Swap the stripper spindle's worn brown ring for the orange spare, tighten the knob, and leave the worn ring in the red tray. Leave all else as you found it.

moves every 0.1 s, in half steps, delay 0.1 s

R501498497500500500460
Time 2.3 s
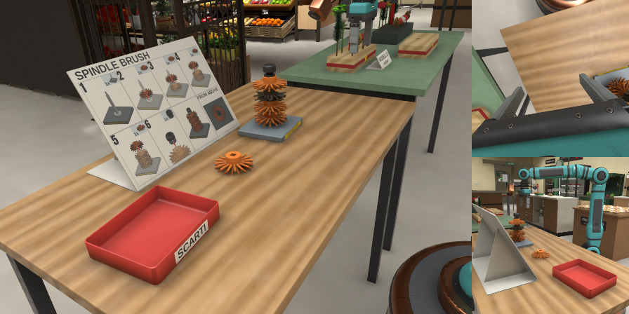C528 R588560533500600500443500418110

R494484495500506500460
R480460489500516500460
R453446479500530500480
R423444467500540500500
R399458455500548500500
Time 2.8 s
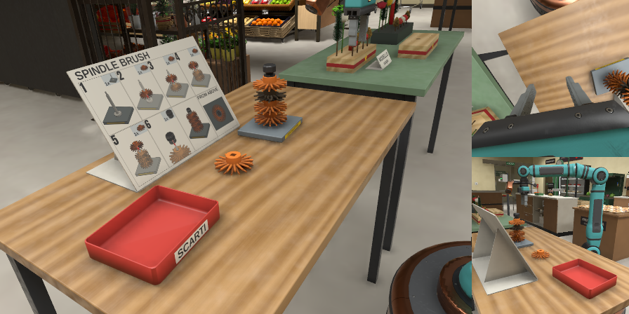C528 R581553531500600500433500426060

R386470450500550500500
R381482445500550500500
R378490444502550501500
R377496442502552501500
R375500443501552503500
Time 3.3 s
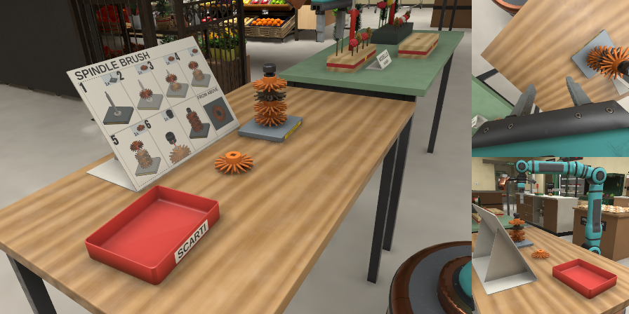C528 R557550520501600500411501455060

R373506444499552502500
R373510446499550502500
R375510445499550502500
R377510442500550502500
R388506445500546502500
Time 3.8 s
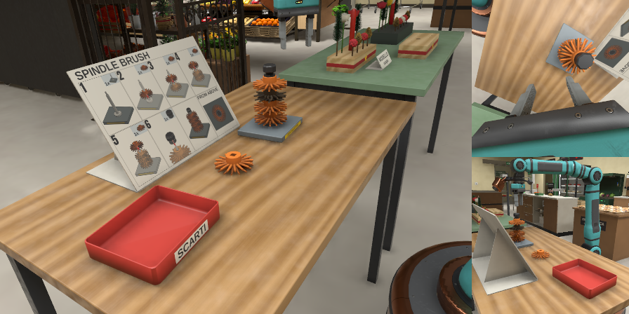C528 R531551509500600500401500489060

R405504453500538500500
R433502467500526500500
R464500480
R486498491498506502500
R498496496
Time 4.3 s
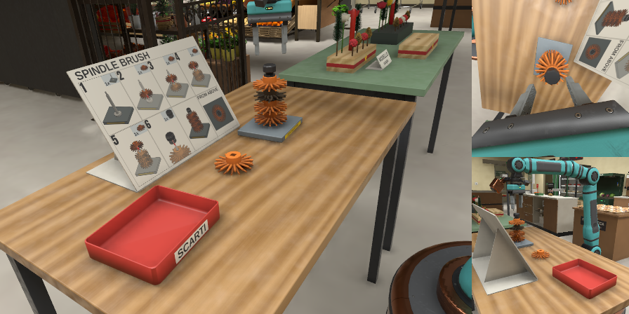C528 R518552503501600500400501508060

hold
R502498500
hold
hold
R504496500
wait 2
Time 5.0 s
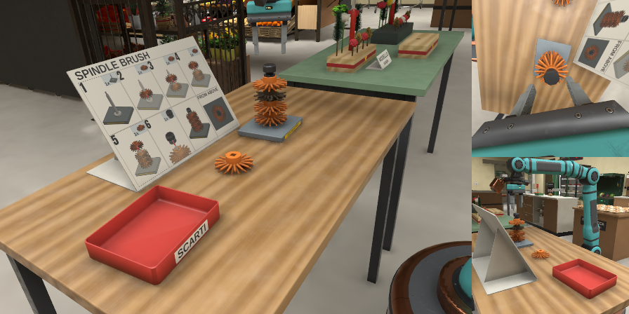C528 R518552503500600500400500508060

R502496498
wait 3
R500506498500508500500
R500516498500518500500
R500528498500530500500
R500534498500538500500
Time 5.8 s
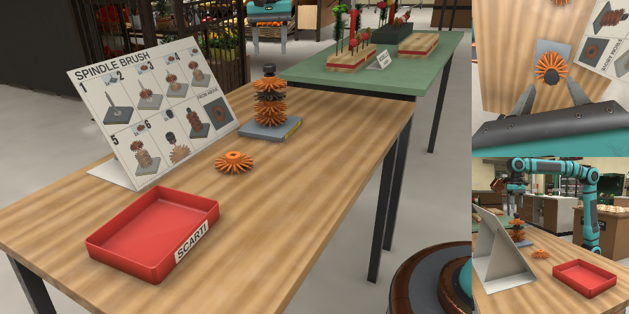C528 R518554503500600500401500514060

R502538498500544500500
R500538498500544500500
R501536498500540500500
R501532497502534499500
R502528499502524499500
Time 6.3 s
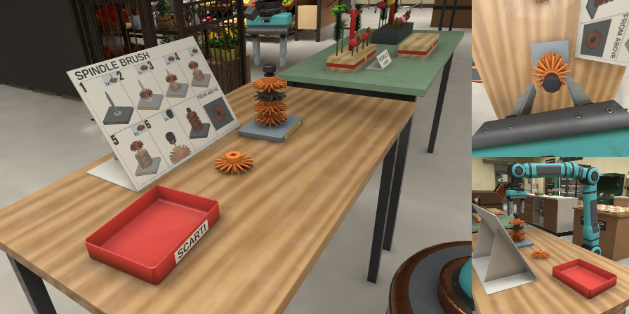C528 R518562503500600500409500542060

R502524499500514500500
R502516499
hold
R502500499
R502498499500500500460
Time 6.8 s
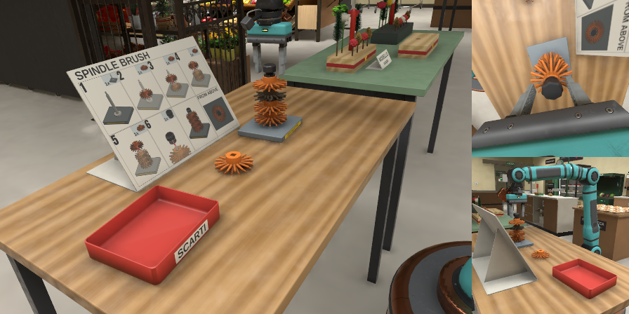C528 R518566503500600500413500549060

R502498499500500500460
R502498499500500500460
R503498498500500500463
hold
hold
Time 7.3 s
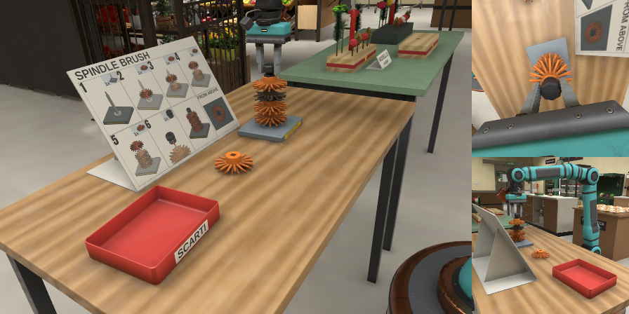C528 R517566503500600500413500549037

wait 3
R505498497500456500500
R505498497500412500500
R505498497500376500500
R505498496500364500500
R504496497500360500500
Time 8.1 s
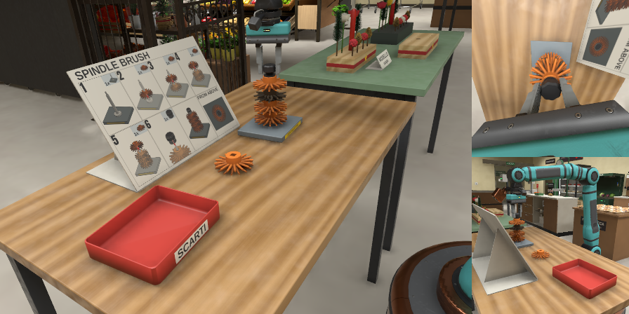C528 R517566503500600500400500505037

R502496496500358500500
R503494497500358500500
R502494496500358500500
R501492496500358500500
R500492494500358500500
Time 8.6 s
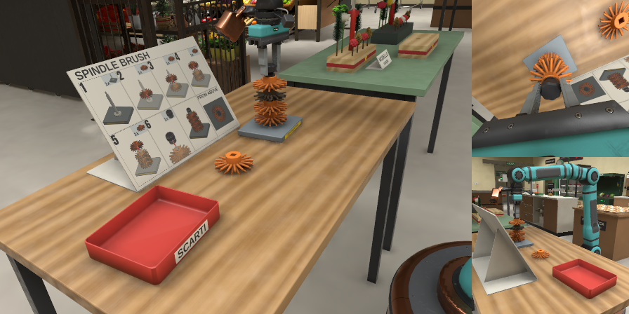C528 R518566503500600500442500419037

R500492496500358500500
R500490494500358500500
R499492494498358500500
R499492492498358500500
R500492492498358499500
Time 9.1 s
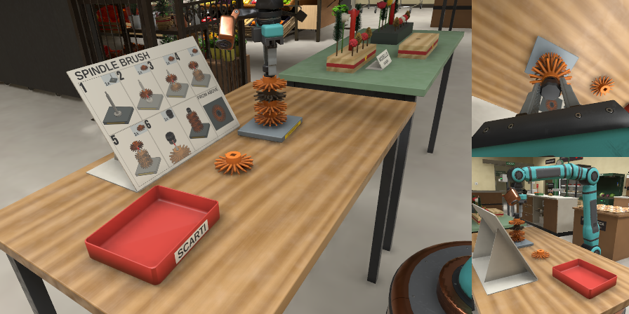C528 R518566504500600501537501407037

R500492491497358501500
R501492493497358500500
R501492492497358500500
R502492492499358498500
R503492491499356498500
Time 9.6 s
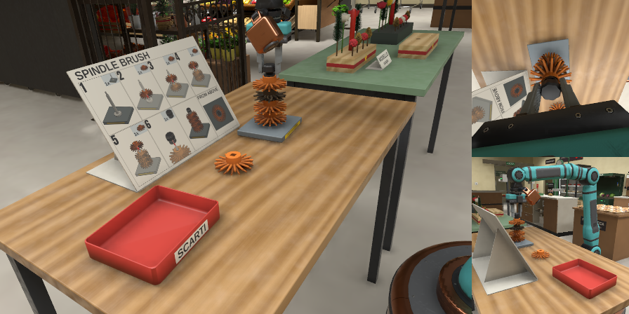C528 R517566504499600501598501480037

R503492490498356498500
R503492490498364498500
R503492490499402497500
R505492491499446497500
hold
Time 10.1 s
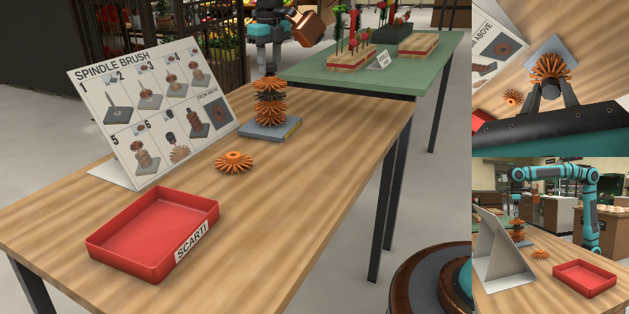C528 R517565504499600500577501564037

hold
hold
hold
hold
R501498499500500500500
hold
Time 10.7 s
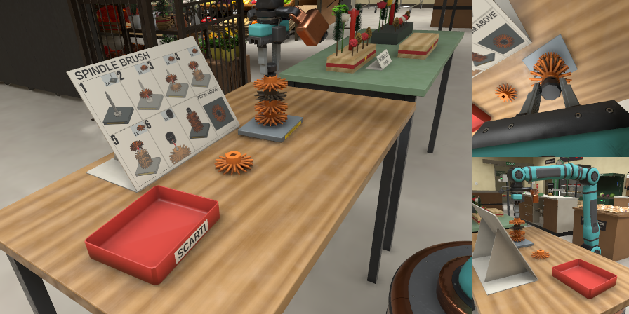C528 R517565504499600500574500567037

hold
hold
hold
R501498499
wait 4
R501498499500500500514
R501498499500500500510
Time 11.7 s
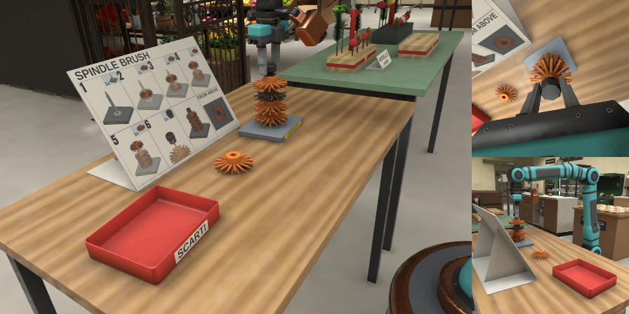C528 R517566504499600501574500567037

hold
hold
R503496497499520499500
R504492493499560499500
R503490490498602499500
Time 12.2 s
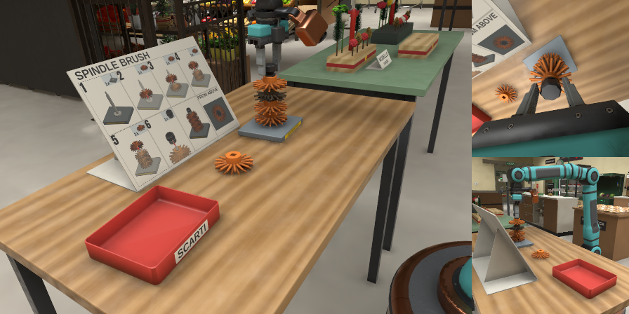C528 R517566504500600500578500563047

R504492491500628500500
R503496495500640500500
R502498499500644500500
R502500500500646502500
R502498500500648502500
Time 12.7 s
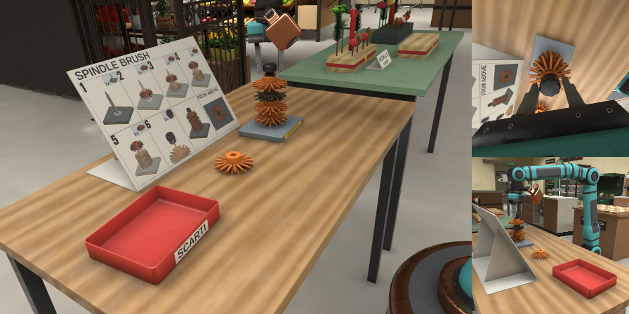C528 R517565503501600500597499477047

R502498499501648502500
R502498499500646500500
R501498499500646500500
R503498499500646500500
R503498499502646501500
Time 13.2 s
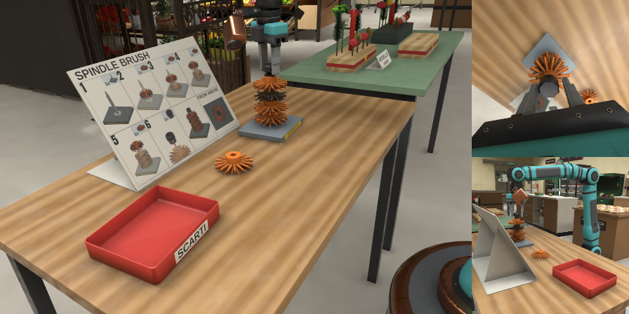C528 R518565503501600500529499404047

R502498498502646500500
R502498498502646502500
R501498498502646501500
R502498499501646502500
R502498499500646500500
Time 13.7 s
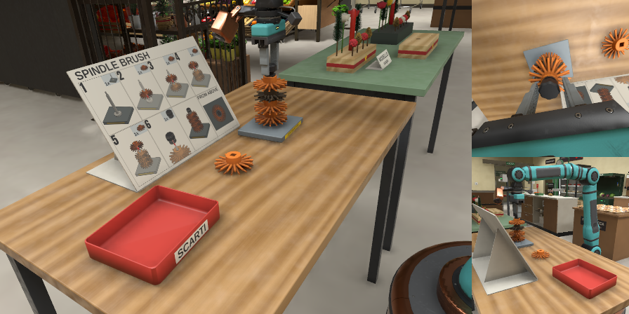C528 R518565503500600500432500426047

R501498498500646500500
R501498498501646498500
R503498499501646498500
R502498500500646500500
R502498500500646500500
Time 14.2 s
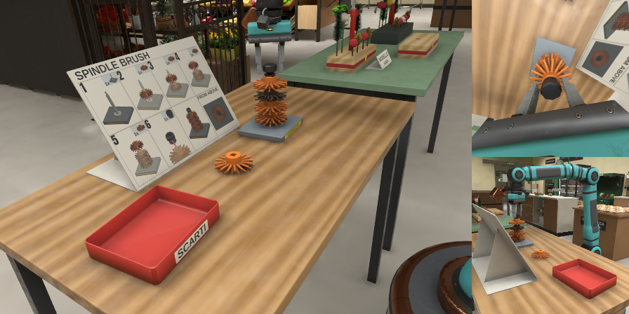C528 R518565503500600500402500521047

R500498500502646499500
R500498500502646499500
R500498500500646500500
R503498500500646500500
R503498499498646499500
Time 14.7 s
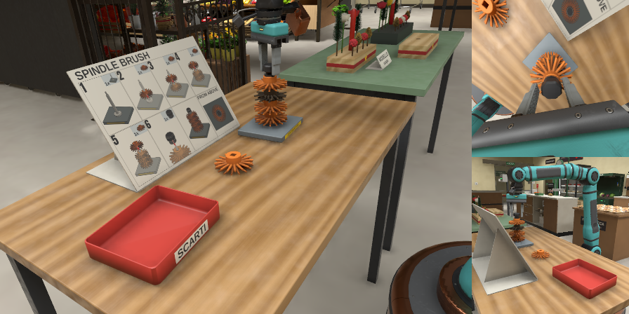C528 R517565503500600501469499595047

R502498498498628500500
R502498498498586500500
hold
hold
R502498499500502500460
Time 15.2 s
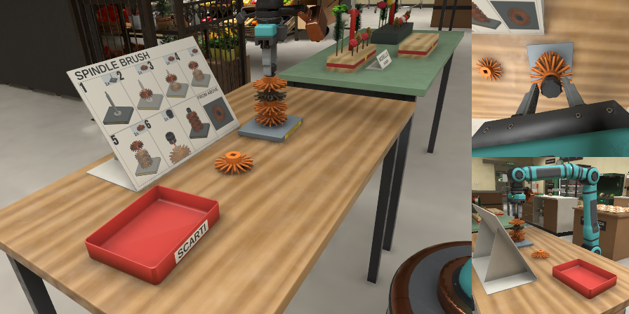C528 R518565503500600500536500593047

R502498499500500500460
R501498497500500500463
hold
R500498496500482500500
R500496496500440500500
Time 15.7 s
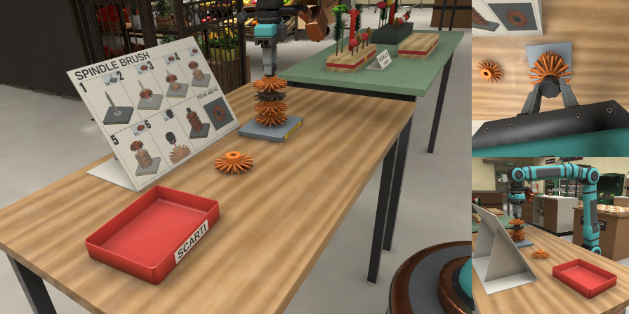C528 R518565503500600500535500594034

R500496496500396500500
R499494496500368500500
R500494496500356500500
R500492496500352500500
R500492494500352500500
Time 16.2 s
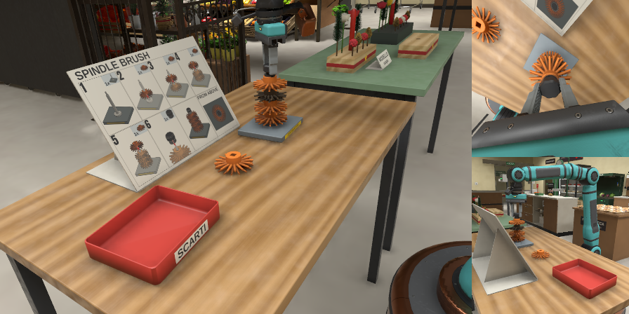C528 R518565504500600500453500588034

R501492494500352500500
R501492493500352500500
R502492493500352500500
R503492492500352500500
R502492493500352500500
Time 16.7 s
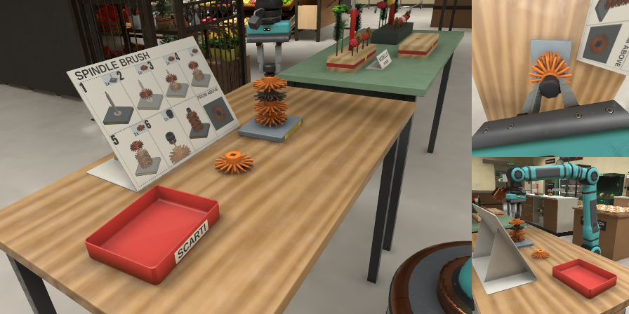C528 R518565504500600500400500505034

R504492492500352500500
R503492492498352500500
R503492493498352499500
R504492493498352499500
R503492494499350499500
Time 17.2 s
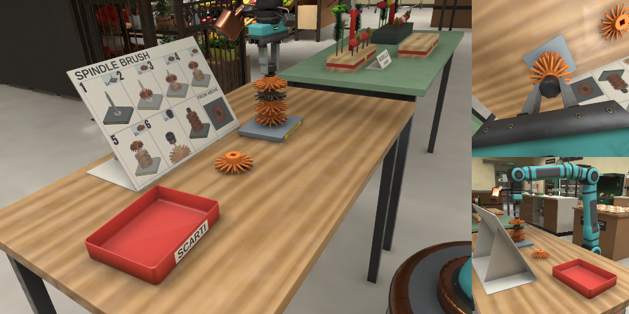C528 R517565504500600501445500416034

R504492495499352498500
R504492494499352498500
R503492495500352498500
R504492496500352500500
R505492497498352499500
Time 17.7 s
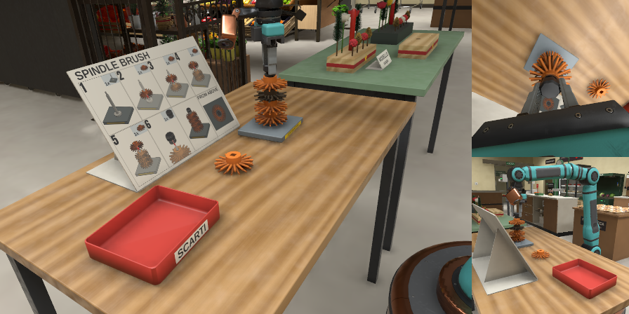C528 R517565503500600500545501411034

R504492496500352500500
R505492497500352500500
R505492496500352500500
R504492495499352498500
R503492497499352498500
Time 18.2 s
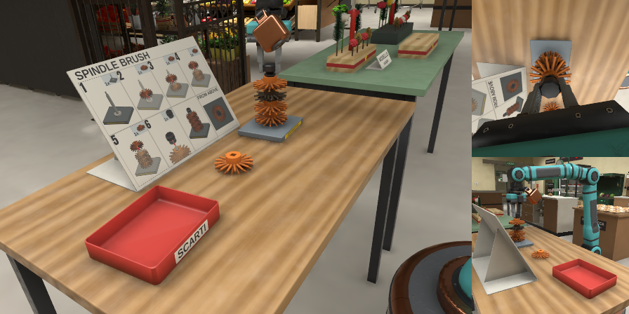C528 R518565503500600500600500494034

R504492498500352500500
R503492496500368500500
R503492497500410500500
hold
hold
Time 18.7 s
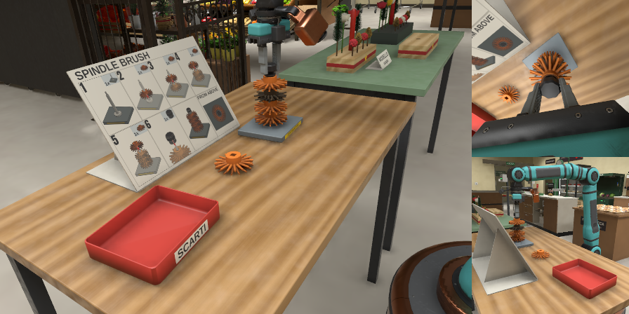C528 R518565503500600500575500566034

hold
hold
R501498499500500500500
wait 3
R501498499500500500514
R501498499500500500513
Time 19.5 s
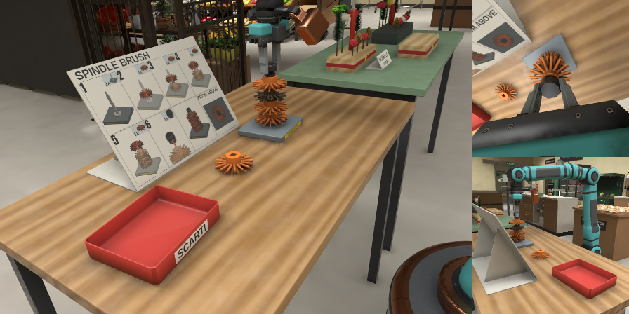C528 R518565503500600500574500567035

hold
R501496499500528500500
R500494497500572500500
R501492496500614500500
R501494496500636500500
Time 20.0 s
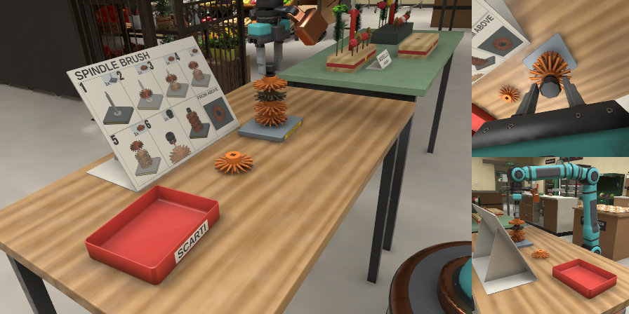C528 R518565503500600500587500550047

R501496498500644500500
R502498500500646500500
R502498500500646500500
R502498500500646500500
R502498499501646502500
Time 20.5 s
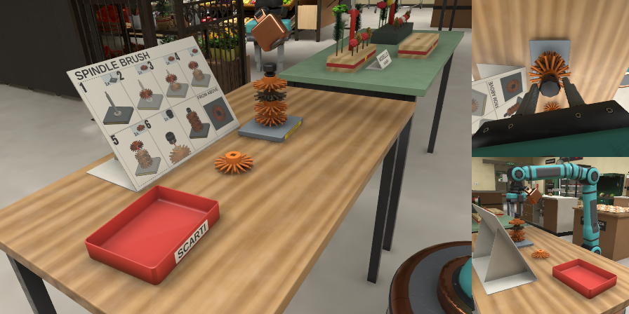C528 R518564503500600500588500452047

R502498499501646502500
R501498499501646501500
R501498498500646500500
R503498499500646500500
R502498498500646500500
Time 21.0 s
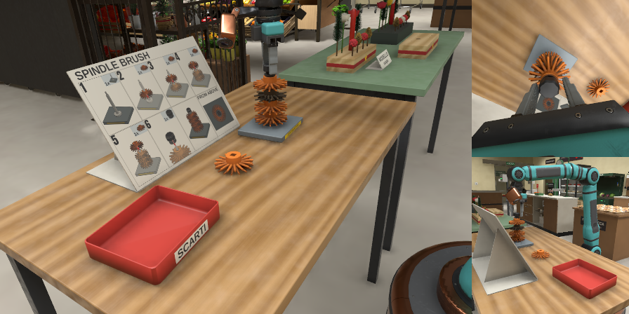C528 R518565503500600500503500400047

R502498500502646500500
R502498499502646501500
R502498499503646501500
R502498499501646502500
R501498498500646500500
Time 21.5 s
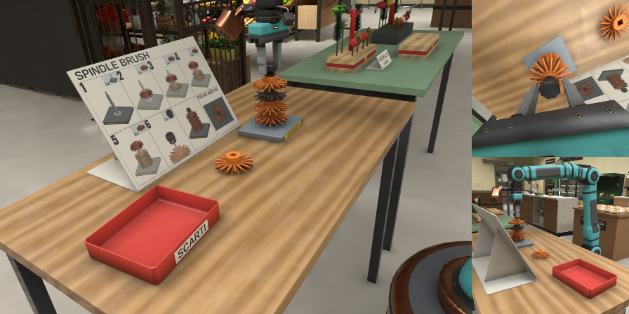C528 R518565503500600500415500447047

R501500498500646500500
R500500500500646500500
R500498500500646500500
R500498500500646498500
R502498499499646498500
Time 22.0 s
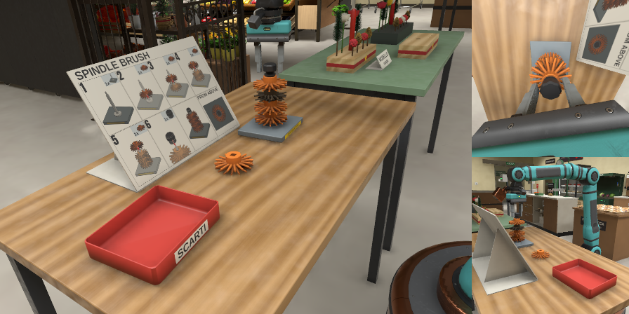C528 R517565503499600500411500546047

R502498499501646497500
R501498499501646499500
R501498498500646500500
R503498499500646500500
R502496498500618500500
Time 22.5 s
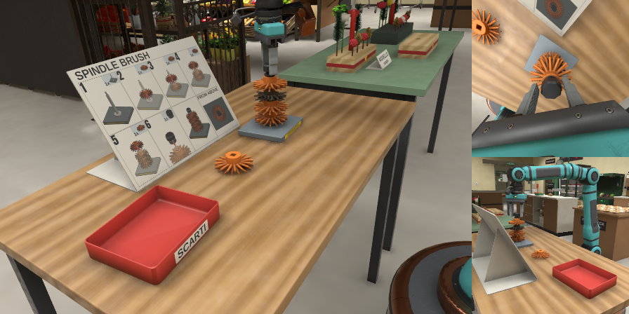C528 R517565503500600500495500600047

R502496498500572500500
hold
R502498499498510501460
R502498499498502501460
R502498499500500500460
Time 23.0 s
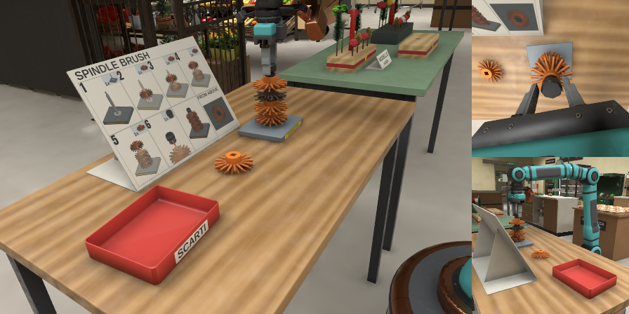C528 R518565503500600500537500593038

R501498497500498500490
R501498497500498500490
R501498497500470500490
R501496497500426500500
R501496496500386500500
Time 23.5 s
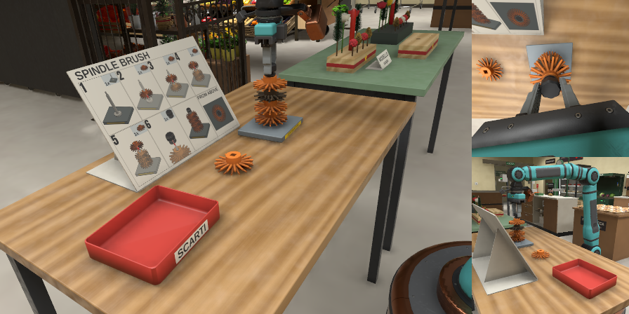C528 R518565504500600500523500597036

R501494496500364500500
R500494496500354500500
R501492496500352500500
R499492496500352500500
R500492496500352500500
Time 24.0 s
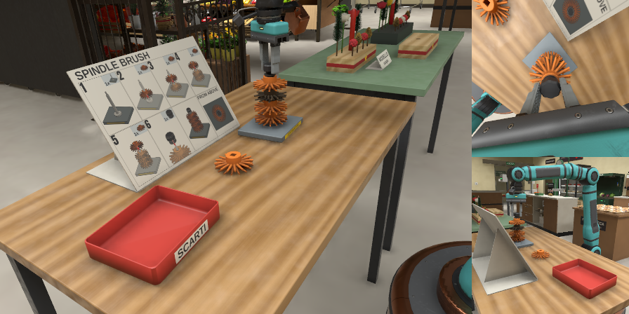C528 R518565504500600500431500573036

R498492496500352500500
R499492496500352500500
R500492496500352500500
R499492494500352500500
R500492494500352500500
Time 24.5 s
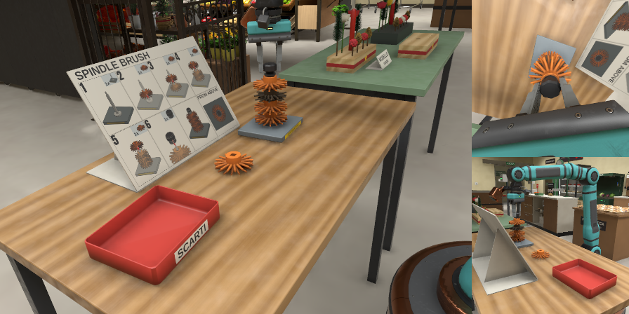C528 R518565504500600500403500478036

R501492494500352500500
R501492494500352500500
R502492494500350500500
R502492496500350500500
R502492495500352500500
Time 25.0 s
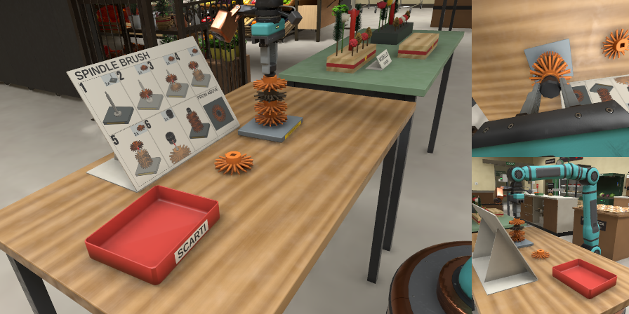C528 R518565504500600500470500404036

R503492495500352500500
R502492496500352500500
R502492496500352500500
R501492496500352500500
R502492497500352500500
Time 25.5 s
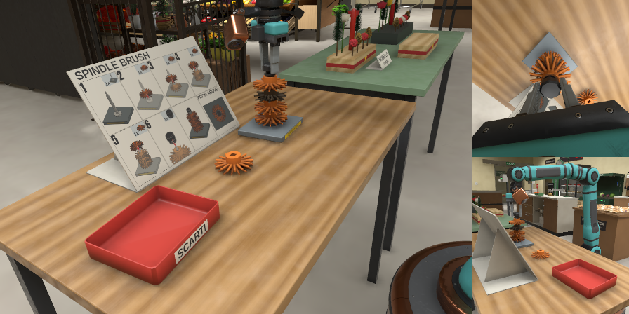C528 R518565504500600500567500426036

R501492496500352500500
R500492497500352500500
R501492497500352500500
R501492496500352500500
R500492496500352500500
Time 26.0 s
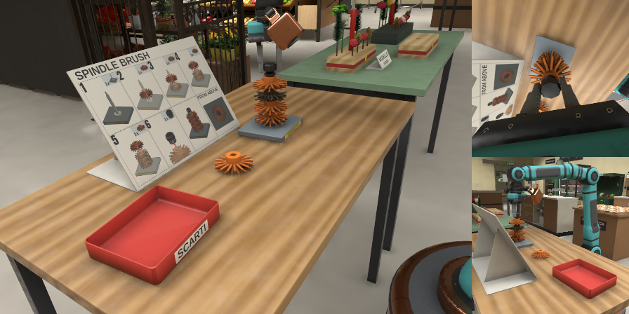C528 R518565504500600500598500521036

R501492496500380500500
R500492496500424500500
hold
hold
hold
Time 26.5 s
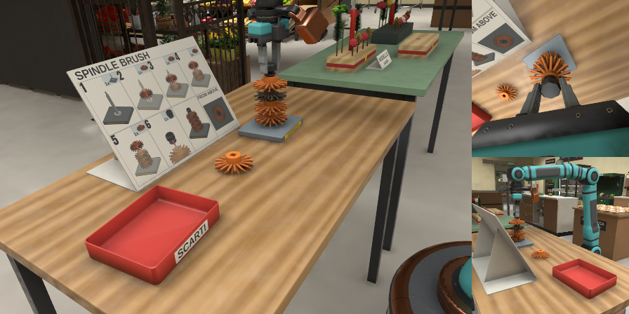C528 R518565504500600500574500567036

hold
R501498499500500500500
hold
hold
hold
R501498499
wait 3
R501498499500500500514
R501498499500500500511
R501498499500502500500
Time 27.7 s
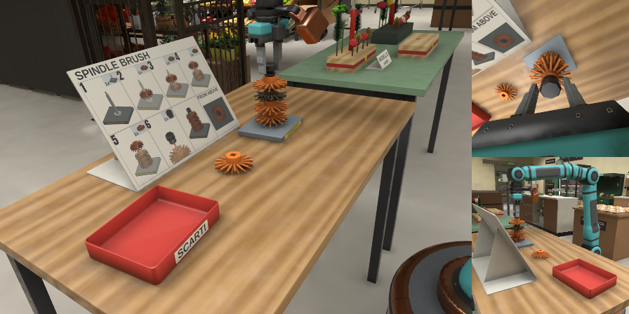C528 R518565503500600500574500568048

R501496499500532500500
R501494496500578500500
R501494496500616500500
R501494498502638501500
R501496498500644500500
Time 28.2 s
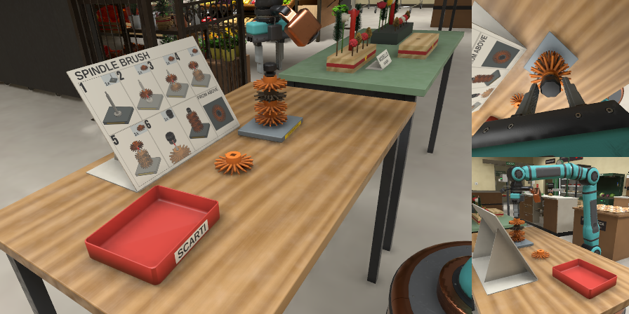C528 R517564503500600500598500521047

R502498500500646500500
R502498500500646500500
R502500500500646502500
R502498499501646502500
R502498499501646502500
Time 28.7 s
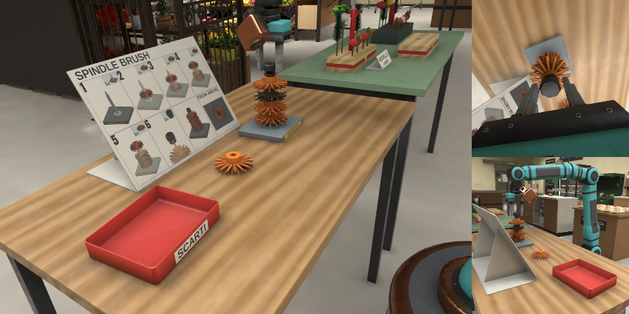C528 R518564503500600500567500426047

R501498499500646500500
R501498498500646500500
R503498499502646501500
R502498498502646500500
R502498498502646502500
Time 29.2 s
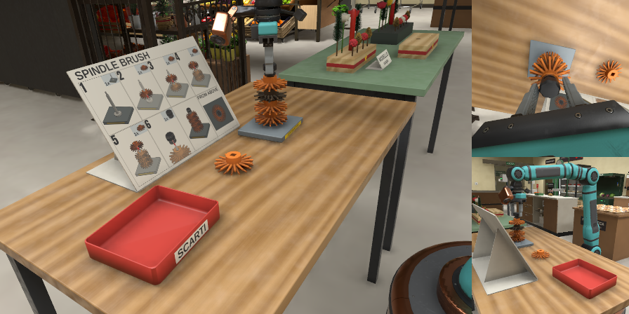C528 R518564503501600500470500404047

R501498497501646502500
R501498497501646502500
R502498499500646500500
R501500498501646498500
R501500498501646498500
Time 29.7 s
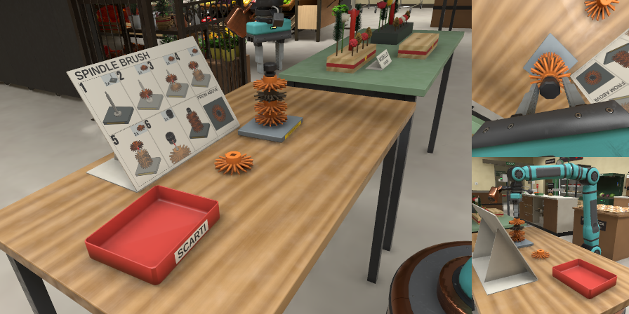C528 R518564503500600500403500477047

R500498498500646500500
R502498500500646500500
R502498500500646500500
R503498501500646500500
R500498500502646499500
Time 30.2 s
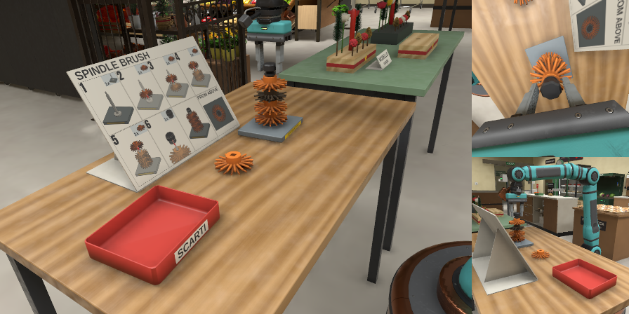C528 R517565503499600500431500573047

R501498499500646497500
R501498498498646499500
R500500500498646499500
R502498500500614500500
R502498500500568500500
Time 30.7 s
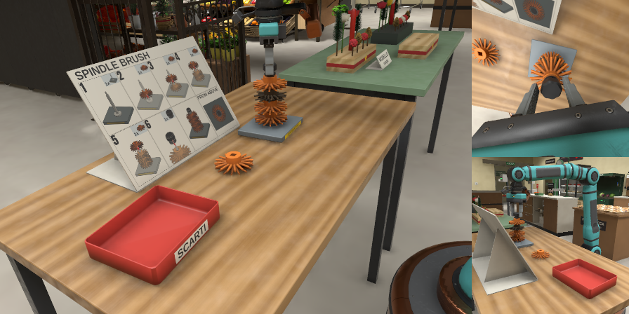C528 R517565503500600500525500597047

R502498500500528500500
R502498499500508500460
R502498499500502500460
R501498497500500500462
hold
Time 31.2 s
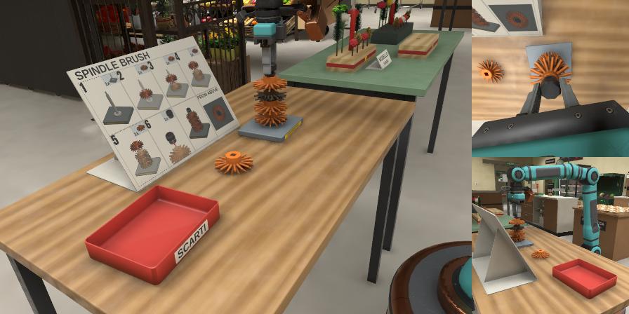C528 R517565504500600500537500593036

R501498497500498500500
R501496497500466500500
R501494497500420500500
R501494497500382500500
R502492498500362500500
R502492496500354500500
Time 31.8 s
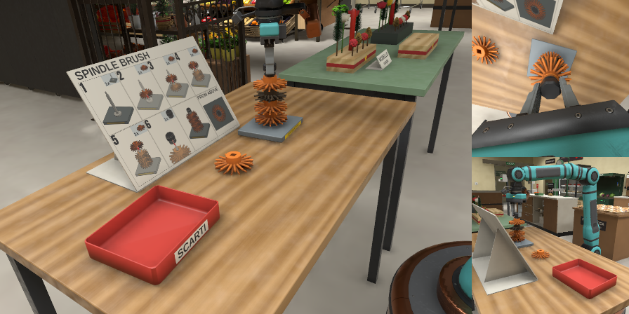C528 R517565504500600500485500599036

R501490496500352500500
R501490496500352500500
R502490497500352500500
R501490496500352500500
R501492497500352500500
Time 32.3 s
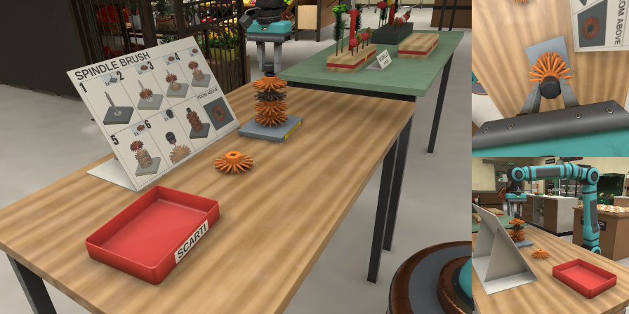C528 R518565503500600500407500536036

R501492497500352500500
R501492496500352500500
R500492496500352500500
R501492496500352500500
R501492498500352500500
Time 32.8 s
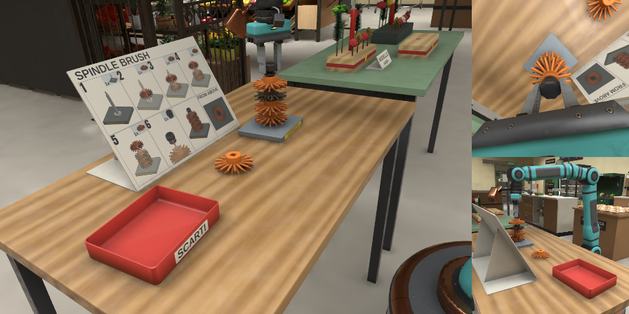C528 R518565503500600500422500438036

R500490497500352500500
R500492497500352500500
R501492497500354500500
R501492496500354500500
R500492496500354500500
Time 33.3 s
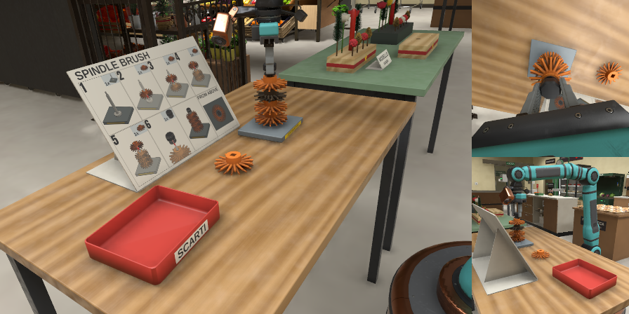C528 R518565504500600500514500401036

R501492496500352500500
R501492496500352500500
R500492496500352500500
R501492496500352500500
R501492497500352500500
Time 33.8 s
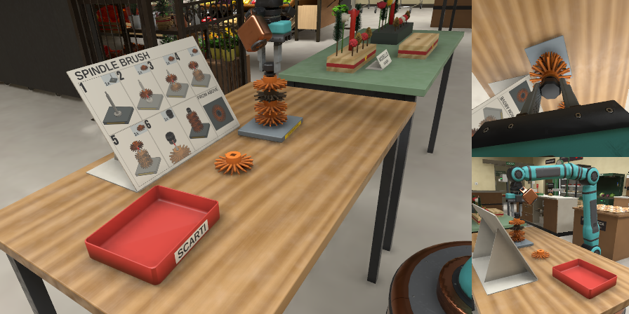C528 R518565504500600500592500462036

R500492496500352500500
R501492496500352500500
R502492496500354500500
R501492496500386500500
R502492496500432500500
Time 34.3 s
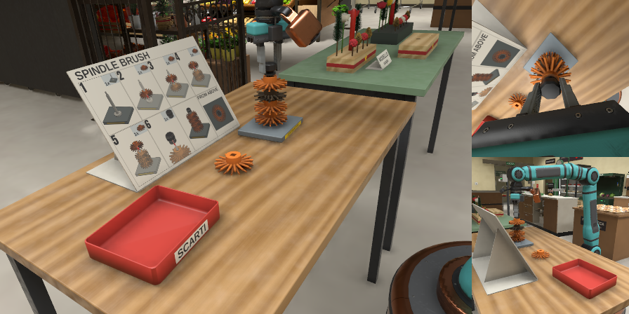C528 R517565504500600500582500558036

hold
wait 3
R501498499
hold
hold
hold
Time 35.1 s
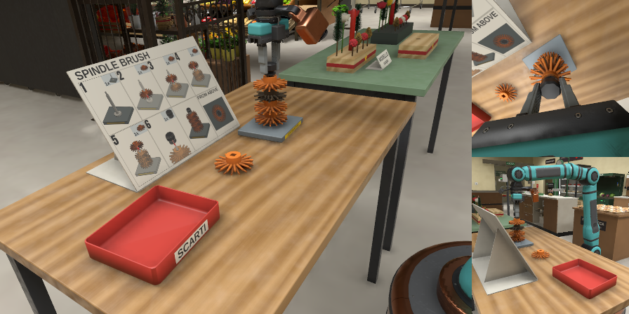C528 R517565504500600500574500567036

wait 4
R501498499500500500515
R501498499500500500511
hold
hold
R501498499500502500500
R501494499500536500500
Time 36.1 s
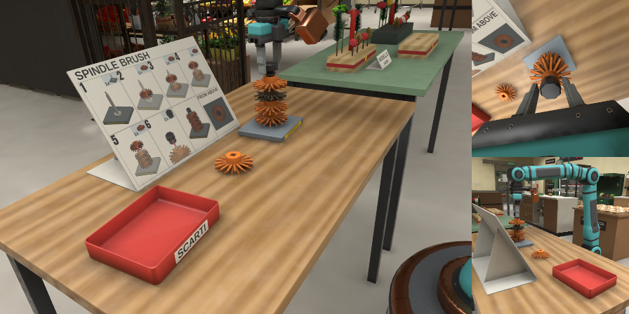C528 R517565504500600500574500567047

R503492497499582501500
R503492497499620502500
R502494497500638500500
R501496498500644500500
R500498498500646500500
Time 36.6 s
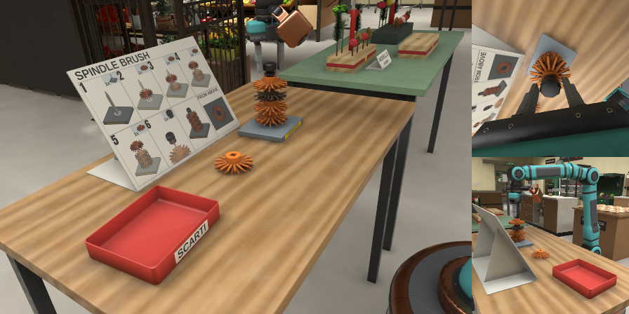C528 R517564503500600500600500498047

R502500498500646502500
R504500499500646502500
R504500498501646502500
R504498499500646500500
R501498498500646500500
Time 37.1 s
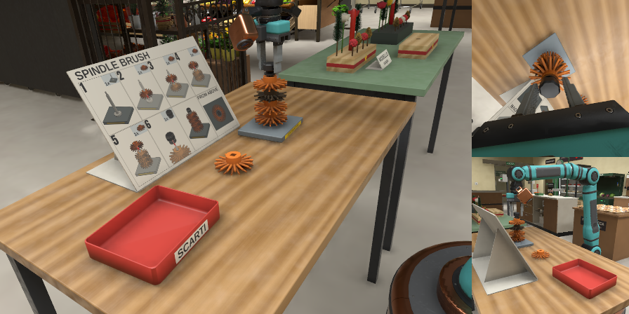C528 R518564503500600500549500413047

R501498498500646500500
R501498498501646503500
R502498498502646502500
R502498498502646502500
R502498499500646500500
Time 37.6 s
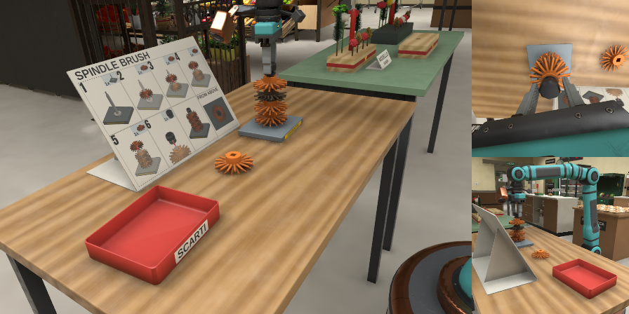C528 R518564503500600500450500414047

R502498499500646500500
R501498499500646500500
R501498498501646498500
R501498498501646498500
R500498500500646498500
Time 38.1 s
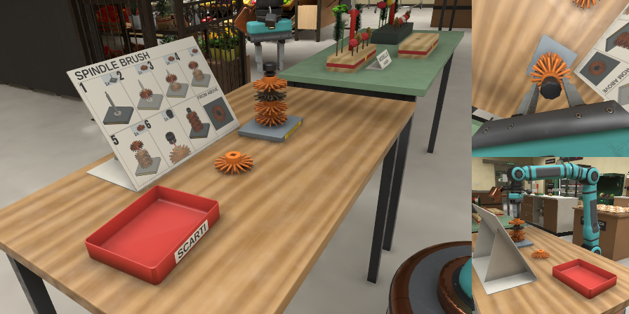C528 R518564503500600500400500500047

R500498500502646500500
R502498500502646500500
R501498497500646500500
R502498499500646500500
R501498499500646500500
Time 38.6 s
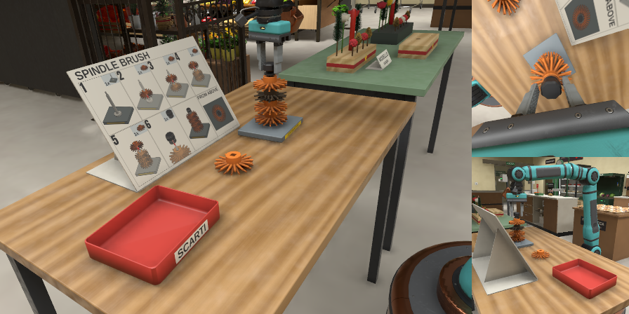C528 R517565503500600500449500586047

R503498499500646500500
R503498499500642500500
R502498498498608500500
R502498498498564500500
hold
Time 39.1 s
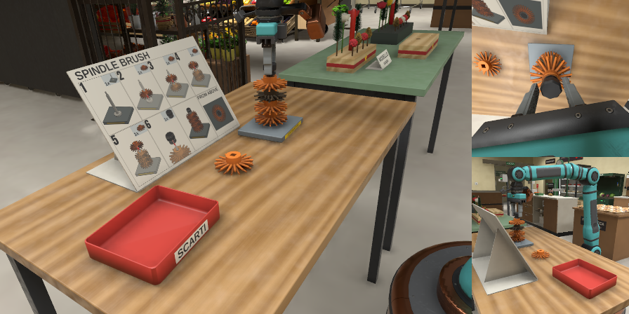C528 R518565503500600500533500594047

R502498499500508500460
R502498499500500500460
R502498499500500500460
R500498496500498500490
R500498496500496500490
R499496498500464500490
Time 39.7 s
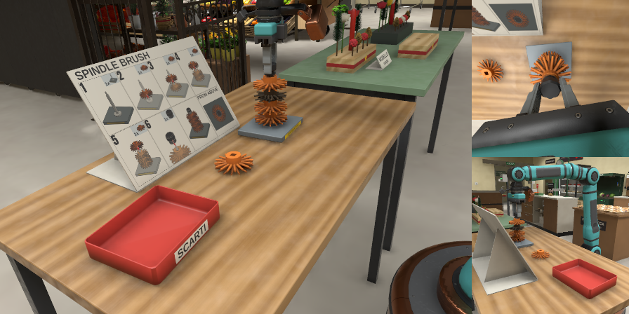C528 R518565503500600500536500593036

R499494498500420500500
R499494498500382500500
R499492496500364500500
R500490496500358500500
R499490496500358500500
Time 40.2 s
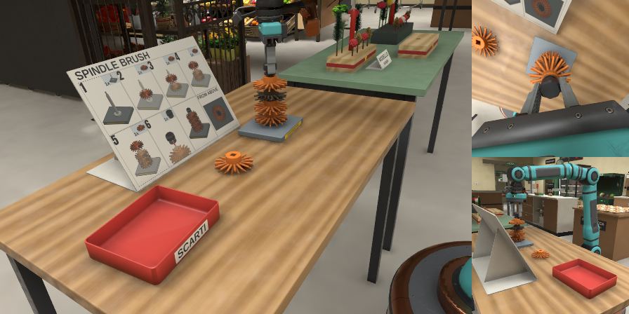C528 R518565504500600500474500597036

R500488496500358500500
R499488494500356500500
R500490494499356501500
R500490493498356501500
R500490494498356501500
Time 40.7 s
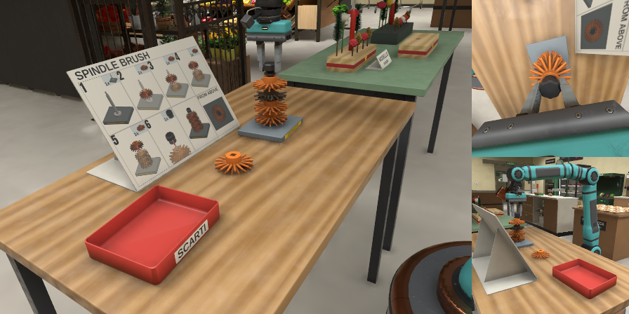C528 R518565504501600500404500530036

R501490494498356500500
R502490494498356500500
R503488495498356500500
R502488495498358499500
R503488495498358499500
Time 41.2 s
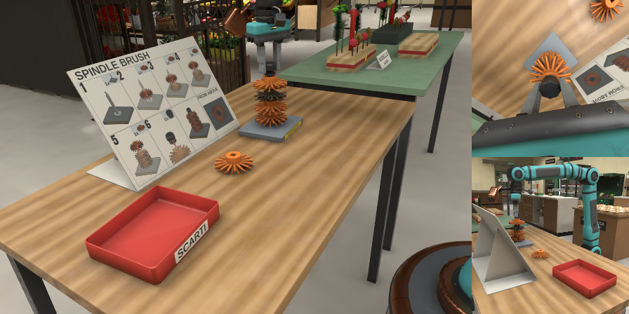C528 R517565504500600501424500435036

R503488494499358499500
R504488495499356498500
R505488496500356500500
R503488495500358500500
R502496498498392498500
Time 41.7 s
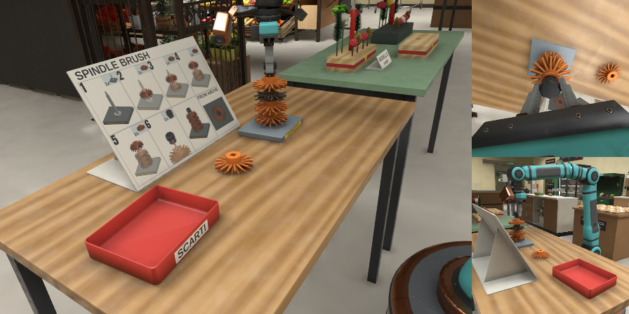C528 R517563503499600501515501401036

R502498499
R503498499498474499500
hold
R504498497500498500500
hold
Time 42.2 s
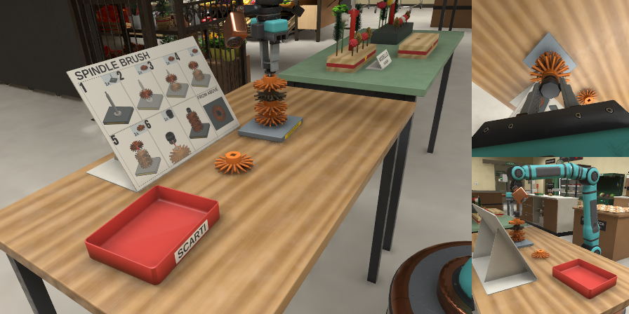C528 R518563503499600500550500413036

R504496498501494498500
R504492498500480500500
R501486498500466500500
R501478498500456500500
R501472498500454500500
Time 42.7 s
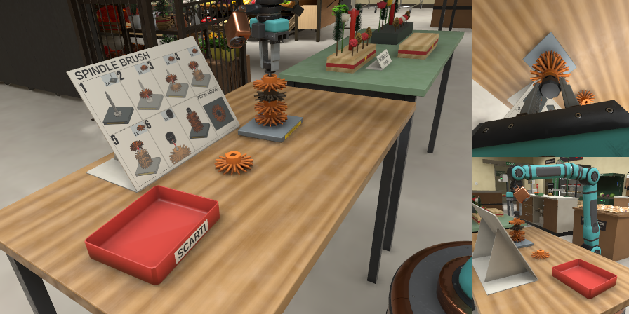C528 R518562503499600500560500420036

R502466501500456500500
R505458494500468500500
R519452476499490499500
R535456451499514498500
R555478419500534500500
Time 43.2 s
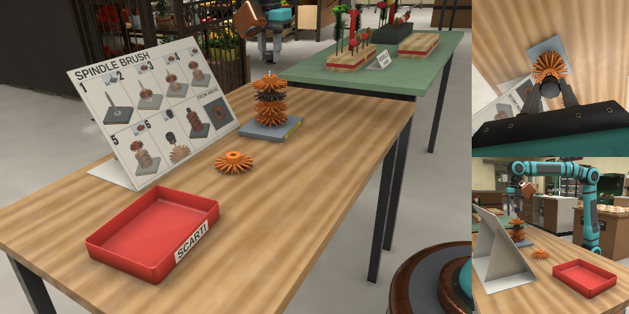C528 R519555502500600500576500435036

R568510402500544500500
R574544396500548500500
R569570404500548500500
R562594416500550500500
R552610429500550500500
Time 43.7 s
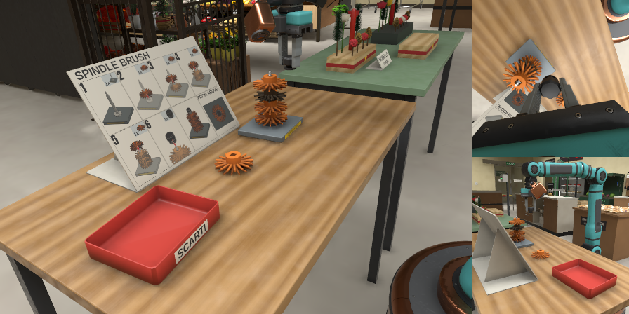C528 R532561483500600500552500415036

R543624444500550500500
R534634456499548502500
R524640471499548502500
R518634481499546502500
R511614488500540500500
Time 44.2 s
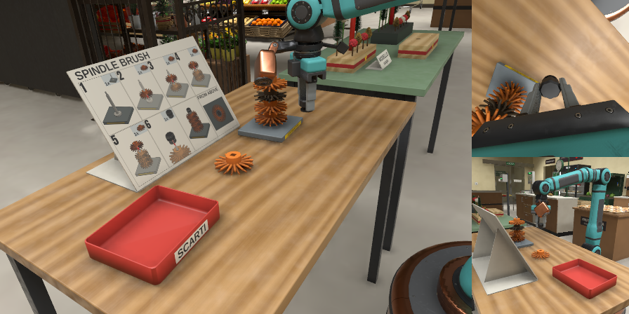C528 R539587473500600500520500402036

R507586493500530500500
R502548496
R502520498
hold
hold
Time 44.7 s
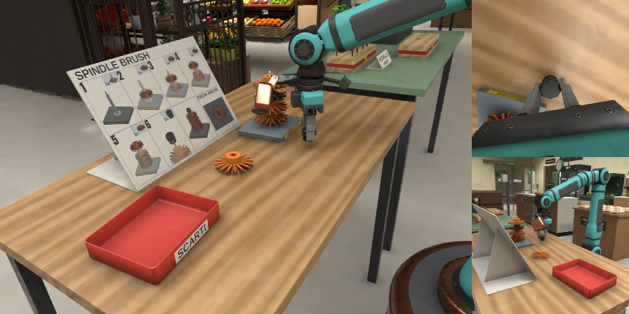C528 R540602472500600500503500400036

hold
R500510500
R500522498
R500530498
R500528498500502500524
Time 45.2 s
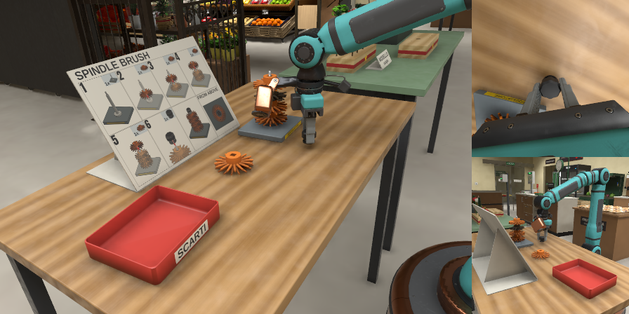C528 R540604472500600500503500400036

R502518500
hold
hold
hold
hold
R498472498502506506500
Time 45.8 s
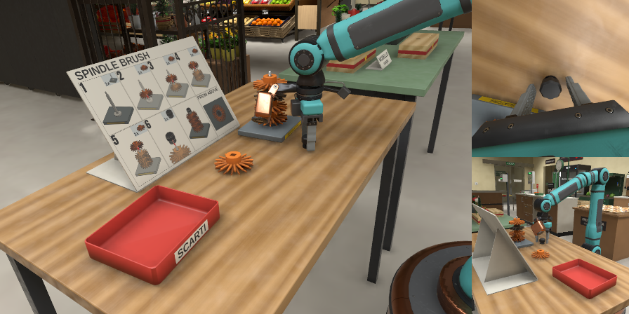C528 R540607472500600500502500400060

R496442500504512512500
R496406500506520518500
R496386502508524522500
R492372506508528524500
R488366512508530526500
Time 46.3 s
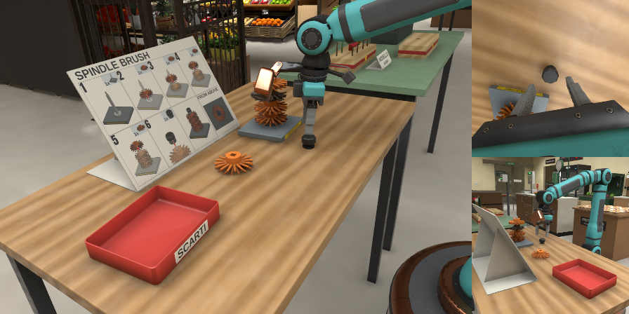C528 R539590472489599504489503401060

R482366520509530526500
R477368529507530526500
R468372540507530526500
R462382553508530526500
R450406573508530525500
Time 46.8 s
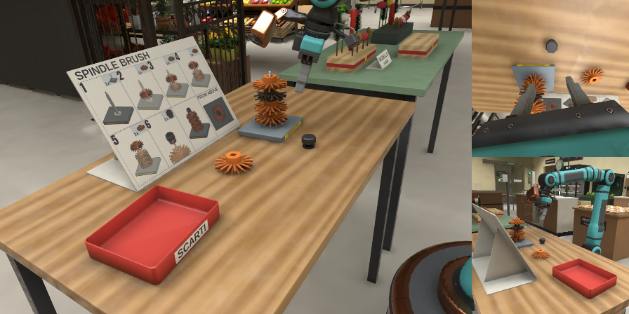C528 R533564479473595513467504406060

R439434593509530525500
R432472605509530525500
R431502607510530525500
R440520593508526523500
R452524572508520519500
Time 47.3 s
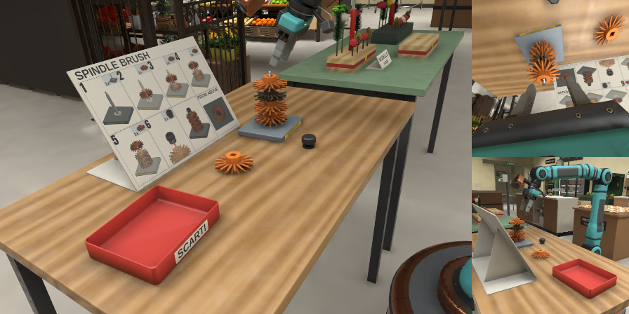C528 R520558498462589525448501415060

R472516544
R487508523503506505500
R497502507
hold
hold
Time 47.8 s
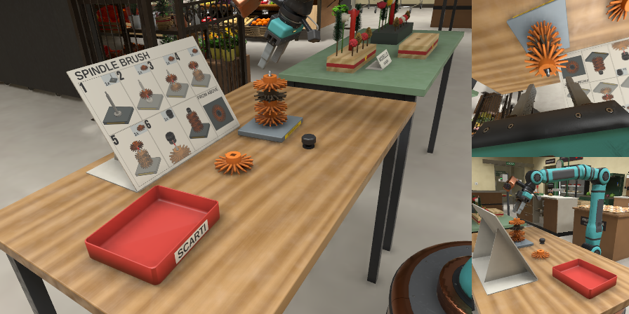C528 R516560504459586529443500418060

hold
hold
R502514500
R502528500
R502540500
R502542498
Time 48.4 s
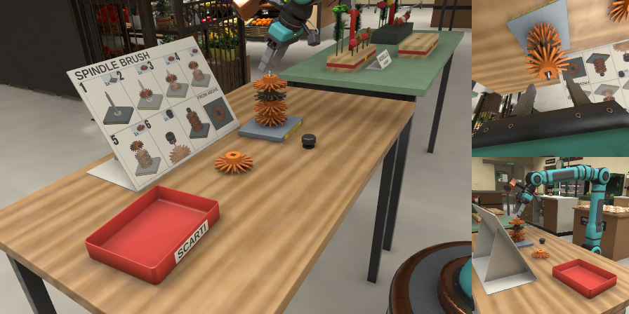C528 R516564504459586529443500418060

R502538498
R502530498
hold
R502508498
hold
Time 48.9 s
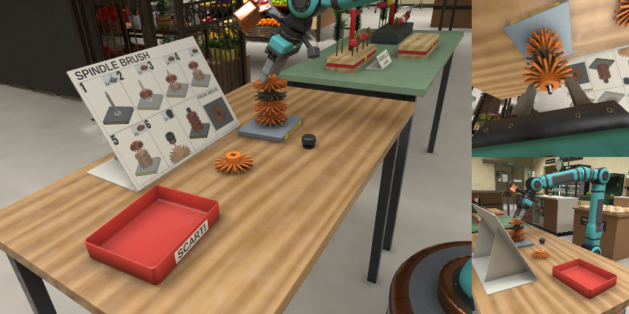C528 R516570504459586529443500418060

R502498498500500500460
R502498500500500500460
R502498500500500502460
R500498498500500502490
R500498498500500500490
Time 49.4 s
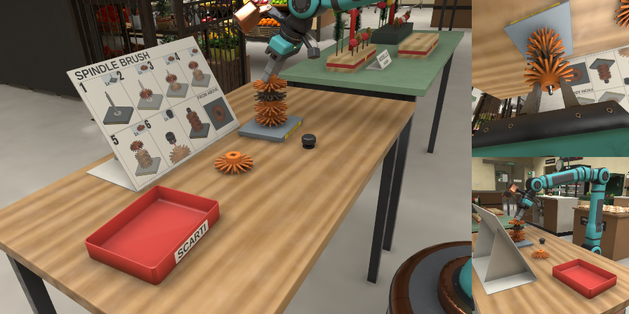C528 R517570504458586529443500418036

R502498498500500500490
hold
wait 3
R499476496
R499454496
R500432498
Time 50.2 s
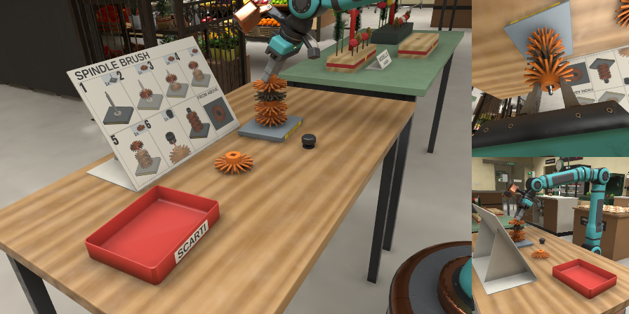C528 R516569504459586529443500418036

R500424498
R502420498
R512422497
R544432494500504500500
R580450491500506500500
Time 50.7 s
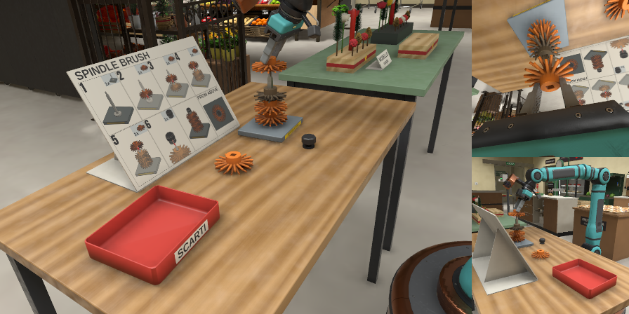C528 R517554504459586529443500418036

R610480486500508500500
R624512485500508500500
R620546487500508500500
R611570488500508500500
R594590487500508500500
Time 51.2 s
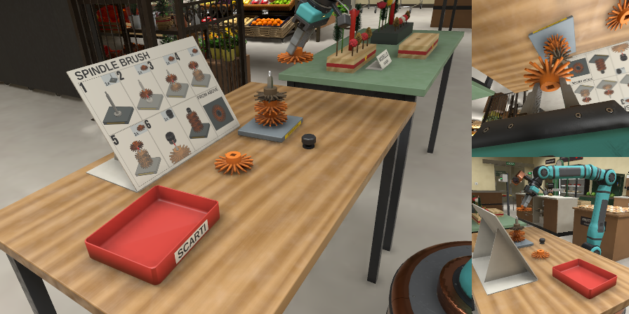C528 R539554502459586531439500421036

R580602488499508498500
R563612488501508498500
R547620490501508498500
R534624494500508500500
R524622496500506500500
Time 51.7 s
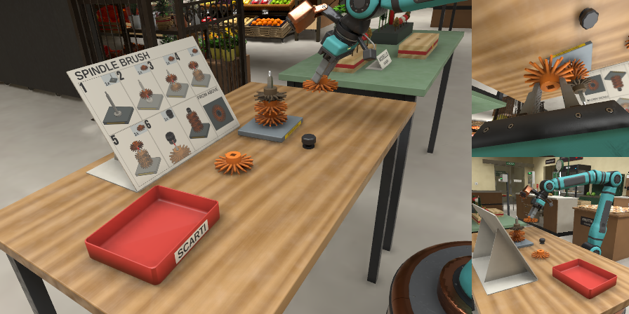C528 R552576500462586533435500424036

R516608499500506500500
R510586499
R506554498
R504526499500502500500
hold
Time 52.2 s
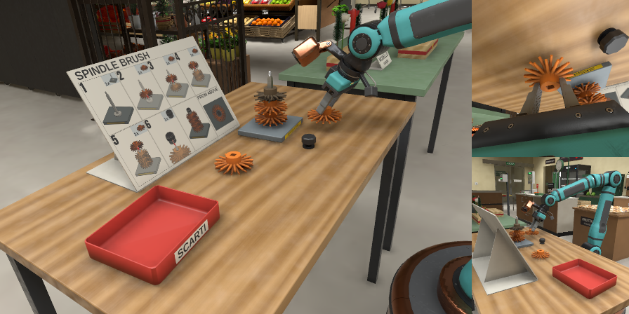C528 R555595500463586535432500427036

hold
hold
R502514499
R503528501
R502534499
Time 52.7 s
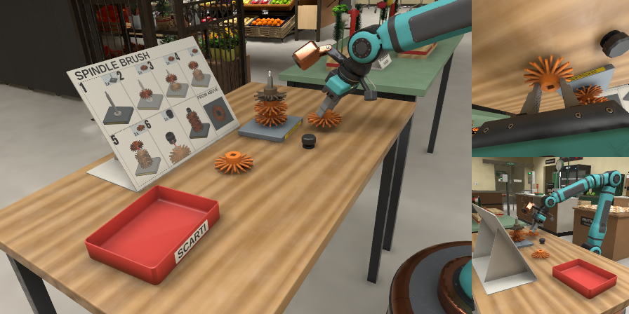C528 R555598500463586535432500427036

R500530500500500500524
R501518497
hold
hold
hold
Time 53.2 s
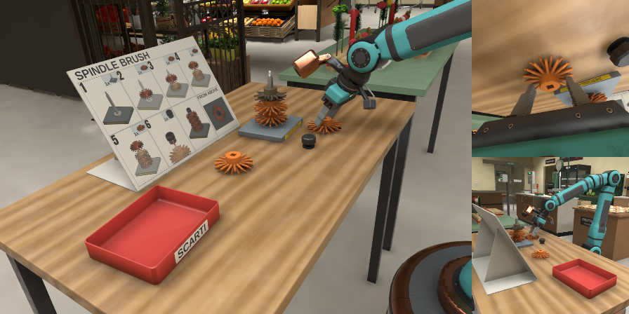C528 R555602500463586535432500427060

hold
R498468501500498500500
R492438501500496500500
R478400504500492500500
R463382505500492500500
R443376508500490500500
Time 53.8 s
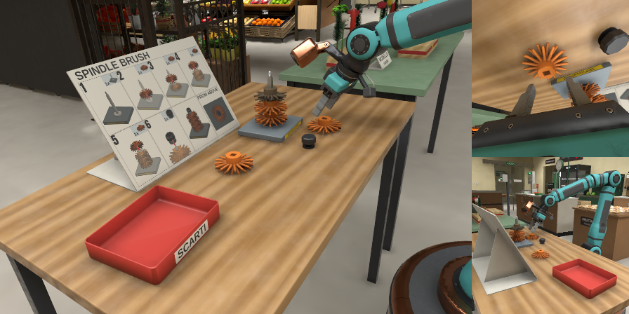C528 R552590500462586533434500425060

R427378508500490500500
R408388509500490500500
R397398511501490502500
R386412511501490502500
R383426513501490502500
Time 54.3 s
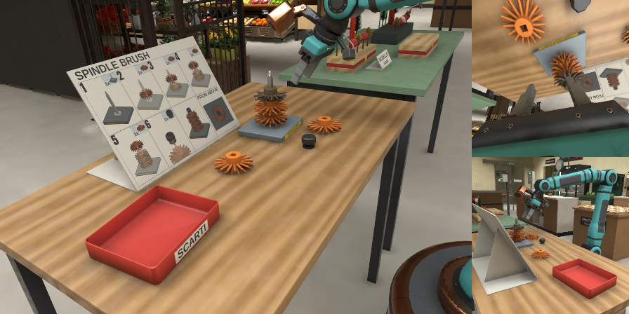C528 R534568503460586531439500420060

R391444511500492500500
R409462509500494500500
R441478504
hold
R491494498500498502500
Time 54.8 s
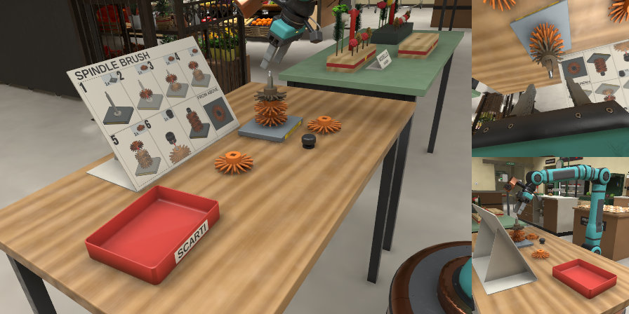C528 R517560504459587529443501418060

hold
hold
hold
R502518500
R500538500
R500556502
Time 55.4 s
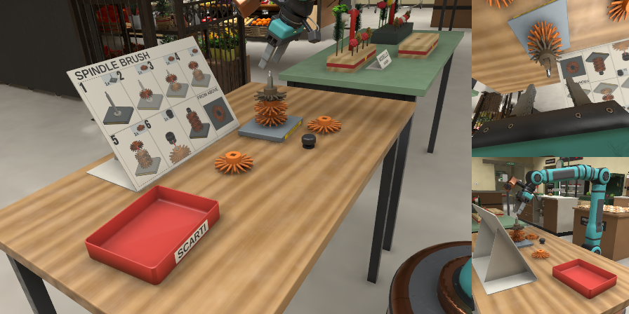C528 R517561504459586529443500418060

R498564500
R498564500
R500562498
R500550498
R502538500
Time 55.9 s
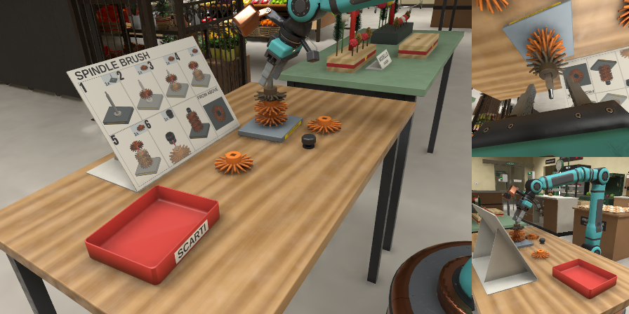C528 R516574505459586529443500418060

R502522500
hold
hold
R503498497500500500460
R502498498500500500460
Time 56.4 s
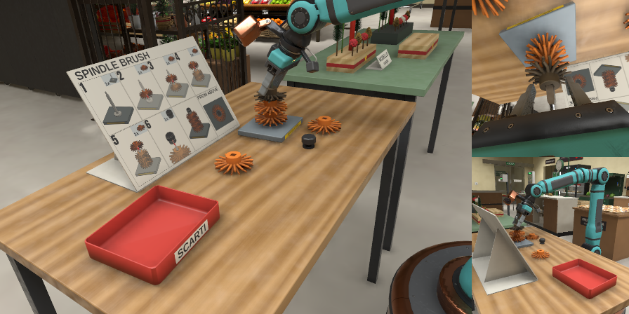C528 R516578505459586529443500418060

R502498498500500500460
R502498500500500500461
hold
hold
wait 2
R502476500
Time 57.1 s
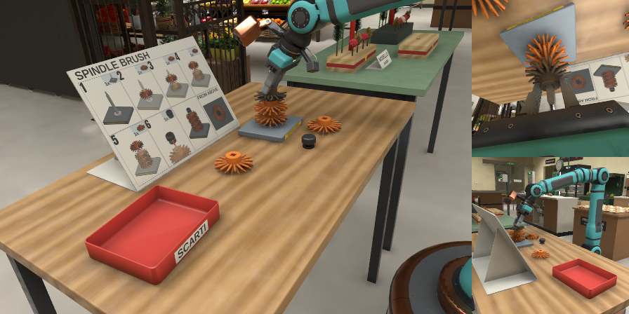C528 R516578504459586529443500418036

R502454500
R502430498
R501422496
R501418496
R503418497
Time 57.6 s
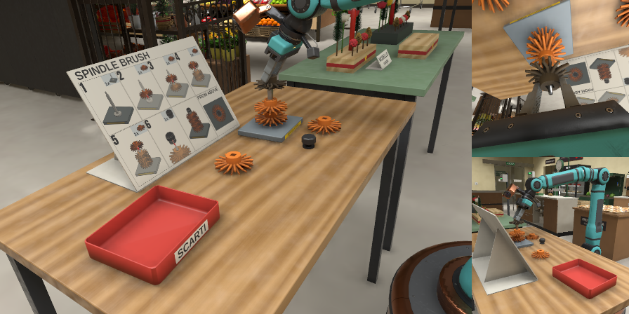C528 R516567504459586529443500418036

R502416498500498502500
R498414492
R486418472500492502500
R470428443500488500500
R454452413500482500500
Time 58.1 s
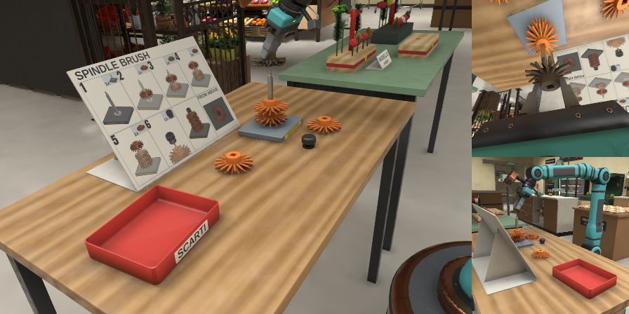C528 R514551501457586528446500416036

R442480393500480500500
R437506380498478500500
R436522375498478500500
R437532372498478500500
R437538372498478502500
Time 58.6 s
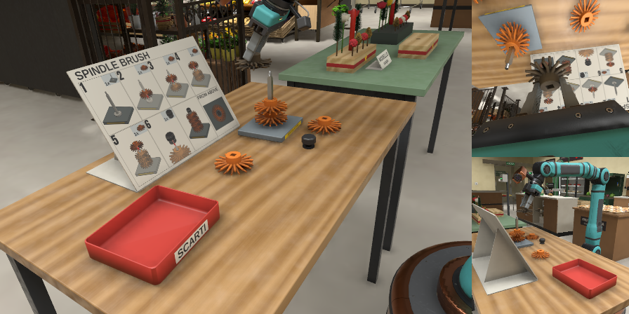C528 R502551478454586521459501409036

R437542374498478502500
R437544377498478502500
R439548379498478500500
R438548379500478500500
R438550378500478500500
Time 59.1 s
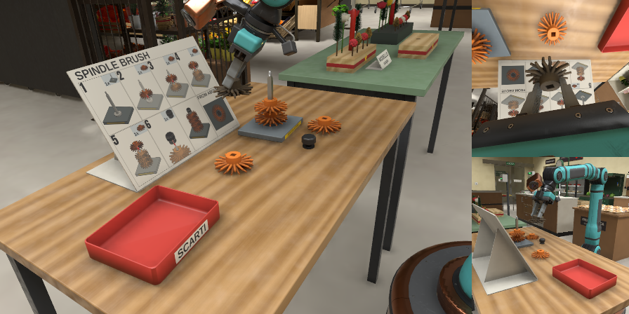C528 R489560453452586514473501404036

R439550377498478502500
R439554378498478502500
R438554380498478502500
R439554379498478500500
R438554380498478500500
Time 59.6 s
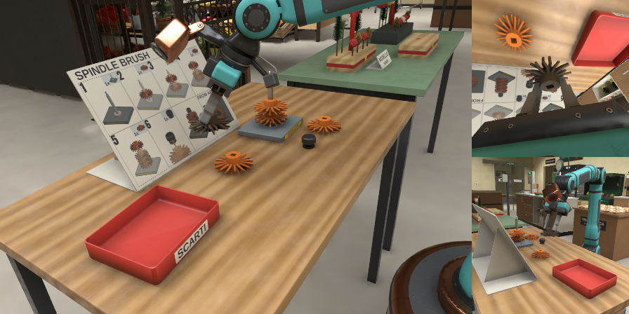C528 R476571428450586507488500401036

R441554381500478500500
R440554380499478502500
R440554381499478502500
R439552382497478501500
R440548381497478501500
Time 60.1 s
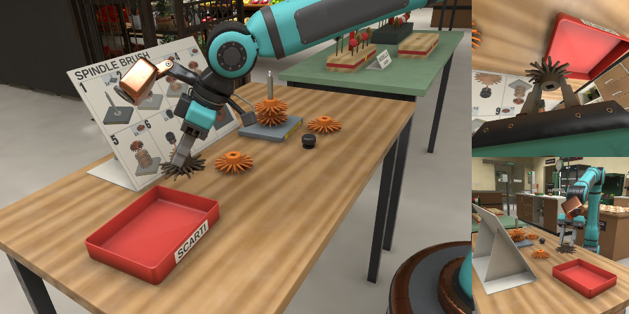C528 R463582404449586499503501400036

R442542383497480501500
R450532396500482500500
R461522415500486500500
R477512446
R490504473
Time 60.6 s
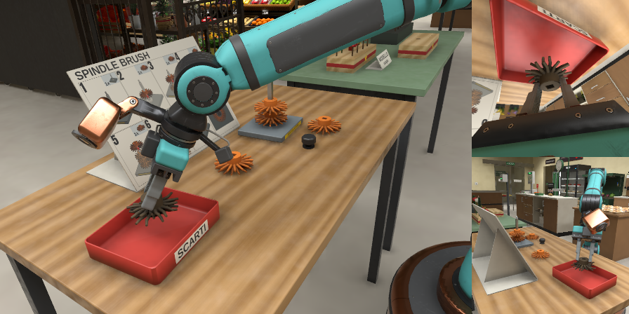C528 R453589384450587493514501401036

R498498492499498502500
hold
hold
hold
R508506510
R514516520
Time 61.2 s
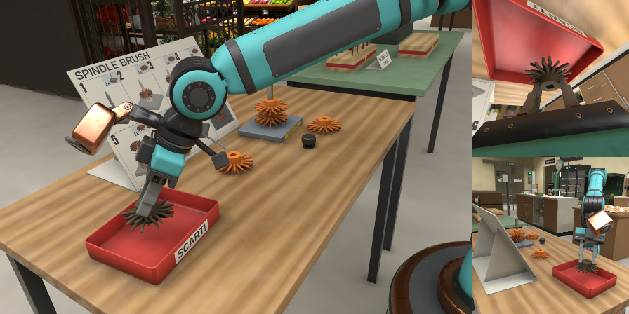C528 R452589383450586493515500401036

R518528529
R517536529
R517542522
R512544514
R509540508
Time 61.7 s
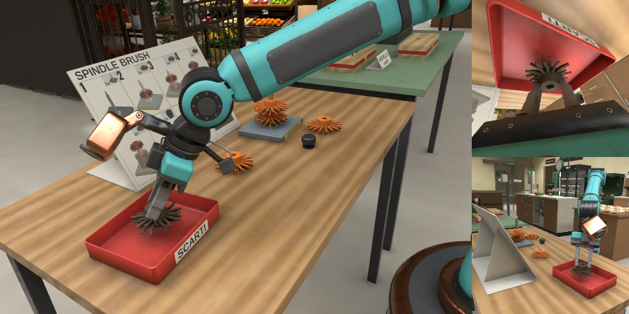C528 R455596388450586492515500401036

R504532505500500500524
R503518502
R502508501
hold
hold
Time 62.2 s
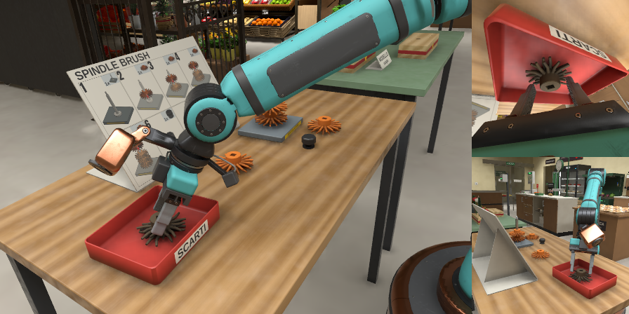C528 R456602389450586493515500401060

hold
R508474510500506500500
R515452525500512500500
R528432551500518500500
R542428576500522500500
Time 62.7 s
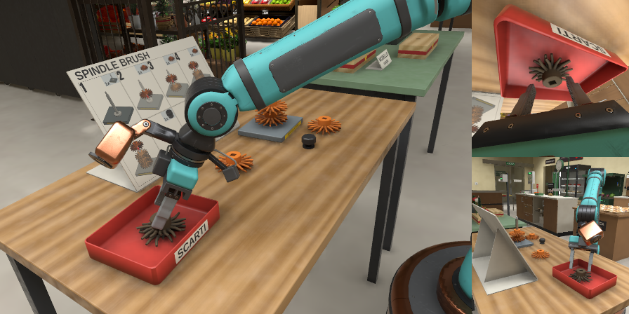C528 R457596392450586495510500400060

R555432597500526500500
R563440611500528500500
R568452618500528500500
R569464623500528500500
R569474622502528501500
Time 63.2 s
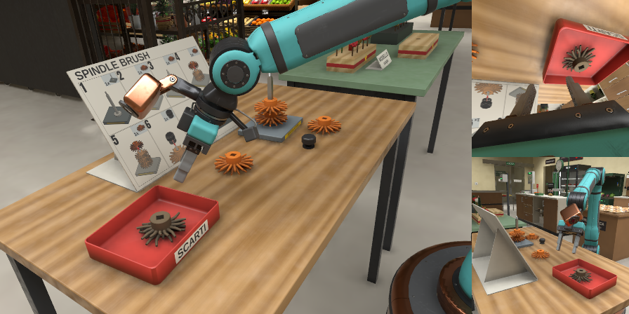C528 R469585414449586504491499400060

R568482622502528501500
R568486622502528501500
R568494623500528500500
R567504619500528498500
R563518613502528498500
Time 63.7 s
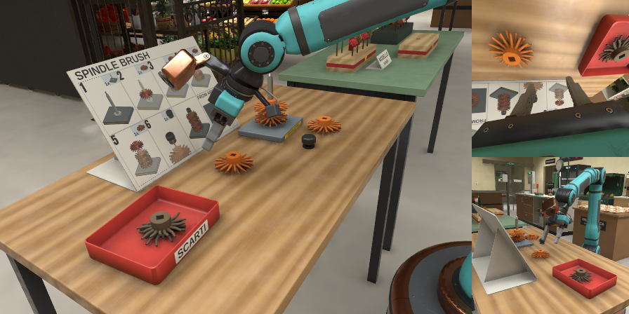C528 R482583438451586513472499404060

R550532590502524498500
R536540563502520500500
R521532535
hold
hold
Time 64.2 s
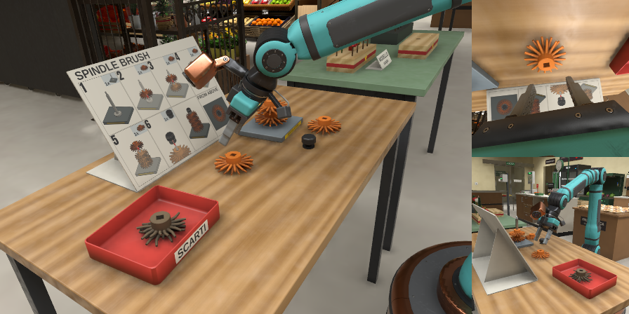C528 R489589451453586520461499408060

hold
hold
R502518496
R504536494
R504552494
R504556496
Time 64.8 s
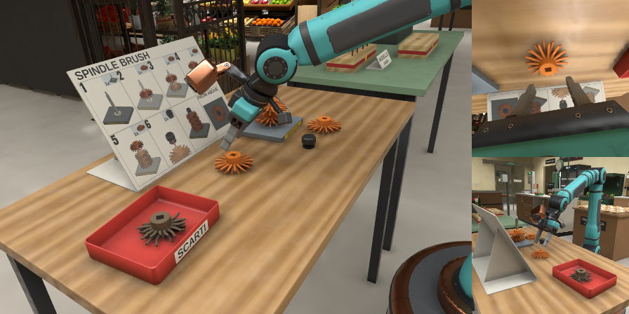C528 R489594450453586520460500408060

R504550498
R502540500
R502524500
hold
hold
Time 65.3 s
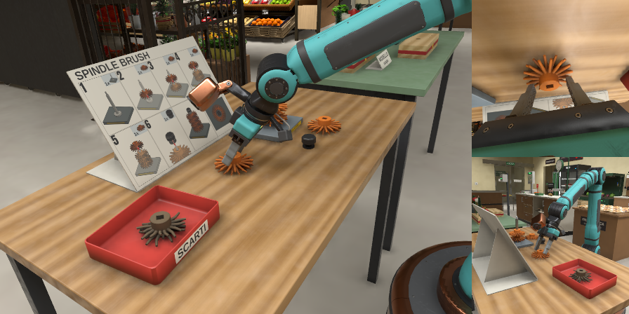C528 R489602450453586520460500408060

R502498500500500500460
R502498502500500500460
R502498502500500500460
R502496500500500500463
hold
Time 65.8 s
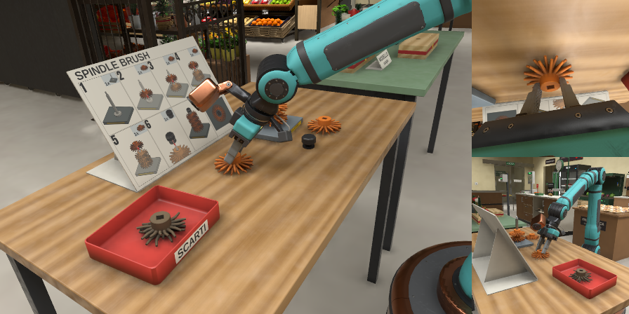C528 R489602450453586520460500408036

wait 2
R504476502
R504452506
R508420516500502500500
R512398528
R521388544
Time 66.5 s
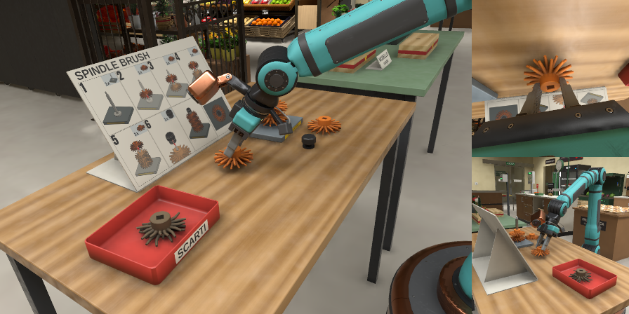C528 R490594451454586520460500408036

R527388559
R536392573
R540402581500502500500
R546408587
R548412591
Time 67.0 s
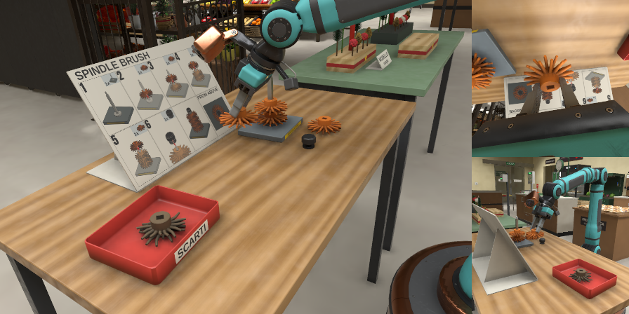C528 R496573465454586520459499409036

R551418594502502500500
R553422598
R555430604
R560438610500502500500
R560452614
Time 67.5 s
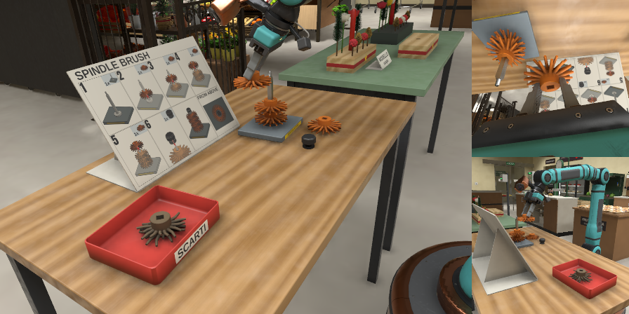C528 R506557485454586521459500409036

R558468612
R545492588502502500500
R532514561
R519518531502502500500
R511512514
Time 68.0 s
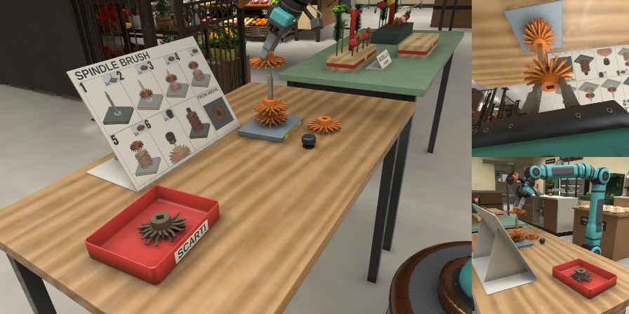C528 R515554503454586521458500409036

R504504504
hold
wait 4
R500498498
hold
hold
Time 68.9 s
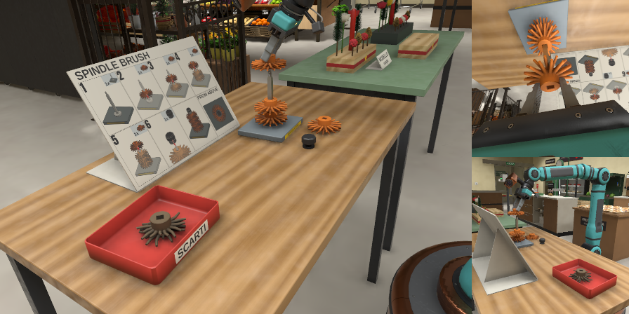C528 R516556504454586522457500410036

R504508496
R506518496
R506528496
R502532498
R502536496
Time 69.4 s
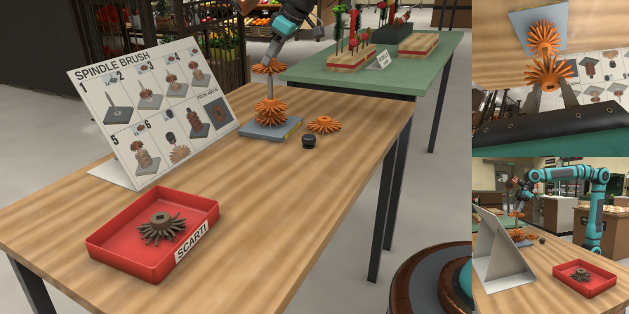C528 R516560504454586522457500410036

R502538496
R502546496
R502556496
R500564496
R500562496
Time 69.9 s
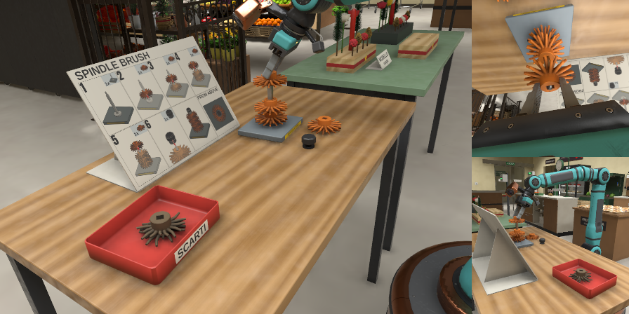C528 R516570504454586522457500410036

R500554496
R500544496498500500524
R500528496
hold
hold
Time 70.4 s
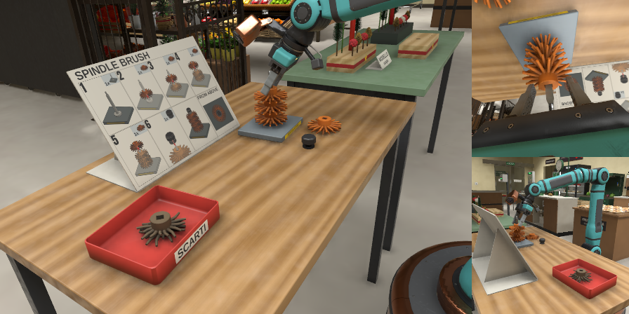C528 R516578503454586521457500410060

hold
hold
R512474493500504500500
R527454487500508500500
R561444475502514500500
R590454464502518500500
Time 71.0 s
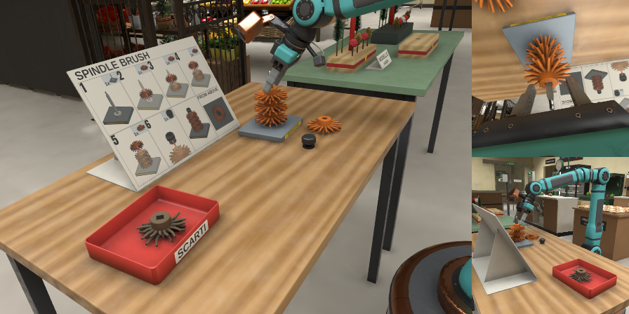C528 R520573502455586523454500411060

R615476456500520500500
R625498453500522500500
R628522463500522500500
R624542476500522500500
R607566503500520498500
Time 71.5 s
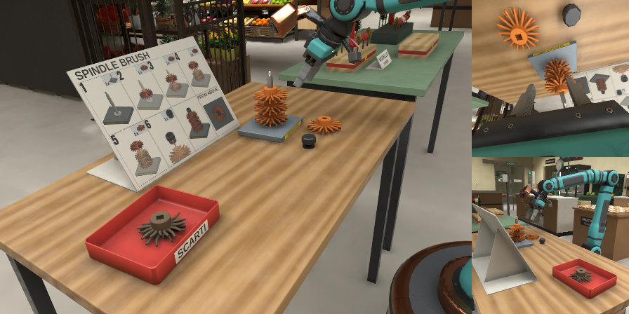C528 R544573494458586530441500419060

R586582523500520498500
R552584532499518498500
R526574530499514498500
R508546518
R503524509502504499500
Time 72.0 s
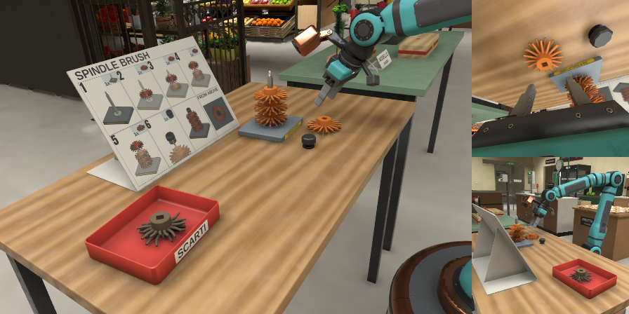C528 R554589499463587533433499426060

hold
hold
hold
R502516499
R503534501
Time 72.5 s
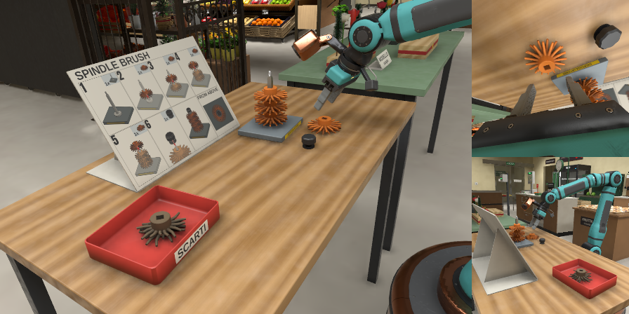C528 R555590499463586534432500427060

R503552501
R504556500
R504550500
R504540499
hold
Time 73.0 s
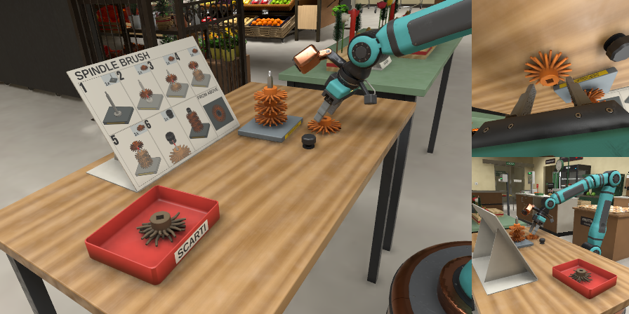C528 R555601500463586534432500427060

R501510497
hold
R502500499500500500460
R502498499500500500460
R502498499500500500460
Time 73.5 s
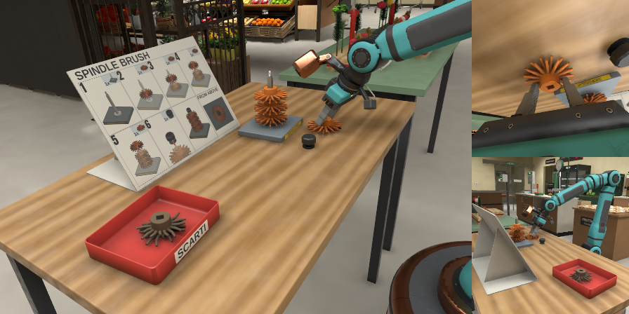C528 R555602500463586534432500427036

R502498499500500500490
R502498499500500500490
R502498499500500500490
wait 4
R500474500
R500446500500498500500
R497412499500496500500
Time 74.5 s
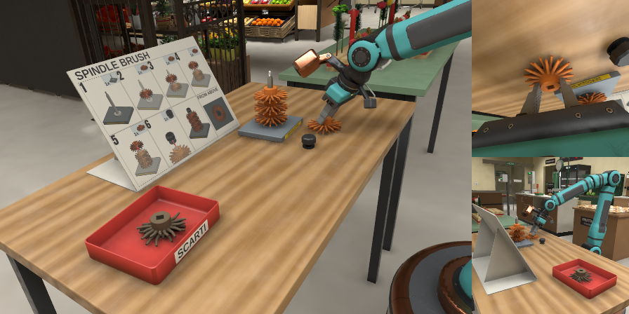C528 R555599500463586534432500426036

R495388498500494500500
R490372497500492500500
R487362500500492500500
R480360503500492500500
R472362505500492500500
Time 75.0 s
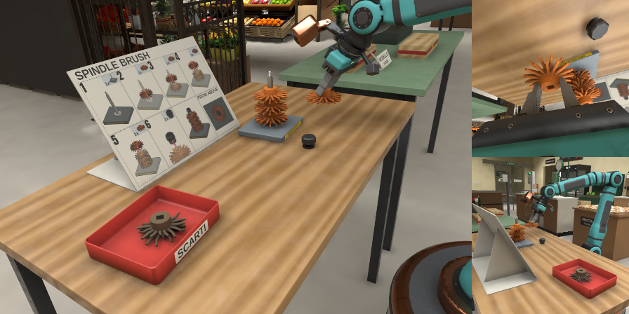C528 R553575500461586532436500423036

R454368506500492500500
R437376507501492502500
R412402507501492502500
R392432508501492502500
R377472512500492500500
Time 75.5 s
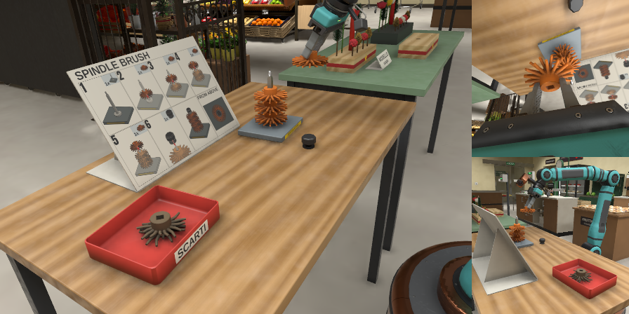C528 R539552502460586530440500420036

R374502514500492500500
R390520513500492502500
R414524508500494502500
R448516504
hold
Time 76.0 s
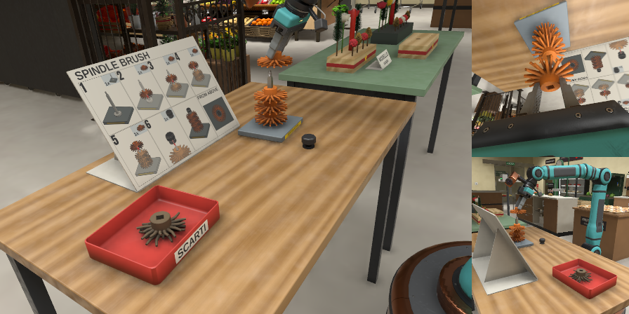C528 R518554504459586528444500417036

R492500500
R500498498
hold
hold
R502508498
R500520498
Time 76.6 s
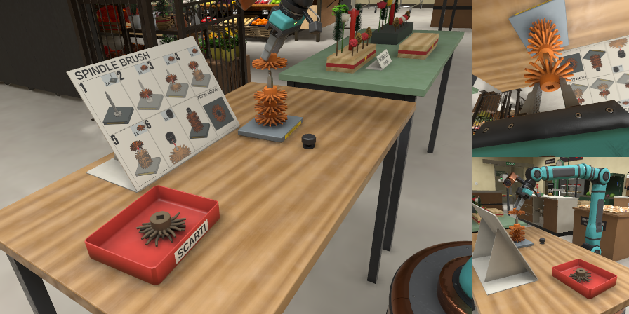C528 R517555504458586528444500417036

R500530498
R500532500
R502534498
R502534498
R500538498
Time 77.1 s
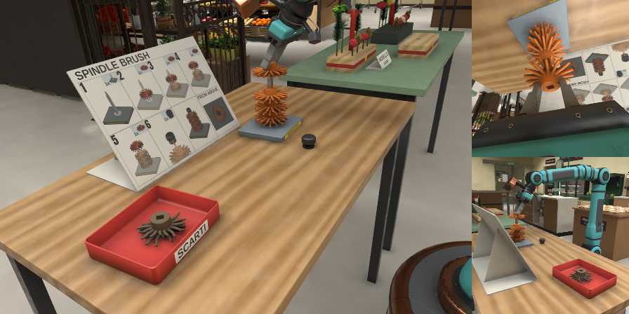C528 R516562504458586528444500417036

R500542498
R500540498
R500534498498500500524
R500522498
hold
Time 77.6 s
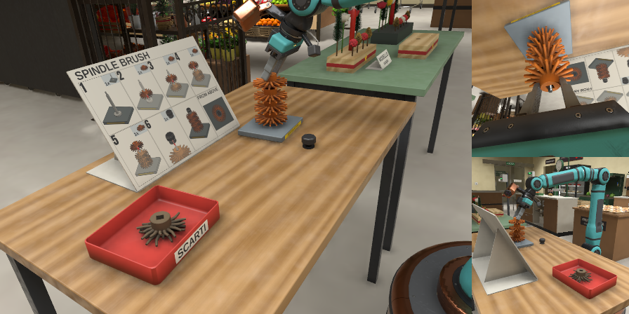C528 R516570504458587528444500417059

hold
hold
hold
R511478492499492494500
R522462479498484488500
R548458455496476480500
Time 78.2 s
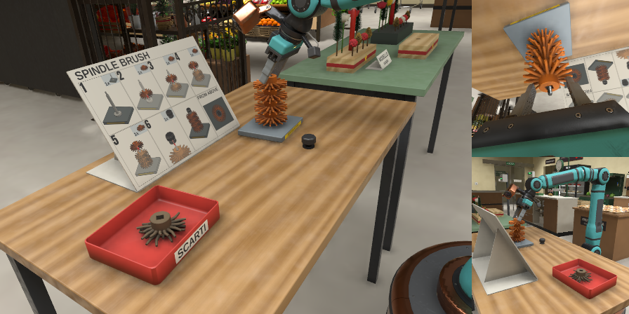C528 R517568503460588526447501415060

R571474433493472475500
R583496416491468473500
R587516411489466471500
R584536410490464469500
R578550412490464469500
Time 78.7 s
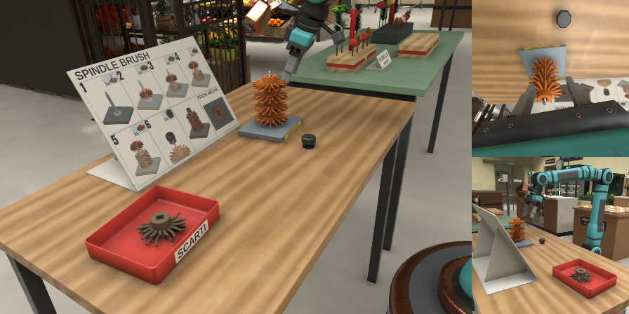C528 R532567488472595514467504406060

R567568417491466469500
R553582424490466469500
R531600438490466468500
R510606452491466470500
R495598470491472474500
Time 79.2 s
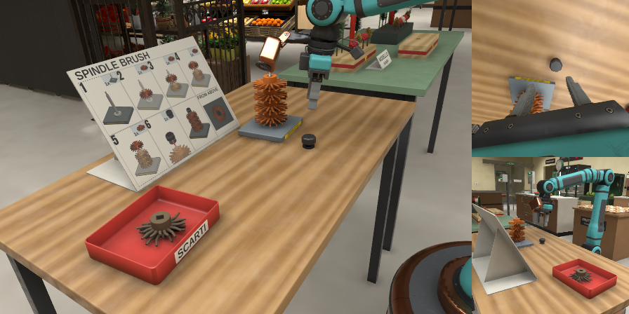C528 R542584473491600504492503400060

R490576484492478480500
R494546494494486488500
hold
hold
hold
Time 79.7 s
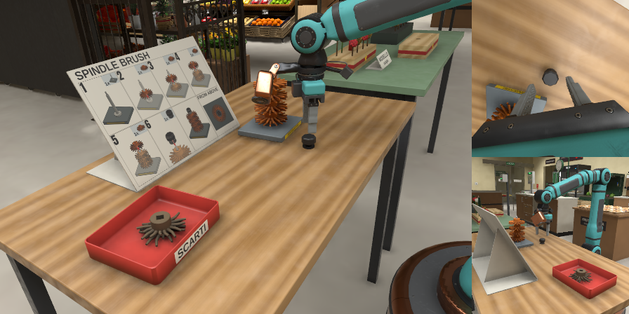C528 R540595472500600500503500400060

hold
R500518498
R500536496
R502552498
R502556498
R502550498
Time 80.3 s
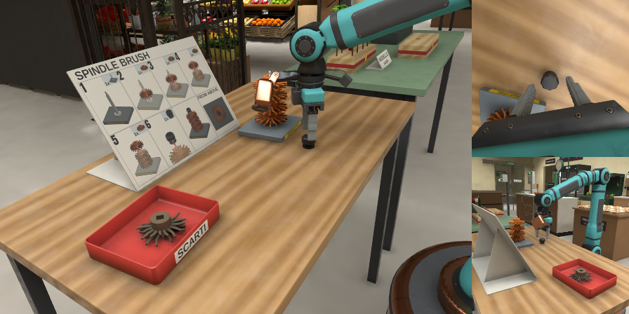C528 R540602471500600500503500400060

R500538498
R502522498
R502510500
hold
R502500500500500500460
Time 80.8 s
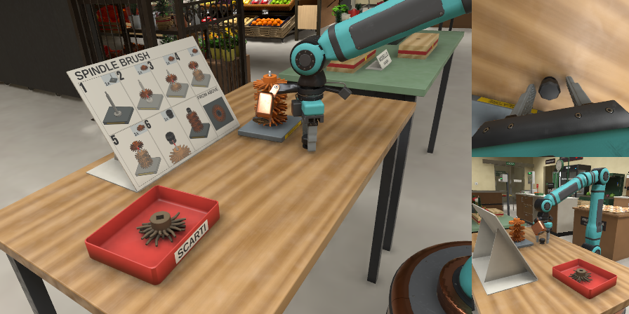C528 R540607471500600500503500400060

R500498500500500500460
R500498500500500500460
R500498500500500500490
R502498498500500500490
R502498498500500500490
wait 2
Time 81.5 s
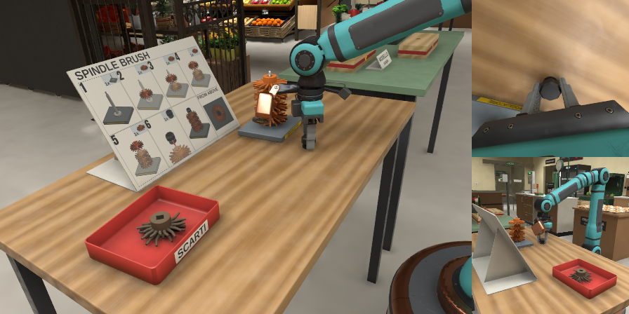C528 R540607471500600500503500400036

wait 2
R500476500500496500500
R500452502500492500500
R498420506502484500500
R495396512500476500500
R489380519500472500500
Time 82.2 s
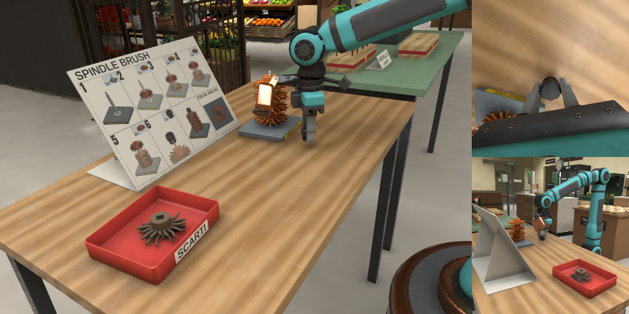C528 R540597472500600500510500401036

R481374526500468500500
R473374534500468500500
R467378543500468500500
R460384556500468500500
R454392566500468500500
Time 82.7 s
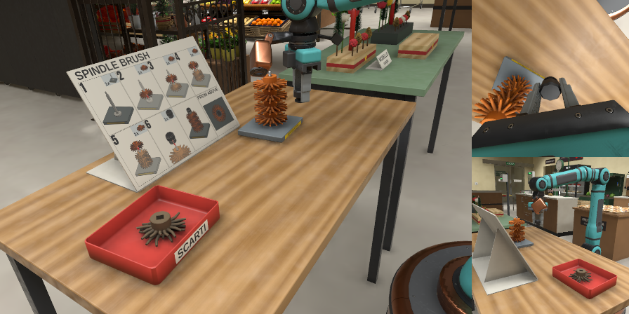C528 R534572480500600500532500405036

R445404578500468500500
R442418587501468498500
R438442593501468498500
R438468594501470498500
R452502574500474500500
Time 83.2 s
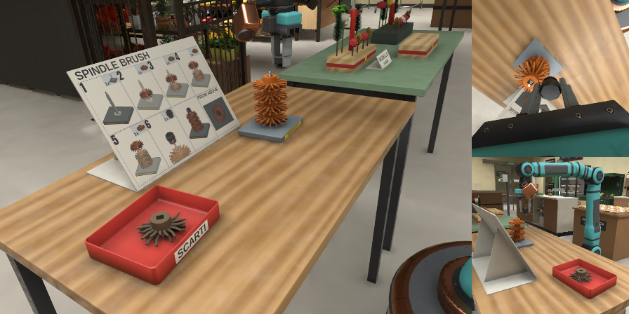C528 R522557497500600500553499415036

R468526548502480501500
R484528523502486501500
hold
hold
hold
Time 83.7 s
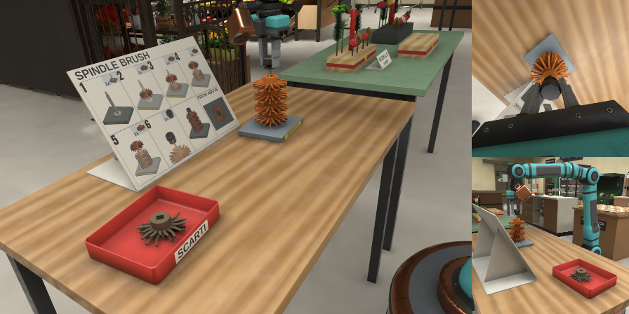C528 R518561503500600500561500421036

hold
R502500501
R502504501
R502508501
R499508502
R500506500
R500504497
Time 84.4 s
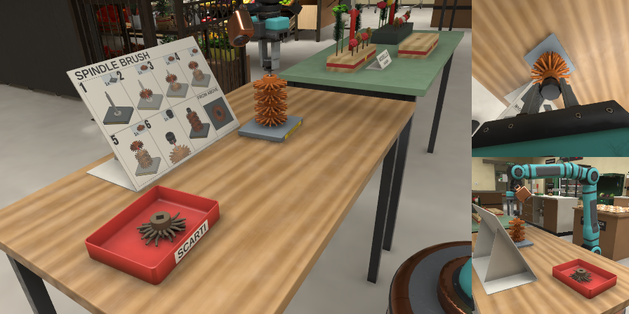C528 R517562504500600500561500421036

R504502495
hold
R505502496
R504502501
R502504501
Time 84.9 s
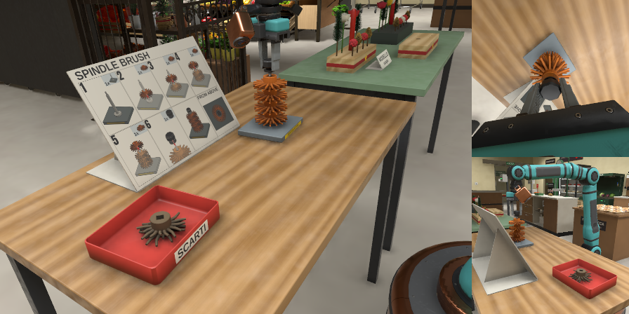C528 R518563504500600500561500421036

R500506500
R500508497
R500510497
R501508498
hold
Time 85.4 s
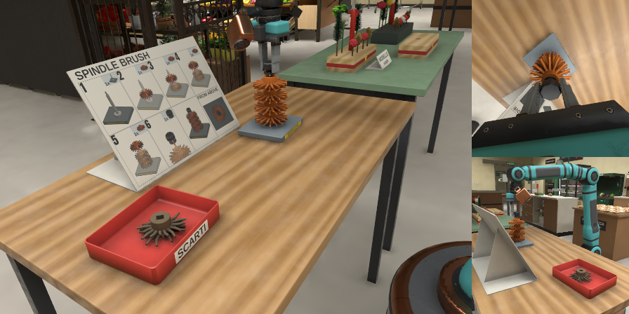C528 R518565504500600500561500421036

R500502497
hold
hold
R500502497500546500500
R501502498500594500500
R501502498500630500500
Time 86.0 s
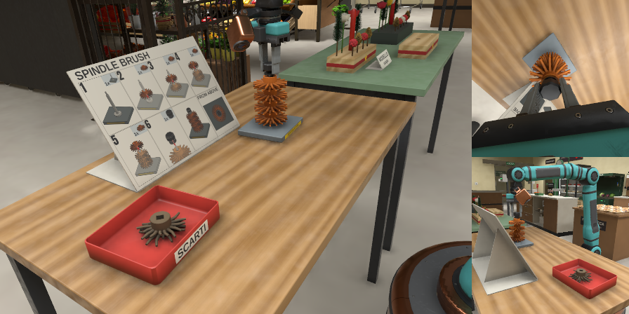C528 R518565504500600500552500414035

R501502498500644500500
R501502498500646500500
R500502498500648500500
R500502498500648500500
R499502498500648500500
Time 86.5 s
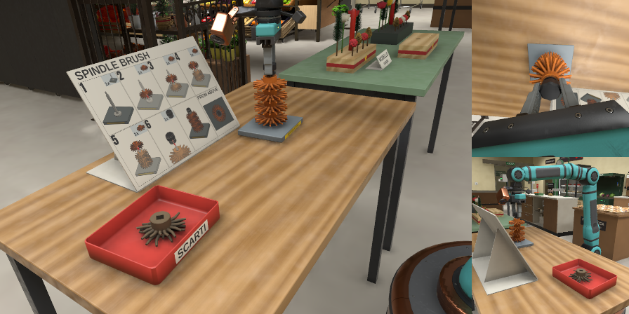C528 R518565503500600500455500410035

R499502498500648500500
R499502499500648500500
R501502498500648500500
R501502498500648500500
R500502498500648500500
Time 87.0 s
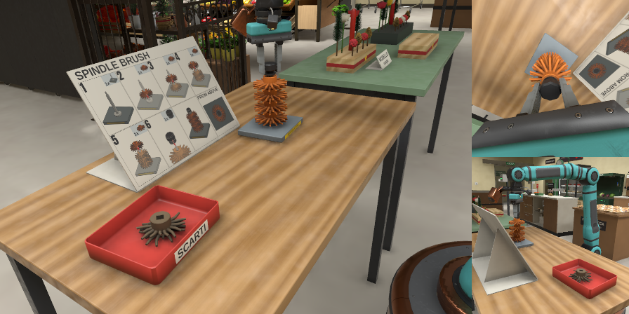C528 R518565503500600500400500494035

R500502498500648500500
R500502500500648500500
R500502500500648500500
R500502500500648500500
R501502498500648500500
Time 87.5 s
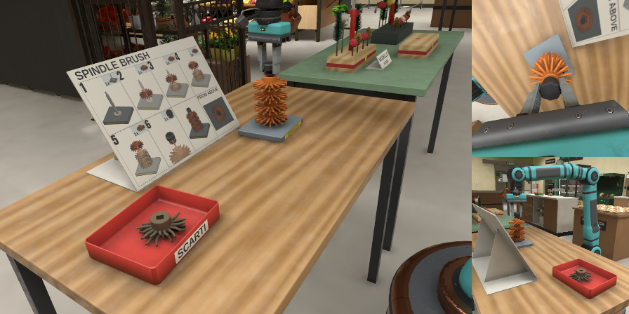C528 R517565503500600500444500583035

R501502498500648500500
R502502499498640499500
R502502500498602500500
hold
hold
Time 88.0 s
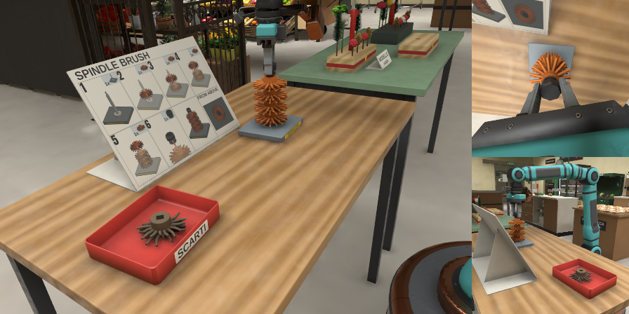C528 R517565504500600500532500595035

hold
hold
R501502497500502500500
hold
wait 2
R502498499
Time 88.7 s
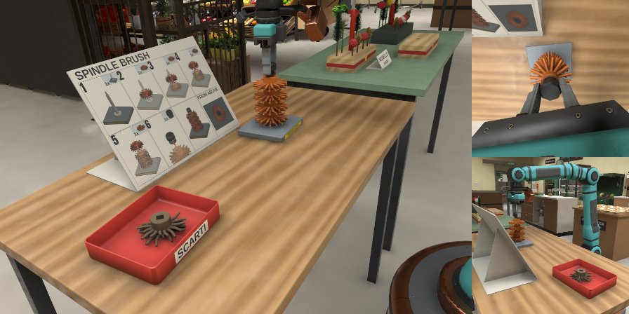C528 R517565504500600500537500593035

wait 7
R502498499500500500514
R502498499500500500511
hold
hold
R501498497500490500500
R501498497500452500500
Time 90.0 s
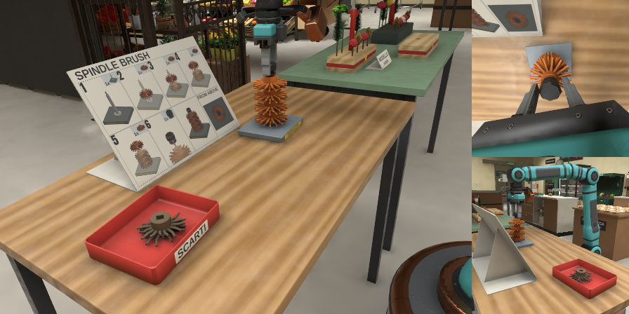C528 R517565504500600500536500593046

R501500497500410500500
R501500497500376500500
R502500498500360500500
R502500498500356500500
R502498498500354500500
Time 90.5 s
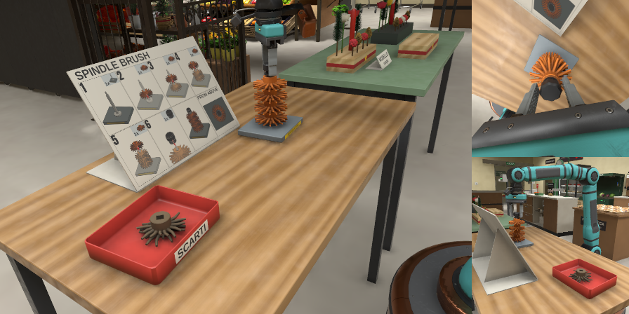C528 R517566503500600499459501591046

R501498498502354501500
R501496498502354501500
R501496499501354501500
R502496499500354500500
R502496499500354500500
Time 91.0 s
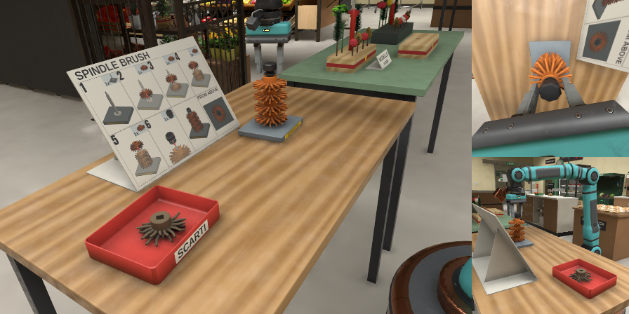C528 R517566503501600500401501510046

R500498498500354502500
R500498498500354502500
R501498498499354502500
R503498499500354500500
R503498500500354500500
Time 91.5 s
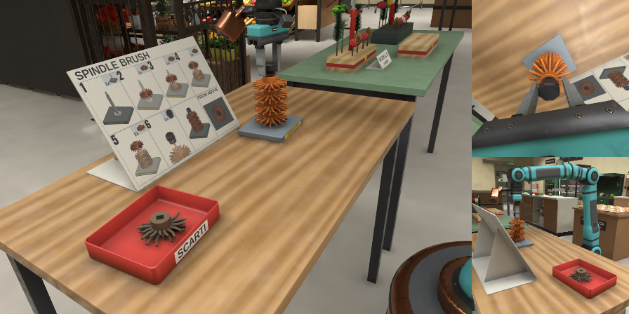C528 R517566503500600500441500419046

R502498499500354500500
R502496499498354501500
R502496498498354500500
R502496500498354500500
R500498498500354500500
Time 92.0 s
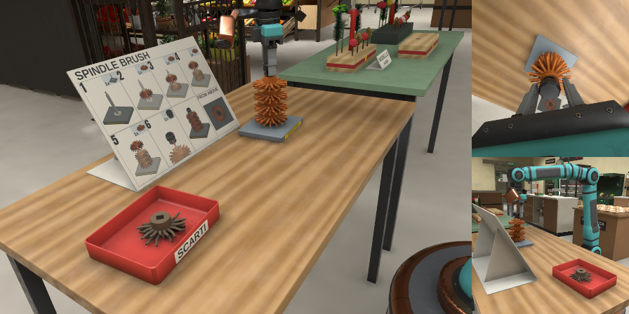C528 R517566503500600500540500408046

R501498498500354500500
R501498498500354500500
R501496499499354499500
R502496499499354498500
R502498499500354500500
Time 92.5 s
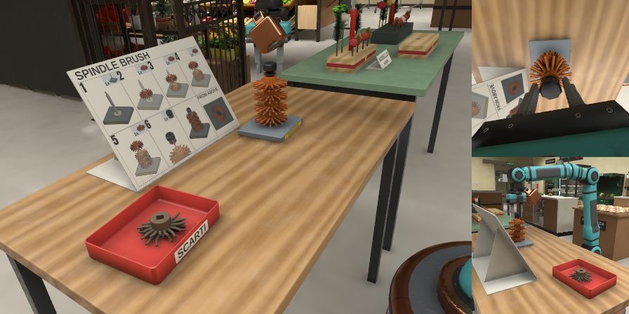C528 R517565503500600500599500488046

R502498498500354500500
R502498498500360500500
R501498498501400498500
R500498500501444498500
hold
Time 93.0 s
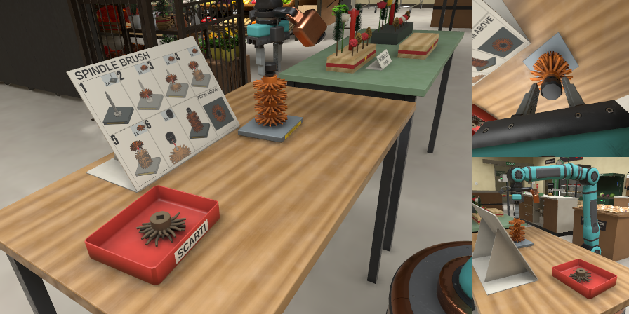C528 R517566503500600500575500566046

R501496498500494500460
R501498499500500500460
R501498499500502500460
R498498496500502500490
R498498496500508500490
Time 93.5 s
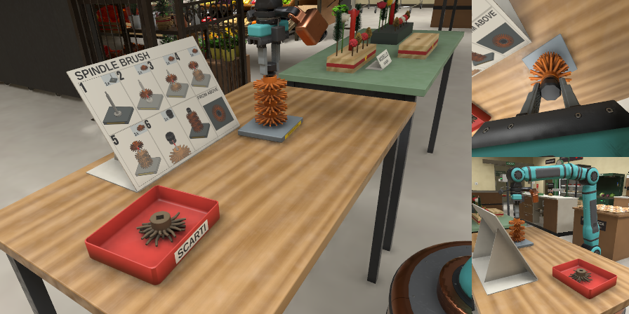C528 R517566504500600500574500567036

R498498496500546500490
R500498497500590500500
R501498496500626500500
R500498496500642500500
R500498496500646500500
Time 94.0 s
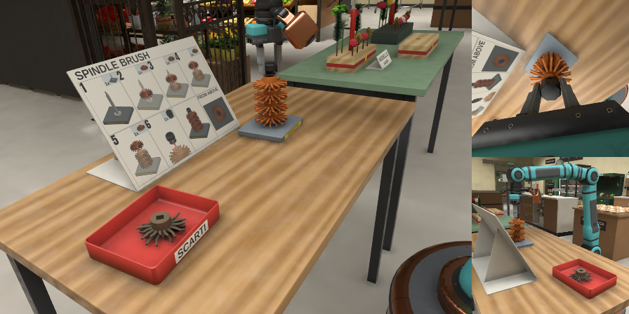C528 R518566504500600500599500515036

R499498496500648500500
R498498494500648500500
R497498495500648500500
R497498495500648500500
R496500495500648500500
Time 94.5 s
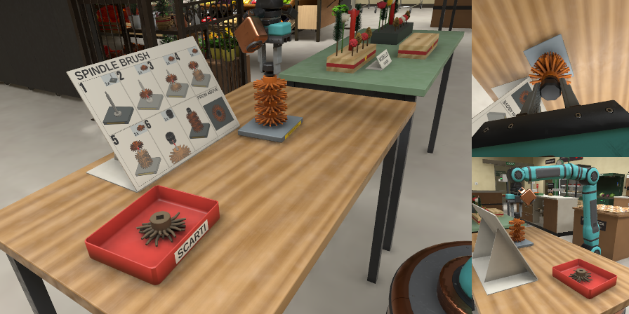C528 R518566504500600500563500422036

R497498495500648500500
R496498495500648500500
R497498495500648500500
R496498496500648500500
R497498496500648500500
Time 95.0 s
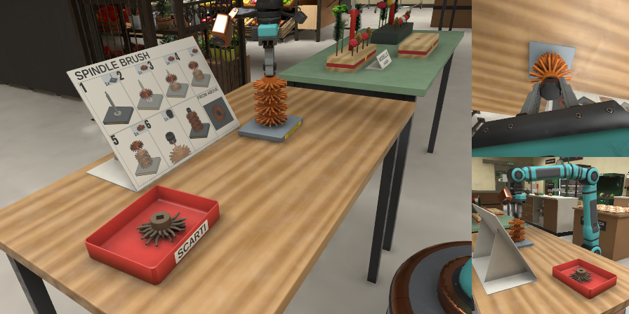C528 R518566503500600500465500406036

R497498497500648500500
R498498497500648500500
R497498497500648500500
R498498496500648500500
R499498497500648500500
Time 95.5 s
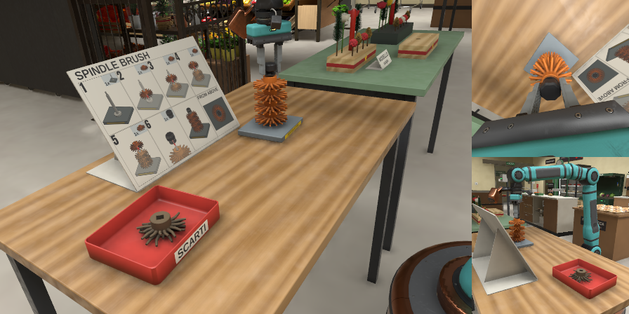C528 R518566503500600500401500483036

R498498498500648500500
R500498498500648500500
R500498498500648500500
R501498497500648500500
R500498497500648500500
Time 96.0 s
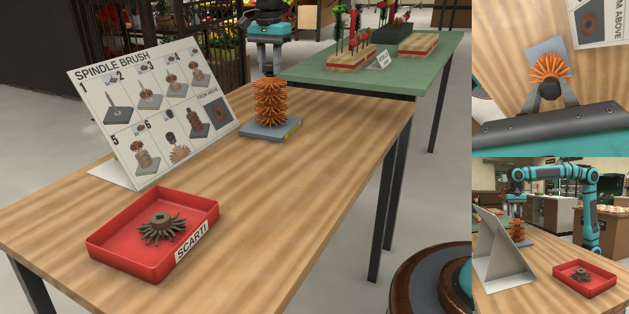C528 R517566503500600500436500576036

R500498497500648500500
R499498497500648500500
R501498496500640500500
R500498496500602500500
hold
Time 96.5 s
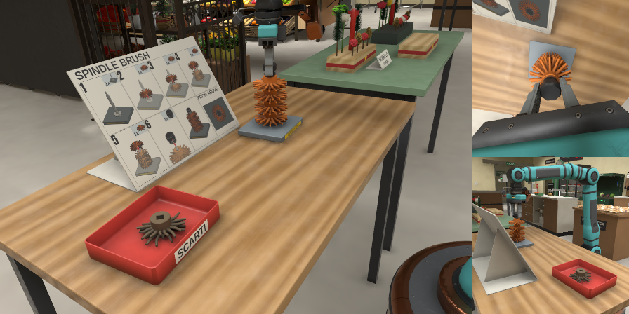C528 R517566504500600500528500596036

R501498496500522500500
hold
hold
hold
R501498497
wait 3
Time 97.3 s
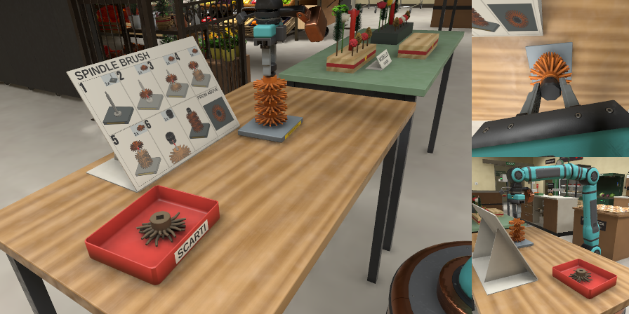C528 R517566504500600500537500593036

R501498497500500500514
R501498497500500500511
hold
hold
R502498499500482500500
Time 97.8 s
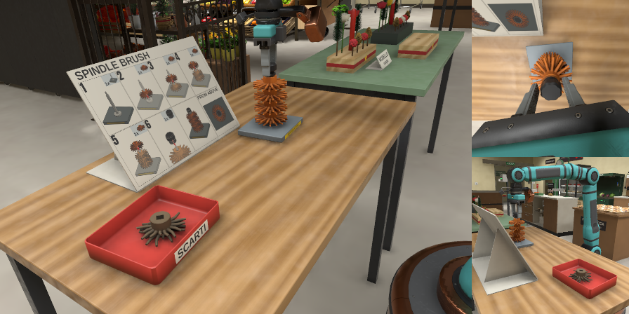C528 R517566503500600500537500593047

R501498497500440500500
R499498498500398500500
R499498496500370500500
R500498498500358500500
R502498498500354500500
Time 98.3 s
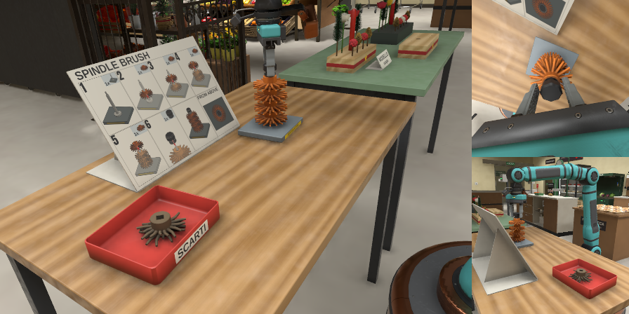C528 R517566503500600500472501596047

R502496499501354502500
R503498499501354503500
R501498498502354501500
R502498499500354500500
R502498499500354500500
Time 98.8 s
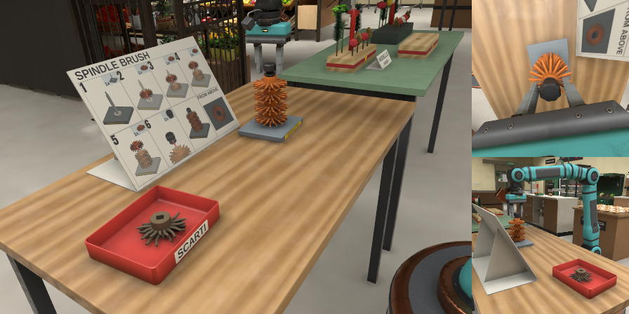C528 R517566503500600500403500525047

R501496498500354500500
R502496498500354502500
R502496498500354502500
R503498499499354502500
R503498499499354502500
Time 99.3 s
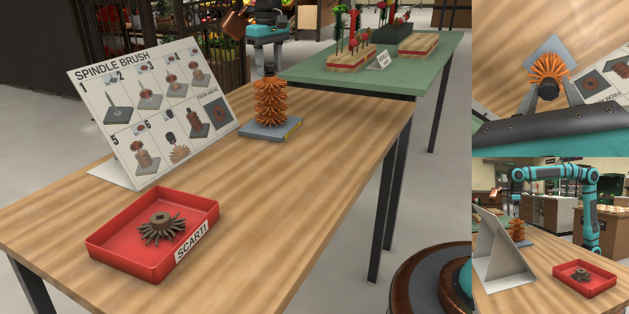C528 R517566503500600500430500429047

R503498500500354500500
R502498499500354500500
R502498499500354500500
R502498500498354500500
R502498500498354500500
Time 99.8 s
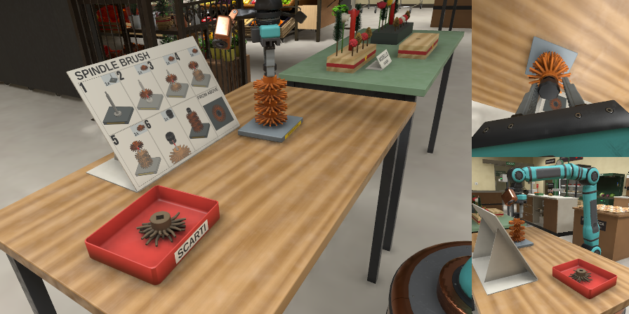C528 R517566503500600501526500403047

R502496499498354499500
R501496498500354500500
R501496498500354500500
R502498499500354500500
R502498499500354500500
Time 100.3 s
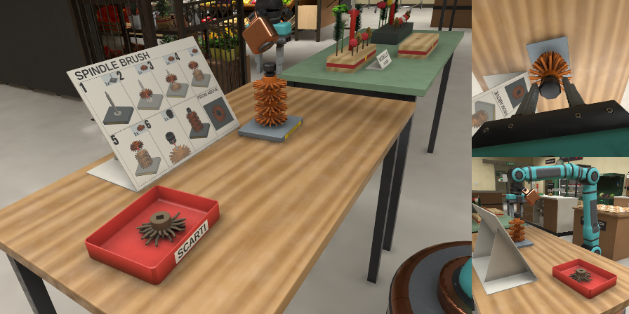C528 R517566503500600500596500473047

R502498499499354498500
R502498500500354498500
R500498500500370498500
R500498500500414500500
R501498498
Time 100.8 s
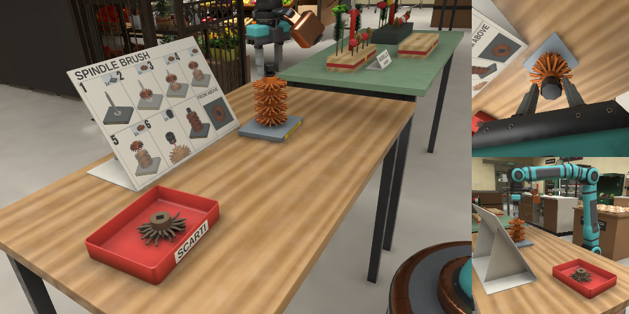C528 R517566503500600500578500563047

R501498498500486500500
R501498499500496500460
R501498499500500500460
R501498499500500500460
R500498497500500500490
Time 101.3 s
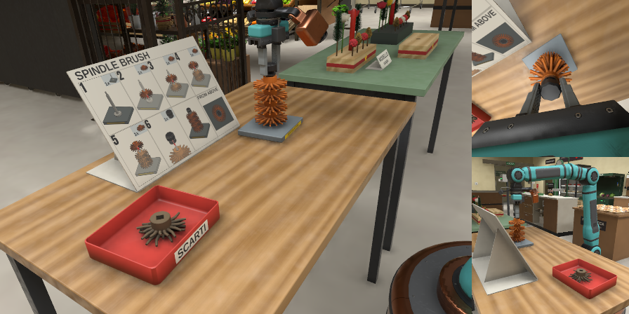C528 R517566504500600500574500567037

R500498497500518500490
R500498497500560500490
R498498496500604500500
R500498497500632500500
R500498496500644500500
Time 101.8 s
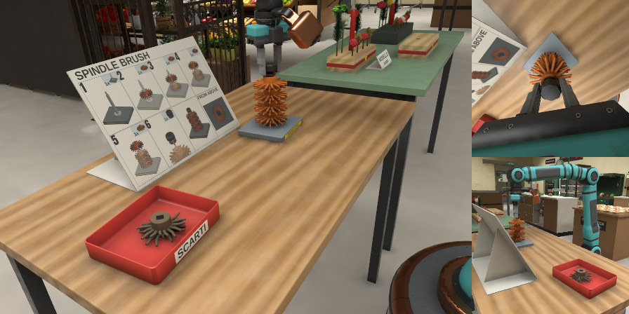C528 R518566504500600500596500528036

R499498496500646500500
R498498496500648500500
R500498496500648500500
R499498496500648500500
R500498496500648500500
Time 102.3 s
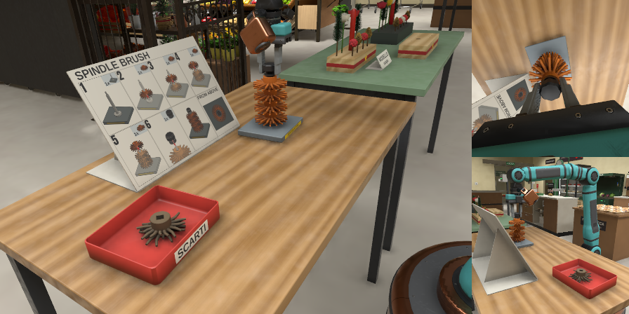C528 R518566504500600500573500432036

R499498496500648500500
R499498494500648500500
R500500496500648500500
R499500496500648500500
R498500496500648500500
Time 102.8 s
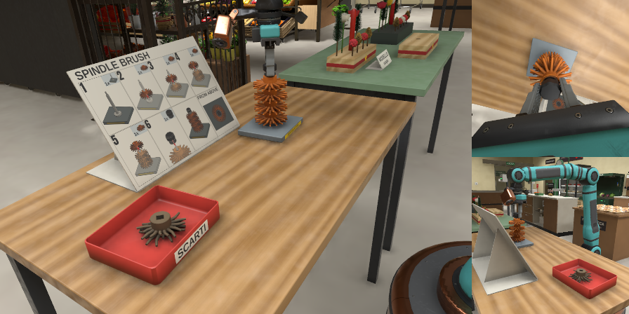C528 R518566504500600500478500402036

R499500496500648500500
R498500496500648500500
R498500497500648500500
R498500496500648500500
R498500496500648500500
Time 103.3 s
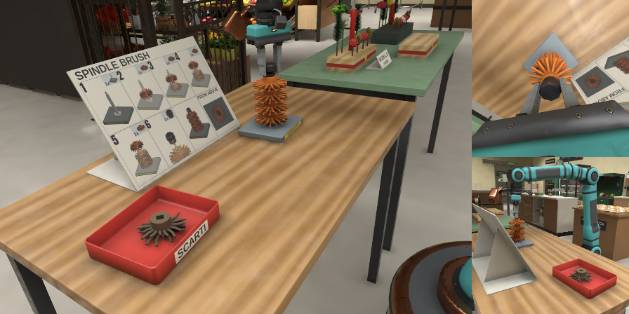C528 R518566503500600500405500469036

R499500497500648500500
R498500496500648500500
R498498496500648500500
R498498494500648500500
R497498495500648500500
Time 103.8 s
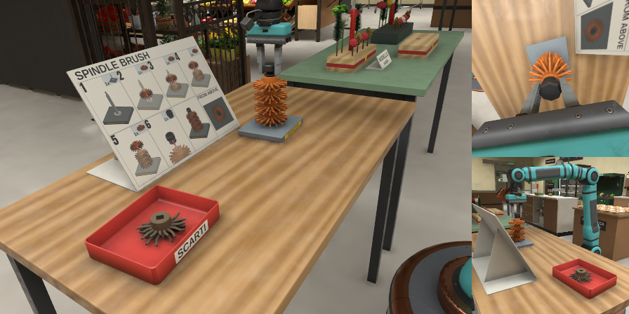C528 R517566503500600500425500567036

R498498494500648500500
R498498496500648500500
R498498495500648500500
R499498496500632500500
R498498496500588500500
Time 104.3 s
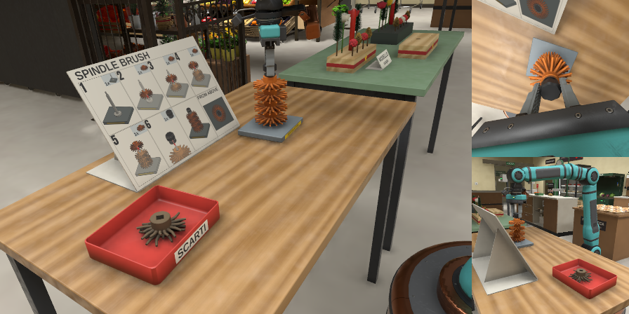C528 R517566504500600500518500598036

R497498496500546500500
hold
hold
hold
R501498497500500500500
hold
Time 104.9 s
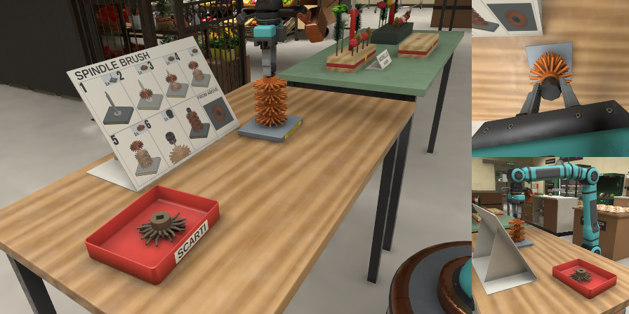C528 R517566504500600500537500593036

hold
hold
R501498497
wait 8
R502498499500500500514
R502498499500500500510
hold
hold
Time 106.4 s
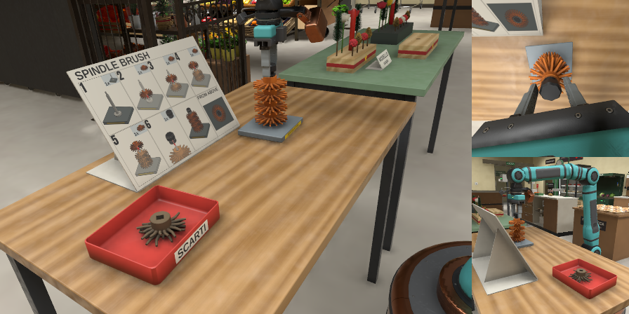C528 R517566504500600500537500593046

R501496497500486500500
R499498496500446500500
R499498496500402500500
R499498498500372500500
R502498498500358500500
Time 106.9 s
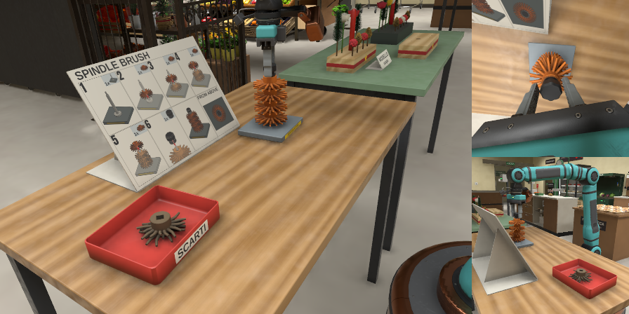C528 R517566503500600500504500600046

R502498498500354500500
R502498499502354501500
R501498498501354503500
R501496498500354503500
R502496499501354502500
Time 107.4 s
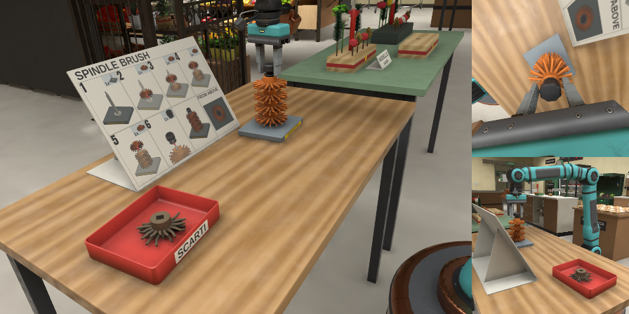C528 R517566503500600500417500555046

R502498499500354500500
R502498499500354500500
R502498500500354500500
R502498500500354502500
R503498499499354502500
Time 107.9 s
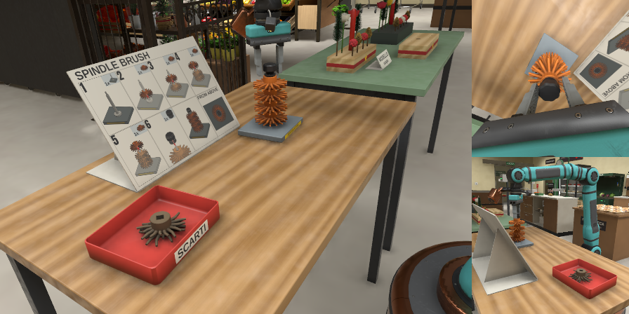C528 R517566503501600500410501456046

R501498498499354502500
R501498499499354501500
R502498499500354500500
R502498499500354500500
R502496500500354500500
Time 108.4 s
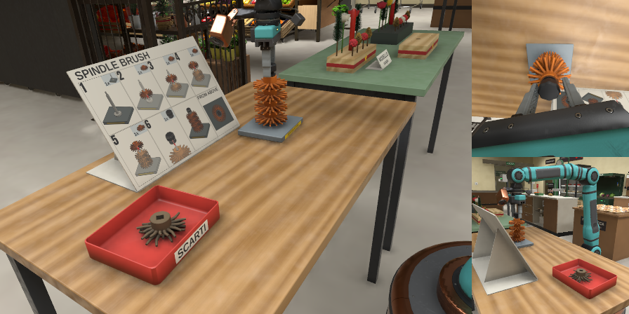C528 R517566503500600500493500400046

R502496500498354500500
R502498500498354500500
R503498499498354499500
R501498498500354500500
R502496499500354500500
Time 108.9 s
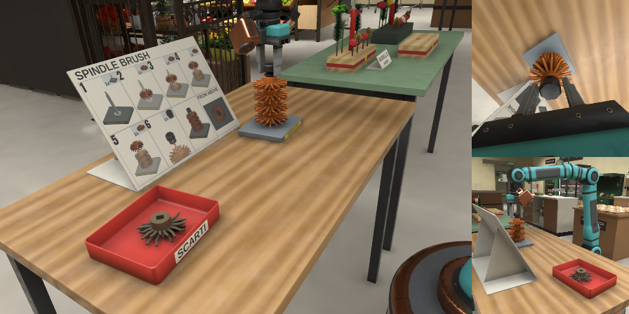C528 R517566503500600500582500443046

R502496499500354500500
R502498499500354500500
R502498498500354500500
R502498498500368498500
R503498499501408498500
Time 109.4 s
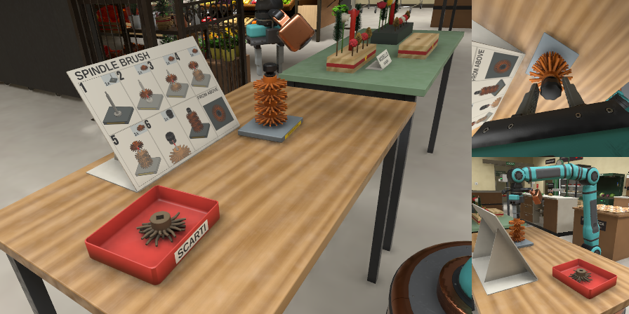C528 R517566503499600500591501542046

hold
hold
R501498498500496500460
R501498499500500500460
R501498499500500500460
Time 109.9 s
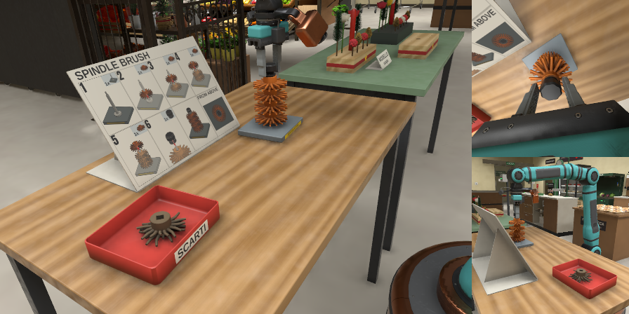C528 R517566504500600500574500567035

R500498497500500500490
R500498497500514500490
R500498497500556500490
R500498497500600500500
R500498497500630500500
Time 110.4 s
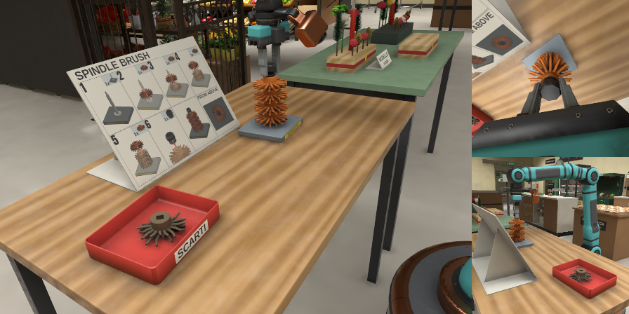C528 R518566504500600500583500555034

R499498497500642500500
R499498497500646500500
R500498496500648500500
R500498496500648500500
R499498496500648500500
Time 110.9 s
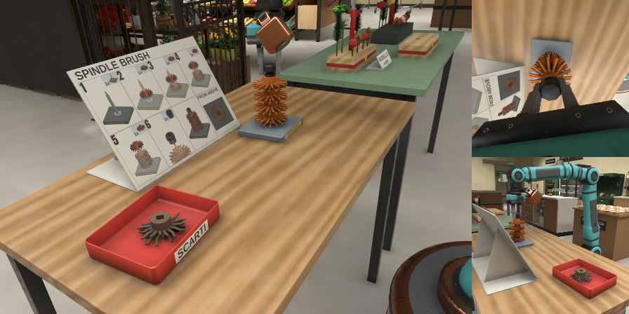C528 R518566504500600500592500460034

R500498496500648500500
R499498496500648500500
R500498497500648500500
R500498496500648500500
R499498496500648500500
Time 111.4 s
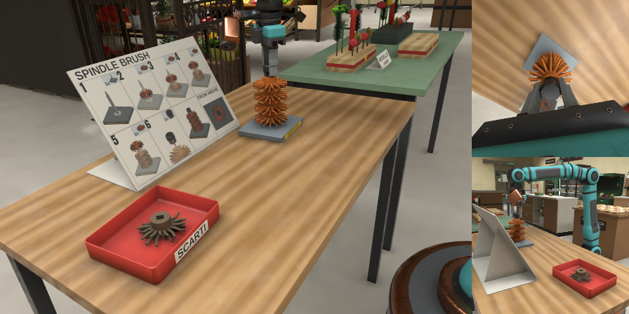C528 R518566504500600500512500401034

R500498496500648500500
R499498496500648500500
R498498496500648500500
R499498496500648500500
R498498496500648500500
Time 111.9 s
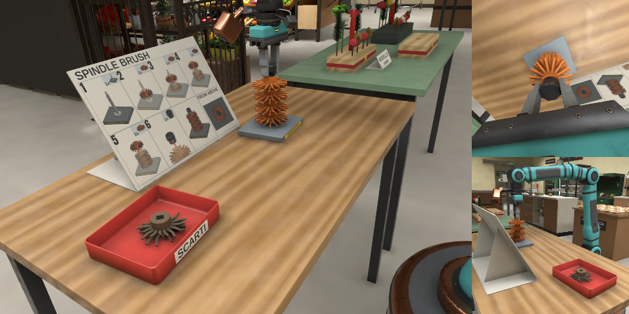C528 R518566504500600500420500440034

R499498495499648502500
R499498496499648502500
R499498496500648500500
R498498496500648500500
R499498496500648500500
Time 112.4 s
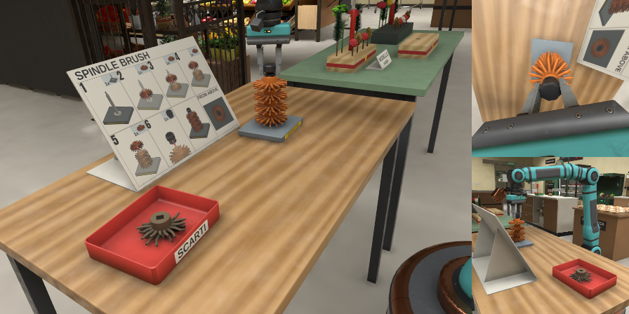C528 R518567503500600500408500539034

R498498496500648500500
R497498497500648500500
R498498496500648500500
R499498497500648500500
R499498498500634500500
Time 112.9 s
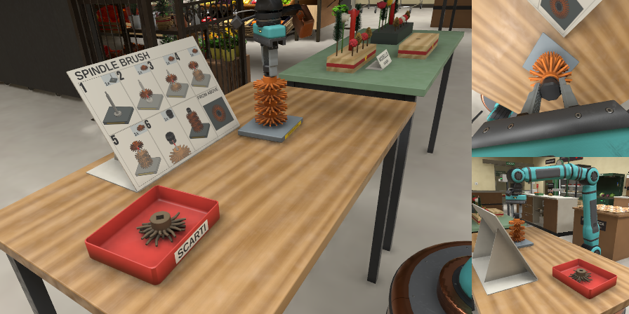C528 R517567504501600500487500599034

R498498496500594502500
R499498496
hold
hold
hold
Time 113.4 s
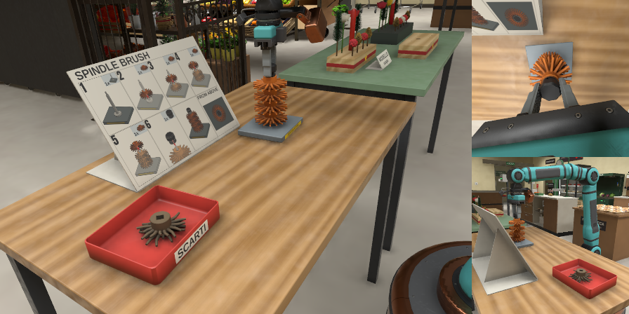C528 R517567504500600500537500593034

R501498497500500500500
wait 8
R502498499500500500515
R502498499500500500513
hold
hold
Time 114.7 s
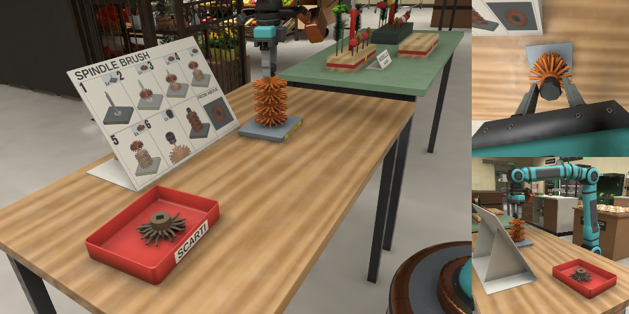C528 R518567504500600500536500593047

R501496497500486500500
R499496496501446502500
R499496496501404502500
R501498498501376502500
R502498498500366500500
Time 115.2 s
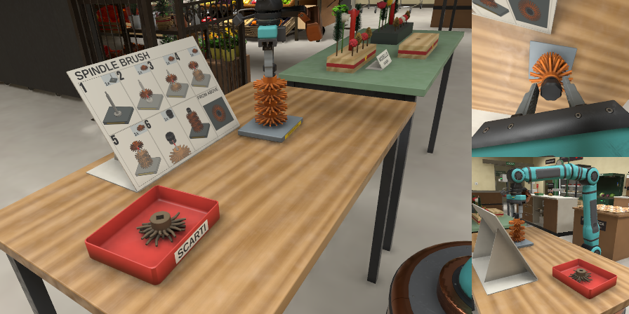C528 R517566503500600500495500600047

R502498498502364500500
R500498498502364500500
R501498498502362501500
R501498498500362500500
R501498499500362500500
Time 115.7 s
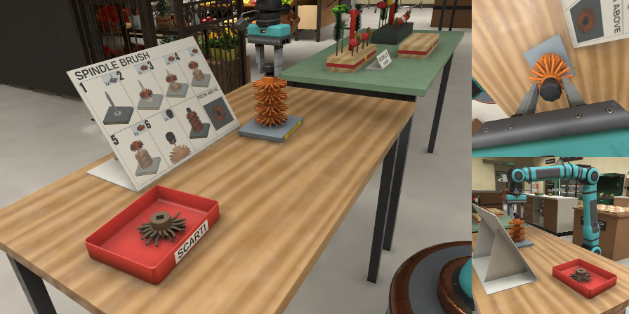C528 R517567503500600500415500552047

R502498499500364500500
R502496499501364502500
R502496500500364502500
R502496500500362502500
R502498499500362500500
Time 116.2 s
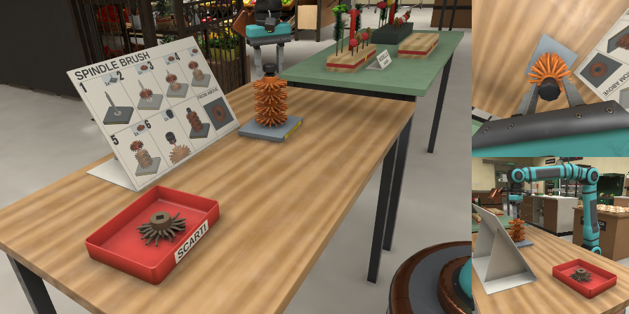C528 R517566503500600500409500459047

R503498499500362500500
R501498498500364500500
R501498499499364501500
R502498499498364501500
R502498499498362501500
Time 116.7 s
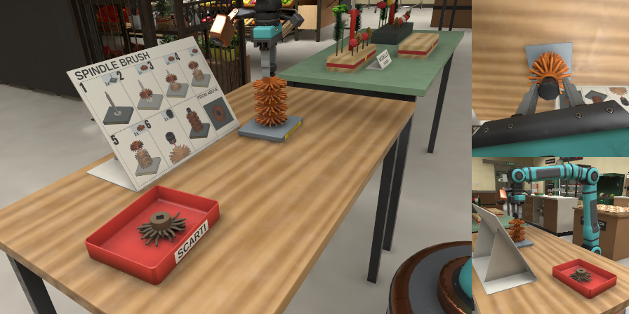C528 R517567503500600500483500401047

R502498500500362500500
R502498500500362500500
R502498500500362500500
R503498499498364499500
R501498498498380499500
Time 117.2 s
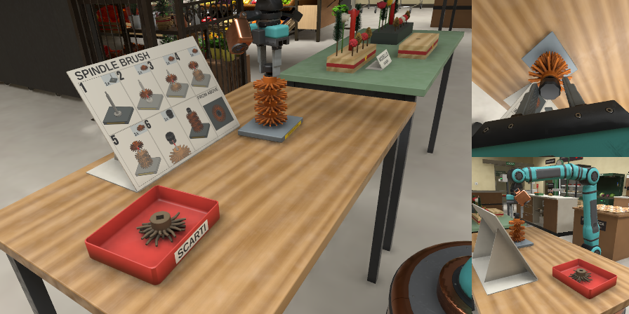C528 R517567503500600500573500431047

R501498499500420500500
R500496500500460500500
R502496499500486500500
R502496499500496500460
R502498499500500500460
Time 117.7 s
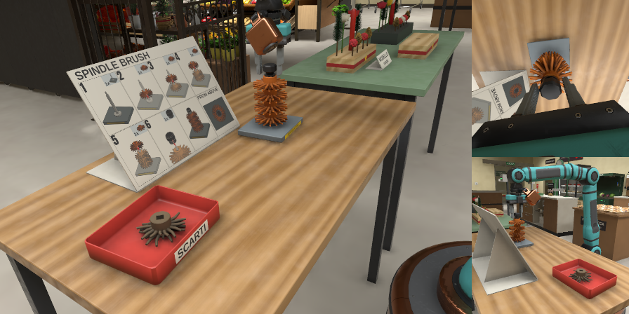C528 R517566503500600500592500461036

R502498499500500500464
hold
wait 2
R500498500500546500500
R499498498500590500500
R499498498500626500500
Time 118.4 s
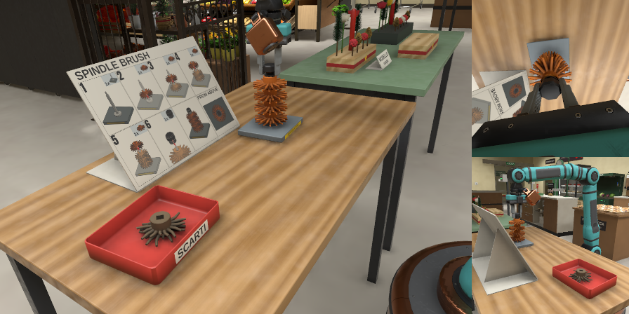C528 R517566503500600500587500451034

R502498499500638500500
R501498499500642500500
R501498498500642500500
R501498498500640500500
R501500496500640500500
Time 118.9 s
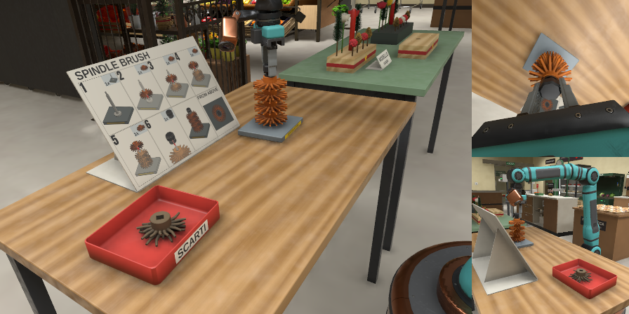C528 R517567504500600500509500400034

R502500496500640500500
R501500496500642500500
R500500496500642500500
R501500494500642500500
R500500494500640500500
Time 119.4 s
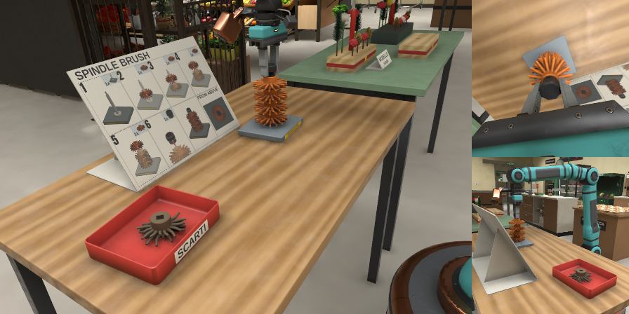C528 R517567504500600500421500439034

R499498494500640500500
R500498496500640500500
R499498496500636500500
R498498494500608500500
R497498495500576500500
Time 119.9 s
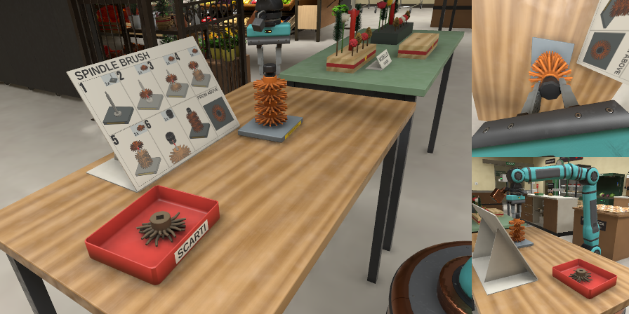C528 R518567504500600500405500532034

R498498494500552500500
R497500495500542500500
R497500495500538500500
R498500494500538500500
R498498494500536500500
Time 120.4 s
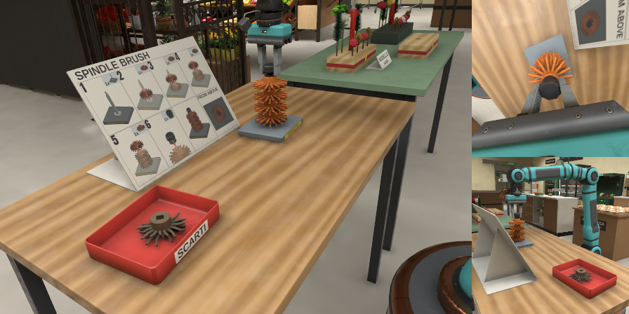C528 R518567504500600500424500565034

R497498494500536500500
R497498494500536500500
R497498494500538500500
R497498495500538500500
R496498495500536500500
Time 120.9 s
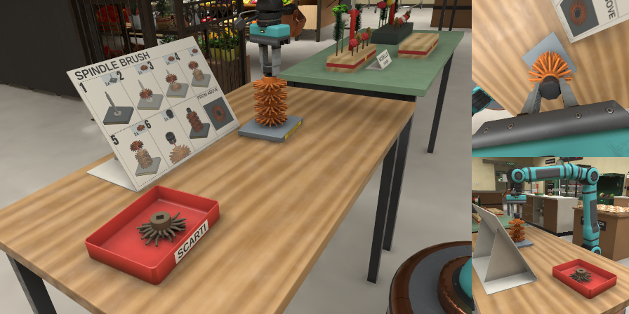C528 R518567504500600500443500582034

R496498495500530500500
R496498495500524500500
R496498495500518500500
R501498498500500500500
hold
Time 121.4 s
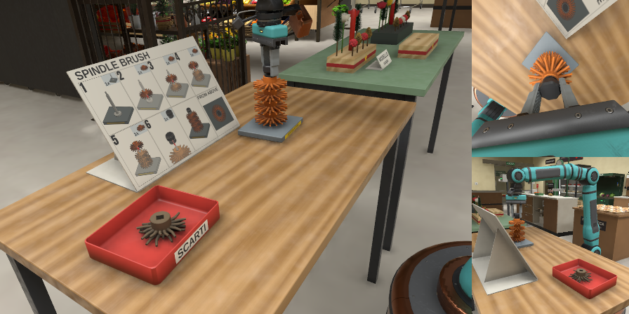C528 R518567504500600500458500591034

hold
hold
hold
R499498497500496500536
hold
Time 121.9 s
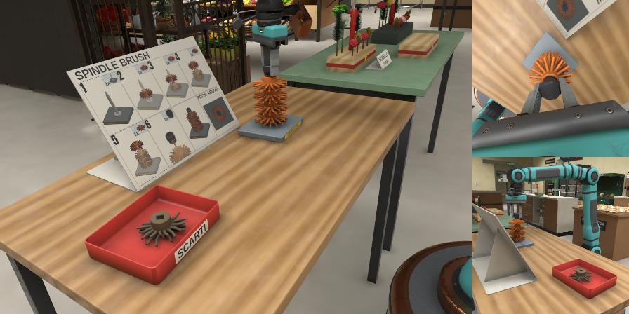C528 R518567504500600500457500590035

hold
hold
hold
R503484499
R503462499500498500540
R505438498500494500500
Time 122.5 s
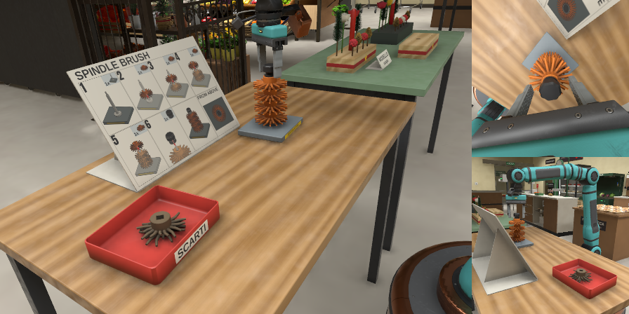C528 R518566504500600500456500590070

R509420495500486500500
R521414486500476500500
R539414473500466500500
R550428466500464500500
R552448464500468500500
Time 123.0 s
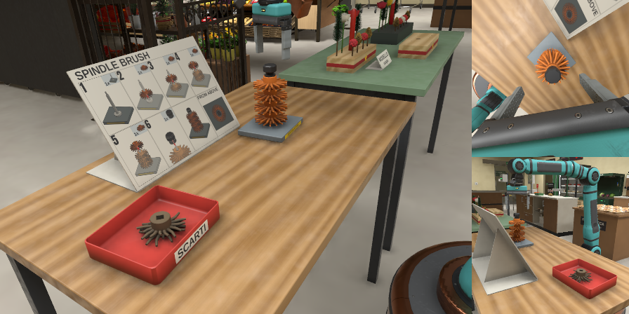C528 R521550501500600500444500583110

R539470474500478500500
R522486485
R509494492
hold
hold
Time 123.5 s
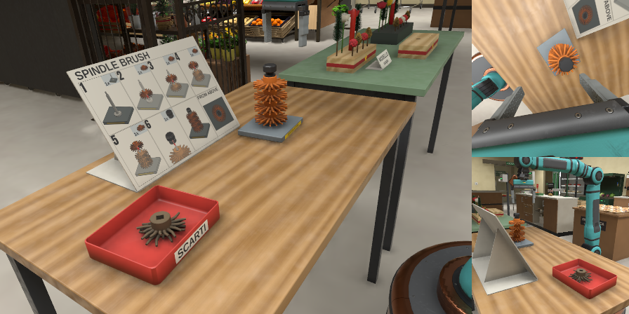C528 R527546497500600500434500575110

hold
hold
hold
hold
hold
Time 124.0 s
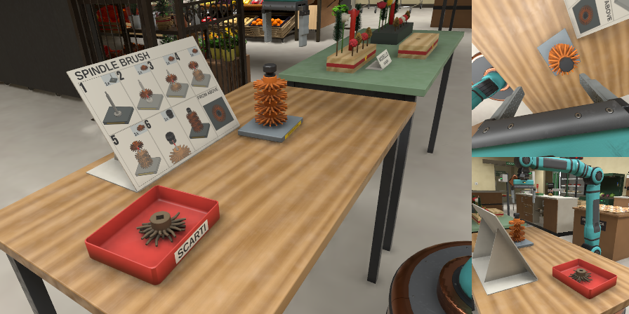C528 R527545497500600500434500575110

hold
hold
hold
hold
hold
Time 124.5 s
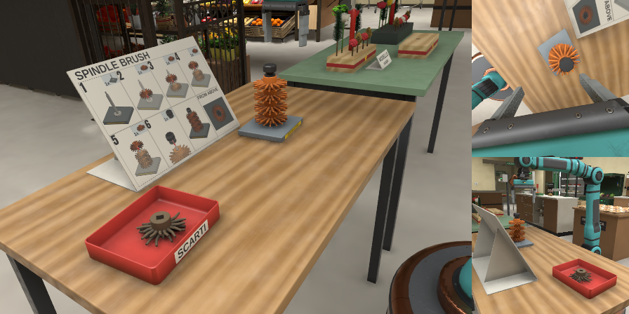C528 R527545497500600500434500575110

done
